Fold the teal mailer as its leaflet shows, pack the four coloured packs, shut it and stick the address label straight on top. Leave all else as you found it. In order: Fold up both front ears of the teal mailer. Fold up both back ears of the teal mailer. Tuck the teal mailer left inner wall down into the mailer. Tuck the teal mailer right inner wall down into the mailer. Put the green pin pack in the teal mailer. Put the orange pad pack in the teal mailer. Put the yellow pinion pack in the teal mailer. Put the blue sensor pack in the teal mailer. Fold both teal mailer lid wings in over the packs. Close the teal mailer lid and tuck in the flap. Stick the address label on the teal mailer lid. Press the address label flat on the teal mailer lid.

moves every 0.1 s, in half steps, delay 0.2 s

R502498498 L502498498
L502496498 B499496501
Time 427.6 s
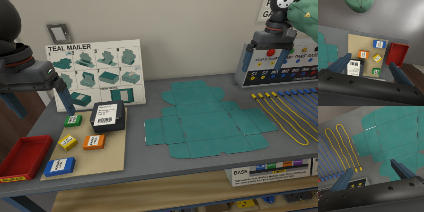C540 R591570382500600500400500496110e668568296 L429566323500600500400500496110e342565250

B495486503
B491473506
B487460508
R509496495 B484449510
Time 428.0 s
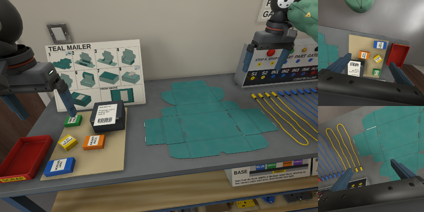C540 R593570382501600500400501495110e670568296 L431566321500600500400500495110e344565249

B481442511
B480440512
B480439512
B482443511
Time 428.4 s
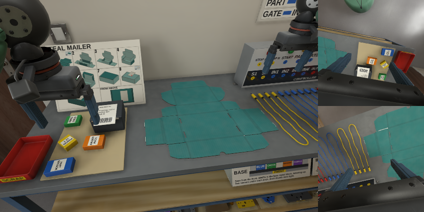C540 R610570377500600500400500493110e686568294 L450565313500600500400500493110e362565240

B485452509
B487461507
B492475504
hold
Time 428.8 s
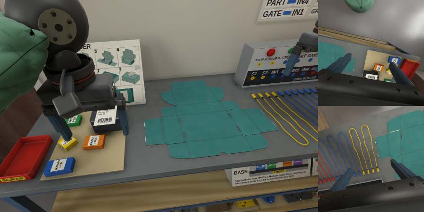C540 R625570374500600500401500490110e704568293 L467565304500600500401500489110e382565228

hold
hold
hold
hold
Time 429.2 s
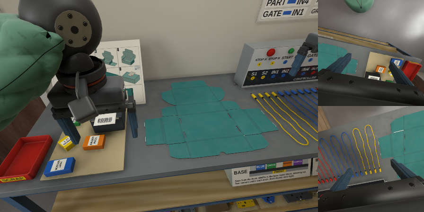C540 R628570374500600500401500489110e710568293 L470566303500600500401500489110e388565225

R481510477500500502494e498488500 L532510517500500500493e511486522
R454526458500500502484e503472494 L554530541500500498484e520470538
R434536445500500502500e505458491 L574544558500500498500e534458556
R425540438501500504491e504456490 L585548564501500496485e543472573
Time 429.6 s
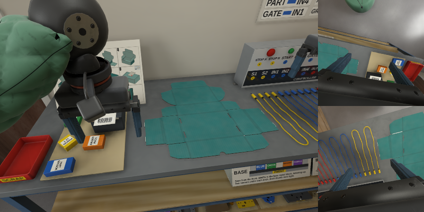C540 R625572370500600500401500489098e711567292 L474568306500600500401500489109e389564226

R420542431501500506500e496476499 L593552569
R420544431499500506490e484502512 L594554569503500496491
R418546430499498506500 L596554572503500496500
R419548433499498506495 L592558569503500496494
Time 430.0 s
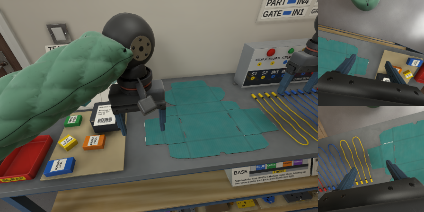C540 R609581358498600500401498489076e712558290 L491578319502600500401502489076e396558238

R432562441 L580572559
R446580455499500504500 L564586544503500496500e542536557
R468580473 L540590527
R484570487 L523580510
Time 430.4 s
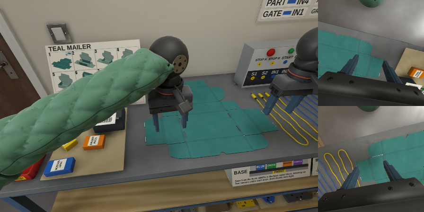C540 R594593346495600500401495488070e709562293 L508592333504600500401504489070e408562255

R495542495 L508550499
R498512498 L502516498
hold
hold
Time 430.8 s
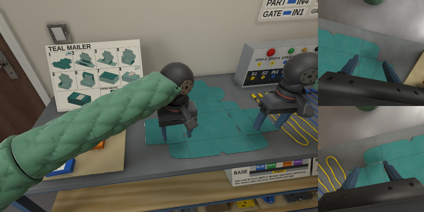C540 R591606344494600500401494488070e709569294 L512606335505600501401505489070e410568259

hold
hold
R500496498
L500496498
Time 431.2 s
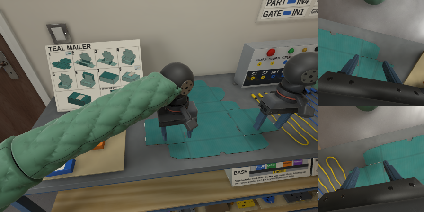C540 R591606344494600500401494488070e709569294 L513606335505600501401505489070e410568259

hold
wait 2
R500532498 L504534499
R498566500e495534505 L506570499
R498584500e497538504 L506586499
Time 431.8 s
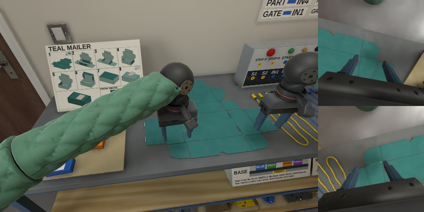C540 R591605344494600500401494488070e709569294 L512605335505600501401506489070e410568259

R496568499 L504566499
R499546496 L503544494e503522505
R497520495 L503518496500500500500
R493506495 L509508497
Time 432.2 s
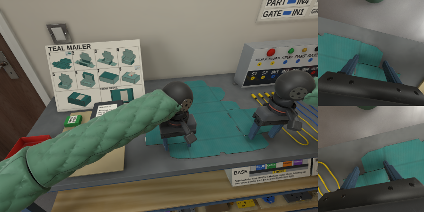C540 R591620344494600499401494488070e709575294 L514621335505600501401505489070e410576259

R486506496 L514508500
R481506495 L520508501
R479506495 L524508502
R483506495
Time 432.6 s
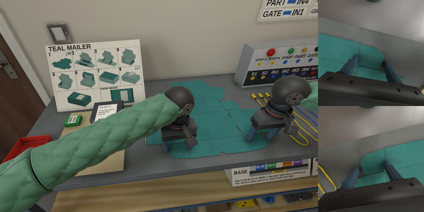C540 R590622344495600500401495488071e708575295 L514622335504600501401504489071e411575260

hold
R488504496
hold
hold
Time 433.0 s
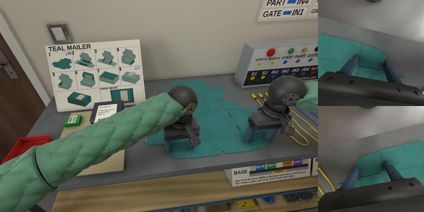C540 R588622344497600500401497488073e706575296 L516622336503600501401503489072e412575261

R490500496 L510502500
R492496497 L508498499
R492488497499502508500 L508490499501500492500
R492478497498500514500 L509478497502500488500
R491468495499500522500 L511466496503500480500
R489460492498500528500 L515460496504500474500
R485458494497500532500 L517460497505502468500
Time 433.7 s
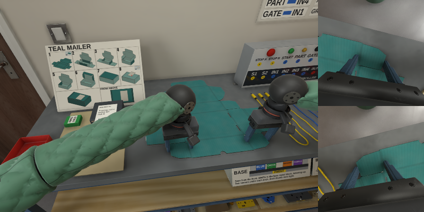C540 R588622344495600499401495489072e707576295 L516622336505600500401505488072e411576260

R483462495495500532500 L518462499505502468500
R478466497495500532500 L522466499503500468500
R474470496497500532494 L526468500503500468495
R470476495498500528500 L532476501502500472505e498518498
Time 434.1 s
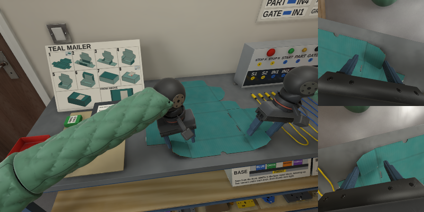C540 R587613343476597497404476489072e713578291 L517613336523597503403523489072e407577255

R466482495497500522483e495518503 L536480502501502478490
R460490494 L540490502500502484487
R456504495498500510486 L542502503502500488480
R458514496 L540516502
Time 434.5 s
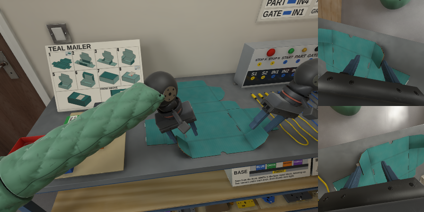C540 R584606343462592496408462490056e715579290 L521606336537593505408537489062e405578254

R462524496499500506490 L540524502499500496490
R462536496 L540536500
R464544496 L540542500
R466552497 L536552502
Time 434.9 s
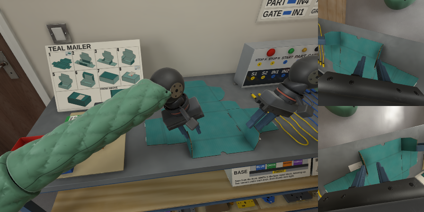C540 R577603342459591496409459490030e711579293 L527603337540591506409541490030e408578257

R469524493502500502496 L534524501501500496496
R474516488 L531516495502500498500
R476520488 L529520494
R481520493 L521522497
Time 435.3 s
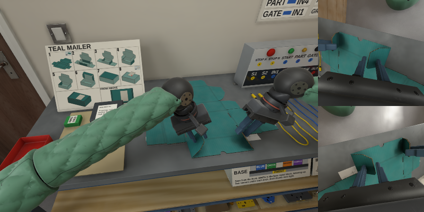C540 R570612343458591495410458490028e707583295 L534612338541591504410542489028e412581261

R488518498 L510518502
R494510499 L504510501
hold
hold
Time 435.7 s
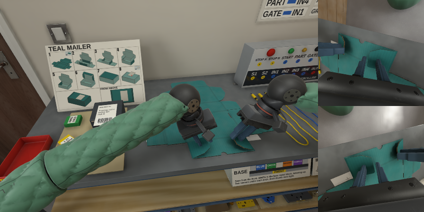C540 R566616341458591495410458490028e704585297 L538616338541591505410542489028e414584263

hold
hold
R504462501501498496500e489478508 L502460500499500504500
R509426509502498490510e479454515 L496424510498500510510
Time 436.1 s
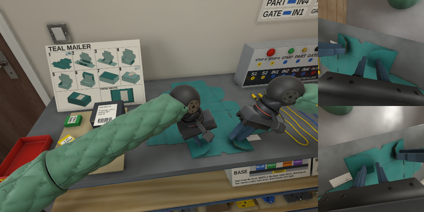C540 R566617341458591495410458490028e704585297 L538617338541591505410542489028e414584263

R520410540503498482500e464438523 L478410535499500518500e535442534
R531428572504500474514 L456428562498498526520e543438539
R539454603504500472500 L439454590496498528500e544448539
R543488616502500474510 L432488599496500526511e546472540
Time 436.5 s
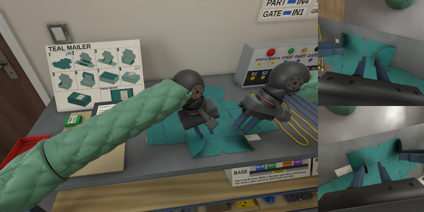C540 R568606344464593496408464489038e702577299 L537606341535593505407536489028e417577266

R546506621501500478500 L427506604497500522500e545486537
R546510621503500480511 L427510602499500520510e543490535
R548514619505500481500 L427514602499500520500
R543522612505500481500 L432520597499500520500
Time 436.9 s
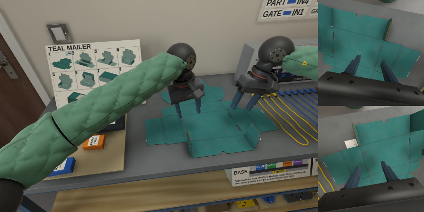C540 R576601367481598497403481488058e693568303 L524601361519598502403519488059e424568272

R533554590504500486500 L449554579500500514500
R518582566503500492500 L469584558503500509500e534540528
R509590536 L483594532e523544520
R502576514 L494576513502500502504e518540515
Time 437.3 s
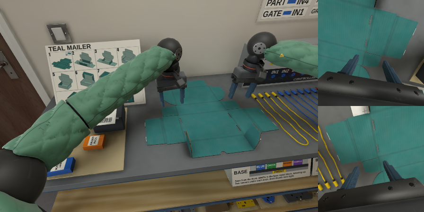C540 R584607390492600498401492488069e683567307 L511606380507600500401507488069e432567279

R500546500 L500544500e511532508
R496518497 L505518497
R491508495 L507510497502500500497
R485508494 L514506500
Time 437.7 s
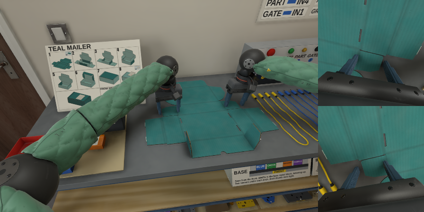C540 R585622395494600499401494488069e682574308 L509622385505600500401505488073e433573280

R479508493 L520506501
R479508495 L522506501498500498506
L514506502500500498514
L512506500501500496500
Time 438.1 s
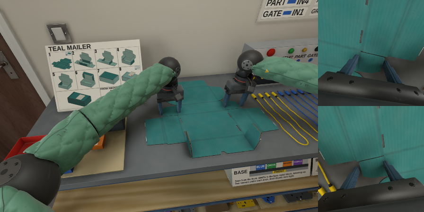C540 R584622395495600500401495487071e680574309 L511622385504600501401504488071e435573281

L502506500501500496487
L502506500501500496500
hold
R486506496 L508506499
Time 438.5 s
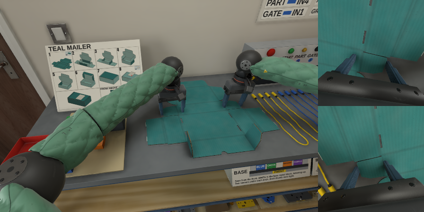C540 R583622395496600500401496488071e679573309 L512622385504600501401504488085e436574282

hold
hold
R489502494 L510502500
R489498494 L508498499
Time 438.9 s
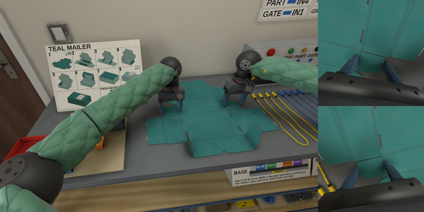C540 R583622395497600500401497488072e679573310 L511622385503600501401503487072e436574281

R491490495499500508500 L508488499501502492500
R491480495498500514500 L508478499502500488500
R489468494499498520500 L509468497503500480500
R487460492498498526500 L513460496504500474500
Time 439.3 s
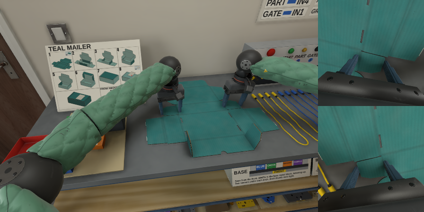C540 R583622395496600499401496488071e679573309 L511622386504600500401504488072e435574281

R483458493497500532500 L515458496505500470500
R481460495495500534500 L518462499505500468500e492522497
R477466494495498532500 L522468499505500468500e494524497
R473470494495498530495 L526470500505500468495e498524500
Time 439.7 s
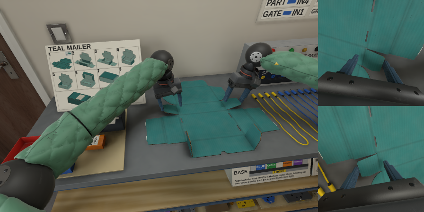C540 R582614394478598498403478488071e684575308 L512614386521598503403521488072e432575279

R469478493496500526500 L530476501502502474500e507526505
R463482492497500522485 L536480502501502478484
R461492492498500516500 L540492504
R459506492496498510486 L542504504501500492485
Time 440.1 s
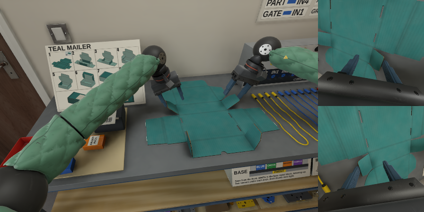C540 R579606394463593496408463489058e686578307 L515606386537593505408537489059e429576277

R459516492 L542514504501500494500
R461526492497500504490 L538524504501500494490
R461536492e474518510 L536536504
R463544492 L536544504
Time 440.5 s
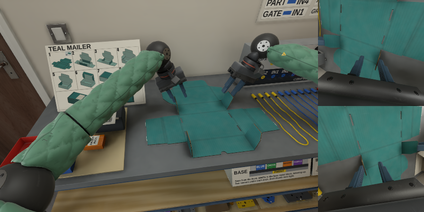C540 R572603393459591495410459488032e683578308 L521603387540591505409541489032e432576279

R465552492 L536554504
R467528493500500502496 L536532502500500498497
R472514487 L531516495
R476516488 L527516494
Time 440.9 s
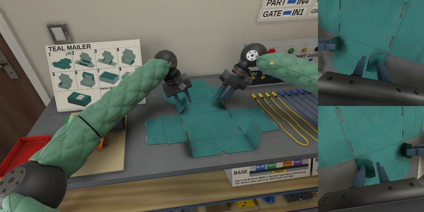C540 R566611393459591494410458489032e680580309 L527611388541591505410542489032e435580281

R483518493 L518518499
R488518498 L512520502
R496512499
hold
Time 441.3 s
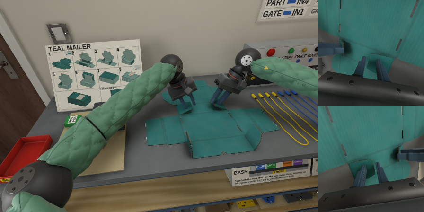C540 R561616391458591495410458489028e677582310 L533616388542591505410542489029e437582282

hold
hold
L501498496
hold
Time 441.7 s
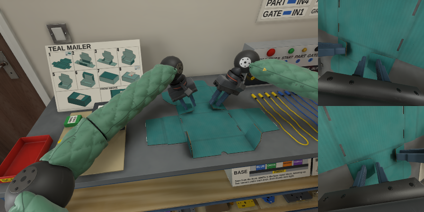C540 R560617392458591495410458489028e677583310 L533617388542591505410542489029e437583282

hold
R501498496
hold
hold
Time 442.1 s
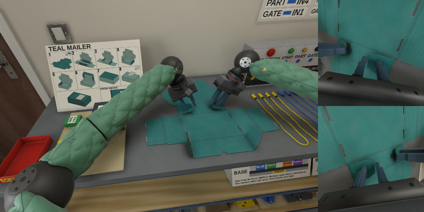C540 R560617391458591495410458489028e677583310 L533617388542591505410542489029e437583282

R500498498
R500490498 L500490498500500502500
R507454495501500496500 L499454494499500506500
R516416486502500490512 L495418483500500510511e514454512
R543408458503500478500 L475410450499500520500e493438495
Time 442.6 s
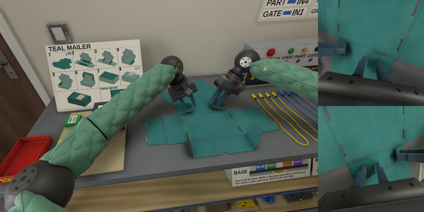C540 R561616391458591495410458489028e677583310 L533616388541591505410541489029e437583283

R573428432505500470522 L448428417497500530523e469440477
R604466433505500470500 L417468410495500532500e453466464
R625496449502500474512 L391498420496500528511e439486452
R635520464502500476500 L377522432494500523500e434500445
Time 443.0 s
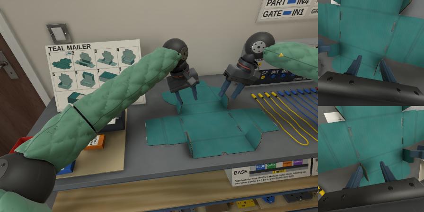C540 R571600382473596498404473488052e683571308 L526601377526596504404526488052e433571280

R636530469502500476507 L376530436494500523507e436506443
R610548469502500472500 L401548444496500528500e456508459
R586568471501500466500 L426568452495500534500e477510478
R541578482503500470500 L462576472495500530500e503514505
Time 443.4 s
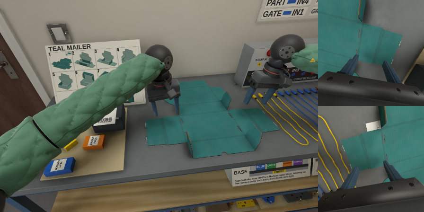C540 R598604375490599500401490488071e701568299 L502605363509600502401509488070e418568267

R513576492501500480500 L487574490497500520500
R498554498500500490500 L500550498498500510500
R498526498501500496500 L501526496
L501506496
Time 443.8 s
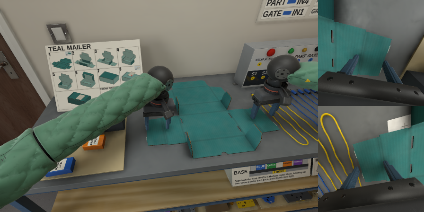C540 R605620372507600501401507488071e704571297 L495620359492600500401492488070e415570264

R499504496 L499506496
R488504496 L488506496
R477504494 L476506496498502502500
R465504492 L464506494
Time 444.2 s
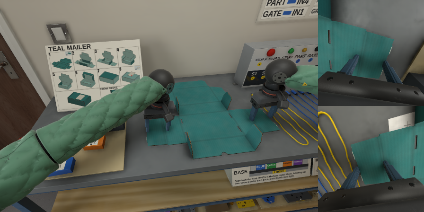C540 R605621372508600501401508488070e704572297 L495621358492600500401492488070e415571264

R459504492 L458506496
R461504492 L458506496
R467504493500500498500 L464504496
R481504495 L478504497
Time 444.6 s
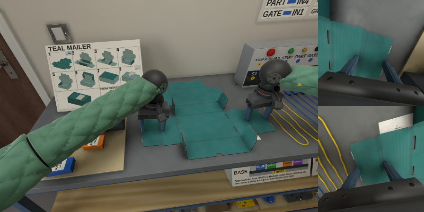C540 R600621371507600501401508488070e701572299 L490621358492600499401492489070e413572262

hold
hold
L496504497
R500502498500500502500 L494502497500500500500
R513486496498502514500 L489486494502500488500e491504491
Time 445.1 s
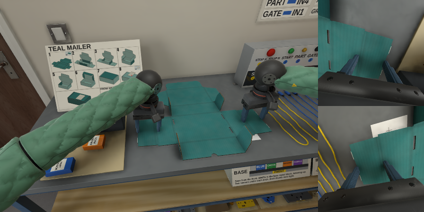C540 R596621370508600501401508488070e698572301 L486621358492600499401492489070e411572260

R525472494496502524500 L483472491504500476500e478504474
R528484492499502520500 L487484492503500480500e481514479
R515514492500500512500 L495512495502502490500e497520495
R506526499e495520503 L500528498
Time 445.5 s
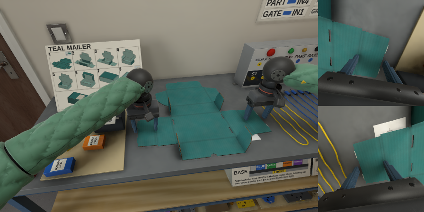C540 R598619370497600499401497489071e703573298 L483619357503600501401503489070e407572256

R500526502 L502522502500500500500
R492506501 L510504502
R486506496 L516506500
R481506495 L522506501
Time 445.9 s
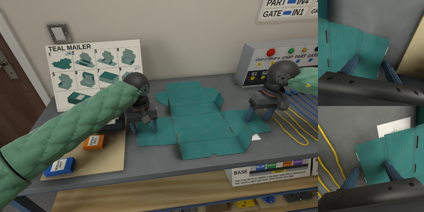C540 R600622369494600500401494489071e706575296 L483622357505600501401505489071e406574254

R478506497 L524506502
R484506498
hold
R488506496
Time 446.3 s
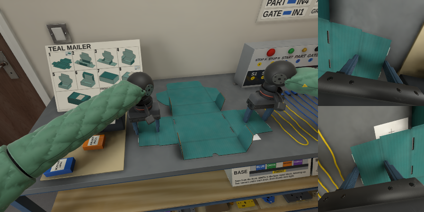C540 R598622369496600500401496490073e704575297 L485622357504600501401504489072e407574256

hold
L512504500
R488502496499498504500 L510502500500500498500
R490500496500498500500 L508498499500500502500
R490496496502498490500 L508496499500500512500
R492492497502498484500 L508492499499500518500
R490484496 L508484499
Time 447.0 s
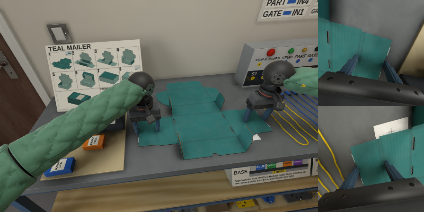C540 R598622369498600500401498490073e703575298 L485622357501600500401501489072e408574256

R488476496500498502500 L510474500500502498500
R487464494498500512500 L514464498502502488500
R487460494500500516500 L517460497502500484500
R499472496500500516500 L505474497502500484500
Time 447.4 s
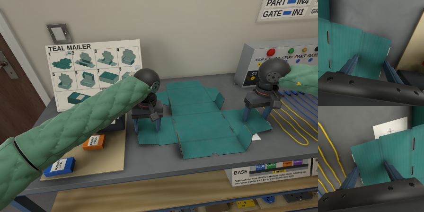C540 R597619370505600500401505489073e700572299 L486619358495600500401495489072e410571258

R514494498498498514500 L488492496502500486500
R520514499498500510500 L481514495e491512491
R516524500 L483524495501500496500
R510528498 L490528496
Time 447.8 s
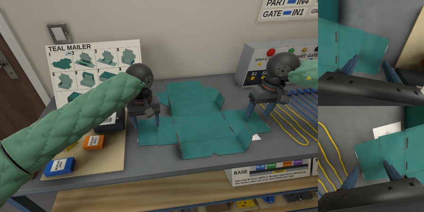C540 R598616369496600499401496489071e703572298 L485616357504600501401504489070e408572256

R505524497 L498526498
R498518498 L507520497
R492510497e486508510 L512512498
R486502496e484504512 L518504501e515508519
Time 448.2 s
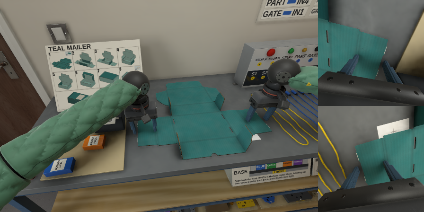C540 R600622369494600499401494489071e706575296 L483622357505600501401505489070e406574254

R481500495e480502513 L522500501500500498500e515514519
R488490498500500502500 L514490500e515512519
R488476496499498508500 L514476500499500492500e510500512
R488458496499498520500e504506499 L516458500503500480500
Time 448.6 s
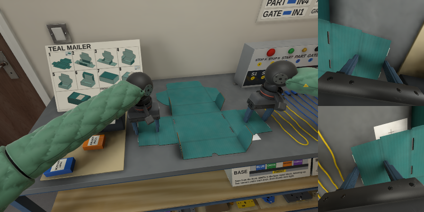C540 R598622369495600500401495490073e704575297 L485622357504600501401504489072e407574255

R485446494497500532500 L518444499505500468500e491516491
R481440493496500542506 L523438497506500459507e490526488
R479450493495500546500 L522452499505500454500e488538486
R474448496495500548500 L526448504505500452500e488526486
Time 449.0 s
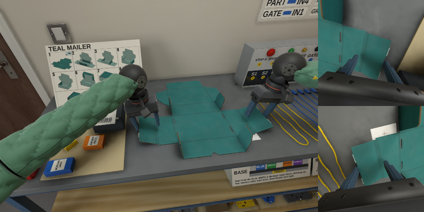C540 R597614369482598498402482490073e707574295 L487614357517599503402517489072e405573253

R470444497495500546500 L530444503505500454500e495528493
R464446496497500534500 L536444502503500468500e503516505
R460448494498500516514 L540446502502500484500
R453450491500500500500 L548448501500502500500
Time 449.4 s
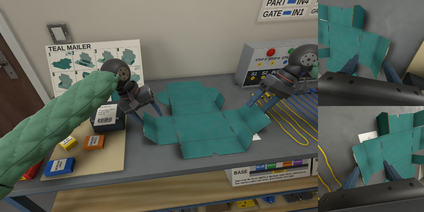C540 R592604369454589495412454491070e712580292 L491604358545589506412546490070e402578249

R445456489502500490494 L557454501498500510500
R439468490502500486500e437468541 L564468504498500514500e531488535
R436480492502500486500e431470542 L566478506500500514500e550476556
R436486492502500488500e434478536 L564488506498500512500e548478554
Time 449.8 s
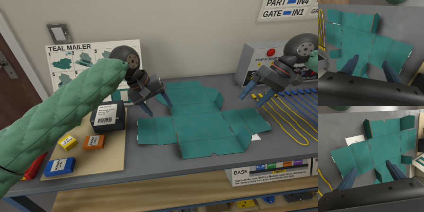C540 R581595367455589495411455491084e706577296 L502595359544589505411545490070e405575254

R437494490502500490500e434486534 L566492506498500512500e549484552
R441496491502500490500 L562498506498500510500e547488548
R447504490502500490500 L556502503500500510500
R469500493 L534500501
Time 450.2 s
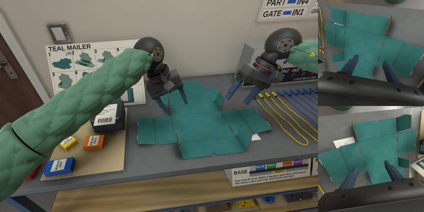C540 R568593366462593496408462490070e695570302 L515593361537593504408537490070e414570263

R488498496
hold
hold
hold
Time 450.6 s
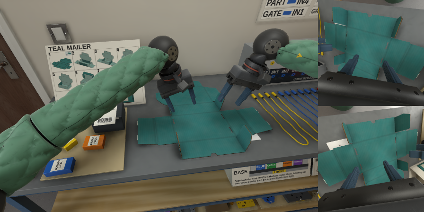C540 R562594365466594496407466490070e688569305 L520594361534594504406534490070e418568267

L500498498
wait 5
L503496496
hold
hold
hold
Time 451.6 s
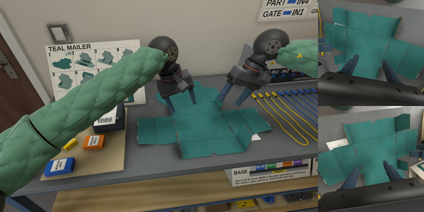C540 R563594365466594496407465490070e688569305 L521594361534594504407534490070e418568267

R534502503501500492500 L468504495498500510500
R571510509503500482500 L432510493497500518500
R601520512504500476500 L404518491496500524500
R610530511502500472500e533494483 L394526490498500526500e477494476
R611546513502500474500e537502482 L393546487498500526500e474502472
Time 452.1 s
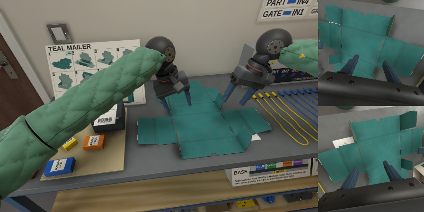C540 R569595367471596497405471490070e691568304 L514595360528596503405528489070e416567265

R601560512501500478500e535514481 L399560486499500522500e474516474
R586576509503500482500e531528485 L417578489497500518500e481530481
R566578506502500486500e522532489 L436580492498500514500e486532486
R540576502e511534496 L464576494e495530495
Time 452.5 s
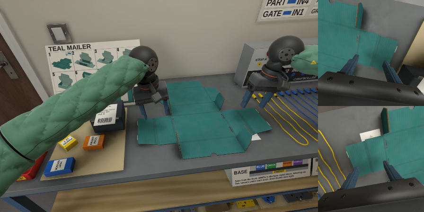C540 R591604369488599499401488490070e701568299 L493604358512599502401512489070e409567258

R514562498 L486560496
R501540496 L501540496
R498520498 L505520497
R492506497 L510506498
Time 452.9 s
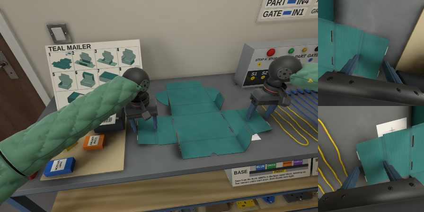C540 R600620370494600499401494489070e706573296 L484620358506600501401506489070e406572254

R486506496 L516506499
R481506495 L522506499
R478506497 L522506499
hold
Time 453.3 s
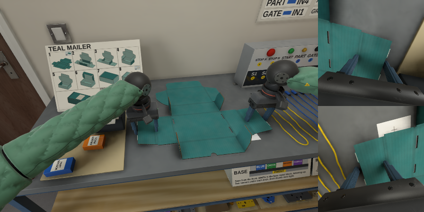C540 R599622370495600500401495489071e705574297 L484622357505600501401505489072e407573255

R488506496 L512504500
hold
hold
R490492496 L510490500
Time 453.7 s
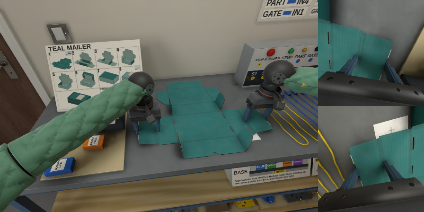C540 R598622370496600500401496490072e703574298 L486622358504600501401504489072e408573256

R488476496498498510500 L510474500501500492500
R488458496499498522500 L514456500503500478500
R487446494497500534500 L516446499505500466500
R487444492496500542500 L517444497504500458500e485516481
R485446494495500544500 L516446499504500458500
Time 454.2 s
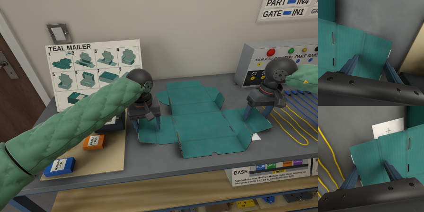C540 R597619370491600499401491489071e704573297 L487619358509600501401509489072e407573255

R484444496495500546500e523526485 L520442501505500456500
R478444497496500542500 L524442502504500458500
R472442498497500530500 L530444503505500470500
R462448494 L538448502502500486500
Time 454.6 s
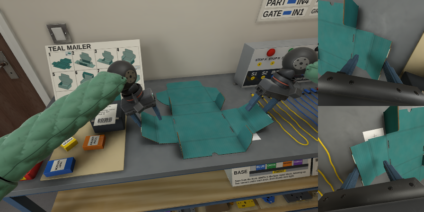C540 R594608369463593496408462490070e711578292 L490608358536593504408537490070e403576250

R451452492500500500500 L552452502500500500500
R443460491501500492500 L560458505498500510500e541474551
R437468490502500486500 L564468506500500514500e546472556
R435478490502500486500 L568476505500500514500e550470556
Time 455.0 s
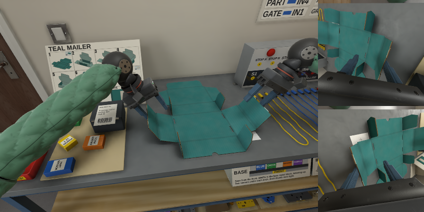C540 R586598369452587495413451491070e709577294 L497597359548588506413548490070e404576252

R435486490502500488500 L566490504498500512500
R438496492502500490500 L562494506498500510500
R440496493502500490500 L562498506498500510500
R449504490502500490500e443490528 L554504502501500508500
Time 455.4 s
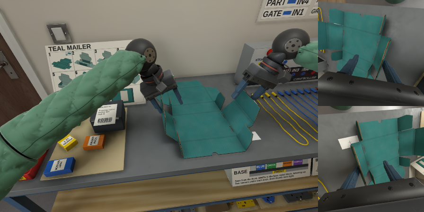C540 R574593367460592496409460490070e698571301 L510593360539592505409539490070e412569261

R467502493e461494518 L535504499501500506500
L514498498500500502500
hold
hold
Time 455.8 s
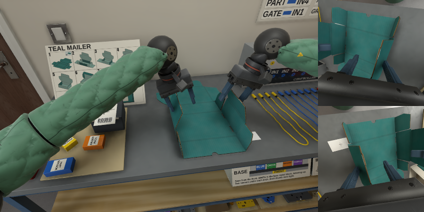C540 R563594366466594496407466489070e688567305 L520594362534594504406534490070e418566267

L500498498
hold
hold
L500500498
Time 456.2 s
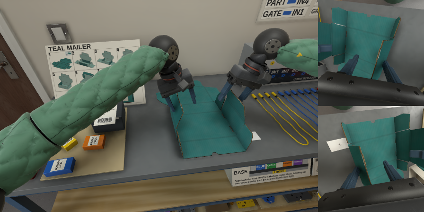C540 R563594366466594497407466490070e689567305 L521594361533594504406534490070e419566267

hold
hold
hold
R528500500499500506500 L480498497501500494500
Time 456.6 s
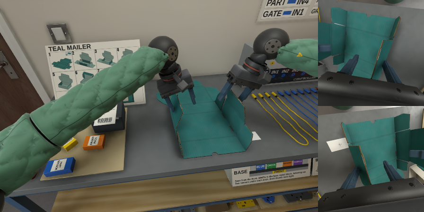C540 R563594366466594497407466490070e689567305 L520594361533594504406534490070e419567267

R556504505498500512500 L460502496502500488500
R572512507497500520500 L442510493503500480500
R564516506499500522500 L443514489503500478500
R562524506499500522500 L437526490501500478500e460544457
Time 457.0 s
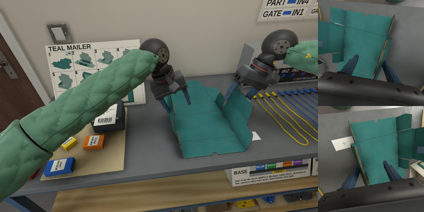C540 R570594367461592496409461490070e694569303 L515595361538592504408539490070e415569264

R558524503497500518500 L441526491501500482500
R568512505499500504500e534514479 L434510492501500496500
R572488505502500486500 L431488491500500514500
R558456503505500470500 L443456491497500530500
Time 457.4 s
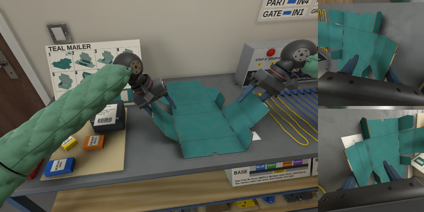C540 R583600368449586494415449491070e707579296 L502600360551586506414551490070e406576254

R541442498502506462505 L463442492496500540508
R511432483492528470500 L508430499496500538500
R485438463484554483510 L550434506495500530508
R466462442483570491500 L592460510496500526500e579450579
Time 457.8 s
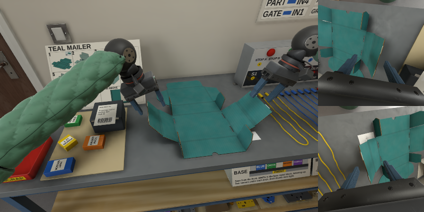C540 R593591369467594497406467493070e709570294 L492592358532595504406532490078e405570253

R456490428483572491504e487474504 L614492510498500524508e584464582
R450508417481572493500e487478506 L626510509498500524500e596472586
R448512415481574493504 L622516511498500524508e602478585
R453522424483572493500 L608532511499500522500e596490574
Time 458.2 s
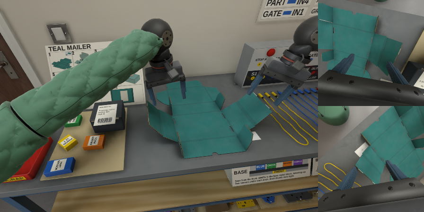C540 R586586357473596500413476542084e707562294 L511586361514599502402515489094e418559265

R456530432483572493500 L596550507499500518504e585508564
R469552453481572495500 L560578505498500510500e554530543
R479572468481572495500 L532602501e526550526
R489584482483568495500 L510596500
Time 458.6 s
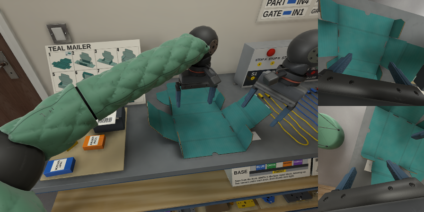C540 R576592342478597501445487582088e705557295 L532595363500600500401500489106e435555279

R492578489485562494500 L507578497
R497550491490540496500 L502542498
L500512498
hold
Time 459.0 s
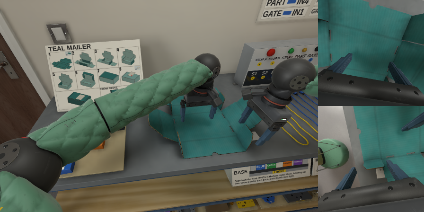C540 R574608339481598498487499599088e703561296 L535613363499600500401499489106e438564282

L501496496
hold
hold
hold
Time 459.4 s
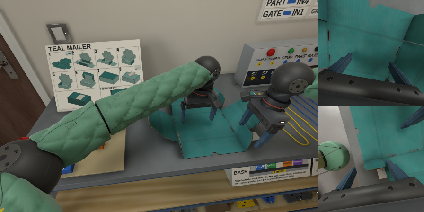C540 R575609339481598498489500599088e703562296 L535614363500600500401500489106e438565282

R496496499
hold
hold
hold
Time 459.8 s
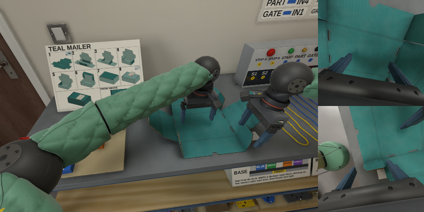C540 R574609339481598498489500599088e703562297 L535614363500600500401500489106e438565282

R502516500500500500490 L498524500
R504532503500498500500 L498550500
R503534509 L498558500500498500500e507534507
R498516514 L500540500e509522507
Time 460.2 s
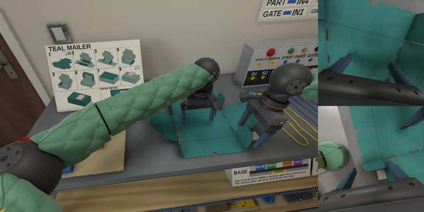C540 R574611339481598498489500599084e703562297 L535617363500600500401500489106e438566282

R496496514 L500522498
R496480514 L498522498500500500503
R495472519
R496468524
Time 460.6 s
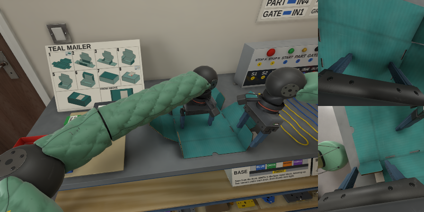C540 R574613342481598498488500599078e702564297 L535622364500600501401500488105e438569283

R495466530
R496470536e478488511
R494474538
R494476540
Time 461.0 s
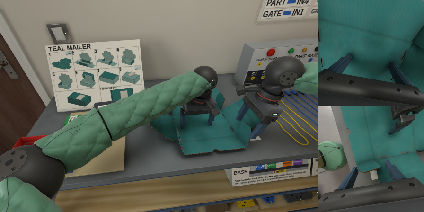C540 R574608347481598497488500599079e700563299 L535622364500600501401500488106e438569283

R493484543
R493488545
R493496547
R493502547
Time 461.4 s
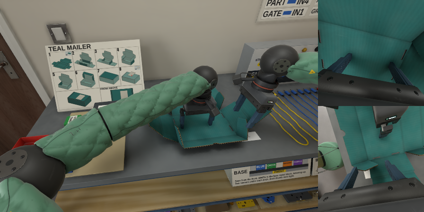C540 R573603355481598497488501599079e696560300 L535622364500600501401500488107e438569283

R493508545
R494514541
R494518538
R495522532
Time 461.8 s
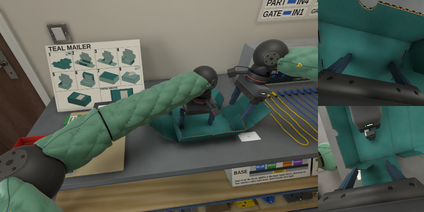C540 R572603364481598497488501599078e692560303 L535622364500600501401500488107e438569283

R497518520
hold
hold
hold
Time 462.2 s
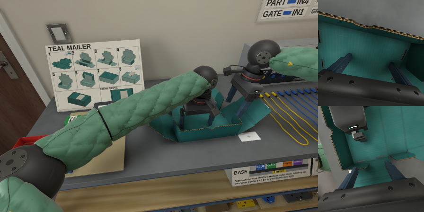C540 R571605370481598497488501599077e688562305 L535622364500600501401500488107e438569283

R499474504502500498511e487488504
R497444518500500498524e477476506
R491442559498500500500e446480520
R485476597494500499518e416496531
R486522603494500499500
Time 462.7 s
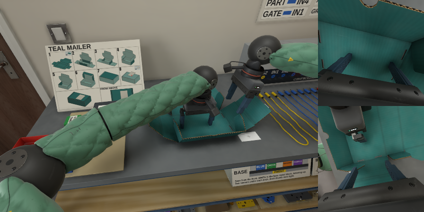C540 R571600372481598497488501599090e687559305 L535622364500600500401500488108e438569283

R489552585496500499500
R495568544
R498568510
R502548488500500500500
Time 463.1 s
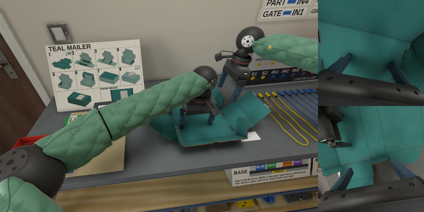C540 R569602391482598492488506599108e673560310 L535622364500600500401500488108e438569283

R503524480498500500500
R503494478
R503480478
R502470476
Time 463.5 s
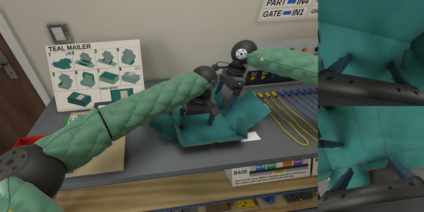C540 R568612391482598492488506599108e673565311 L535622364500600500401500488108e438569283

R502466472496500499500
R502462464490500498500
R503466458486500498500
R503474454484500498500
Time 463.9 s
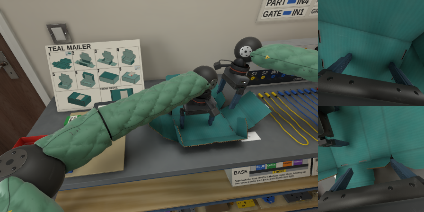C540 R569607387482598492489506599109e676563310 L535622364500600500401500488108e438569283

R505482454484498498500
R505488452488498498500
R504494448
R504500448492500499500
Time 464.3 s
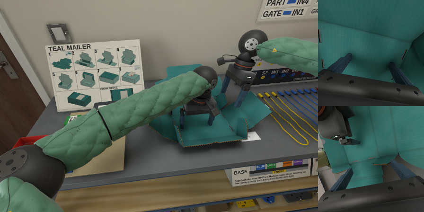C540 R570601379483597485489513598109e678560309 L535622364500600500401500489108e438569283

R504504450490500498500e509504497
R505508454486500498500e502506500
R505510456484500498500
R503516456484500498500
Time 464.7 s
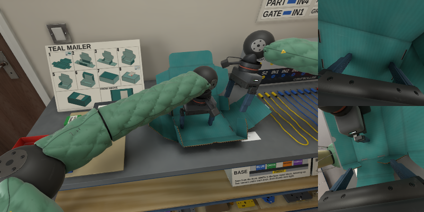C540 R571600370483597482489517598109e683560307 L535622364500600501401500489108e438569283

R504520458
R503526470508500501500
R502526488526500502500
R499518508528500502500
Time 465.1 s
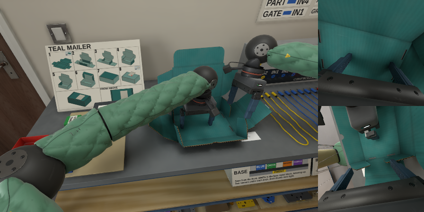C540 R572602362484595475489523597108e686561306 L535622364500600501401500489108e438569283

R496506524520500501500
R492506535516500502500
R490508537514500502468
R494514525510500500500
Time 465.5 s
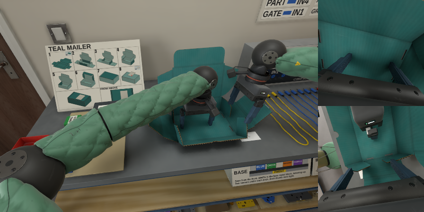C540 R572603362482598491488507599109e690561304 L535622364500600501401500489108e438569283

R496516510506500499460
R498516500502500500470
R500514498502500500472
R500514498
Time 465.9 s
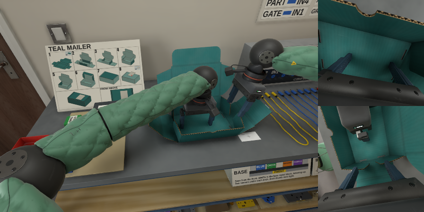C540 R571604368481598498488500599068e689561304 L535622364500600500401500489108e438569283

R500512500500500500486
R498516500
R498514500500500500493
R498516500
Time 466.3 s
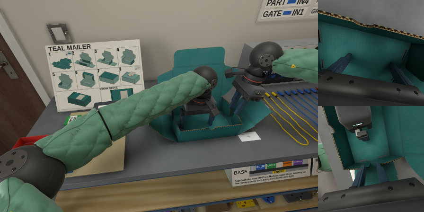C540 R571606368481598498488500599026e690562304 L535622364500600500401500489108e438569283

R498516500
R500516500
hold
hold
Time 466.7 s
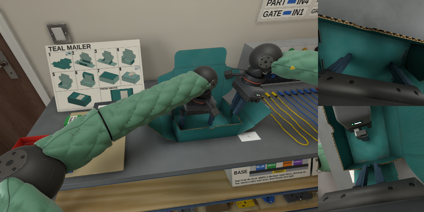C540 R571607368480598498488500599018e690563304 L535622364500600501401500489108e438569283

R498514500
L498514498500500500487
L498482498
L498442498500500500473e508478503
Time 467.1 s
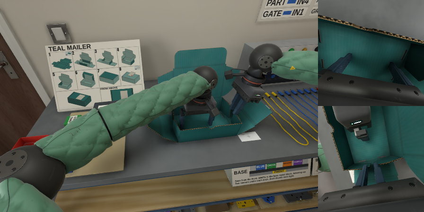C540 R571607368480598498488500599018e690563304 L535622364500600501401500489108e438569283

L496392497e510450502
L488370496502500500477e507442497
L458380494510500502500e479452479
L424402492520500503478e452464460
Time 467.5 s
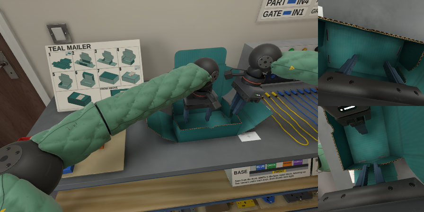C540 R571607368480598498488500599018e690563304 L535612364500600500401500489076e438564282

L392430491528498504500e423478437
L380452489532500503492e414492428
L372472492534500503500
L367482495534500503494
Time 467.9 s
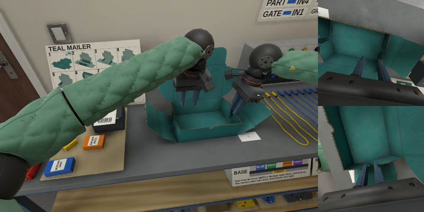C540 R571607368480598498488500599018e690563304 L521591363498599513401499488033e428554273

L365496497534500505500e415528412
L373508496532500505497e424528413
L387538497528500504500
L406566495522500503500
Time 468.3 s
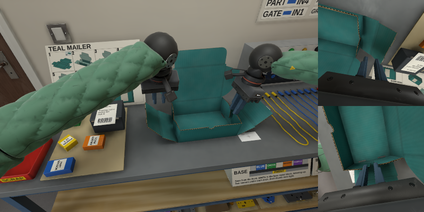C540 R571607368481598498488500599018e690563304 L495588362496593536401500488020e408557255

L442584495512500502500
L470580495
L492552499e498520500
hold
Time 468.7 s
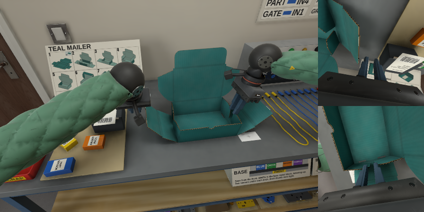C540 R571607368481598498488500599018e690563304 L475599361494587550401500488017e396565239

L502496498
hold
hold
hold
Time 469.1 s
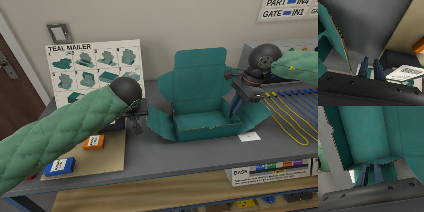C540 R571607368481598498488500599018e690563304 L473606361494586550401500488017e395567238

hold
L504496501
hold
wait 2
L506522499
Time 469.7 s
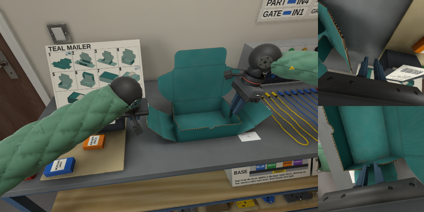C540 R571607368481598498488500599018e690563304 L474606361494586550401500488017e395567238

L512544500500500500505
L526540502
L538510504500500500507
L542478502
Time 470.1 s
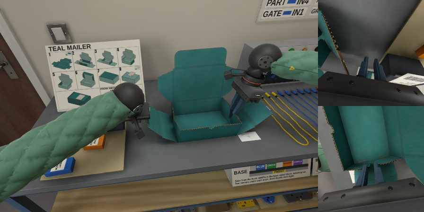C540 R571607368481598498488500599018e690563304 L475612362494587550401500488017e395569239

L538458502500500500506
L538448504e525478534
L540444506502500500509e527472535
L546444505e529476537
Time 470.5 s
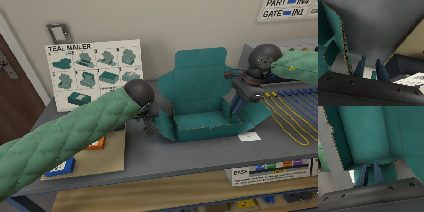C540 R571607368481598498488500599018e690563304 L482608362494587550401500488029e398569243

L550450504500500500515
L552458504
L548468503500500500517
L548480503
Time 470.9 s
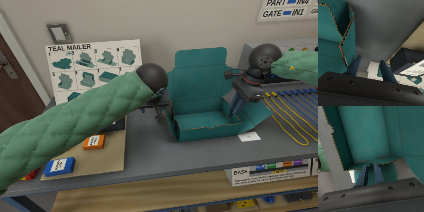C540 R571607368481598498488500599018e690563304 L492598364494586550401500488053e403563249

L548486503500500500509
L546492503
L542494503e529496533
L548504503e533496535
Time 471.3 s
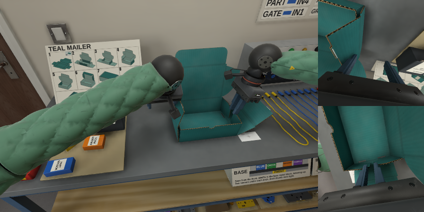C540 R571607368481598498488500599018e690563304 L501594365494586550401500488079e408561256

L552514504
L552528504
L542536503500500500487
L530546503
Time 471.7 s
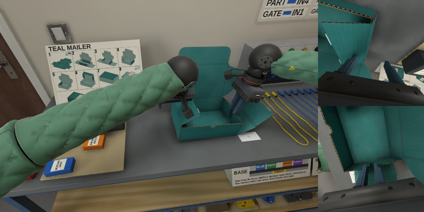C540 R571607368481598498488500599018e690563304 L510596366494586550401500488078e414560261

L520548501500500500470
L512544500e510524514
L508542499500502500488e510518512
L504542499
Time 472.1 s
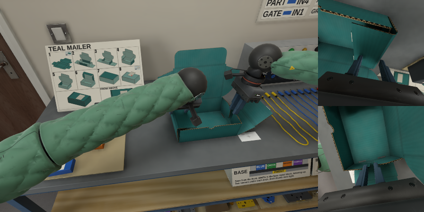C540 R571607368480598498488500599018e690563304 L516605367494586550401500488049e417564266

L502540498500500500488
L498532498
L498528498498500500490
L496522499498502500488
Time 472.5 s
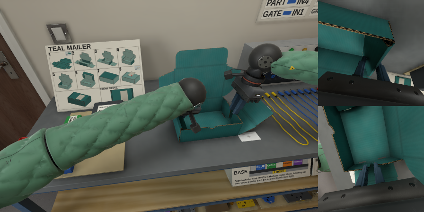C540 R571607368481598498488500599018e690563304 L516611366493586551401500488029e417566266

L496518499498502500490
L496516499498500500490
L496512499498500502490
L496508499498500502491
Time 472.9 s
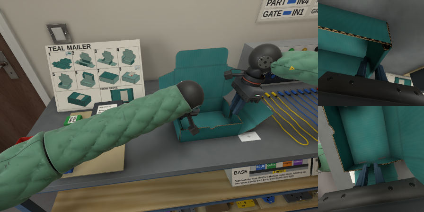C540 R571607368481598498488500599018e690563304 L515613366494586551401500488019e416567265

L496504499498500502491
L496500499498500502492
hold
L500506500
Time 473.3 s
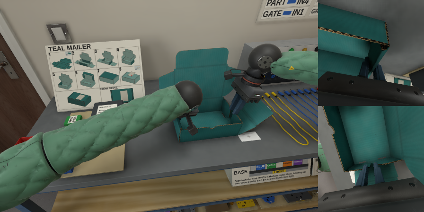C540 R571607368481598498488500599017e690563304 L514613366494586550401500488013e416568265

L500514498
L500528498500500502505
L502542498
L502550498
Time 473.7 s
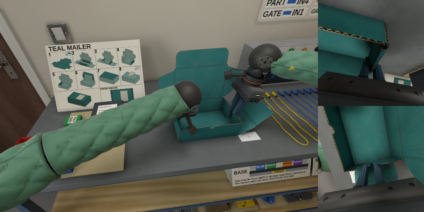C540 R571607368481598498488500599017e690563304 L514613366494586551401500488011e415568264

L500550500e505522507
Re491506505 L500548500498500500507e507520509
L502542500498500500507
L500540502
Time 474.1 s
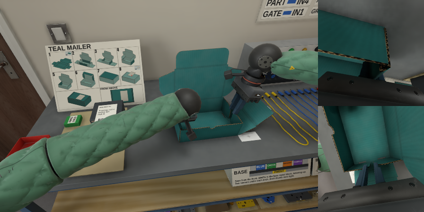C540 R571607368480598498488499599018e690563304 L514619366494586550401500488011e415571264

hold
hold
hold
hold
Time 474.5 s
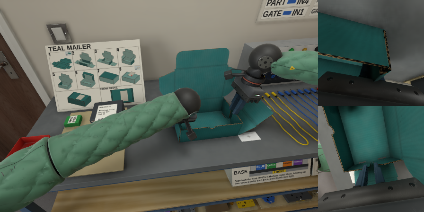C540 R571607368480598498488499599018e690562304 L514620365494588547401500488010e416571265

hold
hold
hold
hold
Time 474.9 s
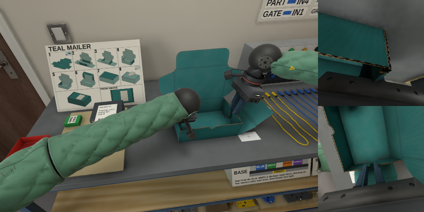C540 R571607368480598498488500599018e690562304 L514621365494588547401500488010e416571265

hold
hold
hold
L501530506508502501500
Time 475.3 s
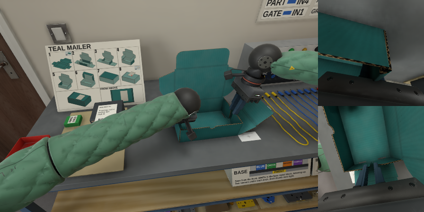C540 R571607368480598498488500599018e690562304 L514621365494588547401500487010e416571265

hold
hold
hold
hold
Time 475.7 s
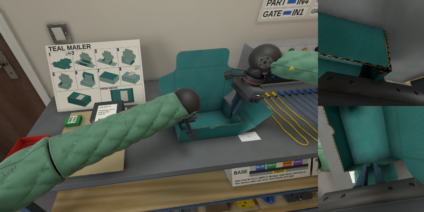C540 R571607368481598498488500599017e690562304 L514621365494588547401500487010e416571265

hold
hold
hold
hold
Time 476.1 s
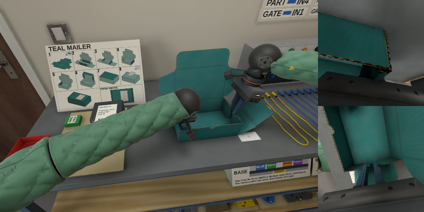C540 R571607368481598498488500599017e690562304 L514621365494588547401500487010e416571265

R506476499502498498516 L501518506
R513440496505490495514 L501508506
R525422494516466488500 L499506504
R538426490525440480497
R550440492532426477500
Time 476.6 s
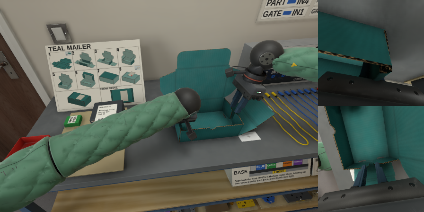C540 R572603368482598498486499599033e690560304 L515621366494588547401500488010e416571265

R553452496532424475496e523468481
R560468507532426475500e532478479
R562480516530426474496e536488477 L498508500
R567492525530426474500
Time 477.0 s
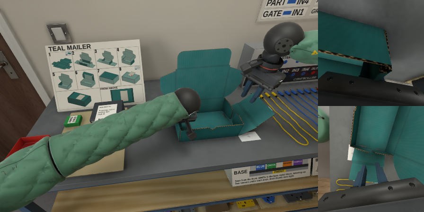C540 R582590367494599513441486580026e695552300 L515620366494588548401500488010e416571265

R569500527530424474496
R567504527532424475500 L498508500
R563512526530428476500
R559536521525442482500
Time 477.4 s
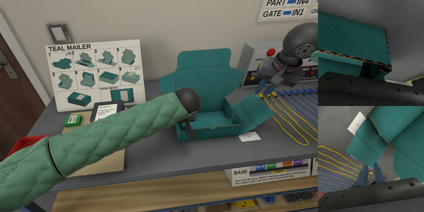C540 R593588371500595531410486542018e705550293 L515620366494588548401500488010e416571265

R556562519519456485500
R541580512509476491500e531540483
R523576508505490497503
R508548501
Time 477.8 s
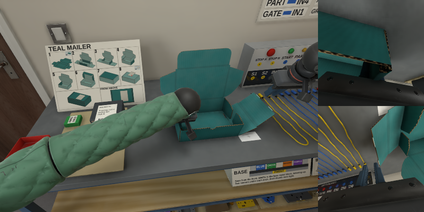C540 R607595376495587549400498492018e718557285 L515620366494588548401500488010e416571265

R502518498
R499498496500502500495
hold
hold
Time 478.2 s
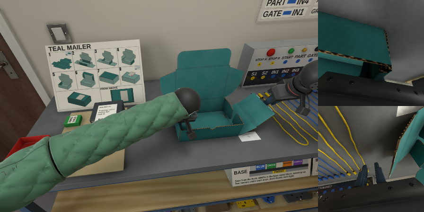C540 R610606378494586550401500488021e721561283 L515620366494588548401500488010e416571265

hold
hold
R494522499
R486544498
R472538496500500500505
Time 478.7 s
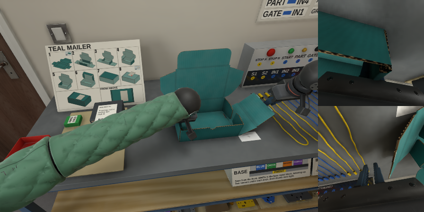C540 R611606377494586550401500488016e721561283 L515620366494588548401500489010e416571265

R463508492500500500507
R459478492
R461458492500500500506
R462448494
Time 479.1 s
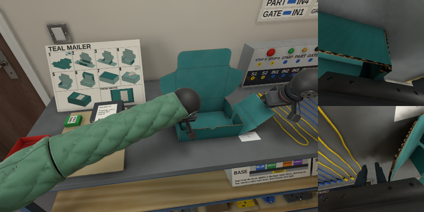C540 R606613377494587550401500488023e718563286 L515620366494588548401500489010e416571265

R460446494500500500509
R455446493e462474524
R451450490500500500515
R451456492
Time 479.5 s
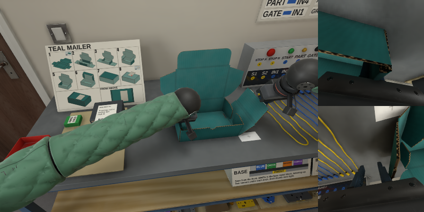C540 R598603376494587550401500489038e713559290 L515620366494588548401500488010e416571265

R455468493500500500517
R455478493
R453486493500500500509
R455492493
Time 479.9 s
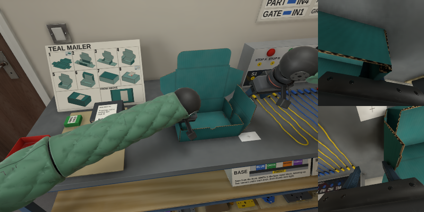C540 R588595375494587549401500489070e706554294 L515620366495588548401500488010e416571265

R457496493
R457504491
R451512490
R453526493
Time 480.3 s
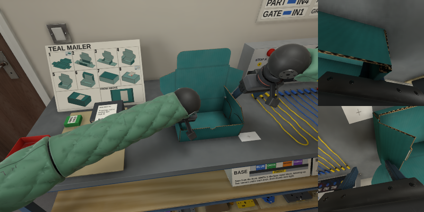C540 R579594374494587549401500489079e699552298 L515620366495588548401500488010e416571265

R459536494500498500487
R471546493e473524518
R483548495500500502470e480520513
R488544496e484524512
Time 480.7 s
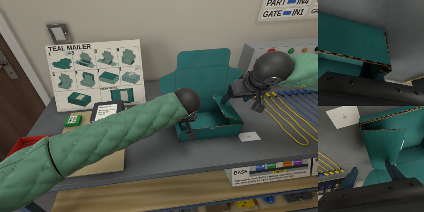C540 R570599373494587550401500489079e692554302 L515620366494588548401500488010e416571265

R490540496500500500460
R496538497500498500460
R502538498500500500460
R508528499500500500478
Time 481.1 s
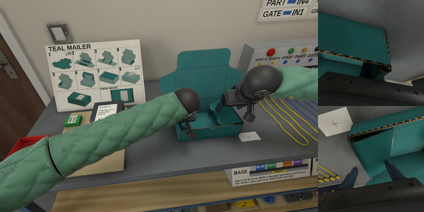C540 R567608372494587549401500489069e689557303 L515620366494588548401500488010e416571265

R508518499500500498477
R502514498
R500510498500498500490
hold
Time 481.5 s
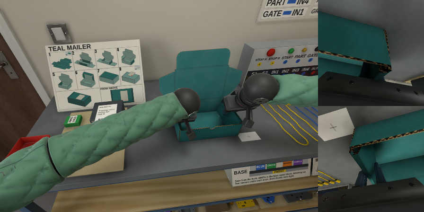C540 R568613372495586550401500489020e690559303 L514620366494587548401500488010e415571265

R502508498498500500491
R504504499498500500491
R506502499498498498491
R506500499
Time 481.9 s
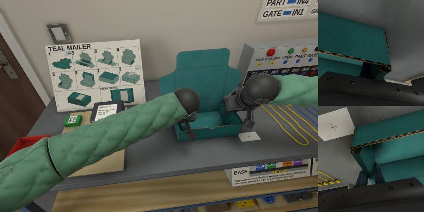C540 R569613373493586550401499489018e691560303 L514620366494587548401500488010e416571265

R504500499501500496500
R504506499
R502514498
R502528498500500498495
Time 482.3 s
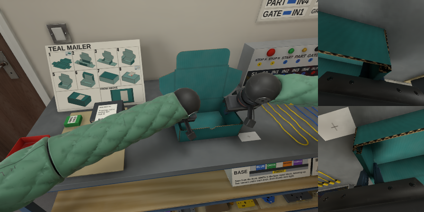C540 R569613373493587550401499488014e692560303 L514620366494587548401500488010e416571265

R504542499
R504556499
R500554498496498499500
R498540500
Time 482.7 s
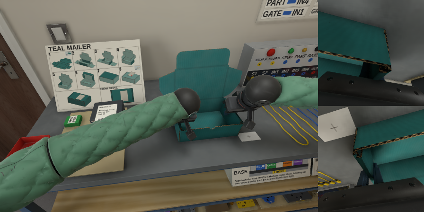C540 R570615372494586551401500489011e692561303 L514620366494587548401500488010e416571265

R498536498
R498534500
hold
R498530502504498501496
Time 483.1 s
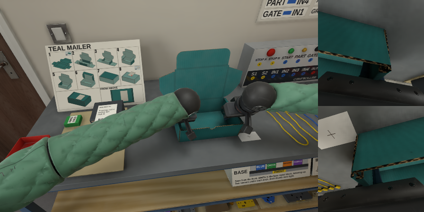C540 R570620372495587549401500489010e691564303 L514620366494587548401500488010e416571265

R498530502506498501508
hold
hold
hold
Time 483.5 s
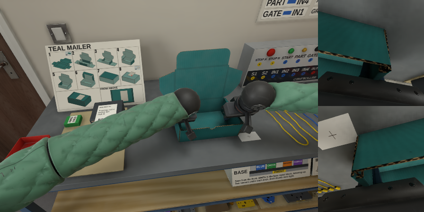C540 R570621372495588547401500489009e691564304 L514620366494587548401500488010e416571265

hold
hold
R497506504508498501518 L502496500504500501518
R498482502 L502480500
R498452498 L501444492e500476498
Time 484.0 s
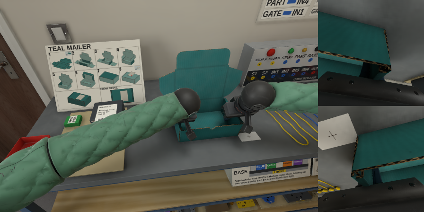C540 R570621372495588547401500489010e691564304 L514620366494587548401500488010e416571265

R502424486 L497408479502500500521e497462493
R511398469 L477382464490500498500e494450487
R520388463500500500508 L454384458472500498520e492454485
R533390459492500501500 L421400463450500494500e492462485
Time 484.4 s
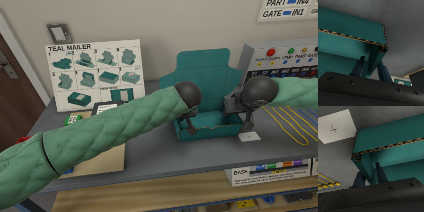C540 R569613372494587549401500488028e692560303 L514611365494587549401500488039e415566264

R543396458486500500516 L393422469440500493504e492476487
R557404470482500497500 L375452485456500495500e481490477
R569410486482500497518 L366472499478500497504e471504467
R568426507484500498500 L359488510492498499500e466512460
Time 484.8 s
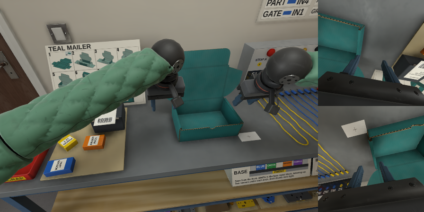C540 R575591363494589545401499488052e698550298 L499591358497598522401500488063e411557258

R560444519486500498500 L358496516498498500503e468512461
R532472515 L363502519
R515488508 L361500523500500502503
L363500521
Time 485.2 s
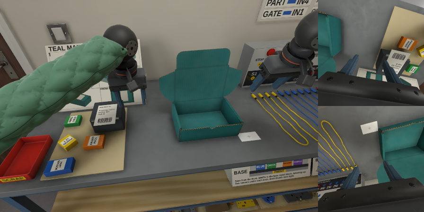C540 R588576364496594535401500488070e704545292 L471588359499599512401500488070e404558249

L363500521502498502503e488510486
L363502521e492506489
R503498496 L365500522502500502504e498506500
L365502522e501510504
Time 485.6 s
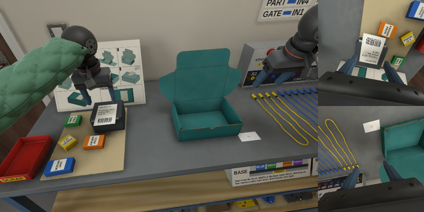C540 R590575365496594534401500488070e705544292 L442588364499599512401500488076e398560242

L371508520e504512511
L409538514500498500500e506520515
L450562508e504526511
L485548504e506522515
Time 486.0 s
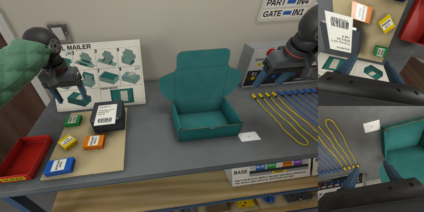C540 R590575365496594534401500488070e705544292 L414590369498599512401500488080e396561239

L498516500502500502505
hold
L503496496
L502498498500500500497
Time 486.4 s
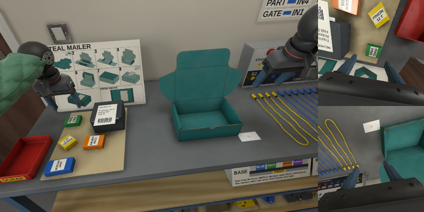C540 R590575365496594534401500488070e705544292 L407599370499599512401500487083e396564238

hold
hold
hold
hold
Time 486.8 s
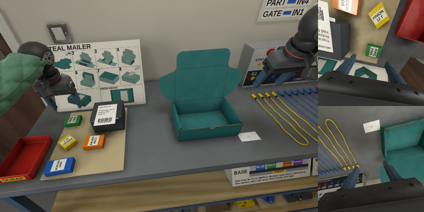C540 R590575365496594534401500488070e705544292 L408599370498599512401500487082e396564238

hold
hold
R505498497 L503494496
R507498497
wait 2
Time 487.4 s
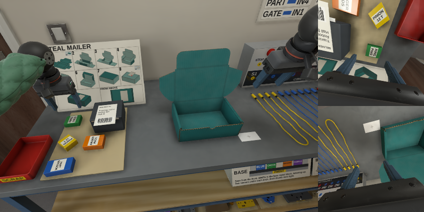C540 R590575365496594534401500488070e705544292 L408599370498599512401500487082e396564238

hold
L496522497
L492550497500498500500
L490574496
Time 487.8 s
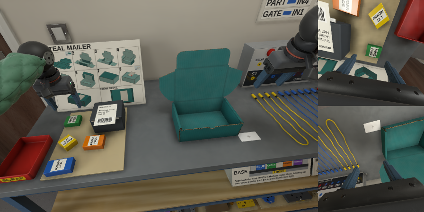C540 R590575365496594534401500488070e705544292 L408599370498599512401500487082e396564238

L494576497e503532509
L498568498e504526511
L502552498e506520511
L504522499
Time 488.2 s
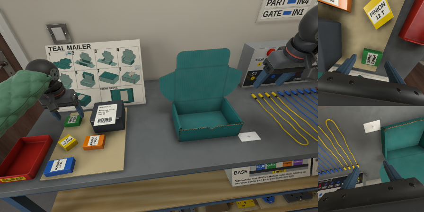C540 R590575365496594534401500488070e705544292 L406614370498599512401500486082e394569237

L504506499
hold
L502496498500500500466
hold
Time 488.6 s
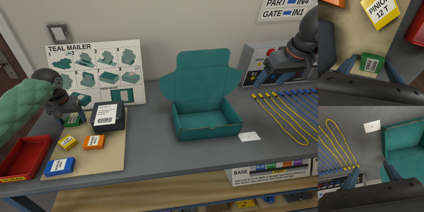C540 R590575365496594534401500488070e705545291 L406619370498599512401500486082e394571237

hold
hold
hold
hold
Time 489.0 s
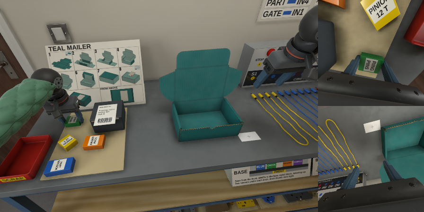C540 R590575365496594534401500488070e705545292 L406619370498599512401500486059e394571237

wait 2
L502460498
L504420499
L512382498
L529374494e520458527
L571398489e519462523
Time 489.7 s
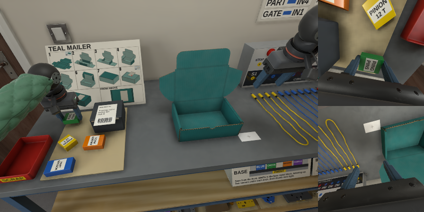C540 R590575365496594534401500488070e705545292 L406612370499599512401500486059e394569237

L612440483e518480527
L639472481e519494531
L643484482500502500500e521496534
L649488481e526496540
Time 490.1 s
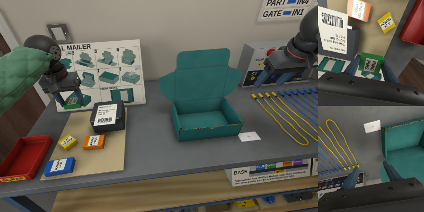C540 R590575364496594534401500488070e705545291 L419593368498599513401500486059e396562239

L644488482e531496547
L648488483e535494550
L646488482500502500500e540492555
L644490482e544494557
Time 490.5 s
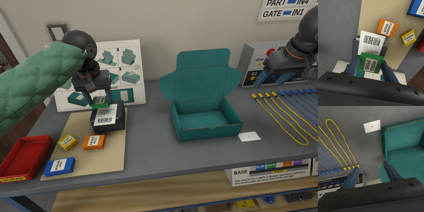C540 R590575365496594534401500488070e705545292 L448591365498599513401499487059e399560243

L646490484e549496562
L648490489e558492570
L647490494e566490573
L644494508500502498500e578490581
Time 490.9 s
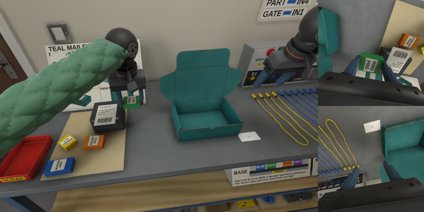C540 R590575365496594534401500488070e705544292 L477589362497599513401499488059e407558253

L646496523e590494587
L645500533e601496591
L640500534500500500500e604500585
L642500534e614498585
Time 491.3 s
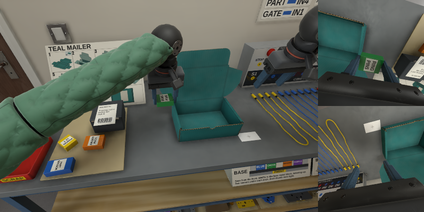C540 R590575365496594534401500488070e705544292 L507589363498599512401500488059e421555267

L637502531e614502576
L639510532e616504571
L629522528e610514562
L586550518e576530544
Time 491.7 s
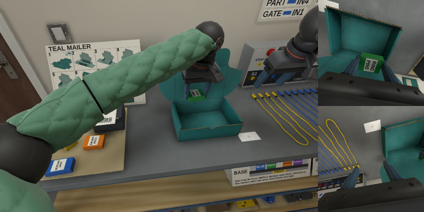C540 R591575365496594534401500488070e705544292 L536590371498599512401499488059e441553283

L540572506e536548526
L506556501e512536512
Le509522507
hold
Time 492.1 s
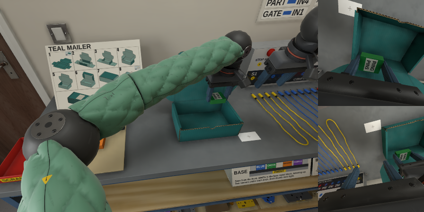C540 R591575365496594534401500488070e705544292 L555600375498599512401499488059e456556291

hold
hold
hold
L494498499
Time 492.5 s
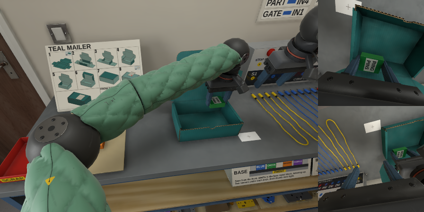C540 R591575365496594534401500488070e705544291 L555603375498599512401500489059e456558291

L492498499
hold
hold
hold
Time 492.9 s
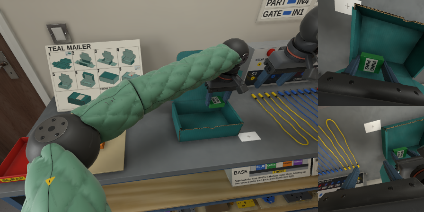C540 R591575365496594534401500488070e705544292 L555603375498599512401500488059e456558291

L499520496
L499544496
L497564495
L499566496e505540507
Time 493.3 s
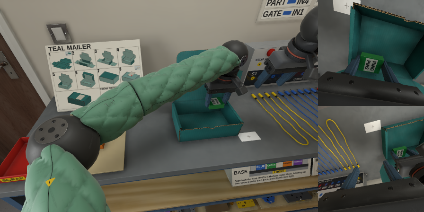C540 R591575365496594534401500488070e705544292 L555606375498599512401499489059e455559291

L498556498e509530507
L498542498500500500514
L499520496500500500507
hold
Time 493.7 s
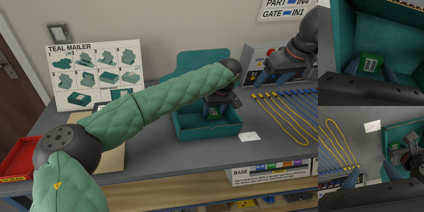C540 R591575365496594534401500488070e705544292 L555619375498599512401499488059e455565292

L498496498
hold
hold
hold
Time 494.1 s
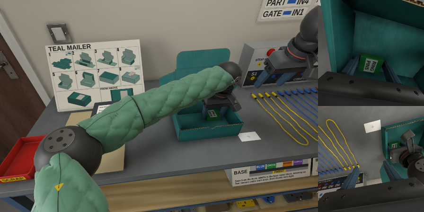C540 R591575365496594534401500488070e705544292 L555621375498599512401499488066e454566292

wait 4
L501496496
hold
hold
hold
L498456498
L496410497
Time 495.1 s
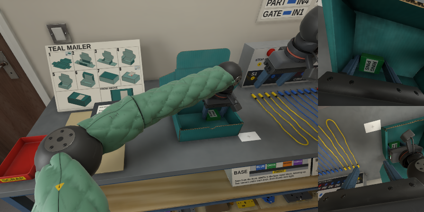C540 R591575365496594534401500488070e705545292 L555621375498599512401499488066e455566292

L494372497e514446500
L481372493500500500506e505446495
L444392485e473458480
L401430474e437482464
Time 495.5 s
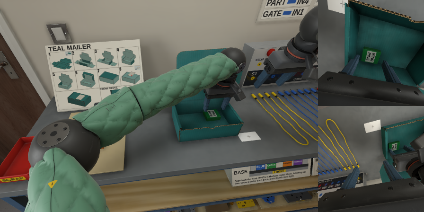C540 R591575365496594534401500488070e705544292 L555609375498599512401499489066e455560291

L371466468e411504450
L362484464e407512445
L358492464e408518441
L360492464500500500505e409520435
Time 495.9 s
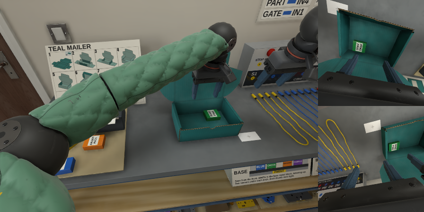C540 R591575365496594534401500488070e705544292 L538590371498599513401500489072e442553283

L362494464e413520432
L360494464500500500505e422514431
L360494462e424516428
L362494460500500500503e430516426
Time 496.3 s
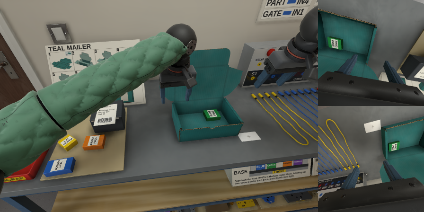C540 R591575365496594534401500488070e705544291 L513589365498599513401500489077e422555268

L363494454
L362496448498502502503
L369496447
L371498447500502500503e446520419
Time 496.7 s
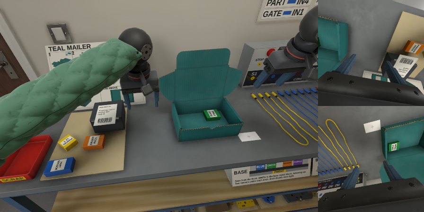C540 R590575365496594534401500488070e705545292 L480589356499599513401500489084e405557250

L367500447e450516417
L374506450e457518423
L411536464500502502500e472524447
L451560478
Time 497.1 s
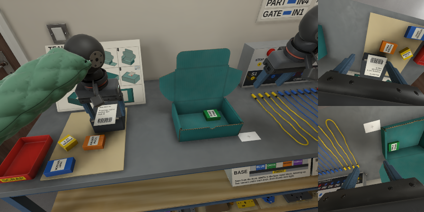C540 R590575365496594534401500488070e705544292 L452589345499599513400500490090e392561231

L483550491
L496516497500500500505
hold
hold
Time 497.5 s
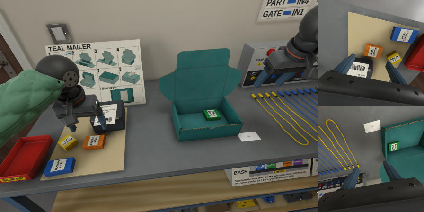C540 R590575365496594534401500488070e705545292 L439598340499599513400500491090e387566221

hold
L502498498500500500505
L502498498500500500505
L502496498500500500497
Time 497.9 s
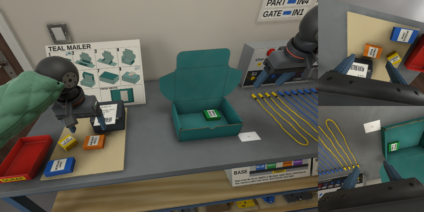C540 R590575365496594534401500488070e705544292 L439598340499599513400500491090e386566220

hold
hold
hold
hold
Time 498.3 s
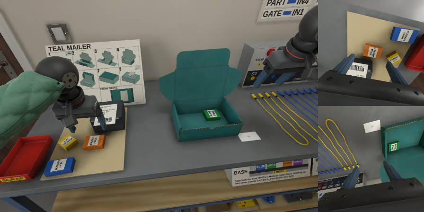C540 R590575365496594534401500488070e705544292 L439598340499599513400500491092e386566220

hold
L504496499
L506496499
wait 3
L498524500500500500503
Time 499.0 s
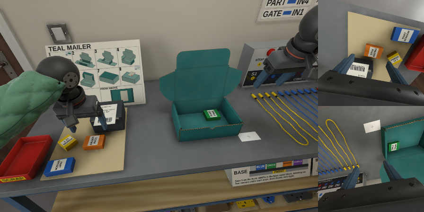C540 R590575365496594534401500488070e705544292 L440598340499599513400500491092e387566221

L496552499
L494576499
L496578499500502502495e501524506
L500568498e503516509
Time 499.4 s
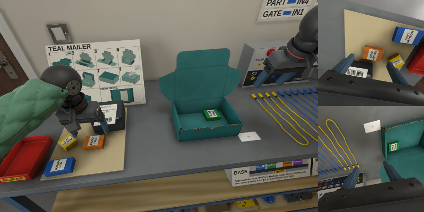C540 R590575365496594534401500488070e705544292 L439606341499599513400500491095e386568220

L502550498500500500500
L502524498
hold
hold
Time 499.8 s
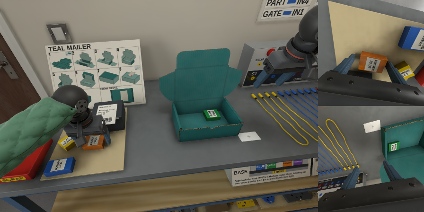C540 R590575365496594534401500488070e705545292 L438619341499599512400500492090e386572219

L500496498500500500468
hold
hold
hold
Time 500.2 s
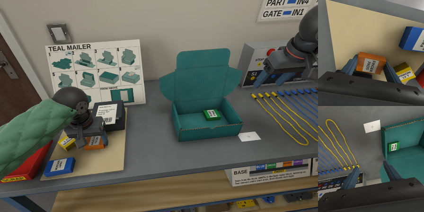C540 R590575365496594534401500488070e705545292 L438620341499599512400500492070e385572219

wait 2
L502462498
L505426497
L510388498
L522380499e515464531
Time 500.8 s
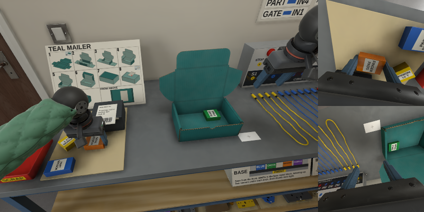C540 R590575365496594534401500488070e705545292 L438619341499599512400500492068e386572219

L560396507e526462553
L599432513500498502500e534468568
L623464517
L635478519500498500500
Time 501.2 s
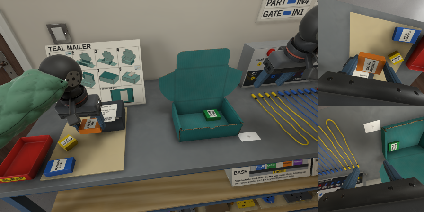C540 R590575364496594534401500488070e705545292 L443596341499599512400500492068e388565223

L635484517e551488587
L635484517500498498500e557482588
L634484521e565482591
L635488529502498500500e574484597
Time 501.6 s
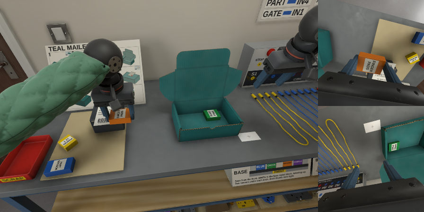C540 R590575365496594534401500488070e705545292 L470591345498599512400499490068e396560239

L627494544e580492597
L623496558500498500500e593492604
L621500565e601494603
L617502569e603498595
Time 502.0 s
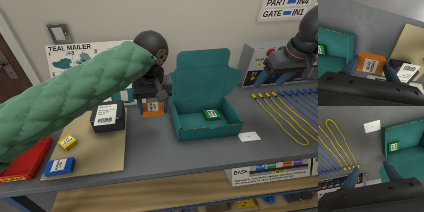C540 R590575365496594534401500488070e705545292 L496589352498599513401499489068e410556256

L613514568e602506587
L602528562e595512576
L565554540
L529568519
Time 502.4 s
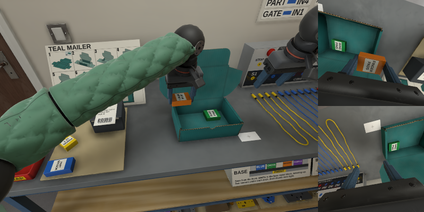C540 R591575365496594534401500488070e705544292 L521591366498599511401499488068e430554275

L503552505
L496518497
hold
hold
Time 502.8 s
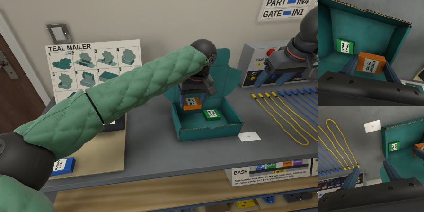C540 R591575365496594534401500488070e705544292 L530602372498599512401499488068e437559281

hold
hold
L496498499
L494498497
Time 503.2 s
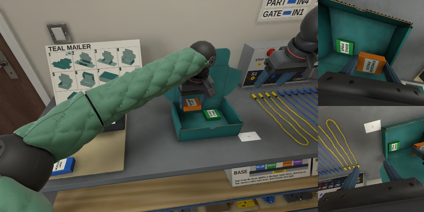C540 R591575365496594534401500488070e705544291 L530603372498599512401499488068e437559281

hold
hold
hold
L500536500
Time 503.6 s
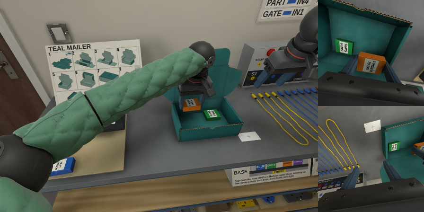C540 R591575365496594534401500488070e705544292 L529603372498599512401499488068e436560281

L502574502e508540511
L500592502
L498570500502500500514
L498542498502500500508
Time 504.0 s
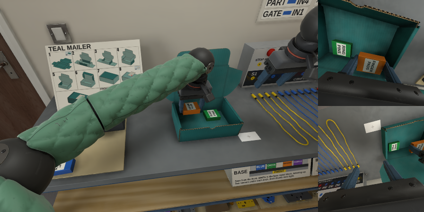C540 R591575365496594534401500488070e705544292 L530611372498599512401499488068e436563281

L498512498
L498496498500500498500
hold
hold
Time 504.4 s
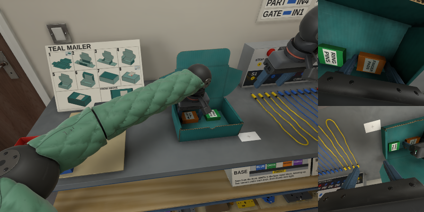C540 R591575365496594534401500488070e705544292 L529621372498599513401499488076e436568281

hold
L500456498
L498412498e515462506
L496372497
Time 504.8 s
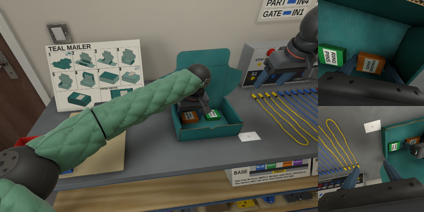C540 R591575365496594534401500488070e705544292 L529621372498599512401500488076e435568281

L485370492
L447392480
L404426469e444480455
L371462460e424494440
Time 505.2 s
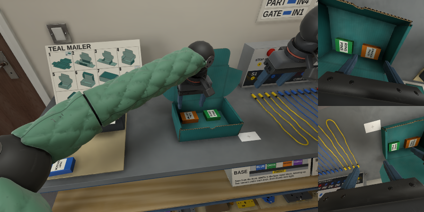C540 R591575365496594534401500488070e705544292 L528599372498599512401500488076e436558280

L365482459e423506435
L363492458500502500500e422520431
L365494459500506500503e424522427
L367496459500516502500e432522429
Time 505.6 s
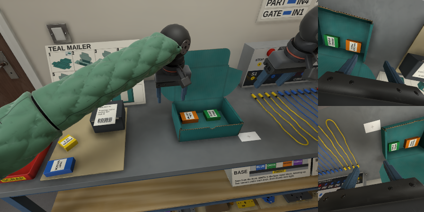C540 R590575365496594534401500488070e705544292 L505590365498599513401500488076e420555267

L366498461500526502496e437518425
L362498462500532500500
L360496464498534500500
L362496464498534500500e454522432
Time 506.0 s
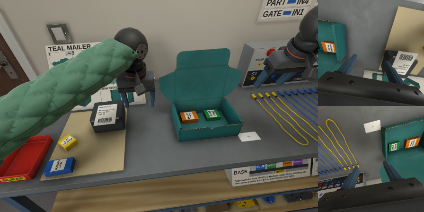C540 R590575365496594534401500488070e705545292 L478589357499599513400500499079e404558250

L364496465500532502500e458516431
L366494465500532502500e465516438
L364494463500534502500e469518440
L366498465500534500500e474518447
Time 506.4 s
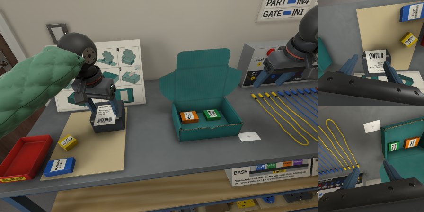C540 R590575365496594534401500488070e705544292 L449589350503599512403500523074e392562232

L374508466500532500503e479516454
L405536475500530502500e485522467
L448560484500528502500e492522485
L485546494500518502495e498516498
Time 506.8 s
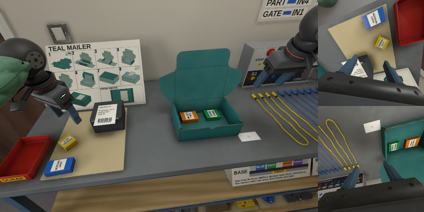C540 R590575365496594534401500488070e705544292 L421590343506599511411500545074e386565218

L496516497e503508509
L504496499
L502494498500500500505
L502496498
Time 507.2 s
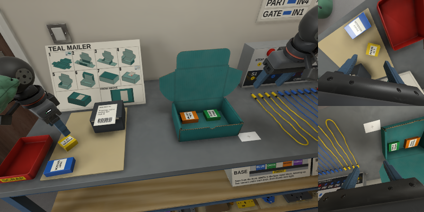C540 R590575365496594534401500488070e705545292 L413599342507599510418500557077e384568214

L502498498500500500514
hold
hold
hold
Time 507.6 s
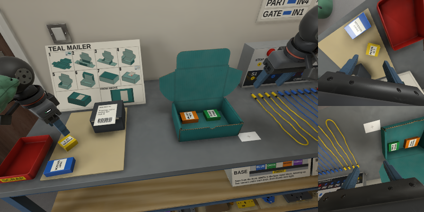C540 R590575365496594534401500488070e705545292 L413599341507599510418500557072e384568214

L502494498502500500486
hold
hold
L497522495500498500500
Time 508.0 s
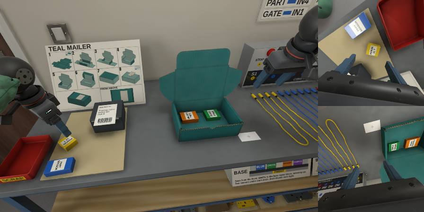C540 R590575365496594534401500488070e705545292 L414599342507599511418500557078e384568214

L493550493500496500500
L493572493500496500500
L497578495
L501568496
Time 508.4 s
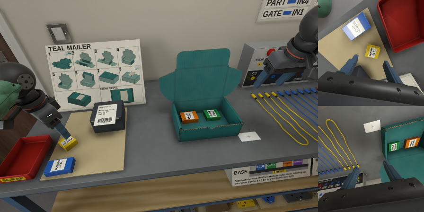C540 R590575365496594534401500488070e705545292 L413604341507599511417500556073e383570212

L503552496
L502526498
hold
hold
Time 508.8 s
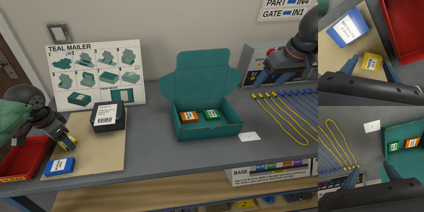C540 R590575365496594534401500488070e705545292 L412618341507599511416500555073e382575211

L502494498500500500465
hold
L502496498
hold
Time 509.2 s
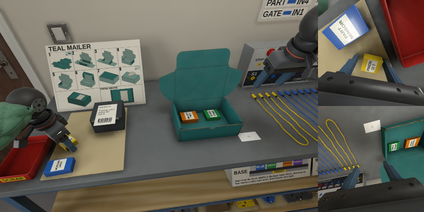C540 R590575365496594534401500488070e705545292 L412620341507599511416500555069e382575211

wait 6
L505496497
L507496497
hold
hold
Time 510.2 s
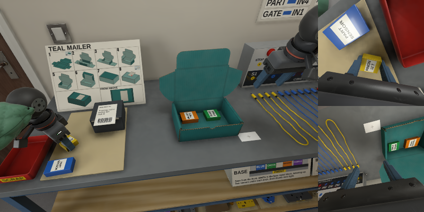C540 R590575365496594534401500488070e705545292 L412620340507599511416500555049e382575211

hold
L502460498e506484515
L502422498
L510382500
L528378500500498500500
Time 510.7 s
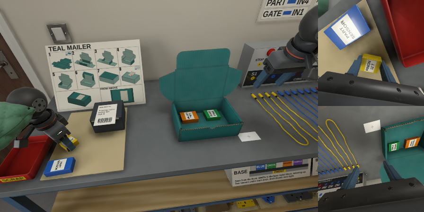C540 R590575365496594534401500488070e705545292 L412618340507599511416500555049e382574211

L568398507500486500500
L605438512498472500500e523476558
L631468516498466502500e528480567
L639482518500466500500e533482574
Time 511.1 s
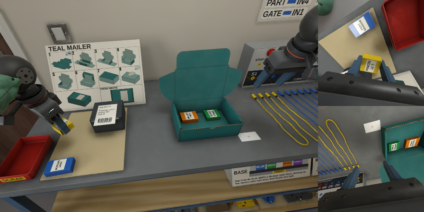C540 R590575364496594534401500488070e705545291 L418596341507599511414500552049e384568215

L644490514500466500500e535488574
L642488512500466498500e540484579
L640486512500466498500e544482580
L642486514500466500500
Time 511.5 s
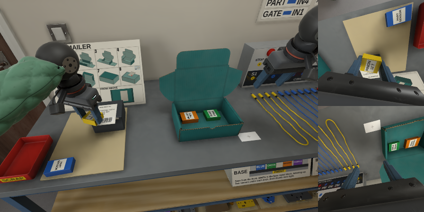C540 R590575365496594534401500488070e705545292 L442592344503599512405499532049e390564227

L637488515500466500500
L639490516500468500500e563484591
L639492516502472500500e567484589
L639492516502478500500e575482591
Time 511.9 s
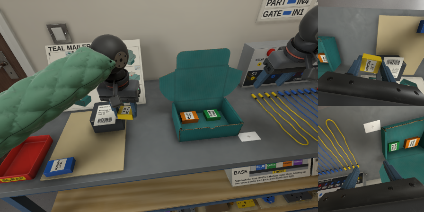C540 R590575365496594534401500488070e705545292 L474590348500599512400499505049e399560243

L641494518500486500500e581488592
L639496520e585490588
L640498522e592492587
L640500522e596494584
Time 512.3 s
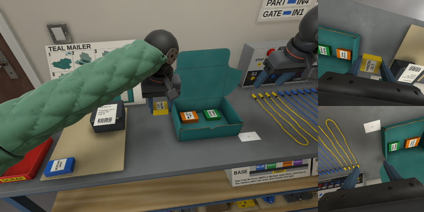C540 R590575365496594534401500488070e705544292 L503589352498599512401499489049e413555259

L640498524e604494583
L636502523e605500577
L632510523502500498500e606506571
L622526521e600514562
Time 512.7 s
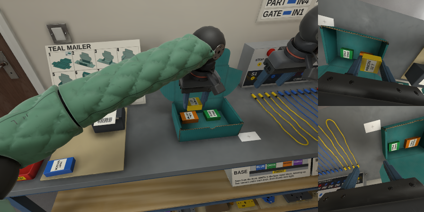C540 R591575365496594534401500488070e705544292 L532589357497599512401499488049e432552276

L583552513e570530545
L538568504e531544525
L506554499e508538511
hold
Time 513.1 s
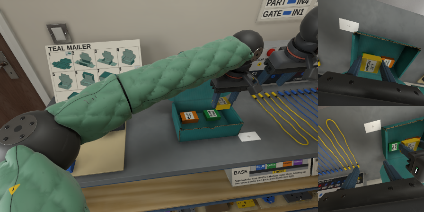C540 R591575365496594534401500488070e705544292 L556595361497599512401499488049e450553287

hold
hold
hold
L498498498
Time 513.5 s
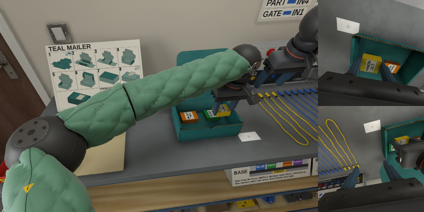C540 R590575365496594534401500488070e705544292 L557602361498599513401500488049e450556288

L494498497
L492498497
hold
hold
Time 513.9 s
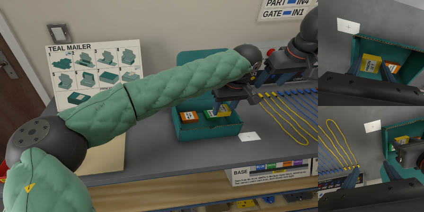C540 R591575365496594534401500488070e705544292 L557603361498599513401499488049e450556288

hold
L498520498
L498546500
L498568500
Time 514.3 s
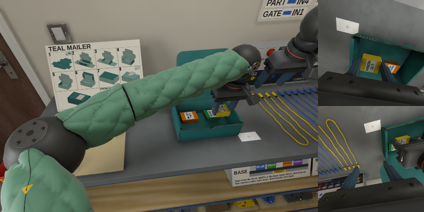C540 R591575365496594534401500488070e705544292 L557603361498599513401500488049e450556288

L498566500
L499560496e505534507
L499542496500500500514
L499520496500500500507
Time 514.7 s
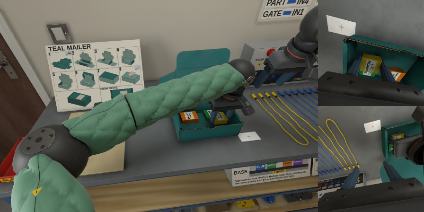C540 R591575365496594534401500488070e705544292 L557615361498599512401500488049e449563289

hold
hold
hold
hold
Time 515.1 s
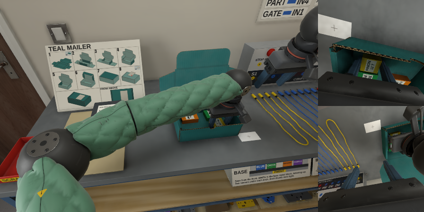C540 R591575365496594534401500488070e705544292 L557621361498599512401499488049e449565289

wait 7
L498496498
hold
hold
L498456498
L498414500
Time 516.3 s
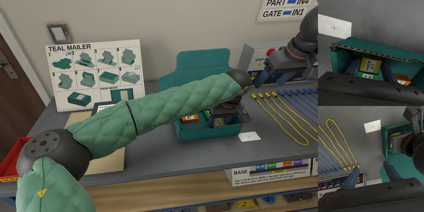C540 R591575365496594534401500488070e705544292 L557621361498599512401499488056e449565289

L496378499e512450500
L484376498500500500504e507446495
L447392492e473458478
L403426485500500500508e441482462
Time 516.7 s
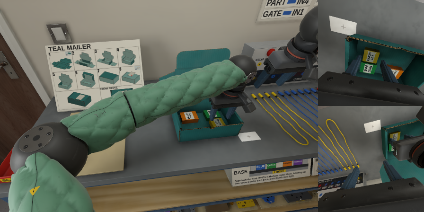C540 R591575365496594534401500488070e705544292 L556607361498599512401499488056e450559288

L373464482e419504451
L363484481500500500505e412514444
L357492480e411516437
L363494481500500500504e420516439
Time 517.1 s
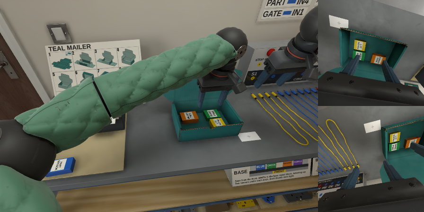C540 R591575365496594534401500488070e705544292 L540591359498599513401500488064e438552280

L365494481e425520438
L367492481500502500504e429522436
L367494473500508500500e430520430
L364496465498520500504e429520422
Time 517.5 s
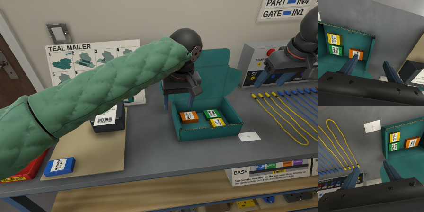C540 R591575365496594534401500488070e705544291 L511590356498599513401500489073e419554265

L368496449498540502500
L372494438500556502505
L377494430500566500500
L382496429500566500504e440526402
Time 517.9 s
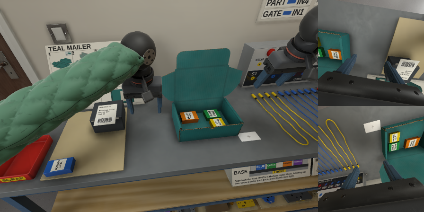C540 R590575365496594534401500488070e705545292 L487590351500599512400500498081e403558248

L384500429500566500500e448522403
L382496427500568502504e454522404
L380496427500568502500e462526409
L383496431500566502505e469518414
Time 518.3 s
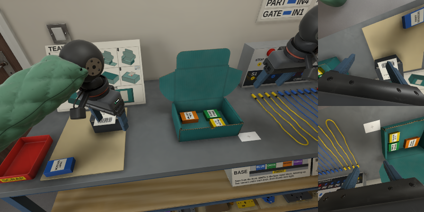C540 R590575365496594534401500488070e705544292 L458589335506599512412500548090e389563225

L383500431498568500500
L391508432498568500503
L419536449500566500500
L456558471500556502500
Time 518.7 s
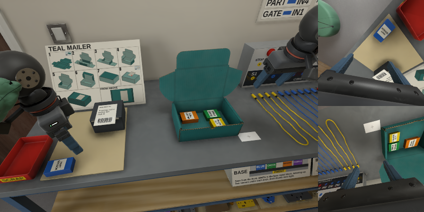C540 R590575365496594534401500488070e705545292 L434589321511599507445500583099e381567204

L485546490500534502500
hold
hold
hold
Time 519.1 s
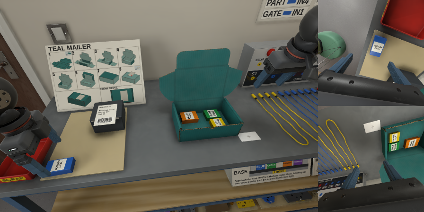C540 R590575365496594534401500488070e705545292 L422599314512599503480500598102e378572194

L502496498
hold
L504498501
L506496501
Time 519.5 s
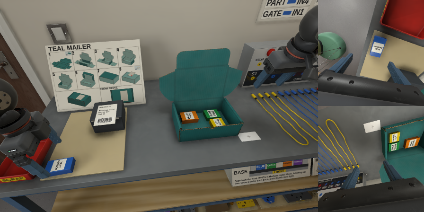C540 R590575365496594534401500488070e705545292 L421599314512599503480500598102e378572194

hold
hold
hold
L498498500500472500500
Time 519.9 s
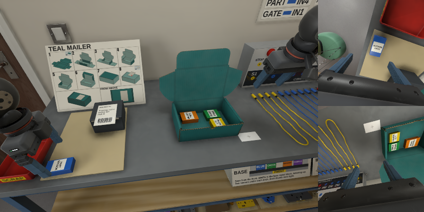C540 R590575365496594534401500488070e705545292 L422599314512599503480500598102e378572195

L496498501500444500500
L494498501500428500500
L494496501500428500500e500494498
L493498503500428500500
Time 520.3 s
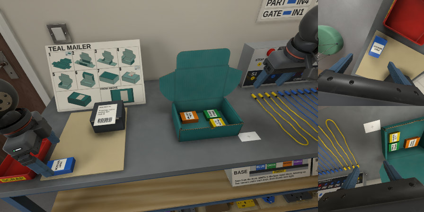C540 R590575365496594534401500488070e705545292 L421599314512599505462500592102e378572194

L493496503500426500500
L495498503500428500500
L496498501500426500500
L496498501500426502500
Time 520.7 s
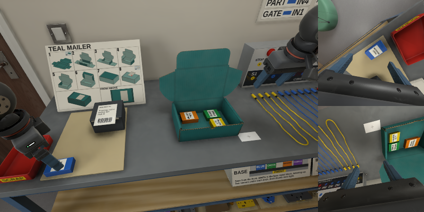C540 R590575365496594534401500488070e705545292 L420599315508599510421500561102e378571192

L496500499500426502500
L496502501500430500500
L494512501500436500500e502498512
L494548501500460500500e501502506
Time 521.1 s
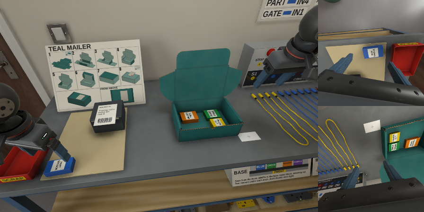C540 R590575365496594534401500488070e705545292 L418600316501599512401500513102e378572192

L496584501
L496590499500498500500
L500570498502500500466
L502536498
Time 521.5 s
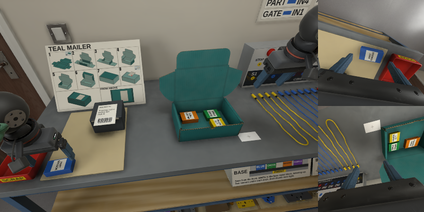C540 R590575365496594534401500488070e705545292 L417610317498599512402500483102e378573191

hold
L502496498500500500500
hold
hold
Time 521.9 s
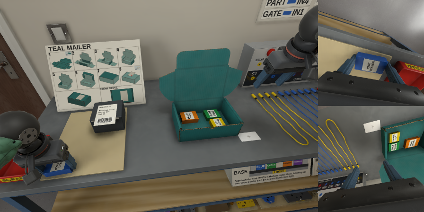C540 R590575365496594534401500488070e705545292 L416619317498599513402500482079e377575190

L502496498
hold
hold
L503496496
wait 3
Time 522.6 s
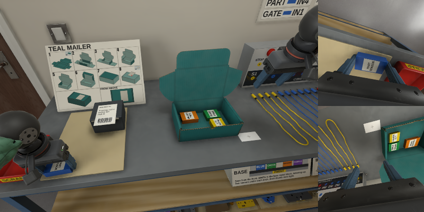C540 R590575365496594534401500488070e705545292 L417620317498599512402500482079e377575190

L502458498
L504418499
L514378504
L531374511e510470550
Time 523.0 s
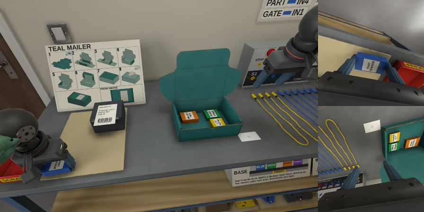C540 R590575365496594534401500488070e705545292 L416615317498599513402500482079e377575190

L571400527e517470575
L607438543500502502500e525472599
L629474552498504502500e531476610
L635484553500504500500
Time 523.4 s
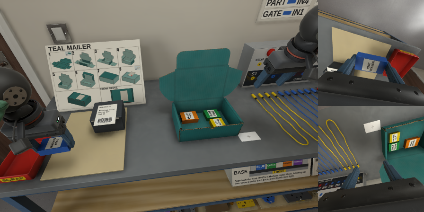C540 R590575364496594534401500488070e705545292 L426593320498599513402500482079e379569198

L638490552
L636490552500504498500
L635490554e556484618
L635490554502504500500e563480615
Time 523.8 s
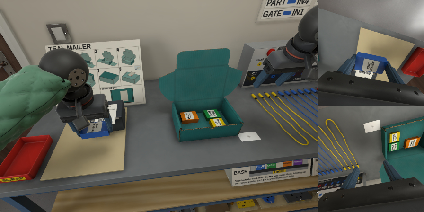C540 R590575365496594534401500488070e705545292 L454591332497599512401499485079e386565219

L639488554502504500500e571480616
L637490554e577486615
L636492552e582488610
L639496544500502500500e589488607
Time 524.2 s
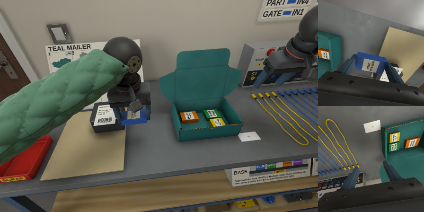C540 R590575365496594534401500488070e705545292 L481589343498599512401499487079e398560242

L640498540e591494601
L644498537e600494601
L638510534e597500590
L629524528e593506579
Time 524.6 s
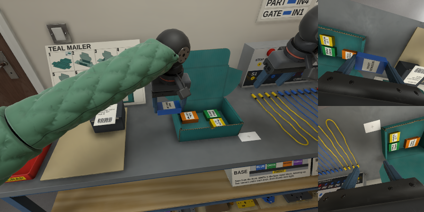C540 R590575365496594534401500488070e705544292 L506589352498599512401499488079e415557262

L588554518
L543574507502500498500
L510556500
hold
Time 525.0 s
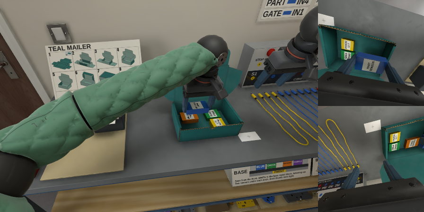C540 R591575365496594534401500488070e705544292 L532597358497599512401499488079e432557277

L496496497
hold
hold
hold
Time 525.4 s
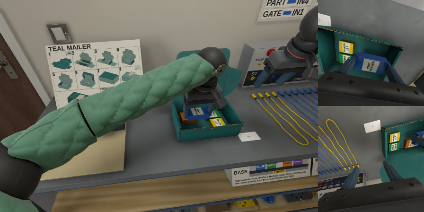C540 R591575365496594534401500488070e705544292 L533602358498599512401500488079e432561278

L496500497
L494500497
hold
hold
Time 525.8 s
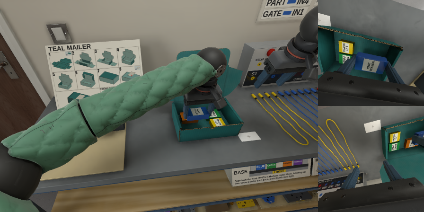C540 R591575365496594534401500488070e705544292 L533603358498599512401500488079e432561278

hold
L498520500
L498544500
L498566500e503536507
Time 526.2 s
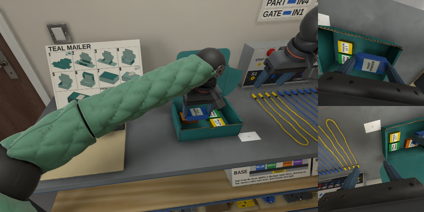C540 R591575365496594534401500488070e705544292 L532603358498599512401500488079e432561277

L498566500e503536507
L498558500e505532507
L498544498500500500514
L498522498500500500507
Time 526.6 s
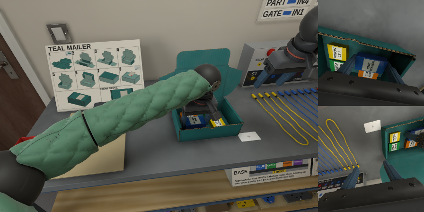C540 R591575365496594534401500488070e705544292 L532617359498599512401500488079e431567278

hold
hold
hold
hold
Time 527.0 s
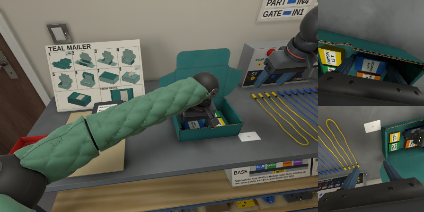C540 R591575365496594534401500488070e705544292 L532621359498599512401500488086e430569278

hold
hold
L501494496
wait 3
R493496509502494502500 L500462498
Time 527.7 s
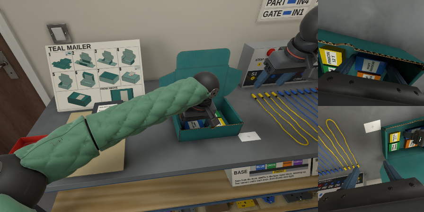C540 R591575365496594534401500488070e705544292 L532621358498599512401500488086e431569278

R485496520504486503500 L501422496
R480496527506480503500 L501386496
R479496531507476505500 L495380493502502500494e508450499
R476496535507474505500e484516514 L478378497506508499500e494448489
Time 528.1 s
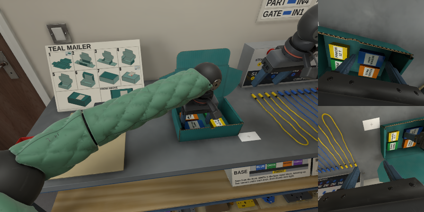C540 R589575368492593535402499482070e704545292 L532611358498599512401500488086e431566278

R474496536507472505500 L455384501513516496485e476460474
R472496536509472505500 L427404511523528494500
R472500536509474505500 L405420524531538493500
R473498532507476505500 L403446548533542493500
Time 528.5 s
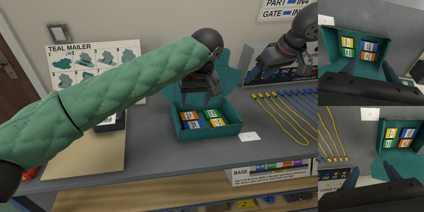C540 R584575375482591537407497463070e702547294 L527587358501598519400502496067e428556274

R477498531505478505500 L414460570531542493504e455530463
R484500526505482505500 L434474573527536494500e475528480
R488498522506484503500 L452480563523528495500e485526490
L476490535515516496500
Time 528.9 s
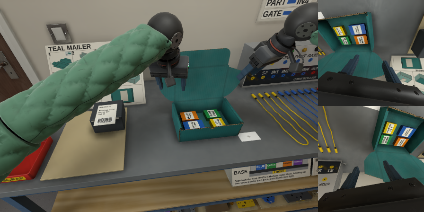C540 R579575382473589537415496448070e700551296 L508577370515591538404505527071e415558263

R498494502 L492494513
hold
hold
R502498498
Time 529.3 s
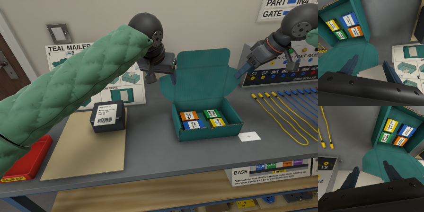C540 R578575385470588537418496443070e699552297 L503575376521588543407504536071e412561260

hold
hold
L500496498
hold
hold
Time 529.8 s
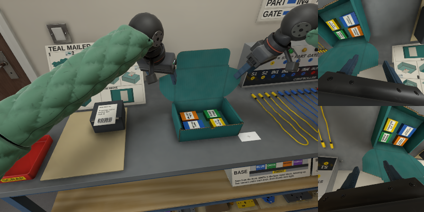C540 R578575385470588537418496443070e699552298 L503575376521588544407504536071e412561260

hold
L502496498
L504496499
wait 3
R497518508498500502500 L508520511498502500500
R493540519496502501500 L516542525
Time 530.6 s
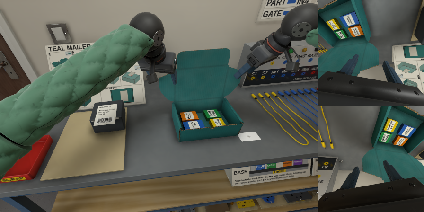C540 R578575385470588537418496444070e699552298 L504575377521588544407504536071e412561260

R488554524 L519556531498502500500
R487546520500502500487 L516548527500502500485
R489524506 L515526510
R493504493502500500475 L511506496500500500477
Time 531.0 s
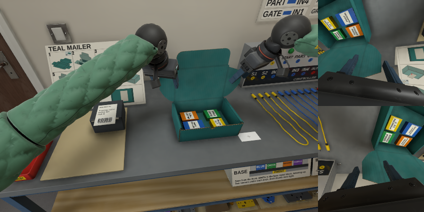C540 R576584389470588536417494444070e696556300 L506584382521588542407505537071e415564264

R499492482 L507494481
R494492471500498500482 L514492474500502500483e500500500
R493492467 L513494470
R491492464500498502480 L515496468500502500480
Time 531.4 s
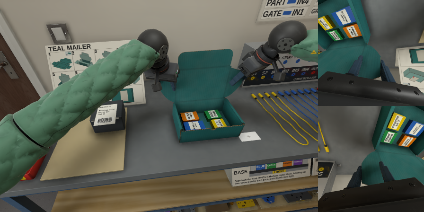C540 R576586388471588537416496445038e697557300 L506586381520588542407504537037e415566264

R497494469 L511496471
R498494473500500502493 L510494475500500500493
R497492479500500500494 L509494481500498500494
R499494484500502498500 L504494484
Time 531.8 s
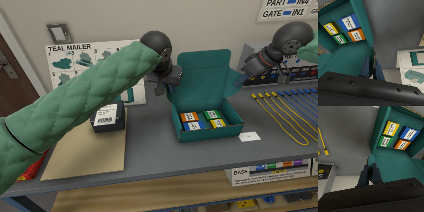C540 R574585382470588536417495444009e699556299 L509586375521588542408504538008e413565262

R500494488500510498500 L504494488500490502500
R497494491500520498500 L505496491502482502500
R494496489507532497500 L512498490506470503500
R488500484512540498500e476480508 L517500484511460506500
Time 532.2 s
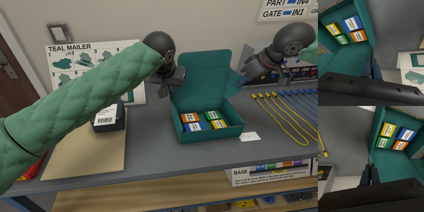C540 R573585379471588537416495447005e699556298 L511585373520588542406505535004e413565262

R485502477520548499500 L521502481519452505500e514486512
R486504474526550502500 L524506477528450504500
R488508472532544505500 L522510477532456501500
R490512474535536508500 L518514476535466499500
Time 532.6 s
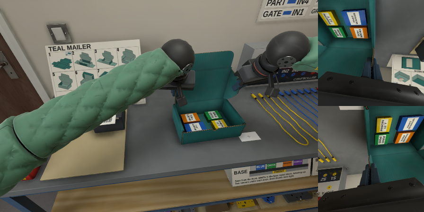C540 R570586376485584552404499473004e696551299 L514586370504584555400500507003e414562262

R493514479533520507500 L509516479532480501500
R499514482530508505500 L505518483530492503500
R503520480536502504500 L503524482536498504500
R503528478544500503500 L501532478546500505500e478546482
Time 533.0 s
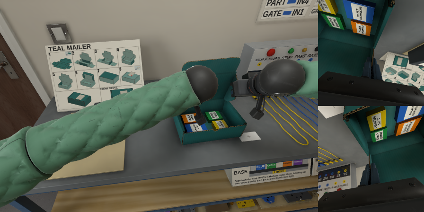C540 R569589371494568573400498493003e694551300 L517589366491568572401500487003e414563263

R503532478546498501500 L499536478548502505500
R503530482544498501500 L499536482543504507500
R502526488536498500500 L498530488536504506500
R501518492526498500500 L499524492525504506500
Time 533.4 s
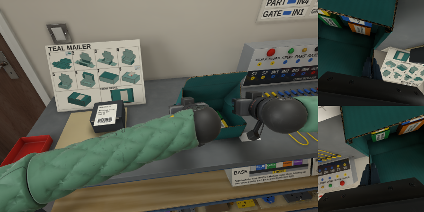C540 R569594367491543590400498491003e697557299 L517594362489542590401501488004e410570259

R503510496514498498500 L501512496514502504500
L501506496
Le502502502
hold
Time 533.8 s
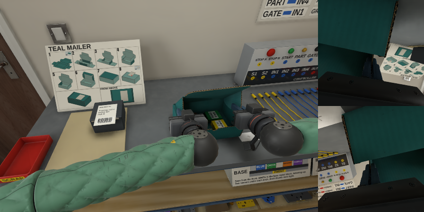C540 R569598366489527596401499489003e699564299 L517598361489527596401499489003e408578257

hold
R500496498500502500519
hold
hold
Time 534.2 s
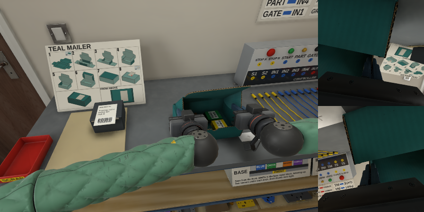C540 R569598366489527596401499489003e699564299 L517598361489527596401500489003e408577257

hold
R501496494
R507486467
R516472436498504502507
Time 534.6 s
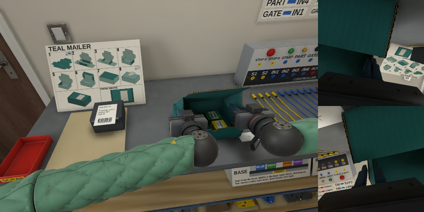C540 R569598366490527596401499490022e699564300 L517598361489527596401500489003e408577257

R532454422484520510500e509476493
R548444428468538521509e496472497
R556438450455552529500e492476501
R561436471448560534509e490482502
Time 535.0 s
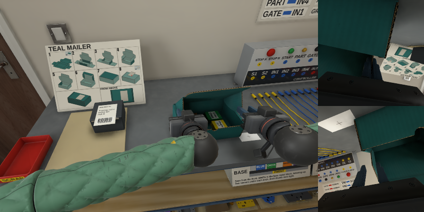C540 R574592354497534594400494498037e700561298 L517598361489527596401499489003e408577257

R552432504446564536500e479472507
R537430532446564536509e469428501
R522422552444566538500e459386494
R511422560446566536508e449378490
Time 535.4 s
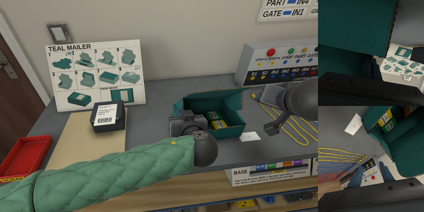C540 R585579351520566572413479544055e699555298 L517598360490527596401499489003e408578257

R492428562446564536500e429400501
R470436562445564538507e411428514
R443450554447564538500e396460528
R424464543450560535503e387480535
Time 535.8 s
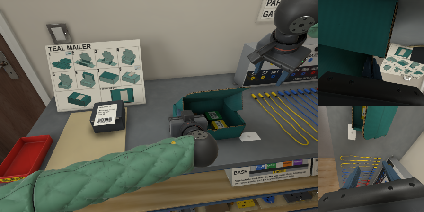C540 R585565364523593529448486585071e690531296 L517598360490527596401499489003e408578257

R403480527459548528500e385498539
R387492511473532520500e387514539
R376510491486516510500e391520536
R378524477497506504500e400520529
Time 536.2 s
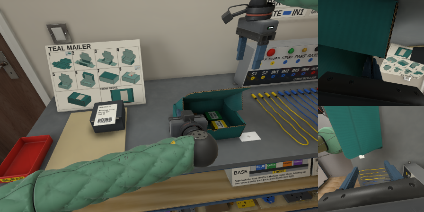C540 R568559372505600492486509599074e669524301 L517598360490527596401499489003e408577257

R395536472e415520523
R421542474
R458536473498500502500
R489526468496500501500
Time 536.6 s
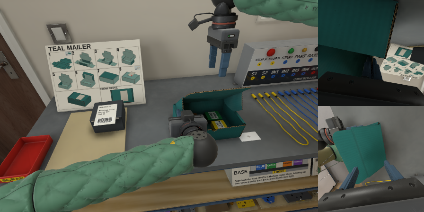C540 R544564368502599488490512599074e651526306 L517598360490527596401500490003e408578257

R507518469496500501500
R507520471496500501500
R504526476496500499500
R503530480494500499500
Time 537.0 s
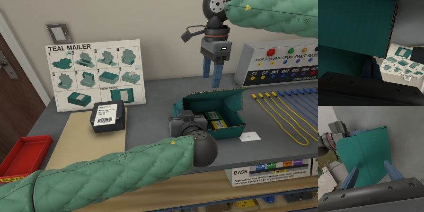C540 R541571363502599486490514598074e650529308 L517598360490527596401499490003e408577257

R502536484
R501540492496500499492
R502540498498500500500
R501538504502500500480 L502492498500500498495
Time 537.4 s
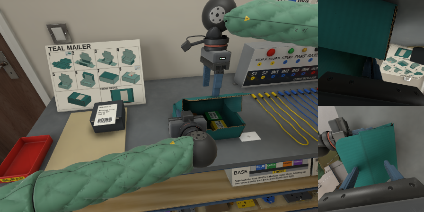C540 R541577359502598482490518598075e651532308 L517599361490527596401499490003e408578257

R503532507520500503500
R503524507538500504487e523492494
R502522510550500506500e530482488
R501522516552500506487
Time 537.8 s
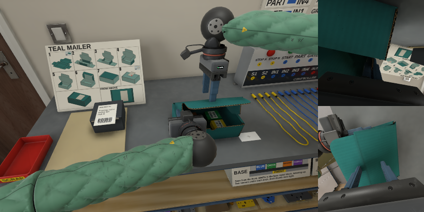C540 R541582360501599488490512599047e652535309 L517599361489527596401500489002e408578257

R501526520554500504500
R502530527554500504490
R501532531552500506500 L510488489
R501530531548500505500
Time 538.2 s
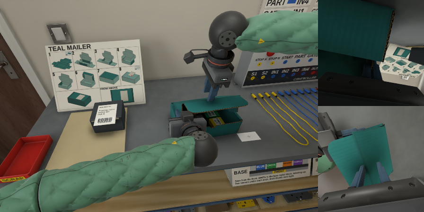C540 R541582361498598520490480597027e659528306 L516600362486526595401499486003e409578258

R502530527534500505500
hold
hold
R503512509508502501504 L505492491498494498500
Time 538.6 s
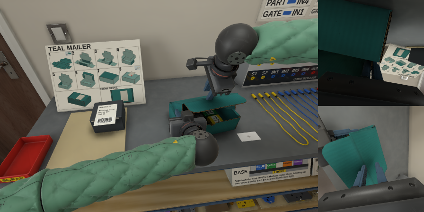C540 R541582363495591541490458590025e664524303 L516600362485527595401499485005e410579259

R502492498504502501506 L503496494496482497500
R504478501490496498500 L505492493490486496500
R502464500472492496511 L503486492487496494500e505488507
R499456504462490494500e478512509 L501482492483500495500e502480502
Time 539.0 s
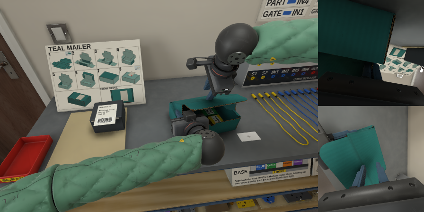C540 R541581363496591541491458590030e664524303 L516600362477527593403500476003e413579262

R496456510459490493518e447512518 L501478492481500495500
R497460518459490492500 L503478496481500495500
R495464521459490492516 L504480501483500495500
R494468523462490494500 L501482504484500496500
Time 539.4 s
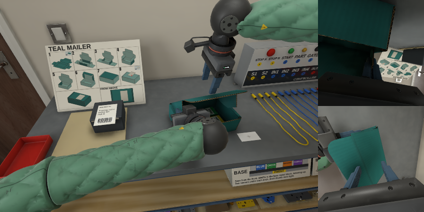C540 R540573365498599516483484597059e659524304 L516597361477541588403500475002e413575263

R497472520466490495500 L501482504486500496500
R498482510478494497500 L502486502492500497500
hold
hold
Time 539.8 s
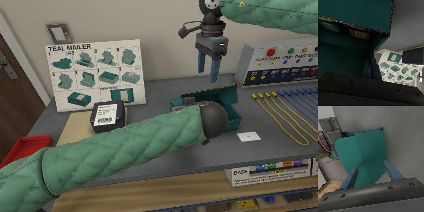C540 R539568370502599489476511596075e646527307 L516595362479552583403500476002e414572263

hold
R508502485500500498500 L502496498502500500515
R512506474498500498500 L502496498500500500512
R513510472498500500500
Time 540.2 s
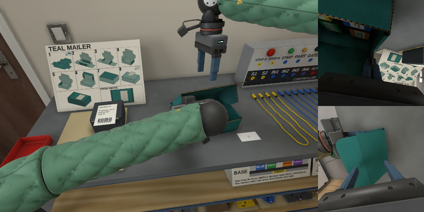C540 R539567370503599488476512596075e644527308 L516594362479552583403500476002e414572263

R508510477 L502498498504500501500
R504506484498500500500 L503504496516500504500
L503510492529498509500e502522502
L504512490535500510500
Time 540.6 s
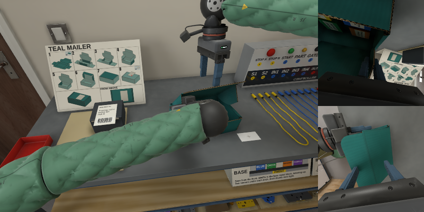C540 R540570365503599487476513596074e648528308 L516594362479551584403500476014e414572263

L506512489537500510500
L504510490537500510500
Re487512508 L505510491535500509500e503534505
L503506492523500506500e504522503
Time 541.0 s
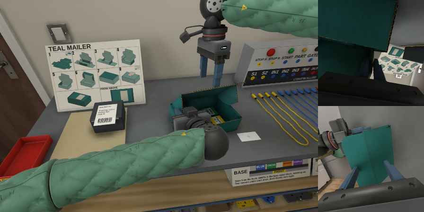C540 R540570364504599487476514596075e647529308 L517597360476528593403500475014e413576263

hold
hold
L502498498500500500486
hold
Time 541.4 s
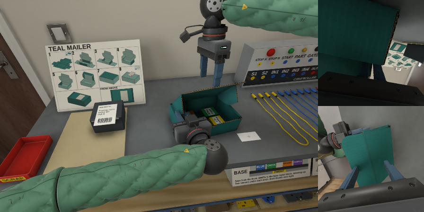C540 R540570364504599487476514596075e648528308 L517599360476514596403500475014e413580263

hold
hold
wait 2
R503504496498500500500
R505512493 L502498498500500500500
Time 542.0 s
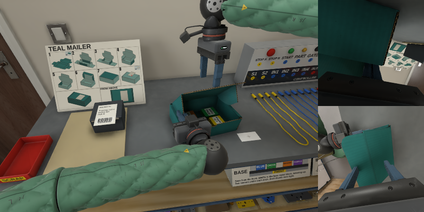C540 R540570364504599487476514596075e648528308 L517599360475514596403500475002e413580263

R506524489496500499500
R506530485496500499500
R506538487496498499500 L502496498
R505538493496498499492
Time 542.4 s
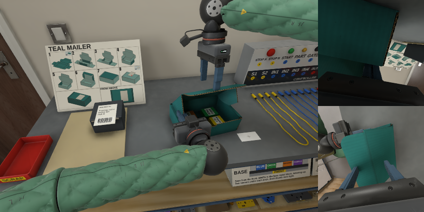C540 R541572363504599485476516596075e648529308 L517599360475514596403500475002e413580263

R504540501
R501540504502500500479
R501532506519500505500
R501524506537500510487
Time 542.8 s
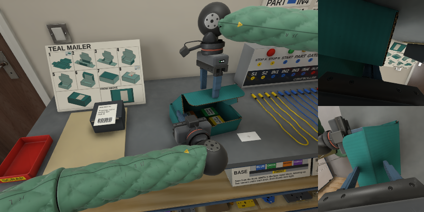C540 R541581362505598481475520595059e649534310 L516599360475514596403499475002e413580263

R501520506547500513500
R501518508548500514490e540492490
R498514510547500513490
R498512512545500511490
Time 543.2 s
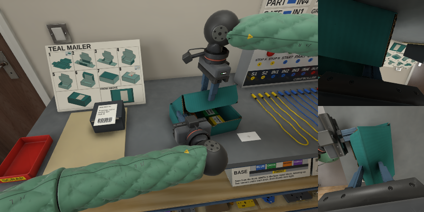C540 R541584364498600506475493597037e656533308 L517599360475514596403500475002e413580263

R498508514541500510500
R498506512539500510497
R501504506523500508500
R502502502
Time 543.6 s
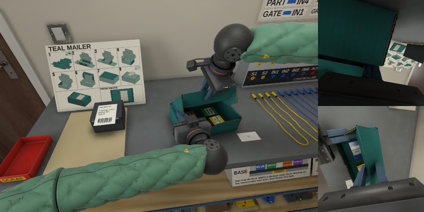C540 R540585367491593537477462590025e664529305 L517599360476515596403500475002e413580262

R502502500502500500500
hold
hold
L505494497502500500518
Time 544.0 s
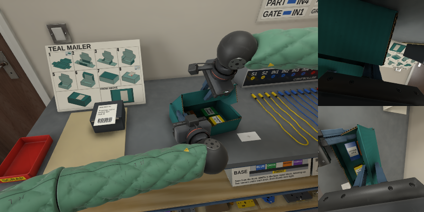C540 R540586367489589544478455586025e666529305 L517599360475515596403500475002e413580263

hold
hold
hold
L501498492
L508492465
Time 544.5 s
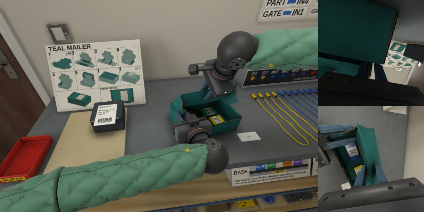C540 R540586367489589544478455586025e666529305 L517598360475515596403500475020e413580263

L509480431501498496503e489502490
L488466411499492478500e476500474
R502502498502500500504 L458454408497484455503e459508453
R505514491510498504500 L431448410495478439500e444516433
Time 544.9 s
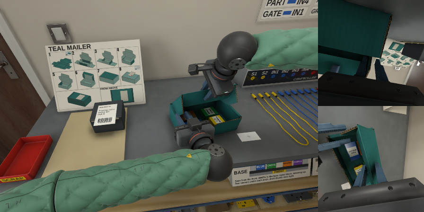C540 R540586367489589544478455586025e666529305 L518597353475515596403501475023e412580262

R507524481519498505508 L415446424494474432504e439512422
R510534473519498505500 L402454442495472428500e435514409
R510530473516498504507 L394460463495472428503e433512398
R510530475 L382470490495472426500e434508389
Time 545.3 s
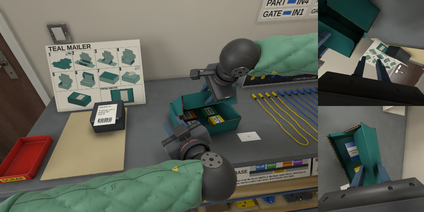C540 R540588366487587547478451584036e669529304 L507589337471526592412530464030e402581249

R508528477504500501506 L375480511493472426504e441506388
R507526479498500500500 L371486524495474426500
R507526479492500499515 L375488525495474428503
R510522477477500494500 L374492527495474426500
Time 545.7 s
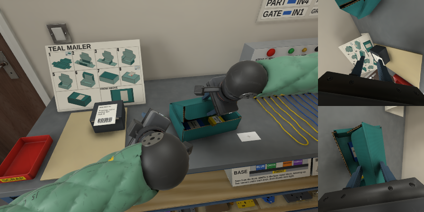C540 R542595361485582556478442579051e672531304 L481582332473547584452569446037e389582226

R510514475459500488515 L388502529496476433500
R509510471452500486500 L421530528498486459500e486508449
R509512469450500486513 L453552527499494484500e494512477
R511526469453500487500e465526517 L485540518
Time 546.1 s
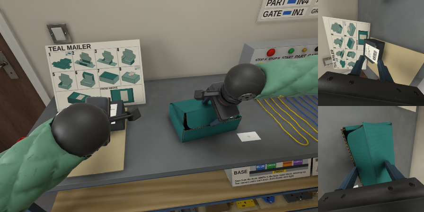C540 R543599357488589543477455586083e672533305 L456581338486561578501579439040e381583207

R511534471457500489500e465532519 L499516508
R511546471463500490500
R510556477469498491500
R507562481
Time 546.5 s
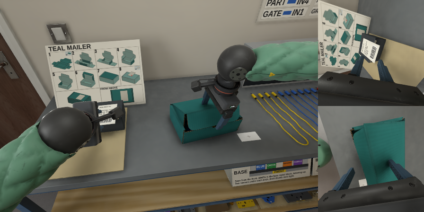C540 R544597352495598519475480595100e668534306 L449589342489562578509578439040e380584203

R507566481475500492514
hold
R509560483471500489484
R509534491
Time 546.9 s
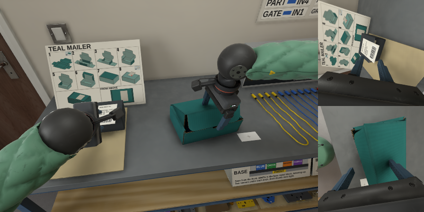C540 R544597351494598517475482595105e668534306 L450589342489562578509578439040e380584203

R516508502471498493463
R535496534470498499500
R556486571471500506483
R566474595476500512500e513538508
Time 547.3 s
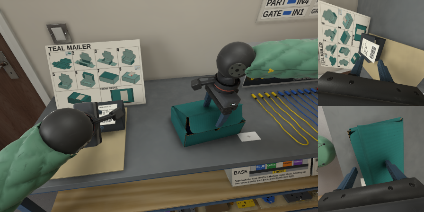C540 R544596352495599514474485595074e668534306 L449590342489562577509578438040e380585204

R565476599482500513490e509534507
R554476583488500512500
R544480566492500511500
R525488536
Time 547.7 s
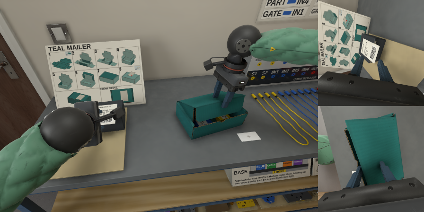C540 R556593369488599499474497596049e673541306 L450589342489562578508578438040e380585203

R512494514
hold
hold
hold
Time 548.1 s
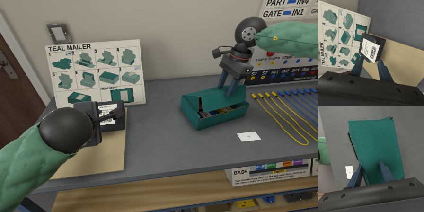C540 R561591378483598495473500596048e674543307 L450589342489562578509578439040e380584203

hold
R503500494521498497496
R502502490541496494493
R500500484552494492500
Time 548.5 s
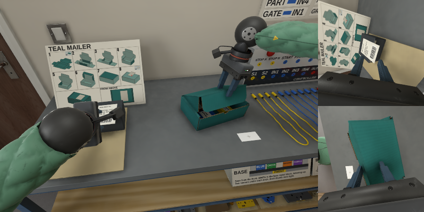C540 R561590378484599496474500596048e674543307 L450589342489562578509578439040e380584203

R500500486550494492500
R499508494547496499500e522488487
R500516502541498508500
R503524505535500511500
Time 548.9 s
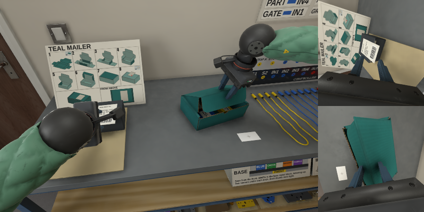C540 R561591376488596526469471591042e681538303 L450589342489562578509578439040e380584203

R502526502530500513509
R503524496519500509500
R505524491504500503524
R507520483481500493500
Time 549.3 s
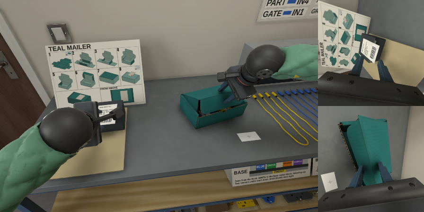C540 R561595377482585550472447580042e688539300 L450589342489562578509578438040e380584203

R510512477462500486519
R511510471452500482500e454496519
R513508468452500482514
R513512468456500485500
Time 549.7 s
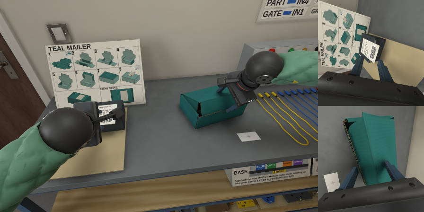C540 R562600374485590542470456584082e687540301 L450589342489562578509578439040e380584203

R513516472462500486503
R510518477473500490500
R507516483485500494500
R504516488492500497500
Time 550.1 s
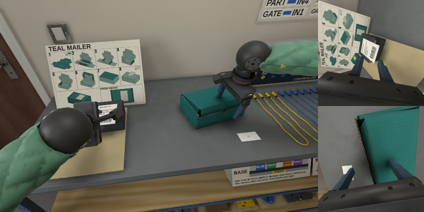C540 R564602368496599513467487593100e680540304 L450589342489562578509578439040e380584203

R503512494496500499500
R503508496
hold
R502500498
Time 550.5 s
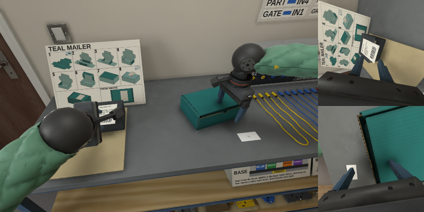C540 R565606366498600505467494594100e678542305 L450589342489562578509578439040e380584203

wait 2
R502504498
R502506498
R502510498
R502512498
hold
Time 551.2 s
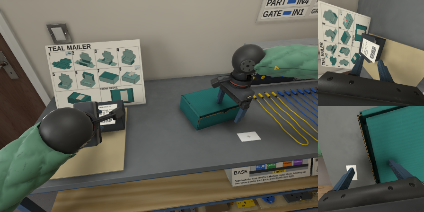C540 R565606366498600506467494594100e679542305 L450589342489562578509578439040e380584203

hold
hold
R502502498
R502492498
R502480498
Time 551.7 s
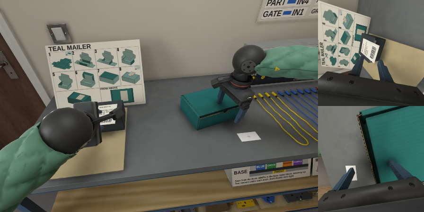C540 R565606366497600507467492594100e679542305 L450589342489562578509578439040e380584203

R502472498
R503474496
hold
hold
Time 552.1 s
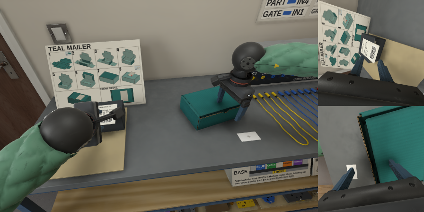C540 R565604367498600505467494594100e678541305 L450589342489562577509578438040e380584203

hold
hold
hold
L499522506518500503494
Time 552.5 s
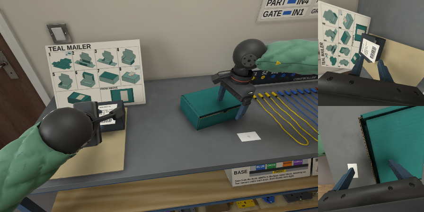C540 R565602366498600505467495594100e678541305 L450589342489562578509578439040e380584203

L498548514534502505489
L496564528541502506500
L496556540540502504500
L499538546528502502500
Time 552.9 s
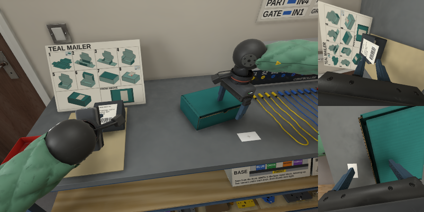C540 R565602366498600505467495594100e678541305 L449594344488553584507585447029e380587199

L499514544514502502500
L500498526
L501496508502500500503
hold
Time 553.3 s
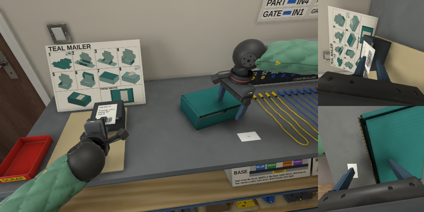C540 R565602366498600505467495594100e678541305 L448603353488535593505594465029e380593200

L502496498
hold
L502496500500500500496
L502496498
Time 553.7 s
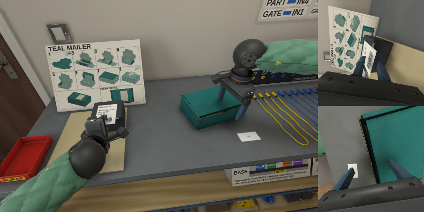C540 R565602366498600505467495594100e678541305 L448603354488535593505594466032e381594201

hold
hold
hold
L502496498500500502472
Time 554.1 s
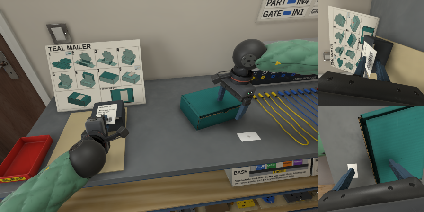C540 R565602366498600505467495594100e678541305 L448603354488535593505594466028e381594201

hold
hold
hold
L503512496496500499500
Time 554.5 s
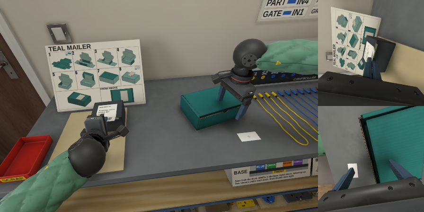C540 R565602366498600505467495594100e678541305 L448601354488533594504594467000e381594201

hold
hold
L502484502e503490519
Re489502504 L504452511
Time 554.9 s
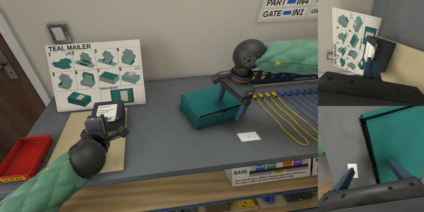C540 R565602366498600505467495594100e678541305 L448601354488532594504595468000e381594201

L523416520496498499500
L553410526498496500500
L588434522498494500500
L613464517498492500500
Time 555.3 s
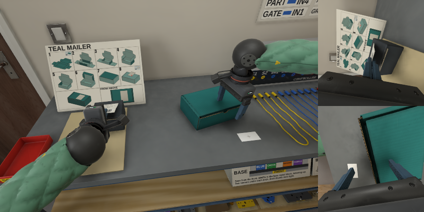C540 R565602366498600505467495594100e678540305 L451591357487534593505594466000e381591205

L623488513500490500500e556524622
L629492514502488500500e565522628
L625494513502488500500e575524627
L630494512500490500500e589552627
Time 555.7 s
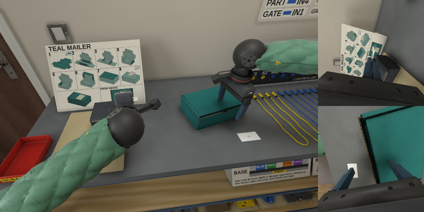C540 R565602366498600505467495594100e678540304 L470584361483535592507594466000e390594227

L624496511500490502500e597554620
R502496502500500500491 L625496514500490500500e603536617
R507490517499500504500 L627494516500490500500e604518611
R515482537497500506483 L629494516500490500500e611512606
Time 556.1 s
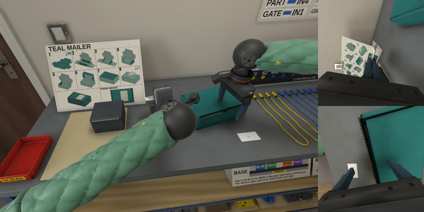C540 R565602366498600505467495594100e678540304 L499584364475535590509594466000e406601251

R519478547495500507500 L631496518500490500500e616508601
R518478551495500507491 L628500522502492500500e622532588
R517480549495500507500 L621506527e641584573
R517478549497500508491 L620510533e663620560
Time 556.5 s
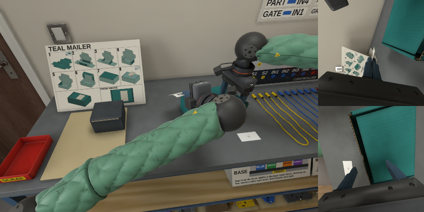C540 R567599374494600502467496594074e678541305 L525583368469535588512594467000e428603273

R517478549497498508500 L620514537e669624545
R517478547495498505491 L612512536e659600531
R515478547495500505500 L600512532e630562524
R513478547495500507492 L581508525e592524520
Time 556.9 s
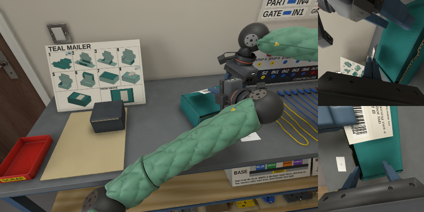C540 R571596385489599499466498594056e677543306 L549586376468535588512594467000e459621286

R494508489500500498500 L489498506500500500500 B500500500
hold
B500500501
L497498504
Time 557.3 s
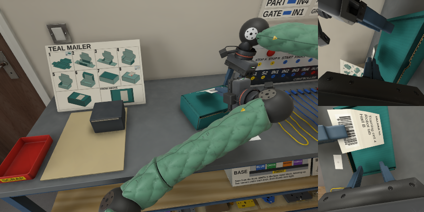C540 R572595388488599496466499594048e674544307 L554586376468534588512594468000e469627288

L497498504
R499496496
hold
Re487504508 L498498498e503504496
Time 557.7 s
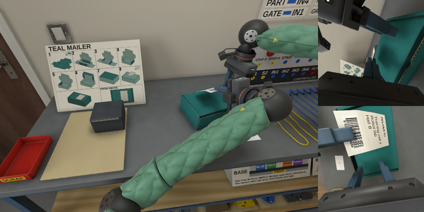C540 R571595387488599497466499594048e675544307 L553586377468535588512594467000e469627288

R498498498e487500508 Le501502494
Re488498510 Le499498492
Re488500510 Le498496489
Re488498510 Le498492489
Re488496510 L498498498e498492489
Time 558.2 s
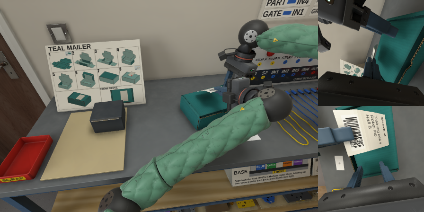C540 R571595387488599497466499594048e675542307 L553586377468535588512594467000e469626287

Re488494510 Le498490489
Re488492510 Le498488488
Re488490512 Le498486486
Re488488512 Le496482485
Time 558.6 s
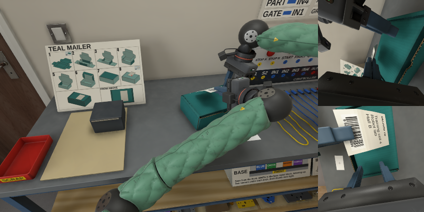C540 R571595387488599497466499594048e676539307 L553586377468535588512594467000e468623285

Re486488510 Le496482485
Re486488510 Le498484486
Re486490510 Le498484486
Re486492510 Le498484486
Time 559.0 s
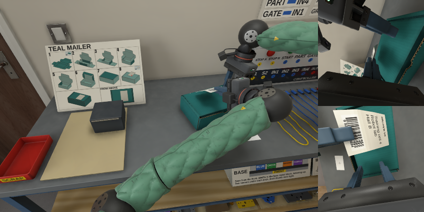C540 R571595387488599497466499594048e676534308 L553586377468535588512594468000e466619282

Re486490510 Le498482486
Re484488510 Le500482486
Re484490510 Le500480486
Re484490510 Le500480486
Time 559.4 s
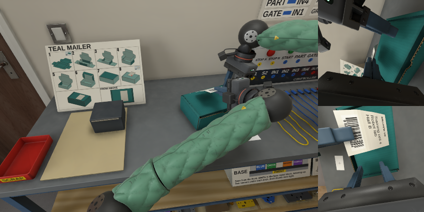C540 R571595387488599497466499594048e676529309 L553586377468535588512594467000e466615279

Re484490510 Le500478486
Re482488509 Le500476486
Re482488509 Le500476488
Re482492509 Le502480490
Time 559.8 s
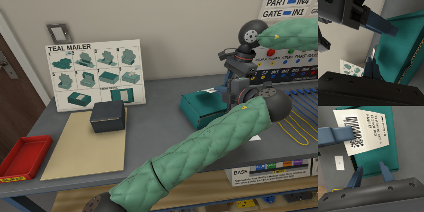C540 R571595387488599497466499594048e676525309 L553586377468535588512594467000e465610276

Re482498509 Le503486492
R498494498e483502507 L498494498e503488494
Re483504507 Le503490496
hold
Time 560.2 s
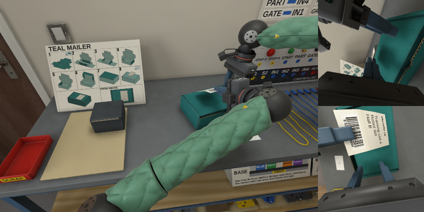C540 R571595387489599497466499594048e676520310 L553586377467535588512594467000e464606274

hold
hold
hold
R505486517500500502500 L519498505e535518499
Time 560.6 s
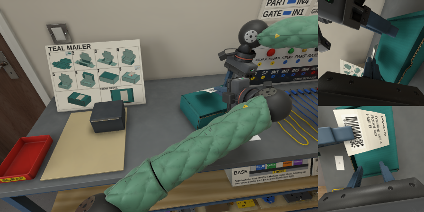C540 R572595387488599497466499594048e676519310 L553586377468535588512594467000e464604273

R510480536497500506500 L538502514e565536498
R515476547497500508500 L550508518502500500500e580546494
R513480543497500506500 L544506517e574542493
R508484526497500504500 L527502508e549528496
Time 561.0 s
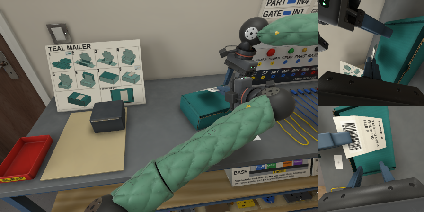C540 R573593391487599496466499594048e675519310 L557587378468535588512594467000e470607273

L510496500
hold
hold
hold
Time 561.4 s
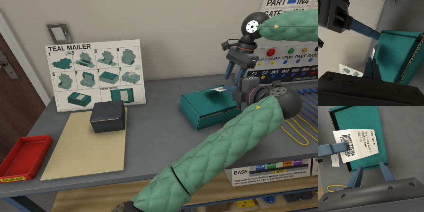C540 R575591397484598494466500594048e674521311 L563588381467534588512594468000e479613272

R498496498
R496496499 L498498500
R494494499 L496496501
L494496499
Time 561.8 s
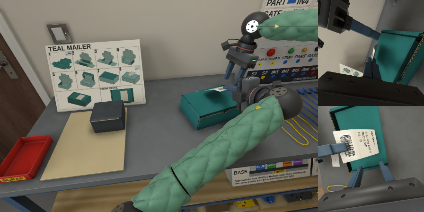C540 R575591397484598494466500594048e674520311 L563588381468534588512594468000e479613272

hold
hold
hold
L500508498e511512494
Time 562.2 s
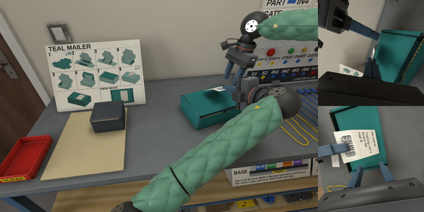C540 R574591397484598494466500594048e673520311 L563588381468534588512594468000e479613272

L501518496e519526485
L501522496e521532481
L501518496e524530479
L501520492e528538474
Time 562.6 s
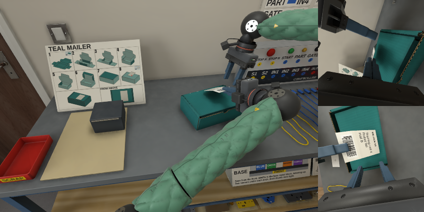C540 R574591397484598494466500594048e673520311 L563590381467534588512594468000e480616270

L502524486e534546467
L503528484e525540472
L502526486e513522480
L502522488e504512488
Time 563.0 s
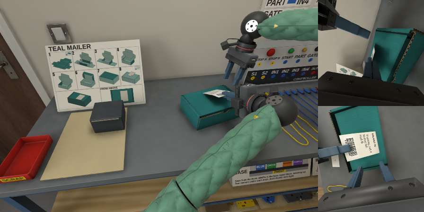C540 R574591397484598494466500594048e673520311 L563595380468534588512594468000e485624265

L502518490e503508492
L501510492
hold
hold
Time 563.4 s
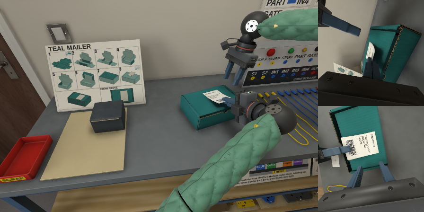C540 R574591397484598494466500594048e673520311 L564600378468534588512594468000e486628261

hold
hold
hold
L499494496
hold
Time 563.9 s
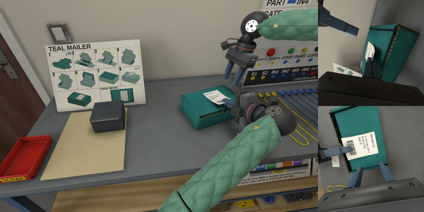C540 R574591397484598494466500594048e673520311 L564601378467534588512594468000e486628261

hold
hold
R477510494503500492490 L498496500
R455522491507500483478 L496496501
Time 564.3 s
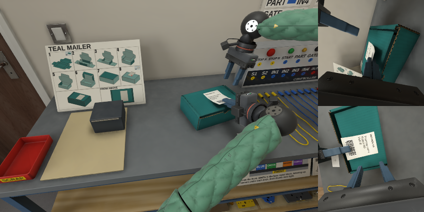C540 R574591397484598494466500594048e673520311 L564601378468534588512594468000e486628261

R435534488510500477500 L495498505
R433540487510500475500 L493498505
R451540490
R471536491503500494500 L500496500
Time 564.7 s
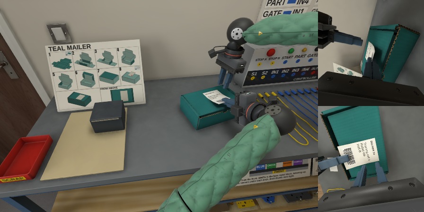C540 R565596396495600499466500594026e664519314 L564601378468534588512594468000e486628261

R491526494
R497518493500500500500
R501514496
R498514498
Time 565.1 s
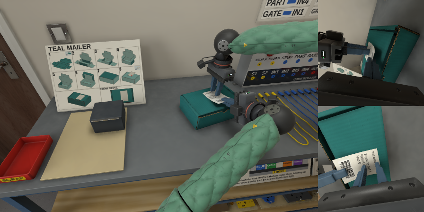C540 R560603395500600500466500594026e657522315 L564601379468534588512594468000e486628261

R498514498
hold
hold
L496490497502500500514
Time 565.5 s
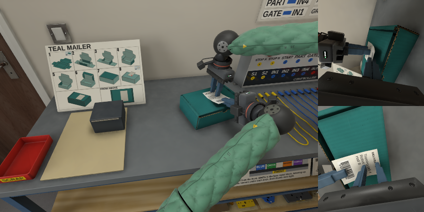C540 R560604395500600500466500594026e656522316 L564601379468534588512594468000e486628261

L498488498502500500510
L499488492
L503492484
L509492469e503504496
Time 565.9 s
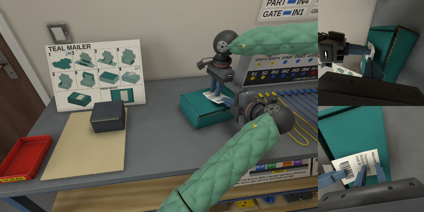C540 R560604395500600499466501594026e655522316 L564601379468535588512594468000e486627261

L511486453502500500514e501506494
L504478434500500500500e494512487
R500508498502500500503 L483472426498498500511e483514481
R501496494 L442464432494498497500e453508476
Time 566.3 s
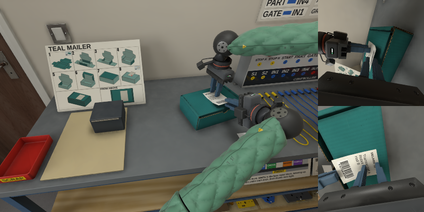C540 R559604395500600500466500594026e656523316 L565599372468534588512594468011e486628260

R504478490498500500522 L400460444490500496507e426500470
R513464482 L376458452490500496500e410496465
R522456475500500500517 L370454451490500496507e406492465
R529468470 L372452451490498496500e410488466
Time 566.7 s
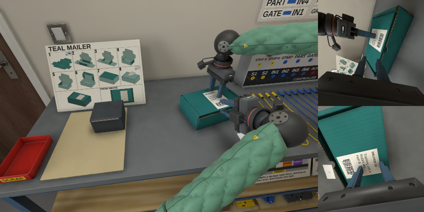C540 R560603394500600500466500594048e657522315 L552593360469539587513592464028e477630255

R529480472 L374454454488498496505e413484464
R519494483 L385462457490498496500e421484463
L404470467492500499500e434486467
L440482480494500499500e462492482
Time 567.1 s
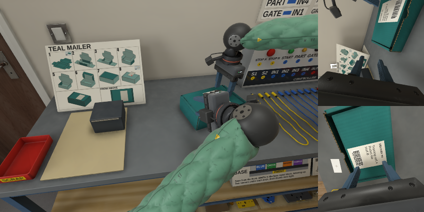C540 R566597389500600501466499594065e665518313 L527584350470546584516589457040e458628248

L477492492e486496496
L501496496500498500500
R503496496
hold
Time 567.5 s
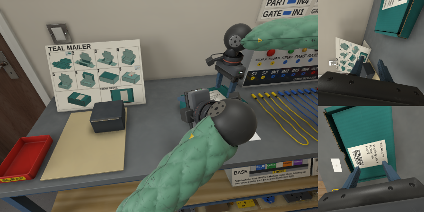C540 R566598389500600500466500594065e666518313 L516581347470549582517587454040e449626243

hold
hold
L500498500
hold
hold
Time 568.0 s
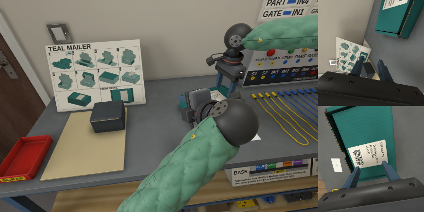C540 R566598389500600500466500594065e666518313 L516581347470548582517588455040e449626243

L502498498
hold
hold
R501514496
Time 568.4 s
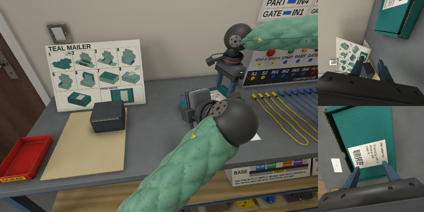C540 R566598389500600500466500594065e666518313 L517581347470548582517588455040e449626243

R499530496
R499538496e476524508
R500530498e481524507
R500516498e483518505
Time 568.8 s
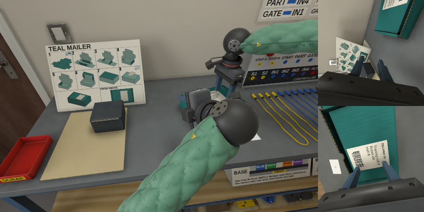C540 R566602388500600500466500594065e666520313 L517581347470548582517588455040e449626243

R501502496e485518506
R499492496e483512505
R495480495
R481474491
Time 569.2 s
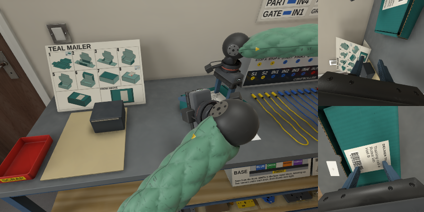C540 R566605388500600501466499594065e665520313 L517581347470548582517588455040e449626243

R468478485
R458492481
R460506482
R474520488
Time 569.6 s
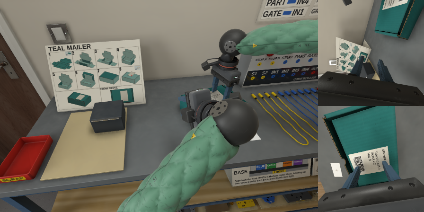C540 R561601387500600500466500594065e663519314 L517581347470548582517588455040e449626243

R491522494
R500514498
hold
R502504498
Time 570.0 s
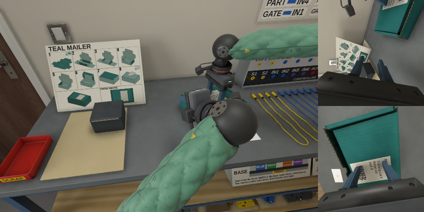C540 R556605385500600501466499594064e659521315 L516581347470548582517588455040e449626243

hold
hold
R509468497
R523432498
R559412497e538464488
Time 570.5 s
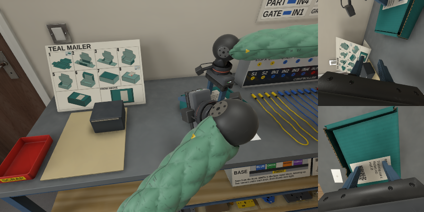C540 R556604385500600501466499594065e659521315 L516581347470548582517588455040e449626243

R598420495e568466478
R624432495e586474471
R628444496
R632450499
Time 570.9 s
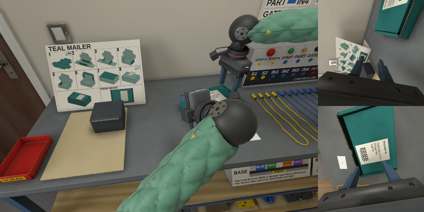C540 R570589385500600501466499594065e670513311 L516581347470548582517588455040e449626243

R630452500
R617454500 L498498498
R600460498e551494474
R557476497
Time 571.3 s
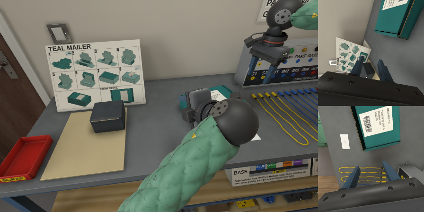C540 R597579385499600501466499594065e690509303 L517581347470548582517588455040e449626243

R523486498
hold
hold
hold
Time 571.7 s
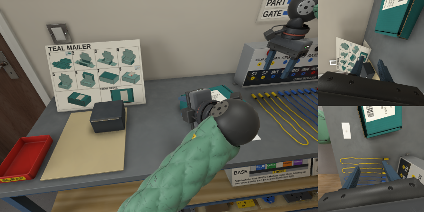C540 R608575385500600500466499594065e700507297 L517581347470548582517588455040e449626243

hold
hold
hold
hold
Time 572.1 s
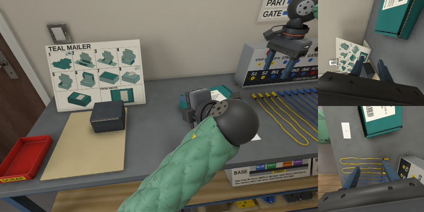C540 R608575385500600500466500594065e700507297 L517581347470548582517588455040e449626243

hold
hold
hold
hold
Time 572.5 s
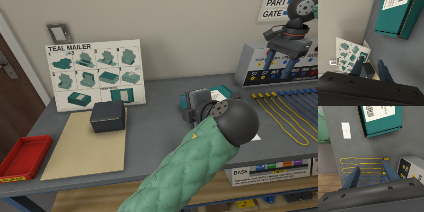C540 R608575385500600500466500594065e700507297 L517581347470548582517588455040e449626243

hold
hold
hold
hold
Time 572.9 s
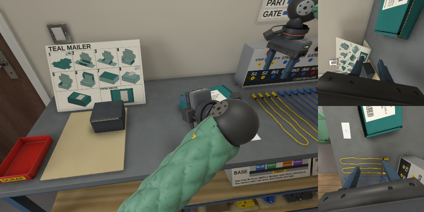C540 R608575385500600500466500594065e700507297 L517581347470548582517588455040e449626243

done
